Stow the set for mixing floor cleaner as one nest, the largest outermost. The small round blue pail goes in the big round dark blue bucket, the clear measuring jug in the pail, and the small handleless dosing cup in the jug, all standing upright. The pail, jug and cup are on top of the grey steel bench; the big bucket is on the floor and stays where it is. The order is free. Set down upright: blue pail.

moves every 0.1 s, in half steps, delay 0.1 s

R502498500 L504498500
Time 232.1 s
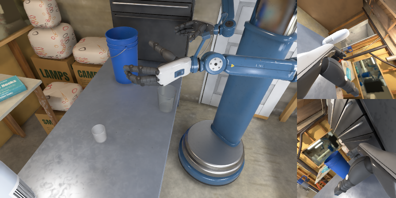C543 R555626540413527459456492590136t521485675i530648677m506649678r482650673l460647646e633559629 L492592411418492557557474578136t521515675i530352677m506351678r482350673l460353646e670595398

E500490
E500466
E500437
E500419
E501423
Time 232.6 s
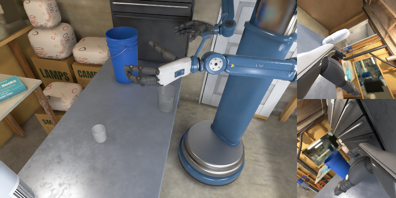C543 R555626540413527459456492590136t521485675i530648677m506649678r482650673l460647646e633559629 L492592412418492557557474578136t521515675i530352677m506351678r482350673l460353646e670595398

E501448
hold
hold
hold
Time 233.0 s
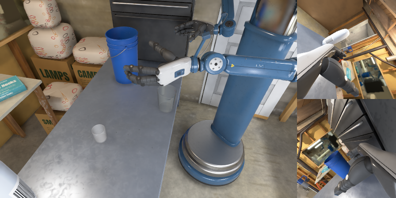C543 R555626540413527459456492590136t521485675i530648677m506649678r482650673l460647646e633559629 L492592412418492557557474578136t521515675i530352677m506351678r482350673l460353646e670595398

hold
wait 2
R504500500 L502498500
R504504500 L502504500
R504512500e500516500 L502512500e498514500
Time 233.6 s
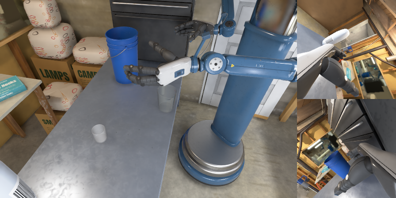C543 R555626540413527459456492590136t521485675i530648677m506649678r482650673l460647646e634559629 L492592412418492557557474578136t521515675i530352677m506351678r482350673l460353646e669595399

R502524500e500528500 L504524500e500528498
R502534500e500540502 L504532500e500540498
R502540500e500544500 L504540500e500544500
R504550500e500550498 L502550500e500546502
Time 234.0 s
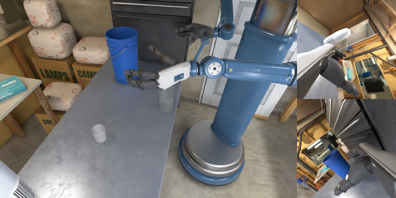C543 R555633540413527459456492590136t521485675i530648677m506649678r482650673l460647646e634566629 L492599412418492557557474578136t521515675i530352677m506351678r482350673l460353646e669602398

R504556500e500552494 L502556500e500546504
R502550500e500548496 L502548500e500546504
R502546500e500546498 L504546500e500544502
R502540500e500544500 L504540500e500544500
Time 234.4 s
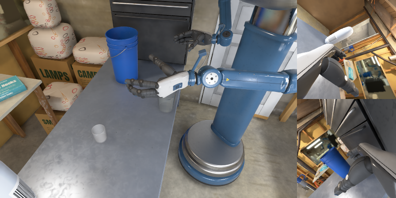C543 R555644540412526459456492590136t521485675i530648677m506649678r482650673l460647646e634576628 L492610412418491557557474578136t521515675i530352677m506351678r482350673l460353646e669611399

R504542500e500544500 L504542500e500544500
R504542500e498544500 L504540500e500544500
R502542500e498544500 L504542500e500542498
R502540500e500542500 L502538500e498542498
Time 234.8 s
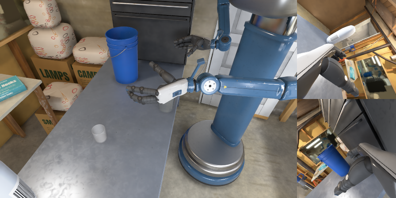C543 R555653540413527459456492590136t521485675i530648677m506649678r482650673l460647646e633585628 L493619412418492557557474578136t521515675i530352677m506351678r482350673l460353646e670620399

R502542500e500544500 L502540500e498542500
R504540500e500544500 L502540500e498544500
R502542500e500544500 L504542500e500544500
R502540500e500544500 L504538498e500544498
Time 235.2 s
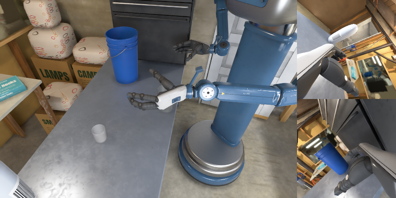C543 R555663540413527459456492590136t521485675i530648677m506649678r482650673l460647646e634594629 L492629412418492557557474578136t521515675i530352677m506351678r482350673l460353646e669629399

R502544500e500546498 L504544500e500544500
R502544500e500546500 L502544500e498544500
R502542500e500544500 L502542500e498544500
R502542500e500544500 L502540500e498544500
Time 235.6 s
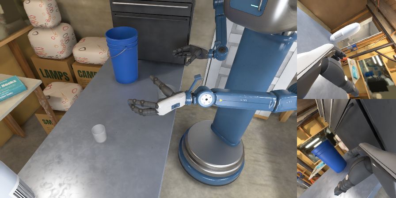C543 R555671540413526459456492590136t521485675i530648677m506649678r482650673l460647646e634603628 L492637412418492557557474578136t521515675i530352677m506351678r482350673l460353646e669638399

R504542500e500544500 L502542500e500544500
R504542500e500544500 L502542500e500544500
R502538500e498544500 L504538500e500544498
R502538500e498544502 L504538500e500544496
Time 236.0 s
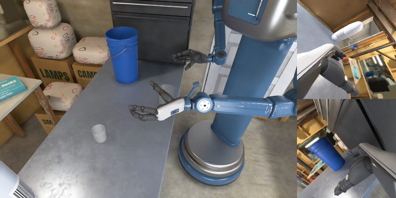C543 R555679540413527460456492590136t521485675i530648677m506649678r482650673l460647646e634612629 L492646411418492557557474578136t521515675i530352677m506351678r482350673l460353646e669647399

R502534500e500542504 L502534500e498544496
R502528500e500534504 L502526500e498538496
R502516500e500522502 L502514500e498522496
hold
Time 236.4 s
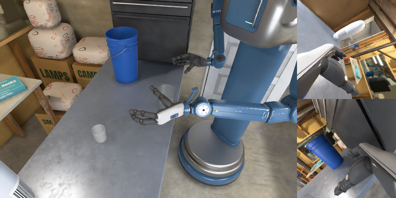C543 R555685540413527459456492589136t521485675i530648677m506649678r482650673l460647646e633619629 L492652412418492557557474578136t521515675i530352677m506351678r482350673l460353646e670655398

hold
L502498502
L501496512494502500500t500497501i500503501m500504500r500504500l500503501
L498490528486506499500t500493501i500507501m500507500r500507500l500505503
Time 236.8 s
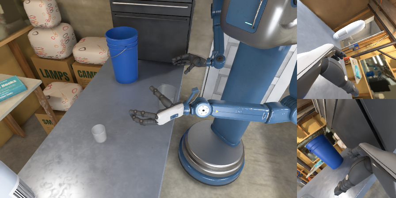C543 R555685540413527459456492590136t521485675i530648677m506649678r482650673l460647646e633619629 L492651412419492557557475578136t521515675i530352677m506352678r482351673l460354646e669655398

L493484548478508498500t500490501i500510501m500510500r500510500l500507504
L489478563472512498500t500490500i500510500m500510500r500510500
L489476573466514500500t500490500i500509500m500511500r500510500l501506503
L487474575464514499500t500490500i500509500m500510500r500510500l501506503
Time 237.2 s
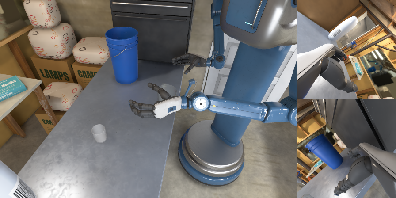C543 R555685540413527459456492590136t521485675i530648677m506649678r482650673l460647646e634619629 L490648425423505563563489577114t522501677i530366678m506365678r482364673l460362650e665653395

L488474579464516497500t500490500i500510500m500510500r500511500l500508503e459480455
L488472579464516497500t500490500i500510500m500510500r500511500l500508503e452476448
L488474577464516497500t500489500i500510500m500511500r500511500l500507502e446474448
L486474579464516497500t500489500i500510500m500511500r500510500l500508501e439472454
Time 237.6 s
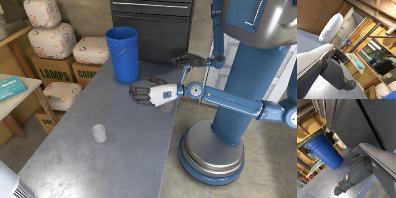C543 R555686540413527459456492590136t521485675i530648677m506649678r482650673l460647646e634619629 L488644441429522567570508571088t521488677i530379678m506379678r482379673l461372654e656650388

L486472579464516497500t500490500i500511500m500511500r500510500l500509501e433468455
L486472579464516497500t500490500i500511500m500511500r500510500l500509500e427466459
L488472579464516497500t500491500i500505500m500505500r500505500l500510500e422466464
L488472579464516497500t500498500i500505500m500505500r500505500l500510500e416462468
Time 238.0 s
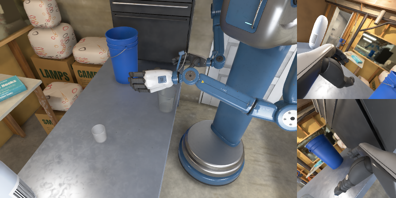C543 R555686540413527460456492590136t521485675i530648677m506649678r482650673l460647646e634619629 L485640458437541566577523560062t521475677i530392678m506392678r482391673l461385655e642645381

L488472581464516497500t500498500l500504500e412458474
L486472581464516497500t500498500m500501500l500503500
L486472581464516497500t501486498i500508499m500503499
L488474581464516497500t500499500i500500499m500501500e400452495
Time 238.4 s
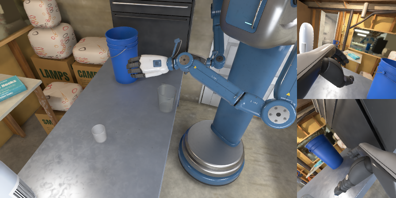C543 R555686540413527460456492590136t521485675i530648677m506649678r482650673l460647646e634619629 L482636474444557559582536544053t522470676i530397678m506395678r482394673l461391655e624637379

L490472583464516497500i500498500
L490472585464518497500t499506501m500499501
L490468589464520497500m500499500e394440518
L491466594466520498500e392434524
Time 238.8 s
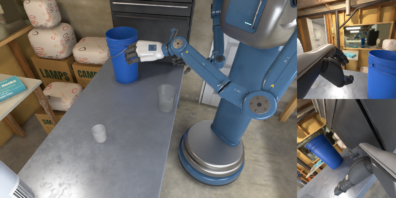C543 R555686540412527460456492590136t521485675i530648677m506649678r482650673l460647646e634619629 L480632492451572549587543524056t521472677i530395678m506395678r482394673l461391655e604627382

L493466596468520498500e393430532
L495466598468520498500e399430541
L495464600468522500500e400426549
L495464600466522500500e404422557
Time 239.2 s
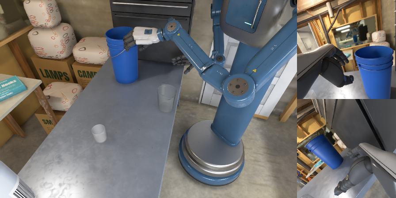C543 R555686540412527460456492590136t521485675i530648677m506649678r482650673l460647646e634619629 L478626512458582537589546501057t521472677i530395678m506395678r482394673l461391655e583613391

L495466600468522500500e409418566
L495464600468522498500
L495466596470520498500
L496466590472518500500
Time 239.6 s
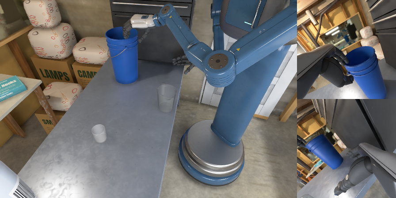C543 R555686540412527460456492590136t521485675i530648677m506649678r482650673l460647646e634619629 L477621532463590523588542477057t521472677i530395678m506395678r482394673l461391655e566597405

L499474572478516500500e451438565
L500480550484512501500e466452548
L502488522e484476525
L504492504
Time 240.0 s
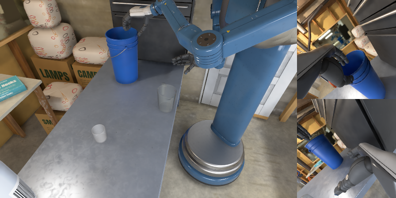C543 R555686540413527459456492590136t521485675i530648677m506649678r482650673l460647646e634619629 L477617543465592514585538464057t521472677i530395678m506395678r482394673l461391655e558587416

L504496496502500500500
hold
hold
hold
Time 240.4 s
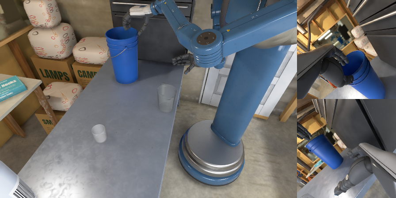C543 R555686540413527460456492590136t521485675i530648677m506649678r482650673l460647646e634619629 L477617543465592515585538464057t521472677i530395678m506395678r482394673l461391655e558587415

hold
hold
L506496498
hold
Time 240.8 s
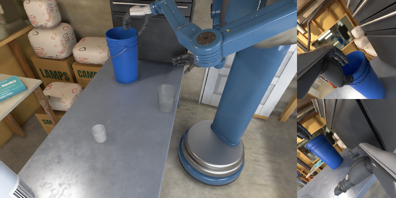C543 R555686540413527459456492590136t521485675i530648677m506649678r482650673l460647646e634619629 L477617543465592515585538464057t521472677i530395678m506395678r482394673l461391655e558587415

hold
hold
hold
L506508500
L508520501
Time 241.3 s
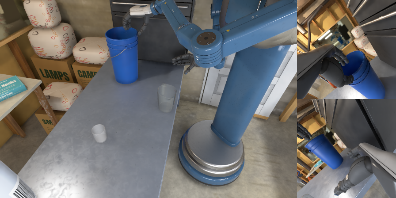C543 R555686540413527459456492590136t521485675i530648677m506649678r482650673l460647646e634619629 L477618543465592515585538464057t521472677i530395678m506395678r482394673l461391655e559587416

L508536499500502500500
L510548499
L510556497500502500500
L512558499e512526499
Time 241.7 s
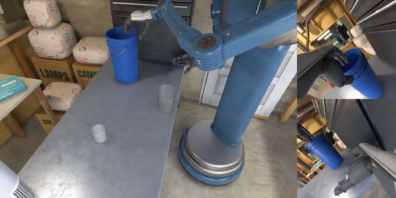C543 R555686540413527459456492590136t521485675i530648677m506649678r482650673l460647646e634619629 L478627543465593515585538463057t521472677i530395678m506395678r482394673l461391655e561593415

L510554497500502500500
L510548499
L508542499
L506534500t500498500i500502500m500502500r500502500l500502500e517536509
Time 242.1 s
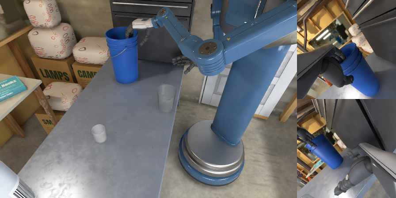C543 R555686540413527459456492590136t521485675i530648677m506649678r482650673l460647646e634619629 L479638543465593515585538463057t521472677i530395678m506395678r482394673l461391655e564598415

L504524500t500494500i500505500m500505500r500505500l500501500e515532509
L504518498i500505500r500505500l500501500
Lt500499500i500501500m499500500r500505500
L504502498t501492498i500505499m500502499l500501500
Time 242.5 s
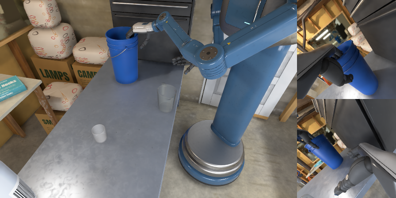C543 R555686540413527459456492590136t521485675i530648677m506649678r482650673l460647646e634619629 L479642543465593515585538462047t521467677i530399678m506399678r482399673l461391655e566602416

Lt501481496i500510498m500505499
Lt502472493i500515497m501508498l500502500
Lt501481495i500510498m500506499r500505500
Lt502481493i499511497m500508498r500507500l500502500
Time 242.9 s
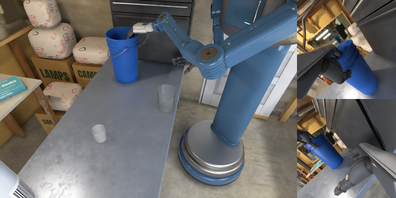C543 R555686540413527459456492590136t521485675i530648677m506649678r482650673l460647646e634619629 L479642543465593515585538462011t523442671i530413675m506406676r482402673l462392655e566602416

Lt502484494i499511497m500508498r500507500l500503500
hold
Lt501488496i500511497m500505500r500505500l499503500
Lt501487495i500512497m500505500r500505500
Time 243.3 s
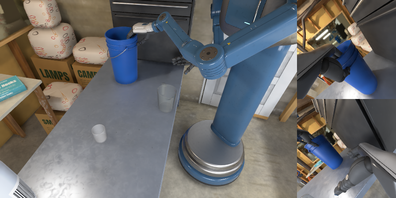C543 R555686540413527459456492590136t521485675i530648677m506649678r482650673l460647646e634619629 L480642543466593515585537462000t524436669i529417675m506414674r482410673l462394655e566602416

L502496498502500502500t501486495i500513496m500505500r500505500l499503500
L502492498t501485494i500514495m500504499r500504500l500503500
L502484498504500504500t501484493i500515495m500504499r500503500
L502472498504500506500t501483493l500503501
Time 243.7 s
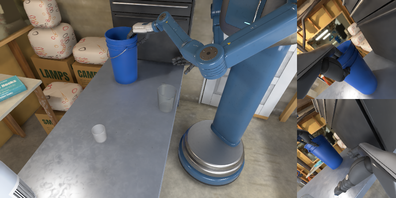C543 R555686540413527459456492590136t521485675i530648677m506649678r482650673l460647646e634619629 L479642543465593515584538462000t524437670i529417676m506418675r483415673l462396654e566602415

L506460498505500508500i499515495r500502500
L508454497505500510500t500480491i499515495
L513456487505498510500t500479491m500503500r500502500l499501500
L524464474503494510500t500478490e510504475
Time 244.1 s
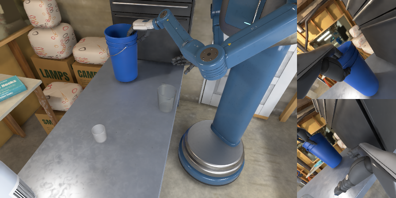C543 R555686540413527459456492590136t521485675i530648677m506649678r482650673l460647646e634619629 L480634542462591518583542463000t525438672i529419676m506419675r483417673l461397655e566602413

L533476458501492508500e517510465
L544488445502490506500t500477490i500516495m500504499r500502500l500501500e523518458
L549494437502488504500e530522452
L551496433500488504500e532522452
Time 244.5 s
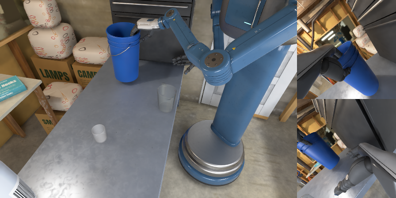C543 R555686540413527459456492589136t521485675i530648677m506649678r482650673l460647646e634619629 L487632531459590516585544470000t525439672i529420676m506420676r483419673l461397655e570605404

L553496436500488504500t499475488r500505498e533520454
L553498436498488502500e533520454
L551498437498488502500e531516456
L546498439498490504500e531514458
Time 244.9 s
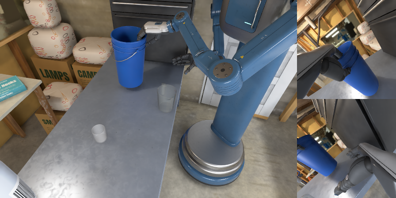C543 R555686540413527459456492589136t521485675i530648677m506649678r482650673l460647646e634619629 L497632518458590512587544477000t524439672i529420677m506420676r482420673l461397655e577608394

L540502447500492504500e531514464
L529508464500494502500e524512476
L518514479498496502500e515510491
L507516492498498502500e508508499
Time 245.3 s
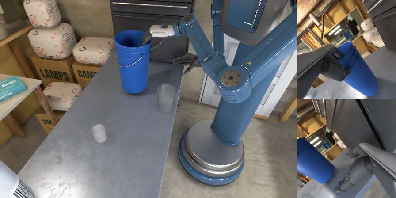C543 R555685540413527459456492589136t521485675i530648677m506649678r482650673l460647646e634619629 L502635509458590510588543481000t524439672i529420677m506420676r482420672l461397655e582611389

L500518498e506508500
L500518502t499474488i500516494r500502499l501501500e506510502
L502516500500500506500e506510502
L502510498
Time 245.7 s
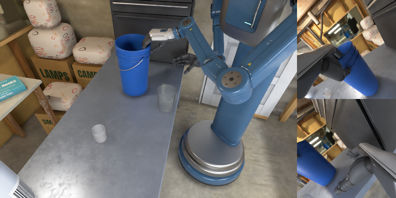C543 R555686540413527459456492590136t521485675i530648677m506649678r482650673l460647646e634619629 L501640510459591510589542481000t525439673i530420677m506420676r482420673l462397655e583612389

L502506498
hold
hold
L504496500500500506500
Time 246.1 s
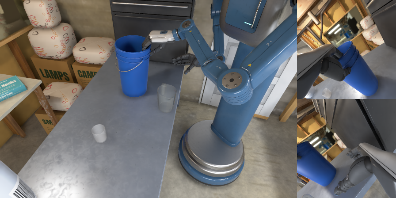C543 R555686540413527459456492590136t521485675i530648677m506649678r482650673l460647646e634619629 L501641509459590509589543481000t525439673i530420677m506420676r482420673l462397655e584613389

hold
L504494498t498473487r501502500l500500499
L502498498502500502500t498480491i499512495l500500499
L502498498t499493498i500504499m500501500r500501500l500500501
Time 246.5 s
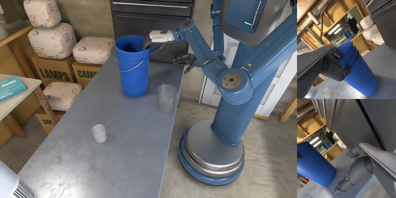C543 R555686540413527459456492590136t521485675i530648677m506649678r482650673l460647646e634619629 L501641510459591509589542481000t524439672i529420677m506420676r483419673l462397654e584613389

Lt500501500i500499500m500499500r499500499l500500501
L504498498500500504500l500500501
Lt500501500r500499499l500499500
Li500499500m500499500r500498500
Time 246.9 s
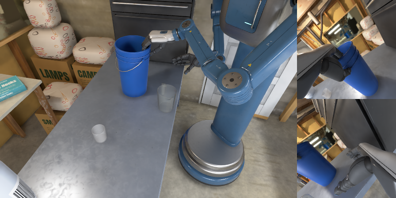C543 R555686540413527459456492590136t521485675i530648677m506649678r482650673l460647646e634619629 L501641510458590509588543481002t525441673i529418677m505419676r482419672l461396656e584613389

Lt500502500i500497500m500497500r500496500l500497500
Lt498511501i500492500m500492500r500494500l500493499
Lt497519502i501486500m500489501r500487500l500490499
Lt498518503i501485501m500489502l500487499
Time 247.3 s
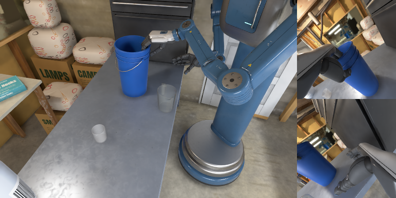C543 R555686540413527459456492590136t521485675i530648677m506649678r482650673l460647646e634619629 L501641509458590510588543481021t523452674i530409677m505411676r482411672l461387655e584613389

Lt499511502i500493501m500493501l500490499
Lt499505502i500500501m500496501r500496500
Lt499503500i500502500m500497500r500497500
L502490498t500506500i500497500m500495500r500494500l500498500
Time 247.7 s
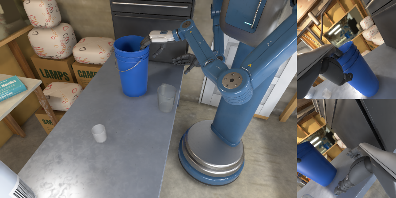C543 R555686540413527459456492590136t521485675i530648677m506649678r482650673l460647646e634619629 L501641510458590509588543481039t521463677i530402678m505403678r482402672l462377654e584613389

L500482498500498498500t500509500i500493500m500492500r500492500l500496500
L498470496498498496500t500508500i500492500m500492500r500492500l500495500
L496460496498500494500e478472502
L492450495l500501501e474466500
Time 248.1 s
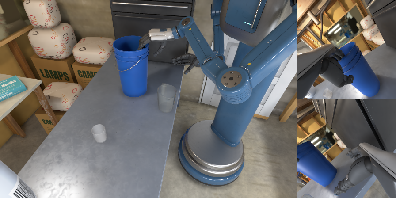C543 R555686540413527459456492590136t521485675i530648677m506649678r482650673l460647646e634619629 L500636509460591509589541481057t521473676i530394678m505394678r482393672l461371654e581610389

L492442497500500496500l500504501e472464504
L494438500l500505501e473468506
L494432500l500504501e473466508
L496430502l500503500e473466508
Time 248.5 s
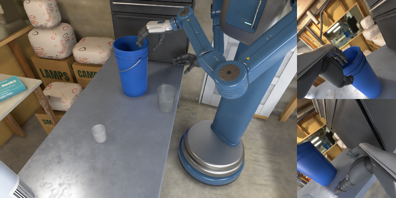C543 R555686540413527459456492590136t521485675i530648677m506649678r482650673l460647646e634619629 L498624509462592509590539481058t521473676i530394678m505393678r482393672l461376655e576603389

L498432500l500503500
L500444500l500502500
L500458498l500502500
L502476500l500503500
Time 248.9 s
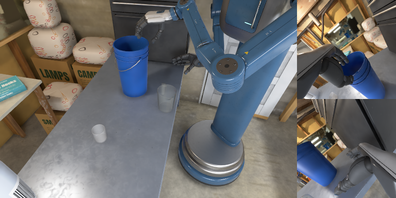C543 R555686540413527459456492590136t521485675i530648677m506649678r482650673l460647646e634619629 L497613509462592509590539481058t521473676i530394678m505393678r482393672l461379655e573598390

hold
Ll500502500
Ll500502500
Ll500503500
Ll500503500
L504498498l500503500
Ll500503500
hold
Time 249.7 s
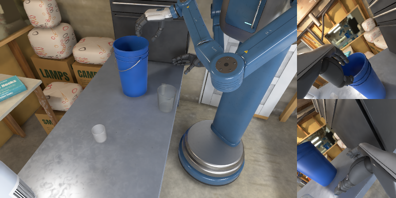C543 R555686540413527459456492590136t521485675i530648677m506649678r482650673l460647646e634619629 L497612509462592509590539481058t521473676i530394678m505393678r482393672l461387655e572598391

L504498498l500502500
Ll500503500
hold
Lt500502500i500498500
Lt500510502i501488502m501493501r500508497l500502500
Lt500525502i502478503m501479502r501531482l503522495
Lt500535500i503466500m502467501r503547454l508549473
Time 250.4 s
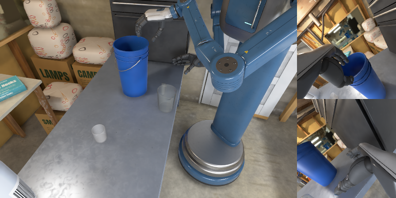C543 R555686540413527459456492590136t521485675i530648677m506649678r482650673l460647646e634619629 L497612509462592509590539481072t521480678i531385680m506389679r482399670l461392655e572598390

Lt501528498i503471497m503467499r504538435l508548447
Lt500517497r502515447l509525442
Lr501502477l502505464
Lt500503499r500500496l500499483
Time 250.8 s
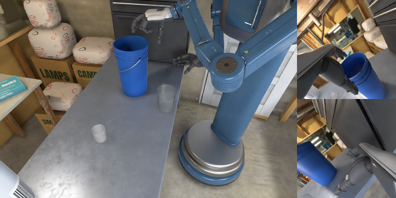C543 R555686540413527459456492590136t521485675i530648677m506649678r482650673l460647646e634619629 L497612509462592509590539481136t521514676i534352677m509352678r486444599l470446595e572598390

Lr500500497
Lr500500497l500500497
Lr500500497l500500499
Lr500499498
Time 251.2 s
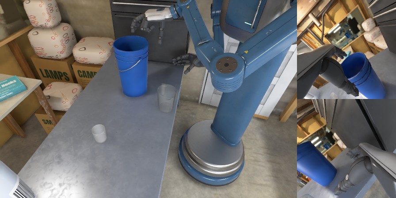C543 R555686540413527459456492590136t521485675i530648677m506649678r482650673l460647646e634619629 L497612509462592509590539481136t522516675i534351677m509351678r486444595l470444585e572598390

Lr500499498
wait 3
L503500482502500500500t500493501i500506501m500502499
L503502464506500500500t500489501i500510501m500505499
L500506438510500503500t500488501i500511501m500508500e542510441
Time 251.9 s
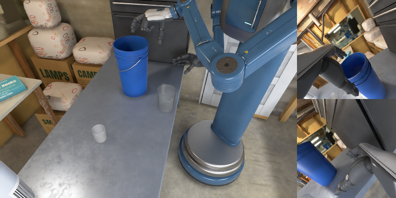C543 R555686540413527459456492590136t521485675i530648677m506649678r482650673l460647646e634619629 L497613507462592509590539481135t522511676i534356678m509353678r486443594l470444585e574599387

L500510420514500503500t499489500i500510500m500510500e557512426
L499514408516500503500t499490500i500510500m500511500e570516417
L499514406516500501500t500490500i500510500m500511500e576518419
L499512406516500501500t500490500i500510500m500510500e580514424
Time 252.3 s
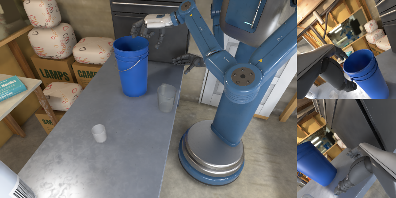C543 R555686540413527459456492589136t521485675i530648677m506649678r482650673l460647646e634619629 L496615491460590517589542485107t521496676i534370678m509366677r486443594l470444585e588602371

L497514408516500503500t500489500i500510500m500510500e583510428
L495516407516498503500t500489500i500510500m500510500e583508432
L492520411514500501500t500490500i500510500m500511500e574502441
L482530418510500499500t500490500i500510500m500511500e557496454
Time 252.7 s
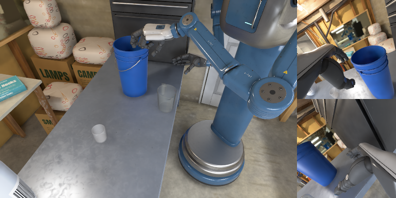C543 R555686540413527459456492589136t521485675i530648677m506649678r482650673l460647646e634619629 L494618473459587527589545490080t521483677i534384678m509379678r486443594l470444585e604603357

L471538428504500498500t500491500i500511500m500511500e538490467
L464546437500500496500t500491500i500511500m500510500
L460550441498502496500t500491500i500511500m500510500
L458552443496502494500t500491500i500506500m500510500
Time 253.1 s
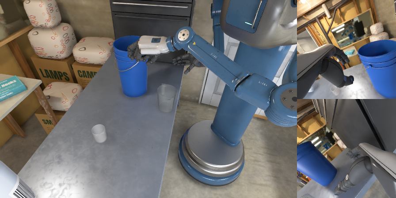C543 R555686540413527459456492589136t521485675i530648677m506649678r482650673l460647646e634619629 L488627459462588529590542490054t521471677i534398678m509393678r486443594l470444585e609600351

L458554443494500494500t500492500i500506500m500510500
L458554443494500496500t500498499i499504499m500501499r500500499e490480493
L458554443496502496500t501486497i499510498m500506498r500499496l500500497
L456552443496502496500t500499500i500501500m500502500r500500499l500501500
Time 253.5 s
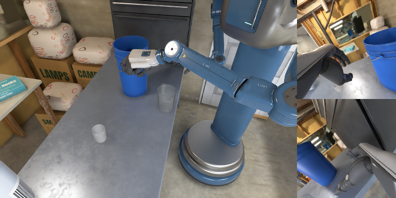C543 R555686540413527459456492590136t521485675i530648677m506649678r482650673l460647646e634619629 L477640446467590527592538487034t522461675i533408677m509403677r486443593l470444584e608596349

L456552445496500494500t500497500i500501500m500502500l501500500
L458554445494500494500t501486496i499506498m500507498r500499498l500499498
L456552443494500494500t500503501i500498501m500498501r500500501l500500501
L456552445492502493500m500499502
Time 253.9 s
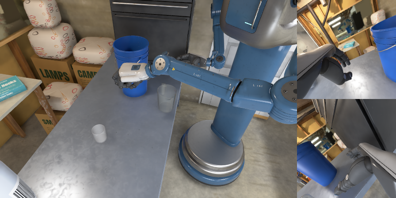C543 R555686540413527460456492590136t521485675i530648677m506649678r482650673l460647646e634619629 L469650436471592525593533485019t522450674i533412676m509409676r486443591l470444582e603592350

L456552447490502493500m500497502e457464513
L456552447486500493500
L454550447483500491500
L454550449479500490500
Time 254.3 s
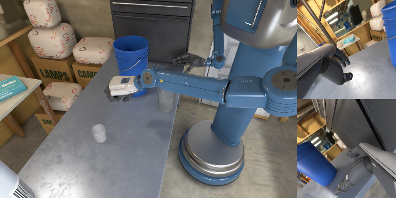C543 R555686540413527460456492590136t521485675i530648677m506649678r482650673l460647646e634619629 L459662425477595519595526482035t521462677i533406678m509405678r486443594l470445585e594584354

L454548449477500490500
L456550449477500488500
L454550449479500488500
L454548449479500490500e437490566
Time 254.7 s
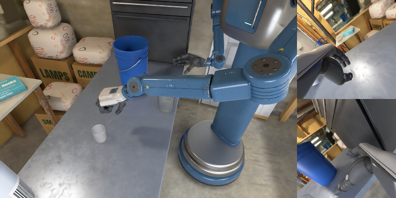C543 R555686540413527460456492590136t521485675i530648677m506649678r482650673l460647646e634619629 L449673413485599505596515478035t521462677i533406678m509405678r486443594l470445585e582580363

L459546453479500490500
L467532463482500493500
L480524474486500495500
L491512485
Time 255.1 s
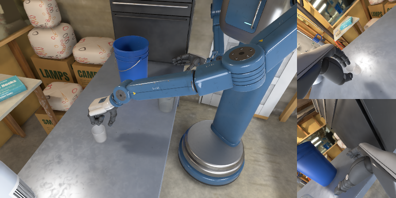C543 R555686540413527460456492590136t521485675i530648677m506649678r482650673l460647646e634619629 L441682404493600494597506476035t521462677i533406678m509405678r486443594l470445585e573581375

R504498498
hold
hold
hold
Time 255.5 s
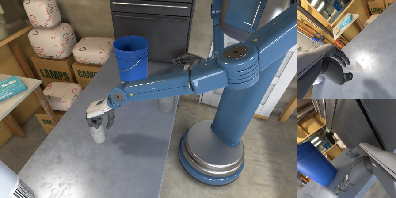C543 R555686540413527459456492590136t521485675i530648677m506649678r482650673l460647646e634619629 L440683402493599491597505476035t521462677i533406678m509405678r486443594l470445585e573581376

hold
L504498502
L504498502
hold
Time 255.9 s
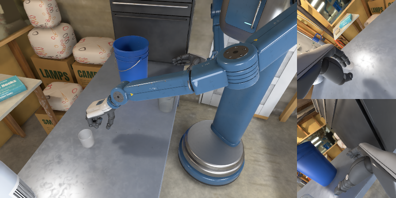C543 R555686540413527459456492590136t521485675i530648677m506649678r482650673l460647646e634619629 L440684403492599491597505476035t521462677i533406678m509405678r486443594l470445585e572581376

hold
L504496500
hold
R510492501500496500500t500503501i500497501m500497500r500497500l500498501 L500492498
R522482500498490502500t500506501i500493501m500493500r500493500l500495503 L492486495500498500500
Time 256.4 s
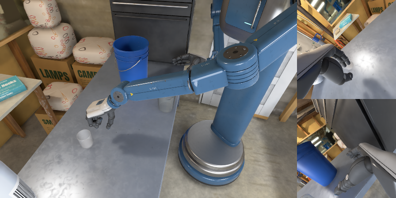C543 R556685540413527459455492589136t521485675i530648677m506648678r482649673l460646646e634618630 L440683403493599491597505476035t521462677i533406678m509405678r486443594l470445585e572581376

R540470501496482502500t500509501i500491501m500490500r500491500l500493504 L481476491500494500500
R556456502496476504500t500510500i500491500m500490500r500490500l500494503 L471468488500490500500
R568446505494470504500t500510500i500491500m500490500r500490500l501494503 L463462485500488502500
R576442503494466506500t500510500i500490500m500490500r500489500l500494503 L459458483498486502500
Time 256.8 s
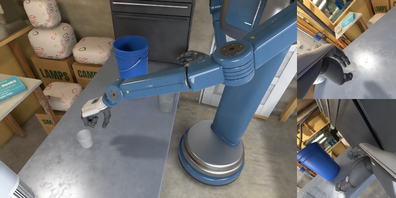C543 R566677539420524445442494581115t522498677i530635678m506635678r482636673l461636651e630609639 L434678401493599491598505482035t521462677i533406678m509405678r486443594l470445585e569579381

R582444504493466508500t500510500i500490500m500489500r500490500l500493503e439452546 L457458483498486502500
R588448506491470511500t500511500i500490500m500489500r500490500l500492503e431468535 L457456481498486502500
R587452510489472513500t500511500i500490500m500489500r500490500l500491502e450472526 L465464483498488502500
R585454512489474513500t500504500i500499500m500499500r500495500l500493501e474472520 L473472488500492502500
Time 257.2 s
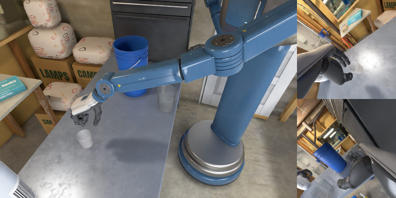C543 R584666540432517428427494568088t522512677i530621678m506621678r482622673l461626655e620600647 L424671397494599490599505491035t521462677i533406678m509405678r486443594l470445585e563577391

R576460509491478513500t501516500i500493500m500496500r500496500l500495500 L486482493
R560470506493482512500t499500500i500498500l500499500 L498492494498498502500
R538482503495488508500t500502500i500499500m500498500l500499500
R518490501496494504500t499495500i500500499m500499500 L506498498
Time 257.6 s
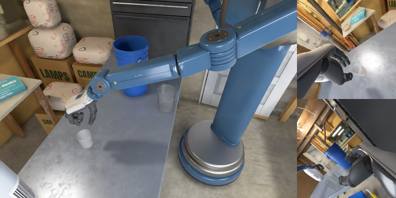C543 R596660541441510420419492558079t521517677i530618678m506618678r482618673l461622655e619596649 L422669396494599490600505493035t521462677i533406678m509405678r486443594l470445585e561577395

Ri500499500l500499500
Ri500499500
hold
hold
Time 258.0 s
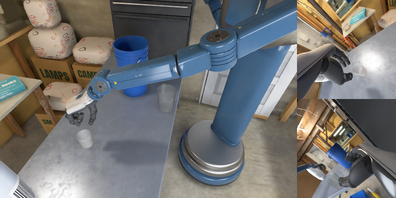C543 R596659541442509419419492558080t521516677i530617678m506617678r482618673l461621655e619596649 L422669396494599490600505493035t521462677i533406678m509405678r486443594l470445585e561577394

R506498498
R508498499 L508494499e500510506
L508494499
hold
hold
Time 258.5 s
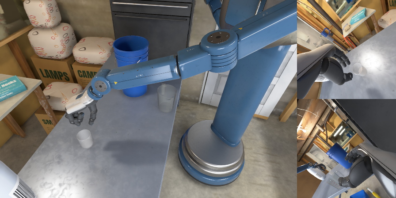C543 R597659541442509419419492558080t521516677i530617678m506617678r482618673l461621655e619595649 L423669396494599490600505493035t521462677i533406678m509405678r486443594l470445585e562577393

hold
R502502500 L504498502
R502512498e496514502 L506508500e495516510
R504526498e496530502 L506524500e497532508
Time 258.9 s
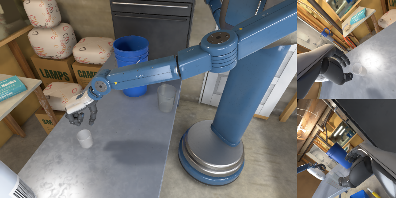C543 R597660541442509419419492558080t521516677i530617678m506617678r482618673l461621655e619596649 L422669396494599490600505493035t521462677i533406678m509405678r486443594l470445585e562578394

R504542498e496544500 L506542498e495546510
R502552500e498548498 L504550500e495552520
R502550500e500546498 L504546500e495548518
R502542500e498542500 L506540500e495546512
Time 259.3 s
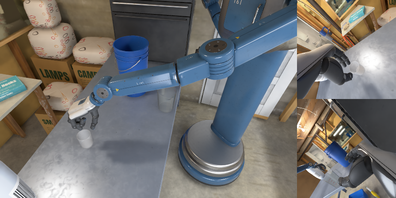C543 R597670541442509419419492558080t521516677i530617678m506617678r482618673l461621655e619606649 L422680396494599490600505493035t521462677i533406678m509405678r486443594l470445585e562588395

R504538498e498540502 L506536498e497542510
R504536498e496538502 L506534498e497542510
R504538498e498540502 L506534498e495542510
R502538500e496540502 L504534500e495542510
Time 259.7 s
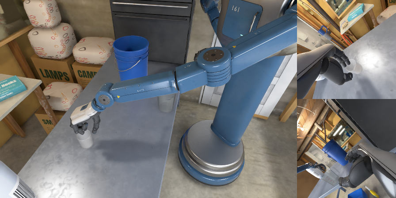C543 R597678541442509419419492558080t521516677i530617678m506617678r482618673l461621655e619614648 L423687396494599490600505493035t521462677i533406678m509405678r486443594l470445585e562596395

R502538500e498540502 L504538500e495544510
R502540500e498542502 L504540500e497546510
R502540498e496544502 L506538500e497546508
R502534498e494540502 L506530500e498540502
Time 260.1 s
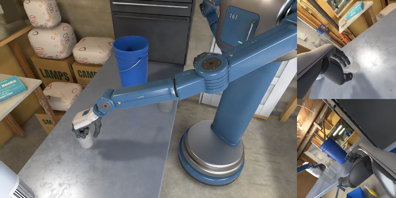C543 R597687541442509419419492558080t521516677i530617678m506617678r482618673l461621655e619623649 L422696396494599490600505493035t521462677i533406678m509405678r486443594l470445585e562605395

R504518498e494526504 L506516498e498526498
R504506500e496510504 Le496512500
hold
hold
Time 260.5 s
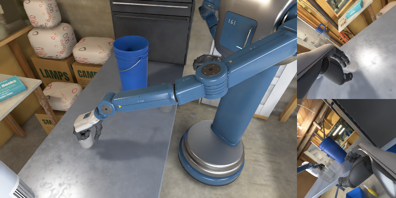C543 R597689541442509419419492558080t521516677i530617678m506617678r482618673l461621655e619626649 L423699396494599489600505493035t521462677i533406678m509405678r486443594l470445585e562607393

hold
hold
Lt500496500i500505500m500504500
Lt500494500i500506500m500505500
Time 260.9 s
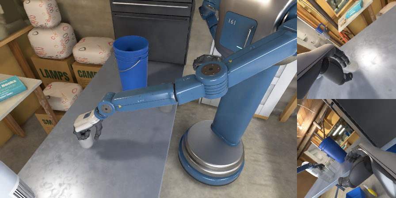C543 R597689541442509419419492558080t521516677i530617678m506617678r482618673l461621655e619626649 L423699396494599490600505493033t521461677i533407679m509406678r486443594l470445585e562608393

Li500507500m500505500
Lt500495500i500507500m500505500
Lt500496500i500507500m500505500
Lt500496500i500507499m500505500
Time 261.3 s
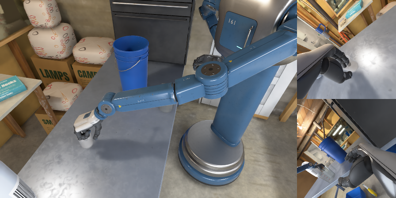C543 R597689541442509419419492558080t521516677i530617678m506617678r482618673l461621655e619626649 L423699396494599490600505493018t522454677i534417679m509413678r486443594l470445585e562608393

Lt500496500i500507499m500505500
Lt500495500i500506500m500505500
Lt500495500i500505500m500505500
Lt500495500i500504500m500505500
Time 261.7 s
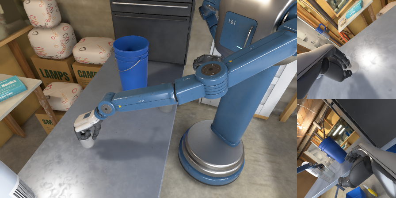C543 R597689541442509419419492558080t521516677i530617678m506617678r482618673l461621655e619626649 L423699396494599490600505493005t522449677i534424678m509420678r486443594l470445585e562608393

Lt499500500i500501500m500506500
Lt500494498i499503499m500502499r500500499l500500499
Lt501484495i498507497m499505497r500499496l501499497
Lt502475491i497511495m499508494r500500496l501499496
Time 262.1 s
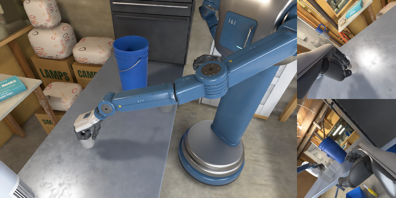C543 R597689541442509419419492558080t521516677i530617678m506617678r482618673l461621655e619626649 L423699396494599490600505493002t521447677i533426678m509422678r486443592l470445583e562608393

Lt503475490i497512495m499510494r500500496l501499496
Lt503475491i497513495m499511494r500500496l501499496
L504490500t503476491r500500496
L504482500r500499496l500499497
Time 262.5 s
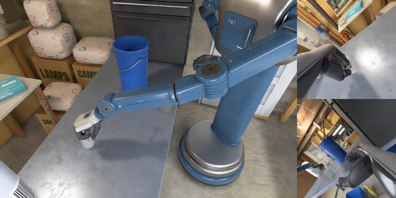C543 R597689541442509419419492558080t521516677i530617678m506617678r482618673l461621655e619626649 L423699396494599490600505493001t521446676i533426678m508422677r486443587l470443578e562607393

L506470500r499499496l500499497
L510458503
L519448511502506498500r499499496l500499497
L535446521500512496500
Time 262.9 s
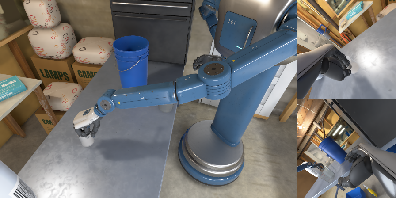C543 R597689541442509419419492558080t521516677i530617678m506617678r482618673l461621655e619626649 L424691397494599489600505492001t521446676i533426678m508422677r486442583l469442575e564603386

L552450532500520496500r500498497l500499497
L567452541498528494500e535468430
L577454546499532492500e535470436
L579454550499534492500r499498499e534470444
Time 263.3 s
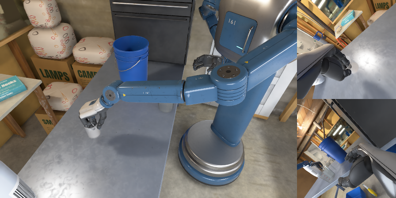C543 R597689541442509419419492558080t521516677i530617678m506617678r482618673l461621655e619626649 L436682405494599488597503475001t521446676i533426678m508422677r486440580l469441572e571596371

L579456550501534492500e534474450
L578456552501534490500
L578456552499534490500
L578454552499534490500
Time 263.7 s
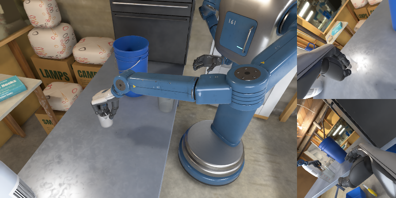C543 R597689541442509419419492558080t521516677i530617678m506617678r482618673l461621655e619626649 L451673415494599487588499452001t521446676i533426678m508422677r485439579l469441572e578590360

L579454550499534490500e522476474
L581456550501534490500e518476477
L579458550499534492500e515478481
L579462550499532492500e515480483
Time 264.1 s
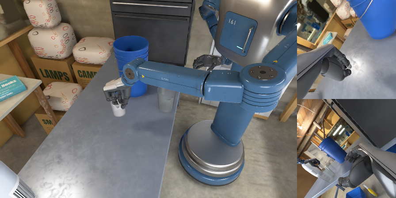C543 R597689541442509419419492558080t521516677i530617678m506617678r482618673l461621655e619626649 L467665425495599485574494433001t521446676i533426678m508422677r485439579l469441572e583585354

L580468552499532492500
L581474550497532492500
L581480550496532494500
L580480552496532494500e507486492
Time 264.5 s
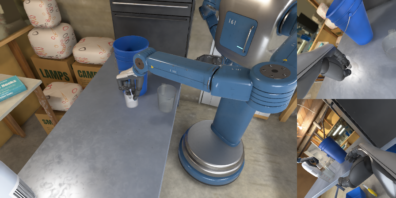C543 R597689541442509419419492558080t521516677i530617678m506617678r482618673l461621655e619626649 L483659435494598483557490419001t521446676i533426678m508422677r485439579l469441572e587582351

L583482550494532496500
L583482550494532496500
L581480550496532496500
L583482550496532494500e498490502
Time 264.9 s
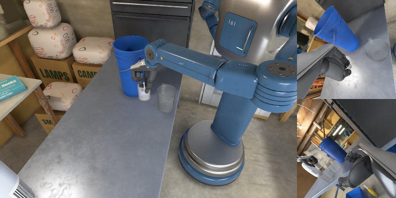C543 R597689541442509419419492558080t521516677i530617678m506617678r482618673l461621655e618626650 L499656444491598481538486408001t521446676i533426678m508422677r485439579l469441572e588579349

L583482550496532494500e494484506
L582482552494532496500
L581484550494532496500
L577484550496530496500
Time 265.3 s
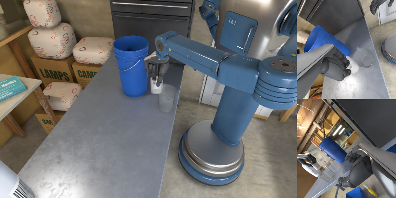C543 R597689541442509419419492558080t521516677i530617678m506617678r482618673l461621655e619626649 L515653454487597479516481403001t521446676i533426678m508422677r485439579l469441572e588576349

L567484541496526496500
L552488532496520496500e485488511
L533492518498512496500e489490509
L515496509
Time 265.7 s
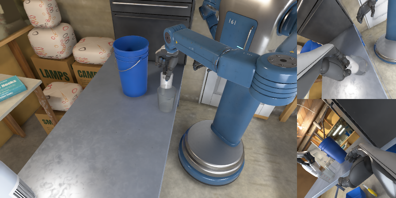C543 R597689541442509419419492558080t521516677i530617678m506617678r482618673l461621655e619626649 L526651461486597478502478402001t521446676i533426678m508422677r485439579l469441572e586574351

hold
hold
hold
hold
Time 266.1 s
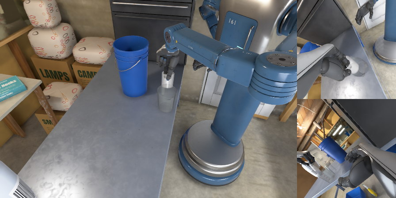C543 R597689541442509419419492558080t521516677i530617678m506617678r482618673l461621655e619626649 L526651461487597479501479402001t521446676i533426678m508422677r485439579l469441572e586574351

hold
L502500500
hold
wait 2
L502510496
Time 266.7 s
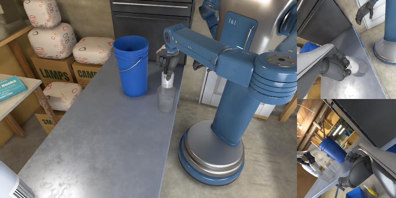C543 R597689541442509419419492558080t521516677i530617678m506617678r482618673l461621655e619626649 L526651461487597479501479402001t521446676i533426678m508422677r485439579l469441572e586574351

L502526494500502502500
L502546494i497514494m500510495
L502558494
L502568494e500532502
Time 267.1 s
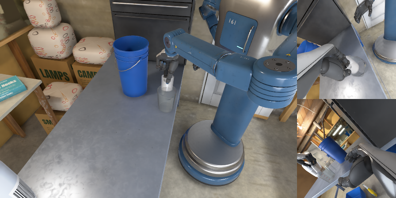C543 R597689541442509419419492558080t521516677i530617678m506617678r482618673l461621655e619626649 L526659460486597479500479402000t521446676i533426678m509422677r485439579l469441572e586580351

L502572496e498536506
L502570500
L506570500
L504566498500500502500
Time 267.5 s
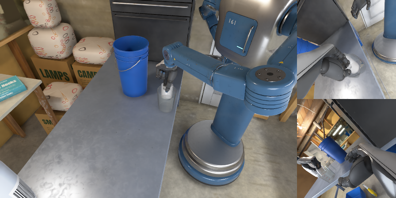C543 R597689541442509419419492558080t521516677i530617678m506617678r482618673l461621655e619626649 L525675460486597479500478402000t521446676i534426678m510422677r485439579l469441572e586588352

L504560498
L504548500
L502538500e500518504
L504530500
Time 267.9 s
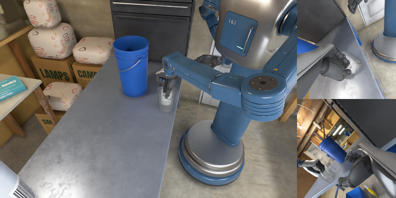C543 R597689541442509419419492558080t521516677i530617678m506617678r482618673l461621655e619626649 L526686460486597478500478402000t521446676i534426678m510422677r485439579l469441572e586594353

L504526498
L504524498
L502522498
L502518500
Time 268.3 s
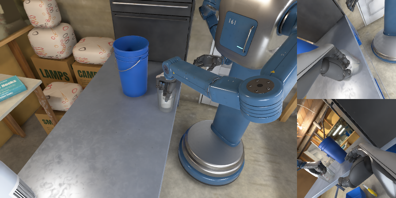C543 R597689541442509419419492558080t521516677i530617678m506617678r482618673l461621655e619626649 L526691460486597478500478402000t521446676i534426678m510422677r485439579l469441572e586597354

L504512500
L504504500
hold
hold
L502498498t502488496i498507498m499505498
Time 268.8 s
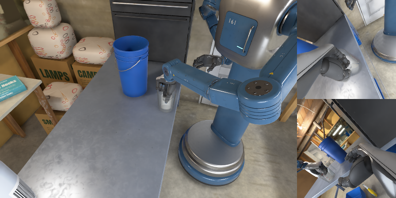C543 R597689541442509419419492558080t521516677i530617678m506617678r482618673l461621655e619626649 L526693460486597478500478402000t521446676i534426678m510422677r485439579l469441572e586598354

Lt501500500i500501500m500501500
Lt500501500i500499500m500499500
hold
Lt500500499i500499499m500499499
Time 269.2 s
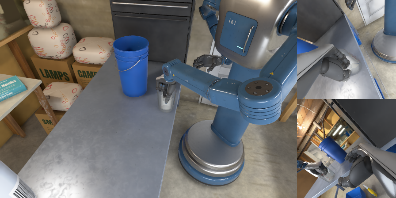C543 R597689541442509419419492558080t521516677i530617678m506617678r482618673l461621655e619626649 L526693460486597479500478402004t521448677i534425678m510420678r485439579l469441572e586598354

Li500499500m500499500
Lt500501500i500498500m500498500
Lt500502500
L502496500t500501500
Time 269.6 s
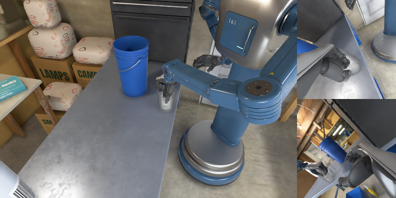C543 R597689541442509419419492558080t521516677i530617678m506617678r482618673l461621655e619626649 L526693460486597479500478402007t521449676i534423678m510418678r485439579l469441572e586598354

L502492500m500501500r500500501l500500501
L504488500
L504484498
L504482498t500499501i500496500r500500504l501503503
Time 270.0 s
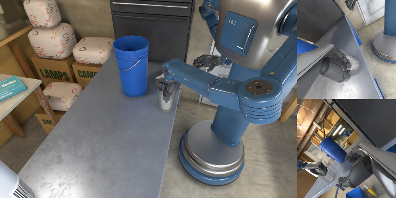C543 R597689541442509419419492558080t521516677i530617678m506617678r482618673l461621655e619626649 L526691460486597479500478402007t522449676i534423678m510419678r485439580l468441573e586598354

L502478498m500499500r500503508l501502504
L504476500t500503500i500493500m499496500r500502505l501502507
L504472500r501504506l501501504
L504466500t500503500r500502505
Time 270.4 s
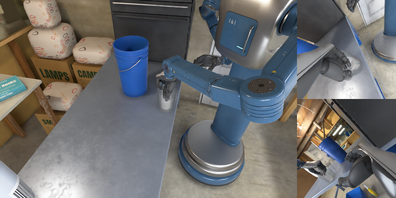C543 R597689541442509419419492558080t521516677i530617678m506617678r482618673l461621655e619626649 L526687460486597479500478402014t521451676i534416678m509416678r486442588l469444579e586595353

L502456500m500499500l501500502e496468496
L502446498r500500503l501500502
L502436500r500499502l500500502
L502438500r500499502l500500503
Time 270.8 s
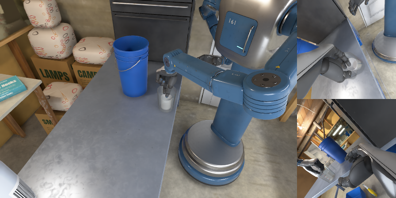C543 R597689541442509419419492558080t521516677i530617678m506617678r482618673l461621655e619626649 L526677460485597479500478402016t521452677i534415678m509415678r486444593l470444582e586589352

L502448500
L502468498
L504484500l501501501
hold
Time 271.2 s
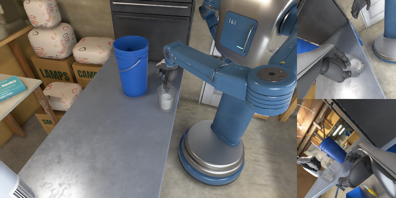C543 R597689541442509419419492558080t521516677i530617678m506617678r482618673l461621655e619626649 L526669460486597479500478402016t521452677i534415678m509415678r486443594l469444584e586585351

hold
hold
L504498500502494500500t500503500i500496500m500496500
L506496500502486500500t500507500i500493500m500493500
L510494501504476500500t500509500i500491500m500491500
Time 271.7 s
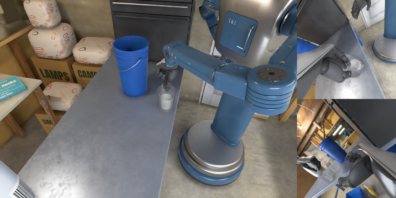C543 R597689541442509419419492558080t521516677i530617678m506617678r482618673l461621655e619626649 L526669460487597479503479402020t521454677i534413678m509413678r486443594l470445585e587585351

L512492503506470500500e513498489
L514492503506466500500e513498489
L514490503506464500500e515502487
L514492503506462500500e517508485
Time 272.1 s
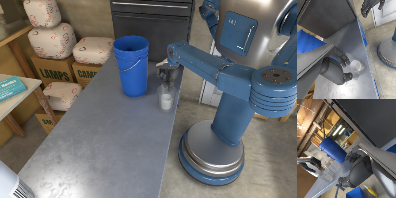C543 R597689541442509419419492558080t521516677i530617678m506617678r482618673l461621655e619626649 L528668461492598480524482405035t521462677i534405678m509405678r486443594l470445585e589585348

L512490503506462500500e513510491
L514492503506464502500e515514489
L514492503506464502500e515516489
L516494503506464502500e513518493
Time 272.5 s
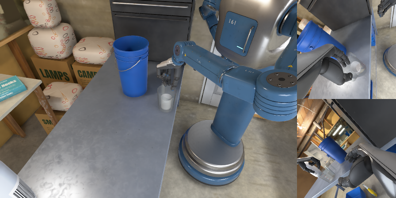C543 R597689541442509419419492558080t521516677i530617678m506617678r482618673l461621655e619626649 L531666462497599483552487416035t521462677i534405678m509405678r486443594l470445585e592588346

L514496503506462502500
L516498503506464504500
L516498503504464504500
L516498503504464504500
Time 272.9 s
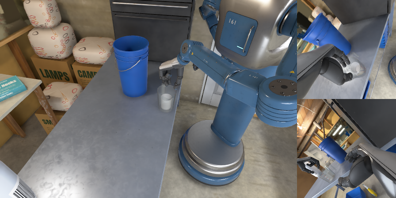C543 R597689541442509419419492558080t521516677i530617678m506617678r482618673l461621655e619626649 L533666462499599487573492432035t521462677i534405678m509405678r486443594l470445585e595593345

L514498503504462504500
L516500503504464504500
L516500503504464504500e495528512
L516502505504464504500
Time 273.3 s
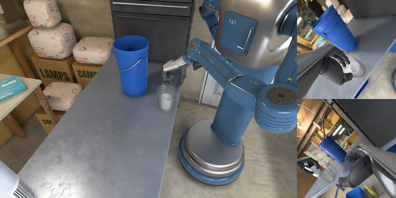C543 R597689541442509419419492558080t521516677i530617678m506617678r482618673l461621655e619626649 L535666463500600491587496451035t521462677i534405678m509405678r486443594l470445585e596601346

L516502503502464504500
L518506503502464504500
L516506503502462506500
L516506505502464506500e480534531
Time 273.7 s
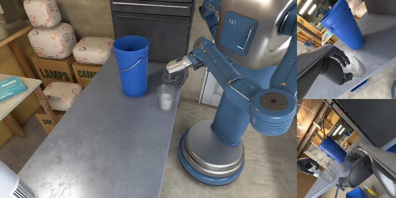C543 R597689541442509419419492558080t521516677i530617678m506617678r482618673l461621655e619626649 L538667464499600494597500476035t521462677i534405678m509405678r486443594l470445585e595609350

L516504505500468504500
L514504503498474502500
L510504503498482502500
L506502500498490502500
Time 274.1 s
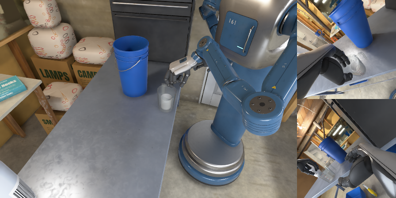C543 R597689541442509419419492558080t521516677i530617678m506617678r482618673l461621655e619626649 L540668465497600496600503498035t521462677i534405678m509405678r486443594l470445585e592614355

hold
hold
hold
L504508500
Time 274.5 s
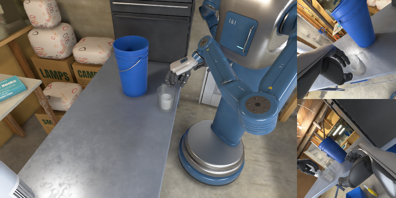C543 R597689541442509419419492558080t521516677i530617678m506617678r482618673l461621655e619626649 L540668465496600495600504501035t521462677i534405678m509405678r486443594l470445585e591615356

L504520500
L504534500
L504540500e508516501
L504542500
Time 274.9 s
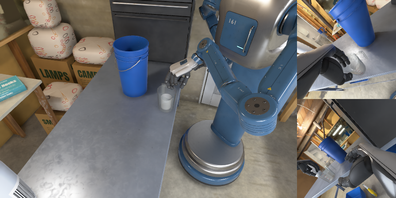C543 R597689541442509419419492558080t521516677i530617678m506617678r482618673l461621655e619626649 L540673465497600494600503500035t521462677i534405678m509405678r486443594l470445585e593618356

L504540500500502500500
L504536500
L504528500t500497500i500501500m500501500
L504520500t500494500i500505500m500504500
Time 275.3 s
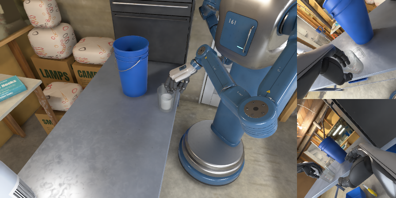C543 R597689541442509419419492558080t521516677i530617678m506617678r482618673l461621655e619626649 L540682465497600494600503499035t521462677i534405678m509405678r486443594l470445585e594621356

L504514498m500504500
Li500505500m500504500
L502500498t500495498i500502499m500502499r500500499l500500499
L502498500t500499500i500501500m500501500r500500499l500499500
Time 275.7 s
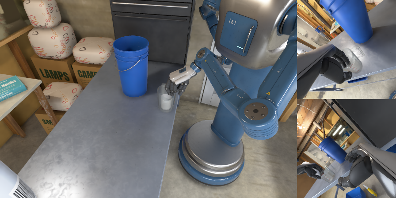C543 R597689541442509419419492558080t521516677i530617678m506617678r482618673l461621655e619626649 L541684465497600494600503499024t521456677i534411678m509410678r486443594l470445585e595623356

Lt500498500i500501500m500501500
Lt500503501i500499501m500500501r500500501l500500501
Lt500499500i500503500m500503500
Lt500496500i500505500m500504500
Lt500496500m500505500
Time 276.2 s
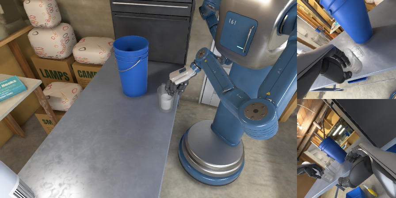C543 R597689541442509419419492558080t521516677i530617678m506617678r482618673l461621655e619626649 L540684465497600494600503500020t521454676i534413678m509412678r486443594l469445585e595623356

Lt500496500i500505500m500504500l501500500
Lt500497500i500505500m500505500
Lt500497500i500505500m500505500
Lt500497500i500505500m500505500
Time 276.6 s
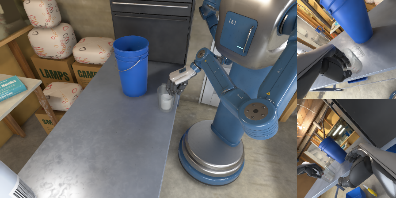C543 R597689541442509419419492558080t521516677i530617678m506617678r482618673l461621655e619626649 L540684465497600494600503500009t522449676i534419678m509418678r486443594l470445585e595623356

Lt500496500i500499500m500505500
Lt500496500i500498500m500505500
Lt500496500i500498500m500501500
Lt500492497i499506498m500504497r500500498l500500499
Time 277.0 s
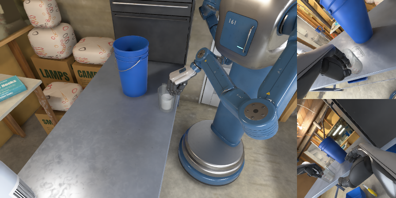C543 R597689541442509419419492558080t521516677i530617678m506617678r482618673l461621655e619626649 L540684465497600494600503499003t522446677i534419678m509423679r486443594l470444585e595623356

Lt502479492i497513496m499511494r500500496l500500496
Lt504467485i496518493m498517491r500500496l501500496
Lt503473489i497514495m499514493r500500496l501499496
Lt503477491i498511496m500512494r500500496l501499496
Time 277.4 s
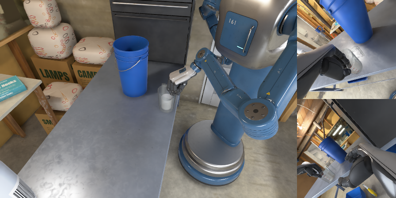C543 R597689541442509419419492558080t521516677i530617678m506617678r482618673l461621655e619626649 L540684465497600494600503499000t521443676i533424677m508424677r486443590l470444581e595623356

L502496498r500500496
L502488498r500499496l500499497
L502476500500498500500r500499496l500499497e490486499
L504460500e486478499
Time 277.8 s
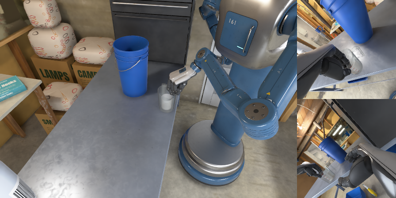C543 R597689541442509419419492558080t521516677i530617678m506617678r482618673l461621655e619626649 L540683465497600495600503500000t522443676i533423678m510424677r486443585l470443577e595622356

L502446500t502475490i498512495m498512494r499499496l500499497e482472501
L502438500t503472488i497514494m498514493l500499497e482470499
L500434500t503469486i497516493m498516491r499498498l500499498e480468503
L494428504t504468485i497517493m498517490r500498499l500499499e476462500
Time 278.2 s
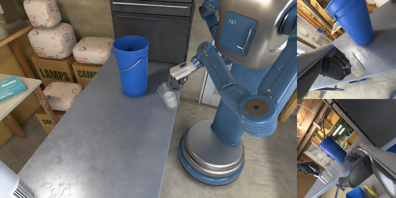C543 R597689541442509419419492558080t521516677i530617678m506617678r482618673l461621655e619626649 L540673465497600495600503500000t522442675i533423678m510424678r486442581l469441573e592616356

L487420507500502500500r500498499e472456504
L479412511500506500500m497518490r500498499e467448510
L473406514500506498500e465446510
L471402516500506498500e463442513
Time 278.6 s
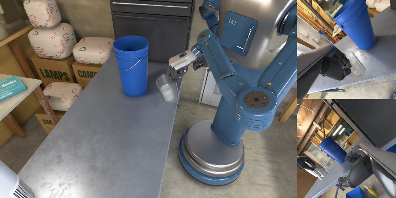C543 R597689541442509419419492558080t521516677i530617678m506617678r482618673l461621655e619626649 L537657467497600495600503498000t523442675i534423678m512424678r486439580l469441572e585606358

L471400516500508500500e465436516
L471400516500508500500
L469400514500508500500
L469402514500508500500
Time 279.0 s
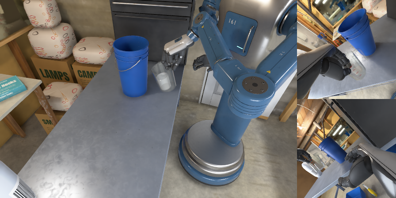C543 R597689541442509419419492558080t521516677i530617678m506617678r482618673l461621655e619626649 L530637470498600495600502493000t523442675i534423678m512424677r486439580l469440572e579594361

L469402514500506500500
L471400516502506500500e477438516
L471400516502508500500
L471400516500510500500
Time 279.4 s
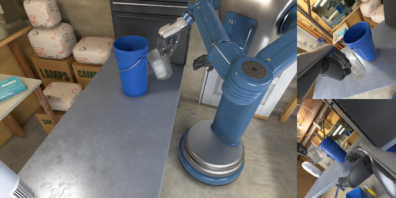C543 R597689541442509419419492558080t521516677i530617678m506617678r482618673l461621655e619626649 L523614474499600495599501487000t523442675i534423678m512424677r486439580l469440572e574581364

L471402516500510500500
L471400518500512500500e482438523
L471402516502512500500e495408514
L471404518502512502500e497410516
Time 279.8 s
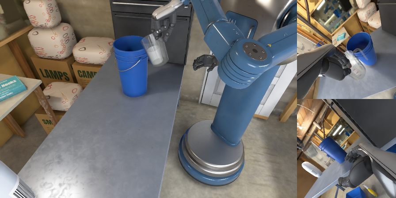C543 R597689541442509419419492558080t521516677i530617678m506617678r482618673l461621655e619626649 L517597478500600494598499480000t523442675i534423678m512424678r486439580l469440572e570567369

L467410518502510502500e492434524
L456428525502510500500e481460537
L443450534500510500500
L431474543500512500500
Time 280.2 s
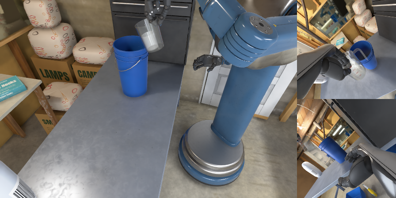C543 R597689541442509419419492558080t521516677i530617678m506617678r482618673l461621655e619626649 L509581482500600495596498472000t523442675i534423678m512424678r486439580l469441572e567556376

L422490549502512502500
L418500552502512502500e468498560
L418502552500512502500t503469486m495519490e478464559
L420502550500510502500e490430555
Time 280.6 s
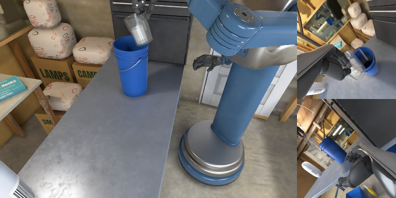C543 R597689541442509419419492558080t521516677i530617678m506617678r482618673l461621655e619626649 L492579493502600494593496463000t523442675i534423678m511424678r486439580l469441572e561552389

L426500547502508504500e498420552
L441500536504508504500t505468486m502517491e501436542
L458498523e502456532
L479498509e501478516
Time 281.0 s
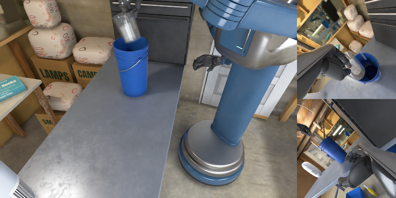C543 R597689541442509419419492558080t521516677i530617678m506617678r482618673l461621655e619626649 L477580503503600493590494457000t523443675i534423678m509424678r486439580l469441572e560538399

L496498500502500504500m499517490
hold
hold
hold
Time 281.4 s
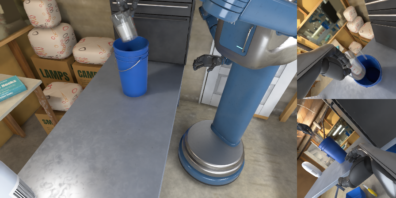C543 R597689541442509419419492558080t521516677i530617678m506617678r482618673l461621655e619626649 L476580503502600493590495457000t523443675i534423678m511424678r486439580l469441572e561537400

L504498500502500502500
L504500502
L506504502e504488502
L510516503500500502500e508480501
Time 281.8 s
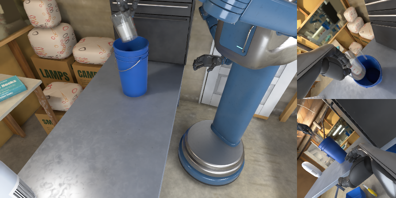C543 R597689541442509419419492558080t521516677i530617678m506617678r482618673l461621655e619626649 L476581504501600494590496457000t523443675i534423678m511424678r486439580l469441572e561537399

L510534501500500504500e508478499
L508550501e504492496
L504560498e498510494
L504568500e490528497
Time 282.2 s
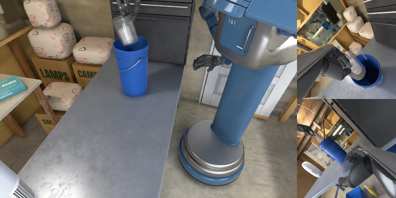C543 R597689541442509419419492558080t521516677i530617678m506617678r482618673l461621655e619626649 L477589504500600494590497456000t523443675i534423678m511424677r486439580l469441572e562535398

L504570500t502469486m497518490e490532495
L506568500
L508568501
L508572501500500500500
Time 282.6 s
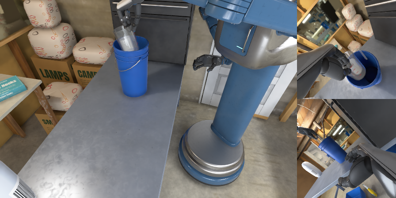C543 R597689541442509419419492558080t521516677i530617678m506617678r482618673l461621655e619626649 L477604504500600494590497457000t524443675i534423678m513425677r486439580l469440572e560541397

L510576505
L510578505500500498500e482570501
L512578507e482574503
L510580505498500498500e481576511
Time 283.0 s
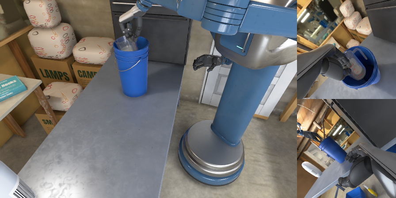C543 R597689541442509419419492558080t521516677i530617678m506617678r482618673l461621655e619626649 L478623506502600494590496457000t524443675i534423678m513425677r486439580l469440572e557554396

L508580505494500498500m494518489e483574517
L506580504492500497500e482588521
L504580506492502497500m497518490e486582521
Re496502500 L502580506492502495500m503514492e488590527
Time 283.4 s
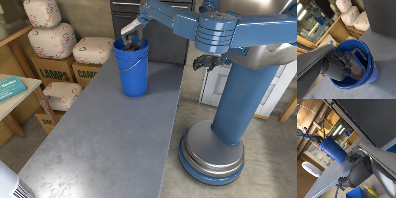C543 R597689541442509419419492558080t521516677i530617678m506617678r482618673l461621655e619626649 L479638506504599490590492457000t522444676i533423678m503425677r486439580l469440572e555570399

L500576506492500495500e490580531
L497572508492500493500e491572535
L496570506495500492500t502468486m501516491e493570538
L494568504495500490500e495564538
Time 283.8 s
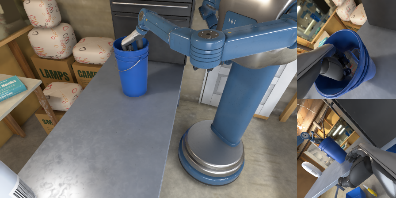C543 R597690541442509419419492558080t521516677i530617678m506617678r482618673l461621655e619626649 L478654507509598484589485457000t523443675i534423678m507424677r486439580l469440572e553586405

L494562504495500492500
L496554502496500494500
L500544502498500498500
L500534500t500469486m498517491e503542516
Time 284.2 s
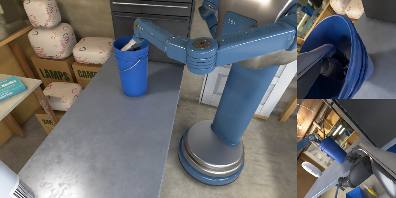C543 R597689541442509419419492558080t521516677i530617678m506617678r482618673l461621655e619626649 L477667508517597481588477458000t523443676i534424678m509424677r486439580l469440572e553593411

L502528500500500502500e505548514
L502524500e505538510
L502516500
L502508500
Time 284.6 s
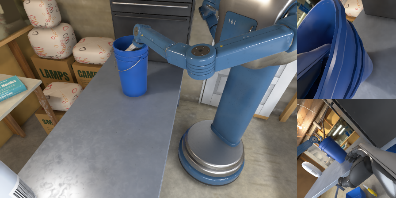C543 R597689541442509419419492558080t521516677i530617678m506617678r482618673l461621655e619626649 L476673508516597481588477458000t523443675i534424678m509424677r486439580l469441572e554600412

hold
L504498500
hold
hold
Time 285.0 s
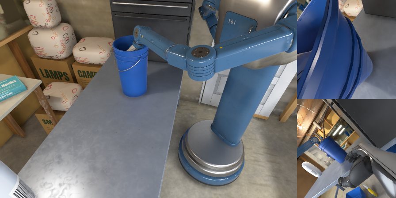C543 R597689541442509419419492558080t521516677i530617678m506617678r482618673l461621655e619626649 L476674508516597481588477458000t523443675i534424678m509424677r486439580l469441572e554601412

L504498498500500498500t500484494i498508497m499509496
L506498498t499500500i500501500m500501500
L508500497500500496500t500501500i500499500m500499500
L510500495500498494500
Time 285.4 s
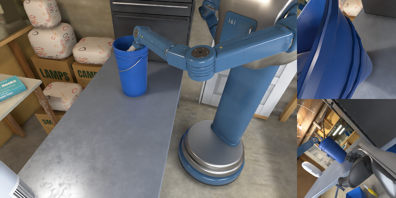C543 R597689541442509419419492558080t521516677i530617678m506617678r482618673l461621655e619626649 L477675508517597481587476458001t523445676i534423678m510423678r486439580l469441572e554601412

L511502493500498494500t500500499i500499499m500499499
L513502493500498494500i500499500
L513504493500500494500t499504500i500495500m500495500r500500501l500500501
L511504493501500492500t499510501i500490500m500489500r500502506l500500504
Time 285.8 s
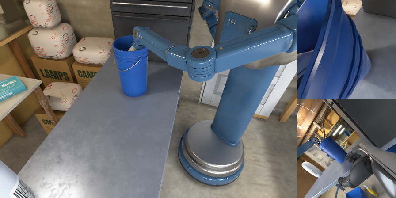C543 R597689541442509419419492558080t521516677i530617678m506617678r482618673l461621655e619626649 L479675507522596481587472458003t523446675i534421678m510422677r486439580l469441572e554602412

L511504493501500492500t498508501i500492500m499491500r500502505l501503507
L511502493500498494500i500496500m499496500r500502509l501502504
L510500495500498496500r500502507l501503505
L508498497500500496500r500501507l501502505
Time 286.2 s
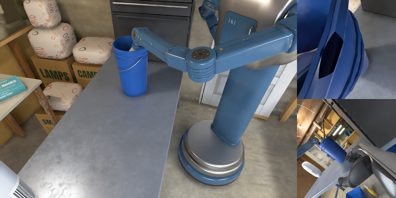C543 R597689541442509419419492558080t521516677i530617678m506617678r482618673l461621655e619626649 L481677506526595482585468459021t521455676i534413678m509412677r486442588l469443579e555603412

L504498498500500498500r500500503
L502498498r500500502l501500503
L502492498
L504486498t500499500
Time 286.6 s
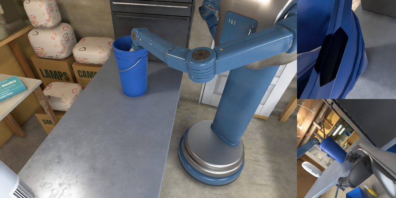C543 R597689541442509419419492558080t521516677i530617678m506617678r482618673l461621655e619626649 L481677505528594482585467459021t521455677i534413678m509413677r486443593l470445584e555603412

L504476500
L502472500
L502466498
L502464498
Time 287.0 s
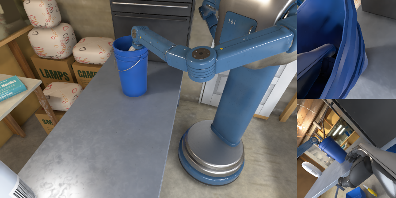C543 R597689541442509419419492558080t521516677i530617678m506617678r482618673l461621655e619626649 L481672505527594482585467459020t521454677i534413678m509413677r486443594l470445584e554601411

L502454500
L502442502500500502500
L502422502500502504500e490454501
L502408502498502504500
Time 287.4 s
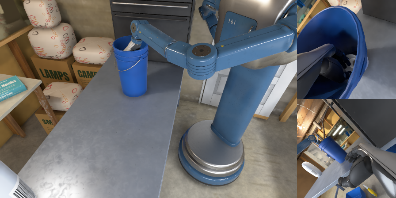C543 R597689541442509419419492558080t521516677i530617678m506617678r482618673l461621655e619626649 L481663506526595482586468459020t521454677i534413678m509413677r486443594l470445584e553595410

L500394502498502506500e488420503
L502390502500500506500e490404499
L500386500500500506500e494408500
L500388502500500504500e498402506
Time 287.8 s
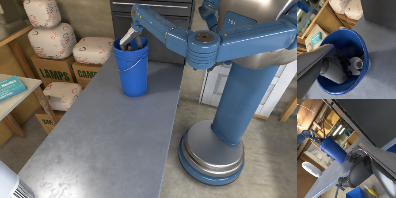C543 R597689541442509419419492558080t521516677i530617678m506617678r482618673l461621655e619626649 L480642506522596481587472459020t521454676i534413678m509413677r486443594l470445584e552577408

L500390504498502504500e501404510
L500398502498502506500e503406512
L502420502e507422509
L500440500500500502500e505442510
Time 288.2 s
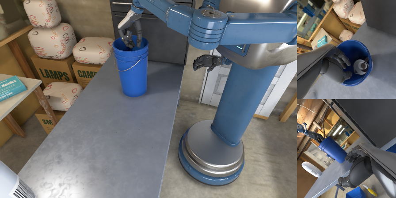C543 R597689541442509419419492558080t521516677i530617678m506617678r482618673l461621655e619626649 L480621507518596480587475458020t521454676i534413678m509413677r486443594l470445584e553558409

L502470498
hold
hold
hold
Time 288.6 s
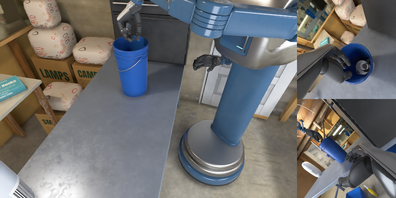C543 R597689541442509419419492558080t521516677i530617678m506617678r482618673l461621655e619626649 L479615507518596480587475458020t521454676i534413678m509413677r486443594l470445584e553555410

hold
L504496500
L504496500500500502500
hold
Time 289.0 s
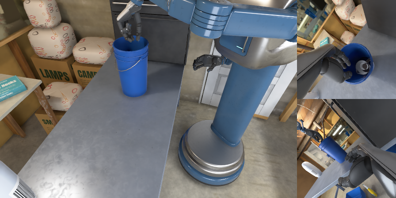C543 R597689541442509419419492558080t521516677i530617678m506617678r482618673l461621655e619626649 L479615507517596480587475458020t521454676i534413678m509413677r486443594l470445584e553555410

L504496498
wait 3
Lt500502500i500497501
Lt500514503i500482504m500490503r499500504l500501502
Lt499536504i499461504m500476505r499499534l502503520
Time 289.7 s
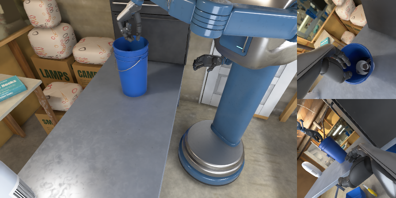C543 R597689541442509419419492558080t521516677i530617678m506617678r482618673l461621655e619626649 L479615507517596480587476458023t521456677i534410679m509412678r486443594l470445584e553555409

Lt500546501i498454500m498457503r495464571l498487553
Lt501544495i496461495m497456499r495420569l491444565
Lt501527495i497478495r498421538l487409536
Li498491497m499482496r501447506l492428505
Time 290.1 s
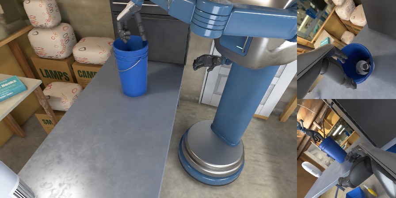C543 R597689541442509419419492558080t521516677i530617678m506617678r482618673l461621655e619626649 L479615507517596480587476458127t521508677i531356679m506363681r481386673l464409653e553555409

Lr501478498l499465490
Lr500490498l501490495
hold
hold
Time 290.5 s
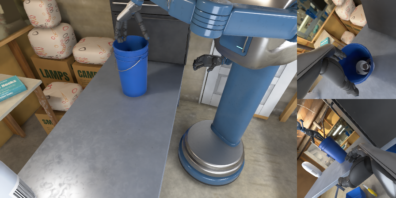C543 R597689541442509419419492558080t521516677i530617678m506617678r482618673l461621655e619626649 L479615507517596480587476458136t522516675i530355678m506351678r482350673l460354646e553555409

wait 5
L506498502504498504500t500494502i500499500m500502500r500502500l500502501
L506496506507498511500t500490501i500503500m500506500r500506500l500504502
L509496509511496519500t500488501i500507500m500509500r500508500l500506503
L511496513512494523500t499489500i500509500m500510500r500510500l500505503
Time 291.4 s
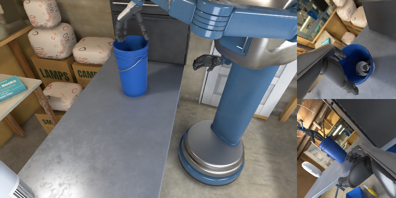C543 R597689541442509419419492558080t521516677i530617678m506617678r482618673l461621655e619626649 L479615508513598483589481458129t522507677i530358678m506356678r482355673l461360649e554555406

L513496515514492525500t499490500i500509500m500510500r500510500l500505502
L513496517516492527500t500490500i500509500m500510500r500510500l500506503
L515498515518492527500t500490500i500510500m500510500r500510500l500506502
L521500516518492527500t500496500i500510500m500511500r500510500l500507503e508516471
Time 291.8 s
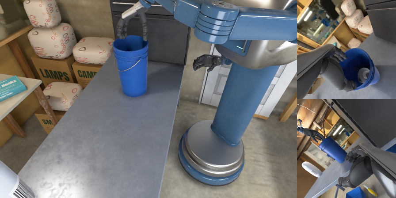C543 R597689541442509419419492558080t521516677i530617678m506617678r482618673l461621655e619626649 L480615512495600494593503462103t521494677i530370678m506369678r482368672l461367653e556557398

L536502507516490527500t500496500i500503500m500505500r500505500l500503501e510516467
L552506500514488527500i500503500m500504500r500505500l500502500e513518463
L567510491514488525500t500492500i500503500l500502500
L573510487512488523500t500501500i500500499m500501500r500501500
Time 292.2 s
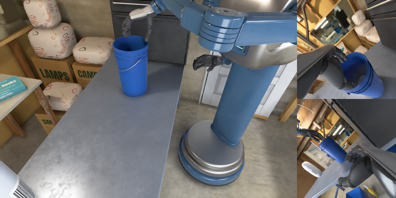C543 R597689541442509419419492558080t521516677i530617678m506617678r482618673l461621655e619626649 L486615513475597504592525471090t521489677i530377678m506377678r482377672l461375655e559561390

L563510488509490519500t500498500i500501500m500501500r500501500
L547508491505492512500t500503500
L524504496502496504500t500501500i500501500
hold
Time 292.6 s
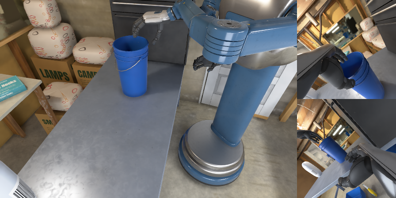C543 R597689541442509419419492558080t521516677i530617678m506617678r482618673l461621655e618626649 L497617511462592509590539480088t521488677i530379678m506378678r482378672l461375655e560566386

hold
hold
L504498498
hold
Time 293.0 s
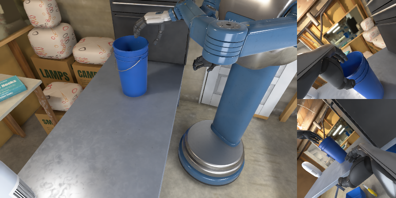C543 R597689541442509419419492558080t521516677i530617678m506617678r482618673l461621655e618626649 L497617511463592509590538480088t521488677i530379678m506378678r482378672l461375655e560566386

L504500498
L504500498
hold
L504498498
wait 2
L504508498t500497500i500504500m500503500r500504500l500503500
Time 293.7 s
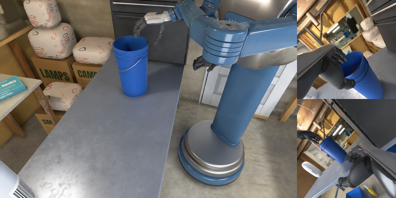C543 R597689541442509419419492558080t521516677i530617678m506617678r482618673l461621655e619626649 L497617511463593508590538479088t521488677i530379678m506378678r482378672l461375655e560566386

L504520498t500494500i500507500m500507500r500507500l500507500e498510502
L506538498t500491500i500510500m500510500r500510500l500509500e498518502
L506548498t500490500i500510500m500511500r500510500l500510500e496528504
L508556499500498502500t500490500i500505500m500505500r500505500l500504500e496538504
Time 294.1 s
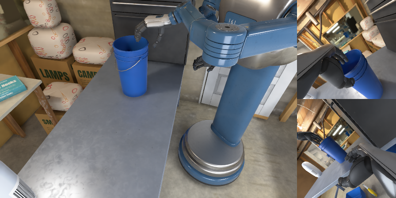C543 R597690541442509419419492558080t521516677i530617678m506617678r482618673l461621655e619626649 L498625511463593508590538479069t521479677i530390678m506389678r482389672l461386655e560570386

L506554498t500497500i500505500m500505500r500505500l500504500e494534506
L508558499t500497500m500504500l500503500e498544506
L506546498t500498499i500502500m500501500r500503500l500503500e502560498
L506542498t501485497i500507499m500503499e504572500
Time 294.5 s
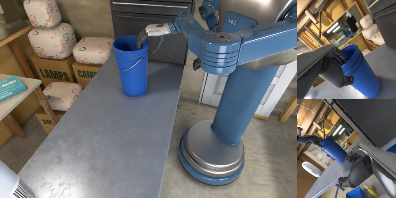C543 R597689541442509419419492558080t521516677i530617678m506617678r482618673l461621655e619626649 L498636511462592508590539480058t521473677i530394678m506394678r482394673l461390655e560579387

L504536498t500499500i500502500m500502500r500502500l500502500e504560502
L504524500t500499501i500504500m500504500r500505500l500504500
L504516498t499500502i500503501m500504501l499500500
Lt500497500m500504500r500505500l500499500
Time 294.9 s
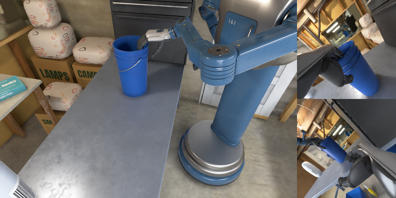C543 R597689541442509419419492558080t521516677i530617678m506617678r482618673l461621655e619626649 L498642511462592508590538480049t522469677i530400678m506398678r482398673l461392655e560587387

L504502498502498500500t500495499i500502500m500501500l500501500
Lt501486497i500508498m500504499l500501500
Lt499500500i501500500m500502500l499509500
Lt499504501i500500501m500501500r500501500l499502500
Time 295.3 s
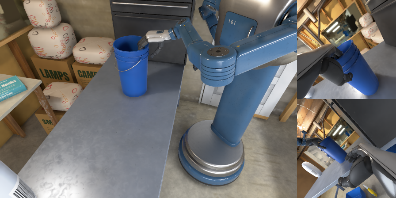C543 R597689541442509419419492558080t521516677i530617678m506617678r482618673l461621655e619626649 L498642511462592508590538480034t522459675i530405677m506402677r482401672l461392655e560588387

Lt499503502i500502501m500503501r500505500l500499500
Lt500498501i500506500m500504501
Lt500495500i500507500m499505500r500505500
Lt500494500i500506500m499506500r500505500
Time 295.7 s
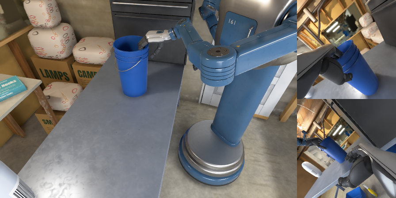C543 R597689541442509419419492558080t521516677i530617678m506617678r482618673l461621655e619626649 L498642511462592508590538480033t521461677i530409678m506406678r482406673l461391655e561588387

Lt500495500i500506500m500506500r500505500
Lt500495500i500507500m500506500r500505500
Lt500495500i500506500m500506500r500505500
Lt500495500i500507500m500506500r500505500
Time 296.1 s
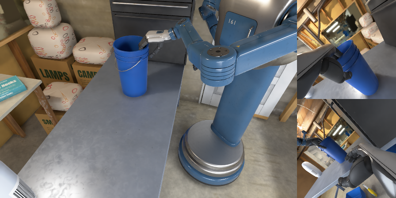C543 R597689541442509419419492558080t521516677i530617678m506617678r482618673l461621655e619626649 L498642511462592508590538480018t521455677i530417679m505414678r482413673l461391655e561588387

Lt500495500i500507500m500506500r500505500
Lt500495500i500501500m500506500r500505500
Lt500495499i500499499m500506499r500505500
Lt500495499m500506499r500505500
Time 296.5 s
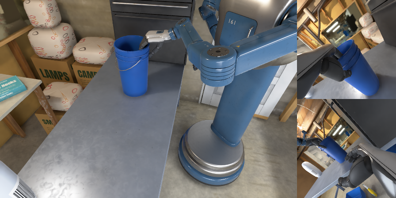C543 R597689541442509419419492558080t521516677i530617678m506617678r482618673l461621655e619626649 L498642511463592508590538480006t521448677i530421678m505421678r482419673l461391655e561588387

Lt500496500m500505500r500505500
Lm501500500r500500499
Lt501489496i499506498m501503498r500503499l500501500
L504498498t503476490i499514495m501507496r500505498l500502500
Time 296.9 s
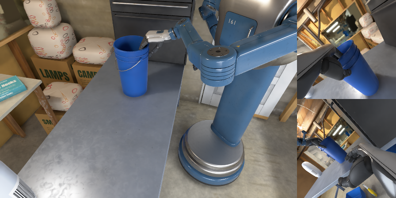C543 R597689541442509419419492558080t521516677i530617678m506617678r482618673l461621655e619626649 L498642511462592508590538480001t522445677i530421677m506423678r482420673l461391655e561588386

L504490500t504466484i499518493m500511494r501506498l500503500
L506482500502500504500t504468485r501506498l500503500
L510470503502500506500t504467485m500511495l500503500
L512458503503500508500
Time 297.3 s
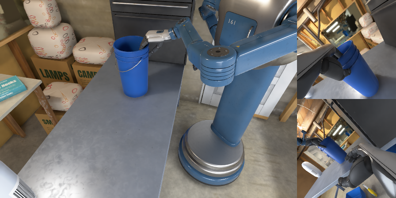C543 R597689541442509419419492558080t521516677i530617678m506617678r482618673l461621655e619626649 L499641511462592508590538480000t522444676i530424677m505425677r483423672l461394655e561587386

L514454499503500510500l500502500e500480496
L521454489503504512500m501509495l500502500
L532464468503510512500
L540476445503516512500e548498417
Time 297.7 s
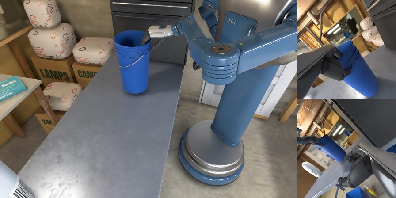C543 R597689541442509419419492558080t521516677i530617678m506617678r482618673l461621655e619626649 L502633509459590512588543479000t522444676i530424677m505425677r483423672l461396655e563584381

L550488421503522510500t503467485l500502500e572498389
L557492410503526510500e591494376
L561498404503530508500e612496368
L561498404505530508500e625492373
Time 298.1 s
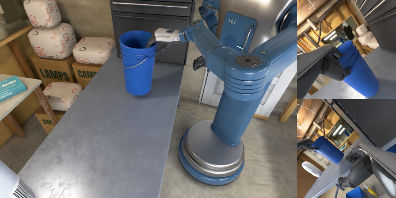C543 R597689541442509419419492558080t521516677i530617678m506617678r482618673l461621655e619626649 L512632492458589520581546464000t522444676i530424677m505426677r483424672l461398655e580582357

L561496406505530508500e635488381
L561496406505530508500e642486394
Re498502500 L561496404505530508500e647488406
L559498404505530508500e650482419
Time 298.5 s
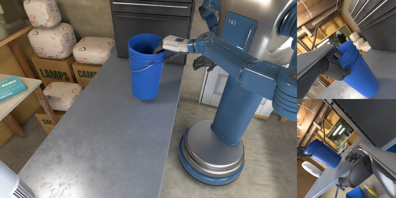C543 R597689541442509419419492558080t521516677i530617678m506617678r482618673l461621655e618626649 L523633474460587530571550450000t522444676i530424677m505426677r483424672l461398655e606577336

L559498402507530509500e647474432
L559498404507530509500e640456446
L561498404508528507500
L561496406506528506500
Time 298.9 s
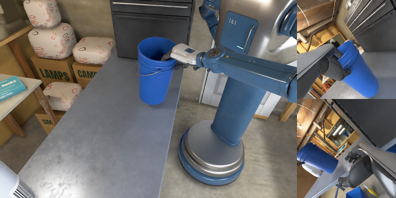C543 R597689541442509419419492558080t521516677i530617678m506617678r482618673l461621655e618626649 L535633455464584540557554438000t522444676i530424677m505426677r483424672l461398655e633567324

L563494410506522504500
L566492415504518504500
L574490421
L580486426
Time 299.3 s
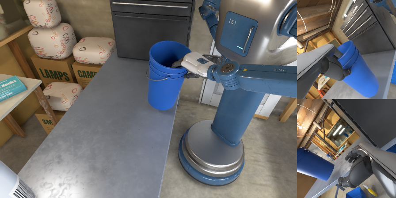C543 R597689541442509419419492558080t521516677i530617678m506617678r482618673l461621655e618626649 L548633437468583546548556432000t522444676i530424677m505426677r483424672l461398655e655557322

L583484430504502500500
L583484430e630500507
L583484432e639528512
L581486432e651548517
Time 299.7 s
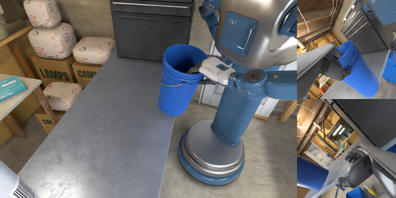C543 R597689541442509419419492558080t521516677i530617678m506617678r482618673l461621655e618626649 L564631423468583546548556432000t522444676i530424677m505426677r483424672l461398655e682555322

L579486434e648568527
L577488435e646580535
L573488439504500500500
L570488441
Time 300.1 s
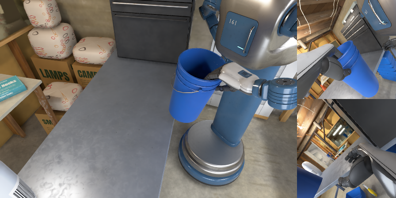C543 R597689540442509419419492558080t521516677i530617678m506617678r482618673l461621655e618626649 L579629409468583546548556432000t522444676i530424677m505426677r483424672l461398655e711570329

L570486441
L577486437t502466484i499514494l500502500e604576564
L579486436e592544563
L583486432e584520562
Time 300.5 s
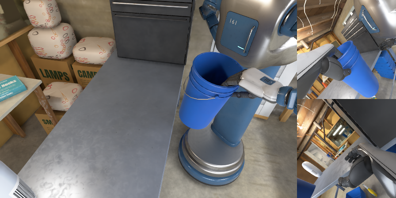C543 R597689540442509419419492558080t521516677i530617678m506617678r482618673l461621655e618626649 L592627397467583545548556432000t522444676i530424677m505426677r483424672l461399655e731584340

L579486434504500500500e574516559
L558488452
L532490474
L513492489504502502500
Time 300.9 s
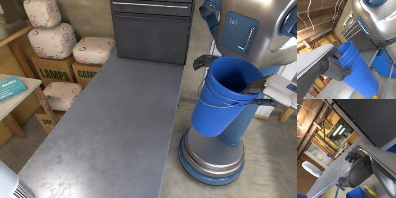C543 R598689540442509419419492558080t521516677i530617678m506617678r482618673l461621655e618626649 L605626386468583545549555433000t522444676i530424676m505426677r483424672l461399655e742587349

hold
hold
hold
L502494502508500505500
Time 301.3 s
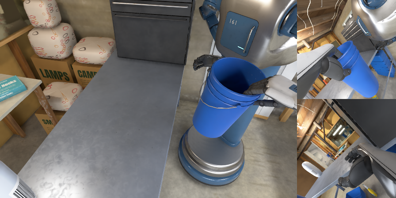C543 R597689540442509419419492558080t521516677i530617678m506617678r482618673l461621655e618626649 L605626385468584545549555432000t522444676i530424676m505426677r483424672l461399655e743587349

L502494502508500507500
R500502502 L502498502
R500508502e502506500 L500502502506500506500e502514502
R500516502e502516500 L500510502e502522502
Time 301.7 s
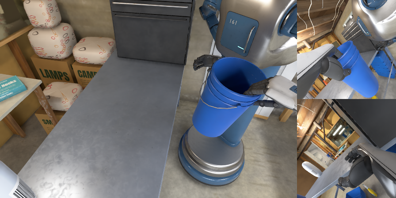C543 R597690540442509419419492558080t521516677i530617678m506617678r482618673l461621655e618627649 L605627385467582546548557433000t522444676i530424676m505426677r483424672l461399655e743588349

R500522502e500524500 L500516502e502530502
R500528502e500528500 L500522502e502534502
R500534502e500534500 L500528502e502540502
R500542502e500542500 L502536502t501466485i499513495r500502499l501501500e502546502
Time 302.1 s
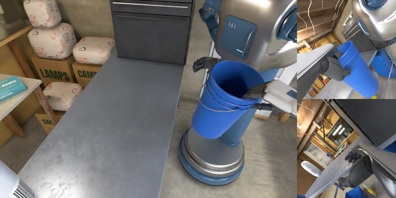C543 R597696540442509419419492558080t521516677i530617678m506617678r482618673l461621655e619632649 L605632385467582546548557433000t522444676i530424676m505426677r483424672l461399655e743594349

R498548502e500546500 L502542502506500506500e504550502
R498554502e502550498 L500548504e502550502
R500556502e502550498 L500550504e502550502
R500552502e500548498 L500546502e502550502
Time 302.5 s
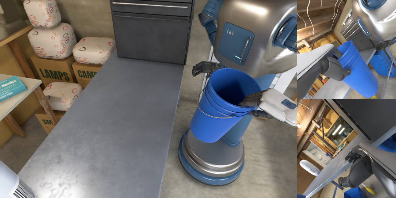C543 R597707540442509419419492558080t521516677i530617678m506617678r482618673l461621655e619643649 L605643385467582547548557434000t522444676i530424677m505426677r483424672l462399655e743603349

R500542502e498542500 L502536502e502548502
R500538502e498540502 L502532502e502546502
R500544502e500544500 L502538502e502550502
R500544504e500544500 L500538502e502552502
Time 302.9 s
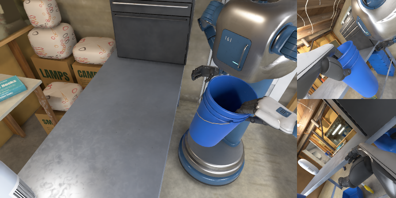C543 R597716540442509419419492558080t521516677i530617678m506617678r482618673l461621655e619652649 L605652385467582547548557433000t522444676i530424677m505426677r483424672l462399655e743612349

R500542502e500544500 L500538502e502550502
R500544502e500544500 L500538502e502548502
R500544502e500544500 L502538502e502550502
R500544502e500544500 L500538502e502550502
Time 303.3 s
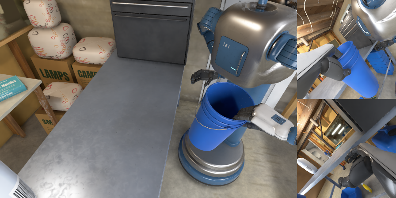C543 R597725540442509419419492558080t521516677i530617678m506617678r482618673l461621655e619661649 L605662385467582547548557433000t522444676i530424677m505426677r483424672l462399655e743621349

R500542502e500544500 L500536502e502550502
R500546502e500546500 L500540502e502550502
R500544502e500546500 L502538502e502550502
R500546502e500546500 L502540504e502552502
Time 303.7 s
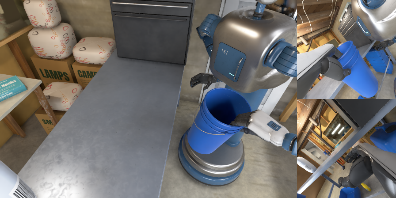C543 R597734540442509419419492558080t521516677i530617678m506617678r482618673l461621655e619670649 L605671385467582547548557433000t522444676i530424677m505426677r483424672l462399655e743630349

R500548502e500546500 L502542502e502552502
R500548502e500546500 L500540502e502552502
R498548502e500546500 L500540502e502550502
R498544502e498544500 L500538502e502550502
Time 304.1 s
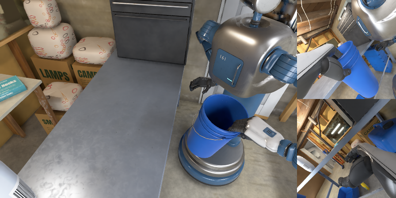C543 R597744540442509419419492558080t521516677i530617678m506617678r482618673l461621655e619680649 L605680385467582547548557433000t522444676i530424677m505426677r483424672l462399655e743640349

R500542502e498544500 L502538502e502548502
R500544502e500544500 L502538502e502550502
R500544502e500544500 L502538502e502552502
R500544502e500544500 L500538502e502550502
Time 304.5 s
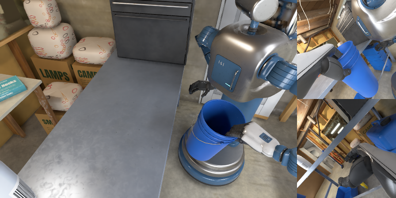C543 R597753540442509419419492558080t521516677i530617678m506617678r482618673l461621655e619689649 L605690385467582547548557433000t522444676i530424677m505426677r483424672l462399655e743649349

R500544502e500544500 L500538502e502548502
R500546502e500546500 L500540502e502550502
R500546502e500546500 L502540502e502552502
R500544500e500546500 L502538502e502552502
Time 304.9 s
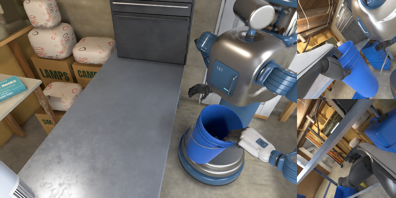C543 R597762541442509419419492558080t521516677i530617678m506617678r482618673l461621655e619698649 L605699385467582547548557433000t522444676i530424677m505426677r483424672l462399655e743659349

R500546500e500546500 L500540502e502552502
R500546502e500546500 L500540502e502550502
R500546502e498546500 L500540500e502550502
R500544502e498544500 L502538502e502550502
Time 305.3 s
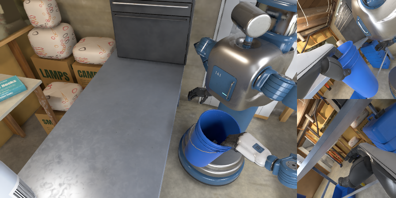C543 R597772540442509419419492558080t521516677i530617678m506617678r482618673l461621655e619708649 L605708385467582547548557433000t522444676i530424677m505426677r483424672l462399655e743668349

R500544502e500544500 L502538502e502548502
R500544502e500544500 L502538502e502550502
R500544502e500544500 L500538502e502552502
R500542500e500542500 L500536502e502550502
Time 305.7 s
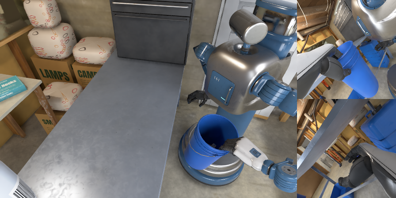C543 R597781541442509419419492558080t521516677i530617678m506617678r482618673l461621655e619717649 L605718385467582547548557433000t522444676i530424677m505426677r483424672l462399655e743677349

R500538500e498540502 L500532502e502548502
R500532502e496538504 L502526502i499513495r500501500l499501500e502548504
R500524502e498530504 L502518500e502540502
R500518502e500520502 L500512500e502526504
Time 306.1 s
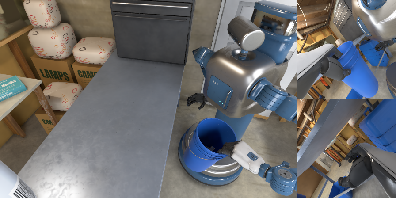C543 R597788540442509419419492558080t521516677i530617678m506617678r482618673l461621655e618725649 L605724385467582547548557433000t522444676i529424677m505426677r482424672l461400655e743686350

R500510502 L500504502e498512502
R500506502 Le502508504
hold
hold
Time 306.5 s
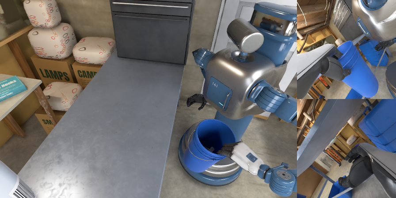C543 R597789540442509419419492558080t521516677i530617678m506617678r482618673l461621655e619726649 L605725385467582547548557433000t522444676i529424677m505426677r482424672l461400655e743687350

hold
R498502502 L500498500r500502499l501502500
R500512502e498512500 L500506500e502516502
R500526502e498528500 L502520502e502532502
R500542500e500542500 L502536502e502546502
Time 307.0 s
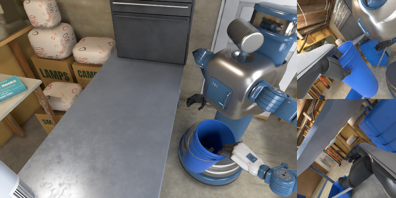C543 R597791541442509419419492558080t521516677i530617678m506617678r482618673l461621655e618728649 L605727385467582547548557433000t522444676i529424677m505426677r482424672l461400655e743690350

R498552500e502548498 L502548502e502548502
R500554502e502548496 L500548500e500548502
R500546502e502544498 L500540502e502544502
R500542500e500542500 L500536502e502546502
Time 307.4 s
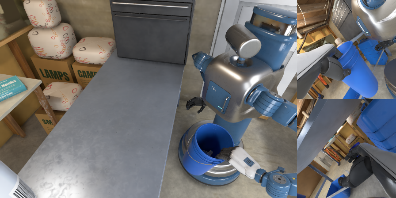C543 R597801541442509419419492558080t521516677i530617678m506617678r482618673l461621655e619738649 L605738385467582547548557433000t522444676i529424677m505426677r482424672l461400655e743698349

R500540500e500542502 L502534502e502548502
R500544502e500544500 L502536500e502550502
R500544502e500544500 L500538502e502550502
R500538502e498542502 L500534502e502550502
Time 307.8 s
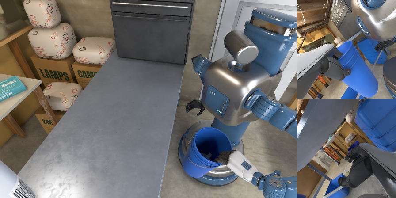C543 R597811541442509419419492558080t521516677i530617678m506617678r482618673l461621655e619747649 L605748385467582547548557433000t522444676i529424677m505426677r482424672l461401655e743707349

R500524500e496532504 L500518502e502544502
Le502526504
hold
hold
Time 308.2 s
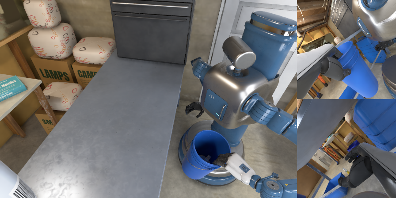C543 R597814540442509419419492558080t521516677i530617678m506617678r482618673l461621655e618751649 L605750385467582547548557433000t522444676i529424677m505426677r482424672l461401655e743712349

hold
hold
L487500511
L472504524506502506500
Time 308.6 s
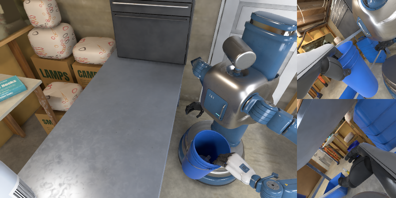C543 R597814540442509419419492558080t521516677i530617678m506617678r482618673l461621655e618751649 L605751385467582547548557434000t522444676i529424677m505426677r482424672l461401655e742712349

L451510541
L436514552507504509500
L426518559509504509500
L423520561509504509500
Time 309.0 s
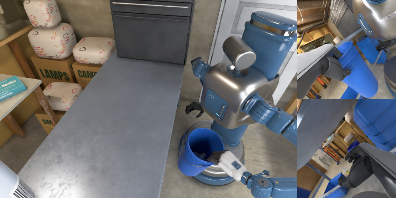C543 R597814540442509419419492558080t521516677i530617678m506617678r482618673l461621655e618751649 L594754394468581549546559433000t522444676i529424677m505426677r482424672l461401655e728705338

L423520563507502511500
L423518565507502511500
L421518564509502511500t500466485i500512496r500501500l500501500
L421518564509502511500
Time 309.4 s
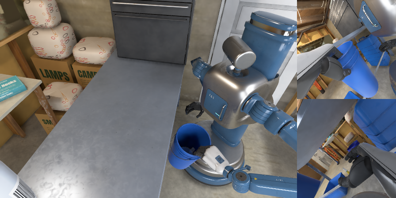C543 R597814540442509419419492558080t521516677i530617678m506617678r482618673l461621655e618751649 L578759407468579552543561434000t522444676i529424677m505426677r482424672l461401655e704698326

L423516567509502511500
L425512567507500511500
L425510569507496511500
L425508571509494511500
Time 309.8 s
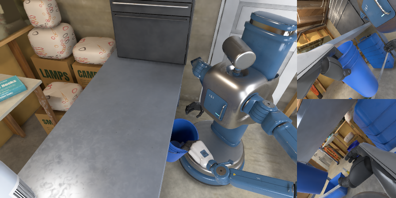C543 R597814540442509419419492558080t521516677i530617678m506617678r482618673l461621655e618751649 L561764421467577554541563434000t522444676i530424677m505426677r482424672l461401655e678697320

L427506573
L427504573509496511500e406554499
L427504573509494511500e409562505
L426506575509494511500e417578510
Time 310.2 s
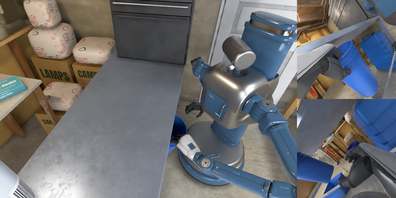C543 R597814541442509419419492558080t521516677i530617678m506617678r482618673l461621655e619751649 L546767435465576555542565437000t522444676i530424677m505426677r482424672l461401655e655702320

L426506575509494511500e420596518
L425504573509494511500e426600523
L425504573509494511500e428602529
L427504573509494513500e429600535
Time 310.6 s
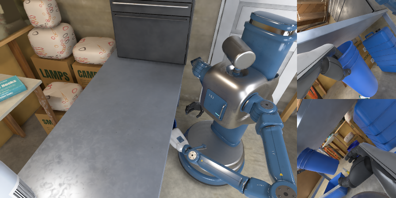C543 R597814541442509419419492558080t521516677i530617678m506617678r482618673l461621655e619751649 L530770450463575555543566439000t521444676i530424677m505426677r482424672l461401655e635714325

L427502573509494513500e431600541
L427504573509494513500e432602547
L425504573509494511500
L422506575511494511500e434602557
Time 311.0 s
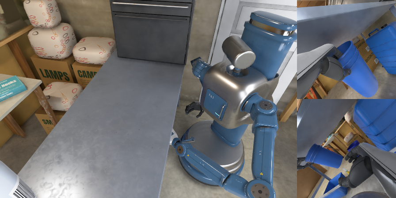C543 R597814541442509419419492558080t521516677i530617678m506617678r482618673l461621655e618751649 L515773465460573555544568441000t521444676i530424677m505426677r482424672l461401655e618726333

L424508575509494511500e472682584
L423512573509492513500e431582565
L424532579507494511500e415550570
L422546577505492508500e405520569
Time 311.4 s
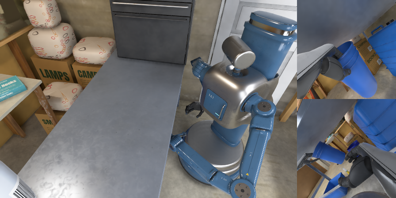C543 R597814541442509419419492558080t521516677i530617678m506617678r482618673l461621655e618751649 L505775476459572556544569443000t521444676i530424677m505427677r482425672l461401655e613742341

L417574590500488504500e390520580
L417594600494488502500e397556597
L420618605490490497500t501466484m501507496r501504498e374520601
L424634605488492495500e323416616
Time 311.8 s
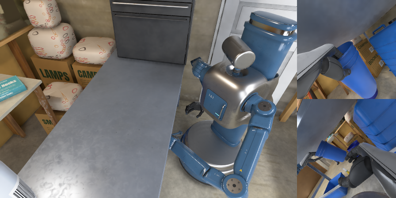C543 R597814541442509419419492558080t521516677i530617678m506617678r482618673l461621655e619751649 L498780483457571556544571445000t521444676i531424677m505426677r482425672l461401655e598736349

L443618590490494497500e323370624
L466580560494496502500t504466484i498517492r500502499l500502500e383414594
L474568550496498502500e428478579
L479568547496498500500e455522567
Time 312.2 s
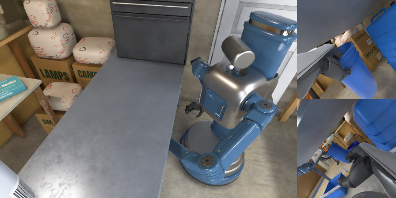C543 R597814541442509419419492558080t521516677i530617678m506617678r482618673l461621655e618751649 L487804499460578548550563441000t522444676i530424677m506427677r483426671l461402655e572722369

L479560543496498500500e463526564
L477562540496498500500e467530564
L479566537496498500500e474530560
L480568533494498500500e478532559
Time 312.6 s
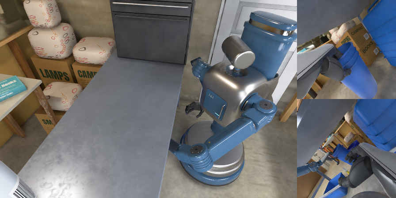C543 R597814541442509419419492558080t521516677i530617678m506617678r482618673l461621655e619751649 L482819506464582544554557438000t522445676i530425677m506427677r483427671l461402655e565725383

L482568531494500498500e477532563
L482568531494500498500e479528565
L480568531494498498500e481532569
L480568531494498498500e487538567
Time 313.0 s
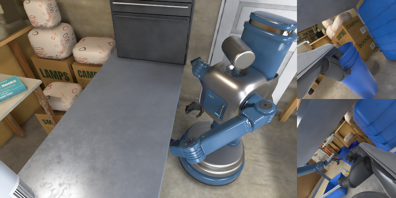C543 R597814541442509419419492558080t521516677i530617678m506617678r482618673l461621655e619751649 L477836512468587538557549434000t522445675i530425677m506427677r483426671l461402655e559730397

L482568529494498498500e493546564
L484562527494500500500e511568545
L488552521496500502500e509558541
L495540514500498502500e510548529
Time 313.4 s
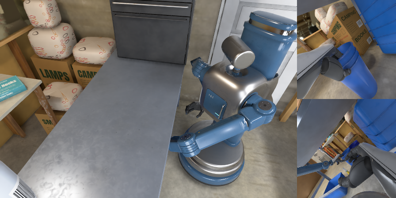C543 R597814541442509419419492558080t521516677i530617678m506617678r482618673l461621655e619751649 L473851516473591532559542431000t522444675i530424677m506427677r483426671l461402655e559740409

L497530510502498504500e527568508
L499526508e569632483
L500524504502500504500e551596494
L502522498t503466485i499515494m501507496e534568506
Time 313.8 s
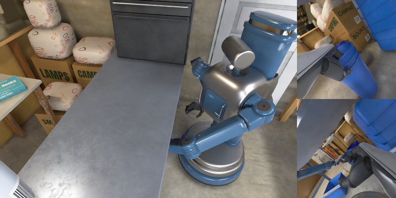C543 R597814541442509419419492558080t521516677i530617678m506617678r482618673l461621655e619751649 L472859518475592530560540431000t522444675i530424677m506427677r483426671l461402655e567756410

L502512504e519540509
L502512502e513532511
L500504500e505518508
Le506516506
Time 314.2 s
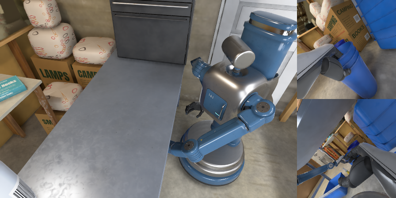C543 R597814541442509419419492558080t521516677i530617678m506617678r482618673l461621655e619751649 L472862518474592530560540431000t522444675i530424677m507427677r483426671l461402655e568759411

Le506518504
Le506518504
Le508518505
Le508518507
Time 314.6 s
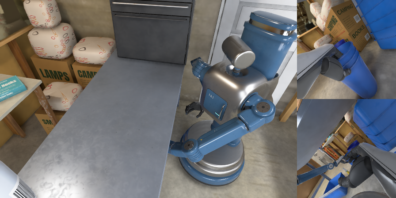C543 R597814541442509419419492558080t521516677i530617678m506617678r482618673l461621655e619751649 L472862518474592531560540431000t522444675i530424677m507427677r483426671l461402655e568759411

Le508518505
Le506518504
Le506518504
Lt501467485m500508496l501502500e506516506
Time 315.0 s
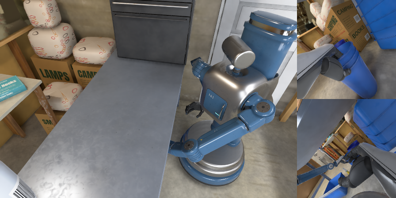C543 R597814541442509419419492558080t521516677i530617678m506617678r482618673l461621655e619751649 L472862518474592531560540431000t522444675i530424677m507427677r483426671l461402655e568759411

Le506516506
hold
hold
R494498502504502498500t500501500i500499500m500499500r500499500l500499500 Lt501473489i498513495m500506497l500501500
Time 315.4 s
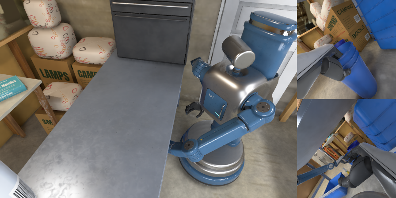C543 R597814541442509419419492558080t521516677i530617678m506617678r482618673l461621655e619751649 L472862518474592531560540431000t522444675i530424677m506427677r483426671l462403655e568759411

R488496503506506496500t500504500i500495500m500495500r500495500l500496500 L500506502496500500500t500489497i499505499m500502499r500501500
R479496507508510495500t500508500i500492500m500492500r500492500l500492500e482498505 Lt500501500i501500500m500499500r500499500l500499500
R473496508512512495500t500510500i500490500m500490500r500490500l500490500e468506502 L502506504i501499500
R465496510515514493500t500504500i500495500m500495500r500495500l500496500e472500504 Lm500499500r500498500l500498500
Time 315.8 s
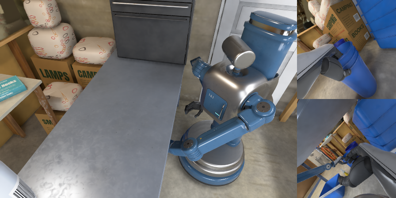C543 R593815542437516424422491562064t521523677i530609678m506609678r482610673l461612655e615751650 L472862518476593529561538430001t522447676i531423677m506426677r483426671l461402655e567758412

R463494507515514491500t500503500i500496500m500496500r500496500l500497500 Lt500500499i500499500m500499500r500498500l500498500
R465496510517514491500m500499500l500498500 Lt500501499i500497499m500497500r500497500l500497500
R465496510517516493500t501513498i500492499m500496499 Lt500505500i500492500m500492500r500492500l500494500
R463496509515516493500t500502500i500499500m500499500 Lt499510501i500486501m500487501r500488501l500491500
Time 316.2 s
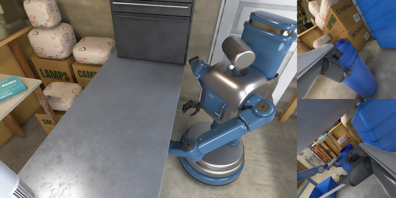C543 R585815545432528433428488568054t521529676i530603678m506605678r482606673l461609655e614749651 L472863518475592529560538430008t522450675i531419677m506422677r483421671l461398655e568759412

R463494507515516493500i500502500 Lt499515501i499487501m500485501r500487501l500489500
R463496507517516491500 Li499489501m500487501r500487501l500490500
R465496508517516491500 Lt500510500i500490500m500488500r500487500l500490500
R463496507515516493500 L502490500t500509500i500490500m500489500r500488500l501493500
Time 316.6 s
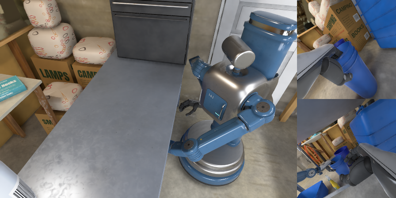C543 R577815547427540444435485574056t521528677i530605678m506605678r482606673l461609655e614748651 L472863518475592529560539430040t521465676i530403678m506404678r483404672l461384655e568760412

R463496507515516493500 L502482500t500509500i500490500m500490500r500490500l500490500
R463496509517516493500 L502470500t500505500i500495500l500494500
R463494509517516491500 L502462500i500498500l500498500
R461494507515514491500 L502452502l500502500e528530478
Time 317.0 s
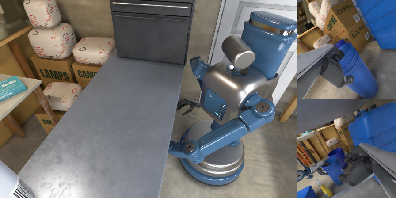C543 R569815550425550457442480579056t521528677i530605678m506605678r482606673l461609655e616749650 L472858518475592529560538430057t521473676i530394678m506394678r483394672l461376655e571762408

R462496505515514493500 L502446504e531536482
R463498507517516493500 L500440504l500502500e533538486
R463496507517516493500e525522486 L498432504l500503500e527530490
R461496507517516491500e525522486 L500432500502500502500l500503500e519518483
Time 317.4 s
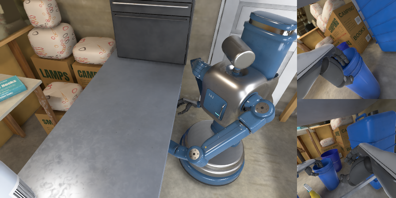C543 R559815553424559472450474582056t521528677i530605678m506605678r482606673l461609655e618753648 L471845519475592529560538430058t521473676i530394678m506394678r483394672l461380655e578770405

R461496507515516491500 L507432490504500502500l500503500e514502471
R461496507515516493500 L524442472508502505500e522496445
R462496505517514493500 L541452453511506509500l500502500
R458498499516512495500 L559462430515506511500l500502500
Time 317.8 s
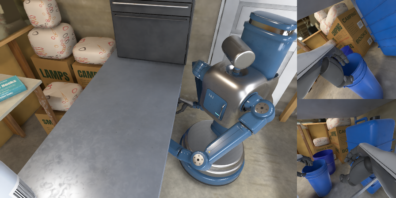C543 R552815555426566485456469584056t521528677i530605678m506605678r482606673l461609655e621759645 L475834514471590533558544431058t521473676i530394678m506394678r483394672l461382655e583770394

R453500491514508497500e520544467 L570466421517508511500l500503500
R447504480512504499500e543546459 L574470415519508511500l500503500
R446506474512500501500e535548456 L574470413519508511500l500503500e495372379
R444506470510498503500 L577474411517508509500e492362391
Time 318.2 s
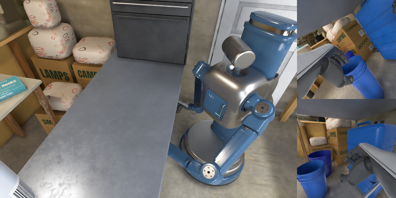C543 R541816552427568494458462582056t521528677i530605678m506605678r482606673l461609655e626768637 L488827497464582544549557434058t521473676i530394678m506394678r483394672l461386655e592762370

R442508468510496505500 L578474413514508507500l500502500e497372408
R440508466510496505500e503552456 L580478418510508503500l500503500e512394421
R442508468510496503500e514550451 L576480415508506501500l500503500e523410429
R444506468510496503500 L576484413506506498500e533418434
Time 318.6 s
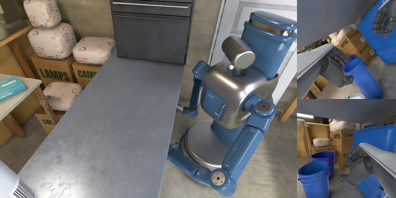C543 R529818546426567498457455578056t521528677i530605678m506605678r482606673l461609655e626779628 L503822480461576552544565437058t521473676i530394678m506394678r483394672l461389655e598744352

R442506468510496503500 L574484413e537420438
R440508466510496503500 L574484413504504496500e540424443
R440508468510496503500 L574484413504504498500e544428447
R442506468510496503500 L576486413504504498500e546426451
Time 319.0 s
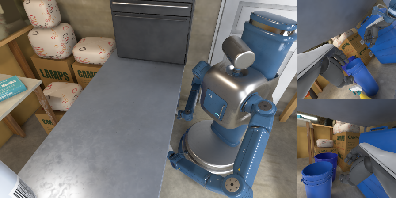C543 R516820539425566501456449574056t521528677i530605678m506605678r482606673l461609655e618788620 L518819462461575554542567439058t521473676i530394678m506394678r483394672l461390655e610732339

R442506466508496503500 L574484413504504498500e547430457
R445508462508498501500 L574484413504504498500e561444458
R447510458508500497500 L574484413e575456459
R455514451507502490500 L572486415502504498500e583470464
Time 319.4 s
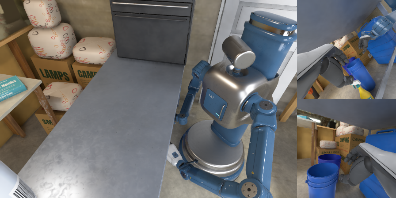C543 R504823532425566505455444570056t521528677i530605678m506605678r482606673l461609655e609796611 L533815444461573556541568440058t521473676i530394678m506394678r483394672l461390655e625722330

R462516443507506484500 L568486421504504498500e591482468
R468518438505508480500 L555490438e572490479
R468518438506510478500e492556385 L539494455e545488487
R464520443506510476500e505550378 L522496478e516488495
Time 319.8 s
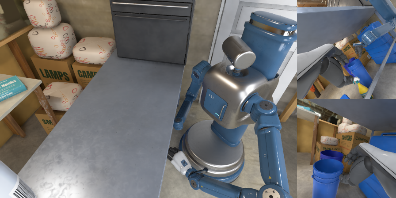C543 R497827521434574512452446570056t521528677i530605678m506605678r482606673l461609655e604807592 L544813431462572558540569440058t521473676i530394678m506394678r483394672l461390655e641719324

R455520453506508474500e488540389 L509500491500502498500e500494500
R442518470508504474500e468528411
R431516483508502473500e455520429
R424516493508500473500e442512442 L502498502
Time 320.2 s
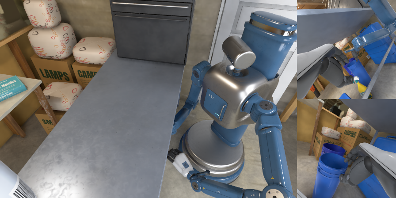C543 R486832514450585519446452569056t521528677i530605678m506605678r482606673l461609655e599813572 L545813429463572558540569440058t521473676i530394678m506394678r483394672l461390655e642719324

R422514496510498475500
R422514498510498475500
R428514499508498476500
R442510500505498480500
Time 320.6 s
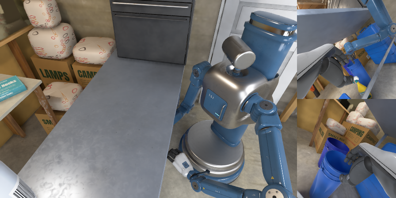C543 R471836513467591525437459566056t521528677i530605678m506605678r482606673l461609655e585814563 L545813430463572558540569440058t521473676i530394678m506394678r483394672l461390655e642719324

R460506501505500486500
R480502501
R494500502
hold
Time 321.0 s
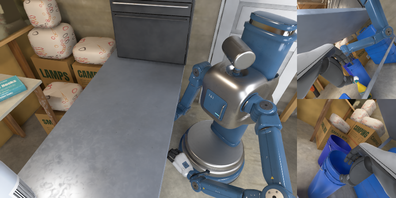C543 R466837513473592527434462565056t521528677i530605678m506605678r482606673l461609655e579814559 L545813430463572558540569440058t521473676i530394678m506394678r483394672l461390655e641719324

hold
hold
hold
R500498502 L498498502
R498498502 L496498504
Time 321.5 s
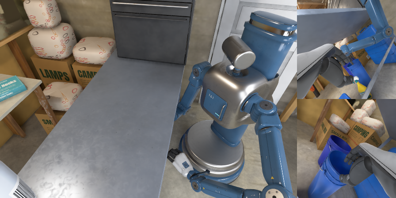C543 R466837513472592527434461565056t521528677i530605678m506605678r482606673l461609655e579814560 L545813430463572558540569440058t521473676i530394678m506394678r483394672l461390655e641719324

hold
hold
hold
R502508500
R502522498
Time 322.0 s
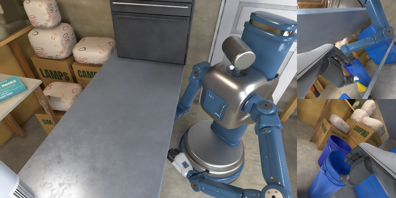C543 R466837513472592527434461565056t521528677i530605678m506605678r482606673l461609655e579814560 L544813430463572558540569440058t521473676i530394678m506394678r483394672l461390655e641719324

R504538496500498498500
R506548494
R508556495e508502503
R508558495
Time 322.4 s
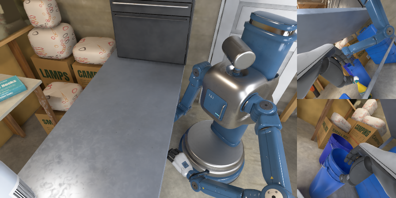C543 R466846512473592527433462564056t521528677i530605678m506605678r482606673l461609655e581814559 L544813430463572558540569440058t521473676i530394678m506394678r483394672l461390655e641719324

R506556496
R506550496
R504542498
R502534498t500502500i500498500m500498500r500498500l500499500
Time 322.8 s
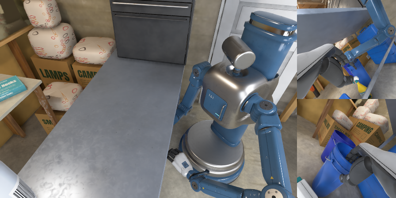C543 R468857511473592527433462564056t521528677i530605678m506605678r482606673l461609655e583815559 L544813430463572558540569440058t521473676i530394678m506394678r483394672l461390655e641719324

R500524500t500506500i500495500m500495500r500495500l500496500
R500516500m500495500r500495500l500501500
R502508500t500501500i500499500m499500500r500495500l499500500
Rt501508498i500496499m500498499l500499500
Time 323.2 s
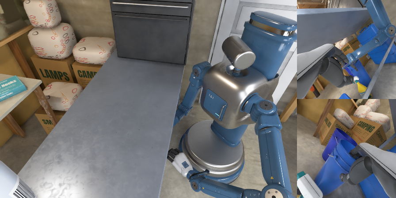C543 R467862511473592527433462564046t521533677i530601678m506600678r482601673l461609655e583815558 L544813430463572558540569440058t521473676i530394678m506394678r483394672l461390655e641719324

Rt501518496i500491498m500495499r500499500l500499500
Rt502525493i500487497m501492498l500498500
Rt501518495
Rt499484504i500507502m500503501l499492500
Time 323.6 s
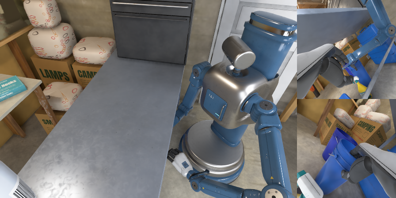C543 R468862511473592527433462564017t523554671i530590675m506594676r482599673l461609655e583815558 L544813430463572558540569440058t521473676i530394678m506394678r483394672l461390655e641719324

Rt498481506i500508503m499502502r500498500l499499500
Ri500502502m499498501r500495500l500501500
Rr500495500
Ri500495500m500495500r500495500
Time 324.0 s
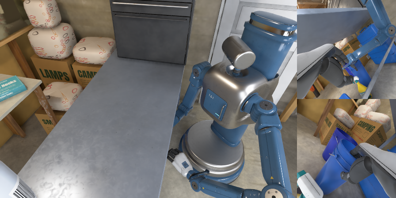C543 R468862511473592527433462564035t521538677i530594678m505594678r482596673l461608655e583815558 L544813430463572558540569440058t521473676i530394678m506394678r483394672l461390655e641719324

Ri500496500m500496500r500495500
Ri500496500m500496500r500495500
Ri500495500m500496500r500495500
Ri500495500m500496500r500495500
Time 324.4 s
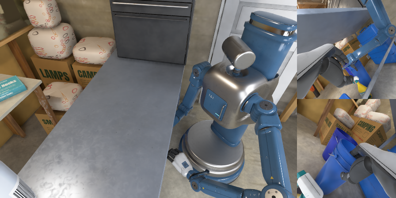C543 R468862511473592527433462564029t521537677i530588678m505588678r483589673l462609655e583815558 L544813430463572558540569440058t521473676i530394678m506394678r483394672l461390655e641719324

Ri500495500m500496500r500495500
Ri500495500m500496500r500495500
Ri500495500m500496500r500495500
Ri500495500m500496500r500495500
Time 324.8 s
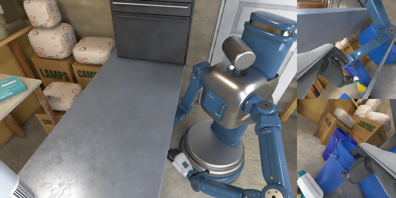C543 R468862511473592527433462564024t521538677i530582678m505584678r483583673l462609655e583815558 L544813430463572558540569440058t521473676i530394678m506394678r483394672l461390655e641719324

Ri500495500m500496500r500495500
Ri500501500m500496500r500495500
Ri500502500m500495500r500495500
Rm500495500r500500499
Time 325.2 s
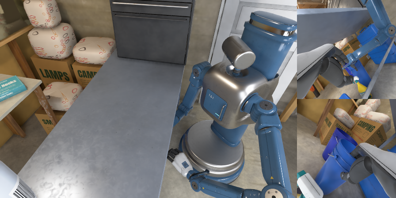C543 R468862511473592527433462564020t521538677i530579678m505578678r482578673l462609655e583815558 L544813430463572558540569440058t521473676i530394678m506394678r483394672l461390655e641719324

Rt500502500i500499500m500501500r500498499
Rt501516496i500491497m501498498r500497499l500499500
Rt503530491i499485494m501494496r500496498l500498500
Rt504537487i499481492m501490496r501494498l500497500
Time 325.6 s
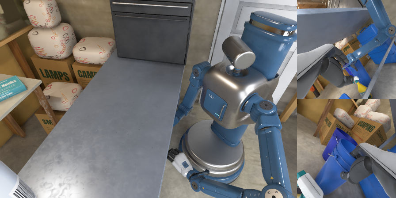C543 R468862511473592527433462564006t522548674i530575676m506576677r482577673l461608655e584815558 L544813430463572558540569440058t521473676i530394678m506394678r483394672l461390655e641719324

Rt503525490i499486494r501495498
Rt503524491i499485494m500492497l500498500
Rt502524490i498483493m500491496l500498500
R500498500t502525490i498482493m500490496l500498500
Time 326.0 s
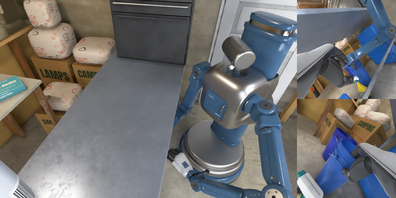C543 R468862511473593527433462564000t522554673i529573676m506573677r483575672l462605655e584815558 L544813430463572558540569440058t521473676i530394678m506394678r483394672l461390655e641719324

R500498500t503526490m501490496l500498500
R500492500
R500484502502500502500t503527489i500482493m501490496l500498500
R500470502504500504500
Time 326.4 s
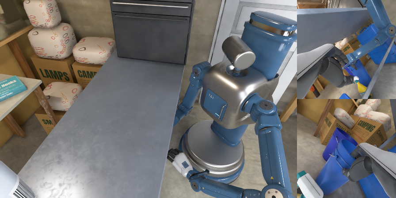C543 R468862511473593526433463564000t522554674i528572677m506572677r483574672l462603655e584815558 L544813430463572558540569440058t521473676i530394678m506394678r483394672l461390655e641719324

R498456500503500508500
R496444496505500508500t503530487m501492495r500498499l499498500e486498503
R497432490507500509500
R491418481509502511500
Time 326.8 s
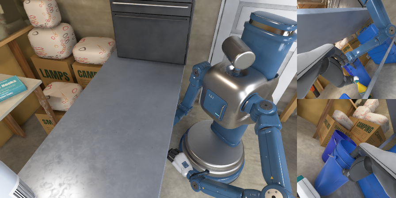C543 R467854511471592527434460564000t522552674i530571677m506571677r483574672l461602655e582815559 L544813430463572558540569440058t521473676i530394678m506394678r483394672l461390655e641719324

R488410475511502513500
R486404469513504513500l501498500
R484400465513504513500e455492461
R484398465513504513500e451490458
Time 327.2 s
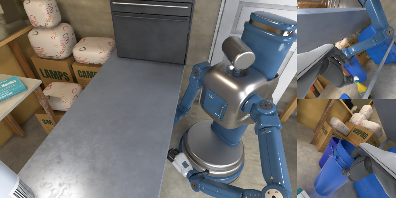C543 R465836506466589532438453563000t523552674i530571677m506571677r483574672l461601655e576814552 L544813430463572558540569440058t521473676i530394678m506394678r483394672l461390655e641719324

R486400467513506511500e451490456
R492398469513512511500e450488444
R494396471513518511500e446484436
R496394474513522511500e462484417
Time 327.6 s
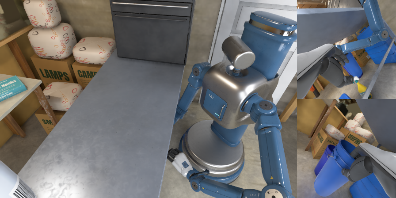C543 R462816500464584540444446563000t523552674i530571677m506571677r483574672l462600655e566812542 L544813430463572558540569440058t521473676i530394678m506394678r483394672l461390655e641719324

R498394474513524509500e490486389
R500394476513524509500t502531487r500499500e507484372
R500396476513524509500e488474391
R497400480515522509500e463468423
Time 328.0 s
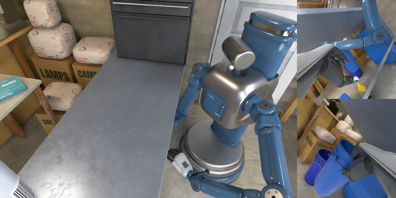C543 R462796495469581549457442569000t523552674i530571677m506571677r483574672l462600655e565808519 L544813430463572558540569440058t521473676i530394678m506394678r483394672l461390655e641719324

R491404489515518509500e456470447
R481422513513508509500e461482487
R469442538511496509500e479498519
R455460563511482509500e492512556
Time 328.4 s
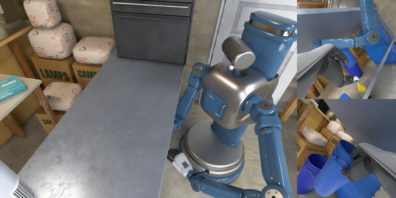C543 R459779496471577556466437569000t523552674i530571677m506571677r483574672l462600655e557804513 L544813430463572558540569440058t521473676i530394678m506394678r483394672l461390655e641719324

R448470576510474507500e498520580
R446476584509470509500e495522602
R446478586509470509500e496520612
R446478586509470509500e496514616
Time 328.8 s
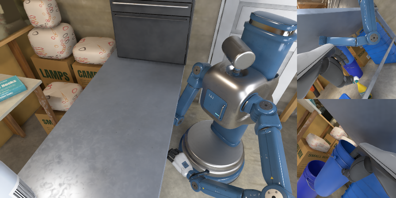C543 R448774511460576552456435561000t523552674i530571677m506571677r483574672l462600655e557807529 L544813430463572558540569440058t521473676i530394678m506394678r483394672l461390655e641719324

R446476586509470511500e497508620
R448476584509472511500e504506615
R452478579509472511500e513506597
R461480563509478511500
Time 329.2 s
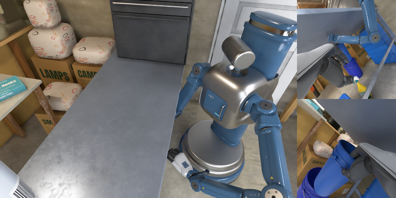C543 R437770527449574545446432550000t523552674i530571677m506571677r483574672l462600655e557808549 L544813430463572558540569440058t521473676i530394678m506394678r483394672l461390655e641719324

R475484544507484511500 L502498500
R488486523
R497490508505496508500
hold
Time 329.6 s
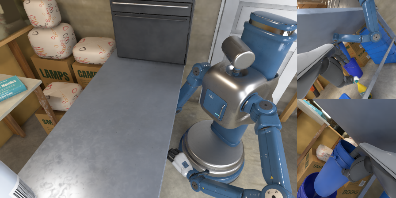C543 R431769535444572540442431544000t523552674i530571677m506571677r483574672l462600655e557808556 L544813430463572558540569440058t521473676i530394678m506394678r483394672l461390655e641719324

R502494500507500509500
R502492500507500511500
hold
R504492500505500508500t501531487i498483492m501491495r500500501
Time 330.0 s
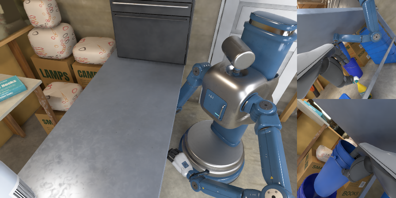C543 R431768535442571541443429542000t523552674i530570677m506571677r483574672l462600655e558808557 L544813430463572558540569440058t521473676i530394678m506394678r483394672l461390655e641719324

hold
R502496502
R496506506m500492496r500498499
R487520511504500502500
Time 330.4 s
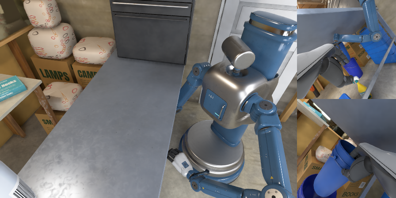C543 R431769535442570541444429542000t523551675i532570677m507571677r483574673l462600655e558808558 L544813430463572558540569440058t521473676i530394678m506394678r483394672l461390655e641719324

R477538516500500498500
R468550522498502496500
R464558525496500496500
R464562527496500496500
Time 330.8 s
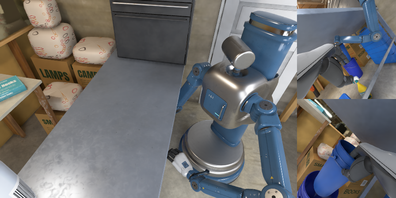C543 R426779539447575539440434545000t523551675i532570677m507570677r482574673l462600655e558808559 L544813430463572558540569440058t521473676i530394678m506394678r483394672l461390655e641719324

R464564527496500496500
R462564527496500496500
R462564525496500494500
R462564525496500494500
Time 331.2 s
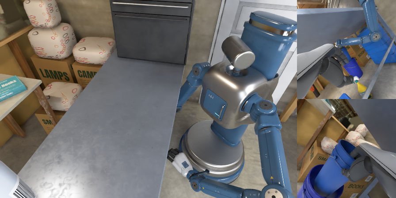C543 R418794544453581534435442548000t523551675i532570677m507570677r482574673l462600655e557807560 L544813430463572558540569440058t521473676i530394678m506394678r483394672l461390655e641719324

R466564526498500496500m500492495r500499500l501500500
R468564526498500496500
R474566522498500498500
R477566518498500498500
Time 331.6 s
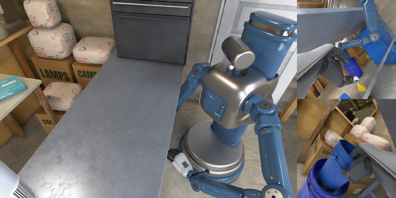C543 R410809549460586531430449551000t523551675i532570677m506571677r482574673l462601655e555806561 L544813430463572558540569440058t521473676i530394678m506394678r483394672l461390655e641719324

R479568517498500498500
R481568517498500498500
R481568517498500498500t500533486i496483491r500498499l501500500
R481566517498500498500
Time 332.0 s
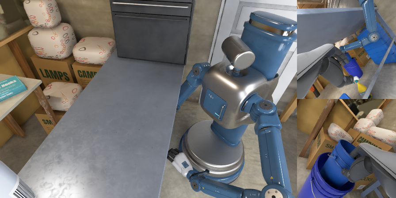C543 R406826553465590527428456553000t523551675i532570677m506571677r482574673l462601655e553806561 L544813430463572558540569440058t521473676i530394678m506394678r483394672l461390655e641719324

R481564515498500500500
R483562513498500500500
R487552511498500500500
R489540509
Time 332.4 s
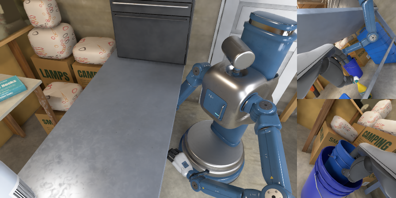C543 R402841556469592524426461555000t523552674i530570676m506571677r482574673l462601655e551805560 L544813430463572558540569440058t521473676i530394678m506394678r483394672l461390655e641719324

R494528506502500502500
R494522506
R496520504
R496520504502500504500
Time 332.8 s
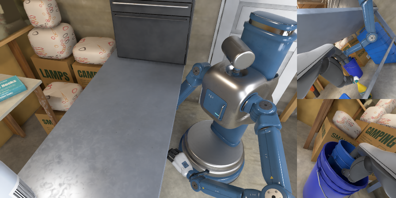C543 R400849557471593523425463555000t523552674i530570676m506571677r482574673l462601655e549804560 L544813430463572558540569440058t521473676i530394678m506394678r483394672l461390655e641719324

R498520504
R498516504
R500516504
R502514502504500504500
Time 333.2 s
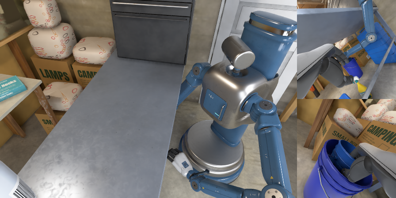C543 R398854558471593522425464556000t523552674i530571676m506571677r482574673l462601655e548804560 L544813430463572558540569440058t521473676i530394678m506394678r483394672l461390655e641719324

hold
R504506500
hold
hold
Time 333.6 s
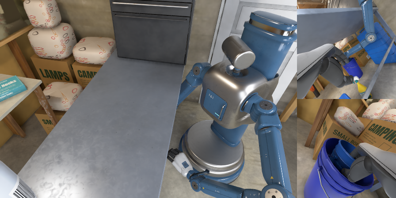C543 R398854558472594520425465556000t522552674i530571676m506571677r482574673l462601655e548803559 L544813430463572558540569440058t521473676i530394678m506394678r483394672l461390655e641719324

R506504500506500506500
R506506500506500504500
R504504502506500502500t500531486m501490494l500501500
R504508502500500496500t500524491i498486494m501493496r500499500l500501500
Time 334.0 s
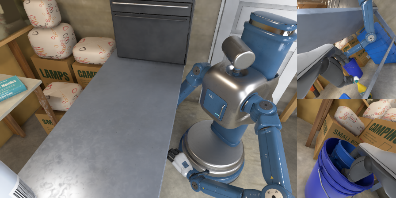C543 R398855558473594519424467556000t522552674i530571676m506571677r482574673l462601655e547803559 L544813430463572558540569440058t521473676i530394678m506394678r483394672l461390655e641719324

R504506502498500496500t500508497i499495498m500497498l501500500
R504502502500500500500t500499500i501500500m499500500r500500499l500499500
R502498502502500502500i501501500m500501500r500501500l501500500
R502496500502500500500m500501500l500501500
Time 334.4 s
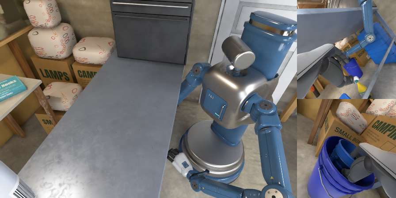C543 R399856558478596516423472557000t523550675i530572677m506572677r482574673l462602655e546802559 L544813430463572558540569440058t521473676i530394678m506394678r483394672l461390655e641719324

R502494500500500498500t500500499i500501500m500501500r500502500l501502500
R500492500498500498500t500498500i500503500m500503500r500504500l501503500
R500488502498500498500t499493500i500512500m500509500r500508500l501506500
R502486500498500498500t499496501i500508500m500507500r500505500l500503500
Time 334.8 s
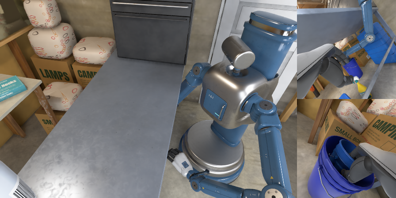C543 R399855558480597515422475557007t523547675i531575677m506575677r482577673l462605655e545802559 L544813430463572558540569440058t521473676i530394678m506394678r483394672l461390655e641719324

R504482498498500498500t499494501i499509501m500510501r500505500l499505500e499500490
R508476495t499492501i499508501m500511501r500505499l500505500e504504478
R511470493t499489500i500511501m500512500r500511500l500509500e508508469
R513466491t499490500m500508500r500512500e508508474
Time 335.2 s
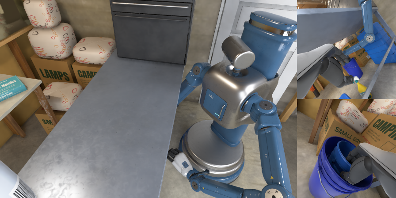C543 R400851557481597514422476557030t522537677i530588678m506589678r482585672l461612655e546803556 L544813430463572558540569440058t521473676i530394678m506394678r483394672l461390655e641719324

R515466489i500505500l500503500
R515462489t499492500i500503500m500503500r500505500l500501500
R515456489502500500500t499490500i500506500m500506500r500506500l500504500
R511452493502500502500t500491500i500506500m500506500r500506500l500505500
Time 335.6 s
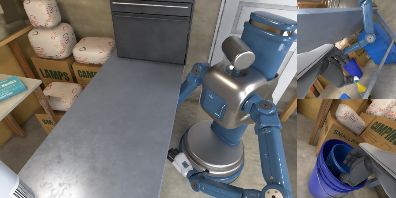C543 R402844556481597514422476558046t521528676i530595678m506595678r482596673l461618655e548804555 L544813430463572558540569440058t521473676i530394678m506394678r483394672l461390655e641719324

R510448495502500502500l500503500
R510448499502502502500t501501500m500502500r500502500l500499500
R513444509t501507500
R518444525498506500500t501502500i500506500m500506500r500506500l500503500
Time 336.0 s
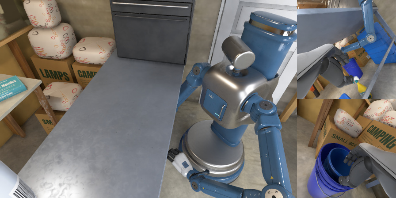C543 R404834555479597516423474558057t521522676i530601678m506601678r482602673l461621655e549804555 L544813430463572558540569440058t521473676i530394678m506394678r483394672l461390655e641719324

R527440546496510498500t500496500i500509500m500509500r500509500l500508499
R534440559492514497500t500493500i500510500m500510500r500510500l500507499
R537438569492514497500t500496500m500506500e504504494
R539440573492516497500t500499500e504504476
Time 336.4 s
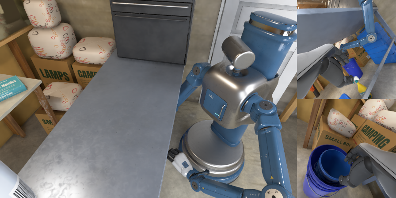C543 R410822564480597513427476564070t521520676i530611678m506611678r482612673l461628654e551805557 L544813430463572558540569440058t521473676i530394678m506394678r483394672l461390655e641719324

R539440573492516495500t500501500l500499501e497500484
R539440573492516495500l500498501
R537440571492516495500l500497501
R535444567494514498500l500499500
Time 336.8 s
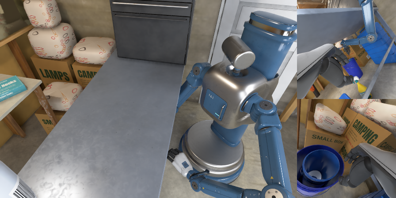C543 R418811578483598509434482573070t521520676i530612678m506612678r482613673l461627655e551805557 L544813430463572558540569440058t521473676i530394678m506394678r483394672l461390655e641719324

R526454554496512498500l500497500
R519468539496508498500l500497500e485494491
R511482521e485496481
R506492506500502498500l500498500
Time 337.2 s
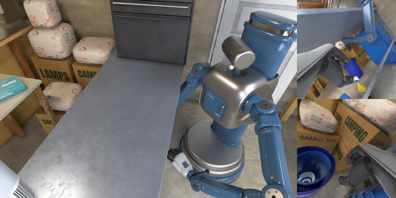C543 R424803588484599506439486578070t521520676i530612678m506612678r482613673l461623655e549805557 L544813430463572558540569440058t521473676i530394678m506394678r483394672l461390655e641719324

Rl500498500
Rl500497500
Rl500497500
hold
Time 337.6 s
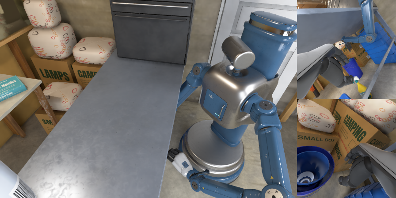C543 R424803589485599507439486578070t521520676i530612678m506612678r482613673l461620655e549804556 L544813430463572558540569440058t521473676i530394678m506394678r483394672l461390655e641719324

R502496500l500498500
Rl500498500
Rl500498500
R502496500
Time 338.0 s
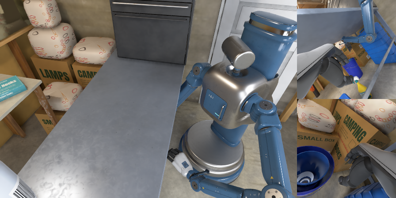C543 R424803589485599507439485578070t521520676i530612678m506612678r482613673l461617655e549804556 L544813430463572558540569440058t521473676i530394678m506394678r483394672l461390655e641719324

hold
hold
hold
hold
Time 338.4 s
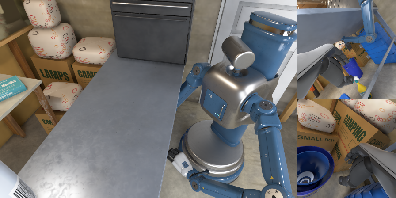C543 R424803589485599507439485578070t521520676i530612678m506612678r482613673l461616655e549804556 L544813430463572558540569440058t521473676i530394678m506394678r483394672l461390655e641719324

done
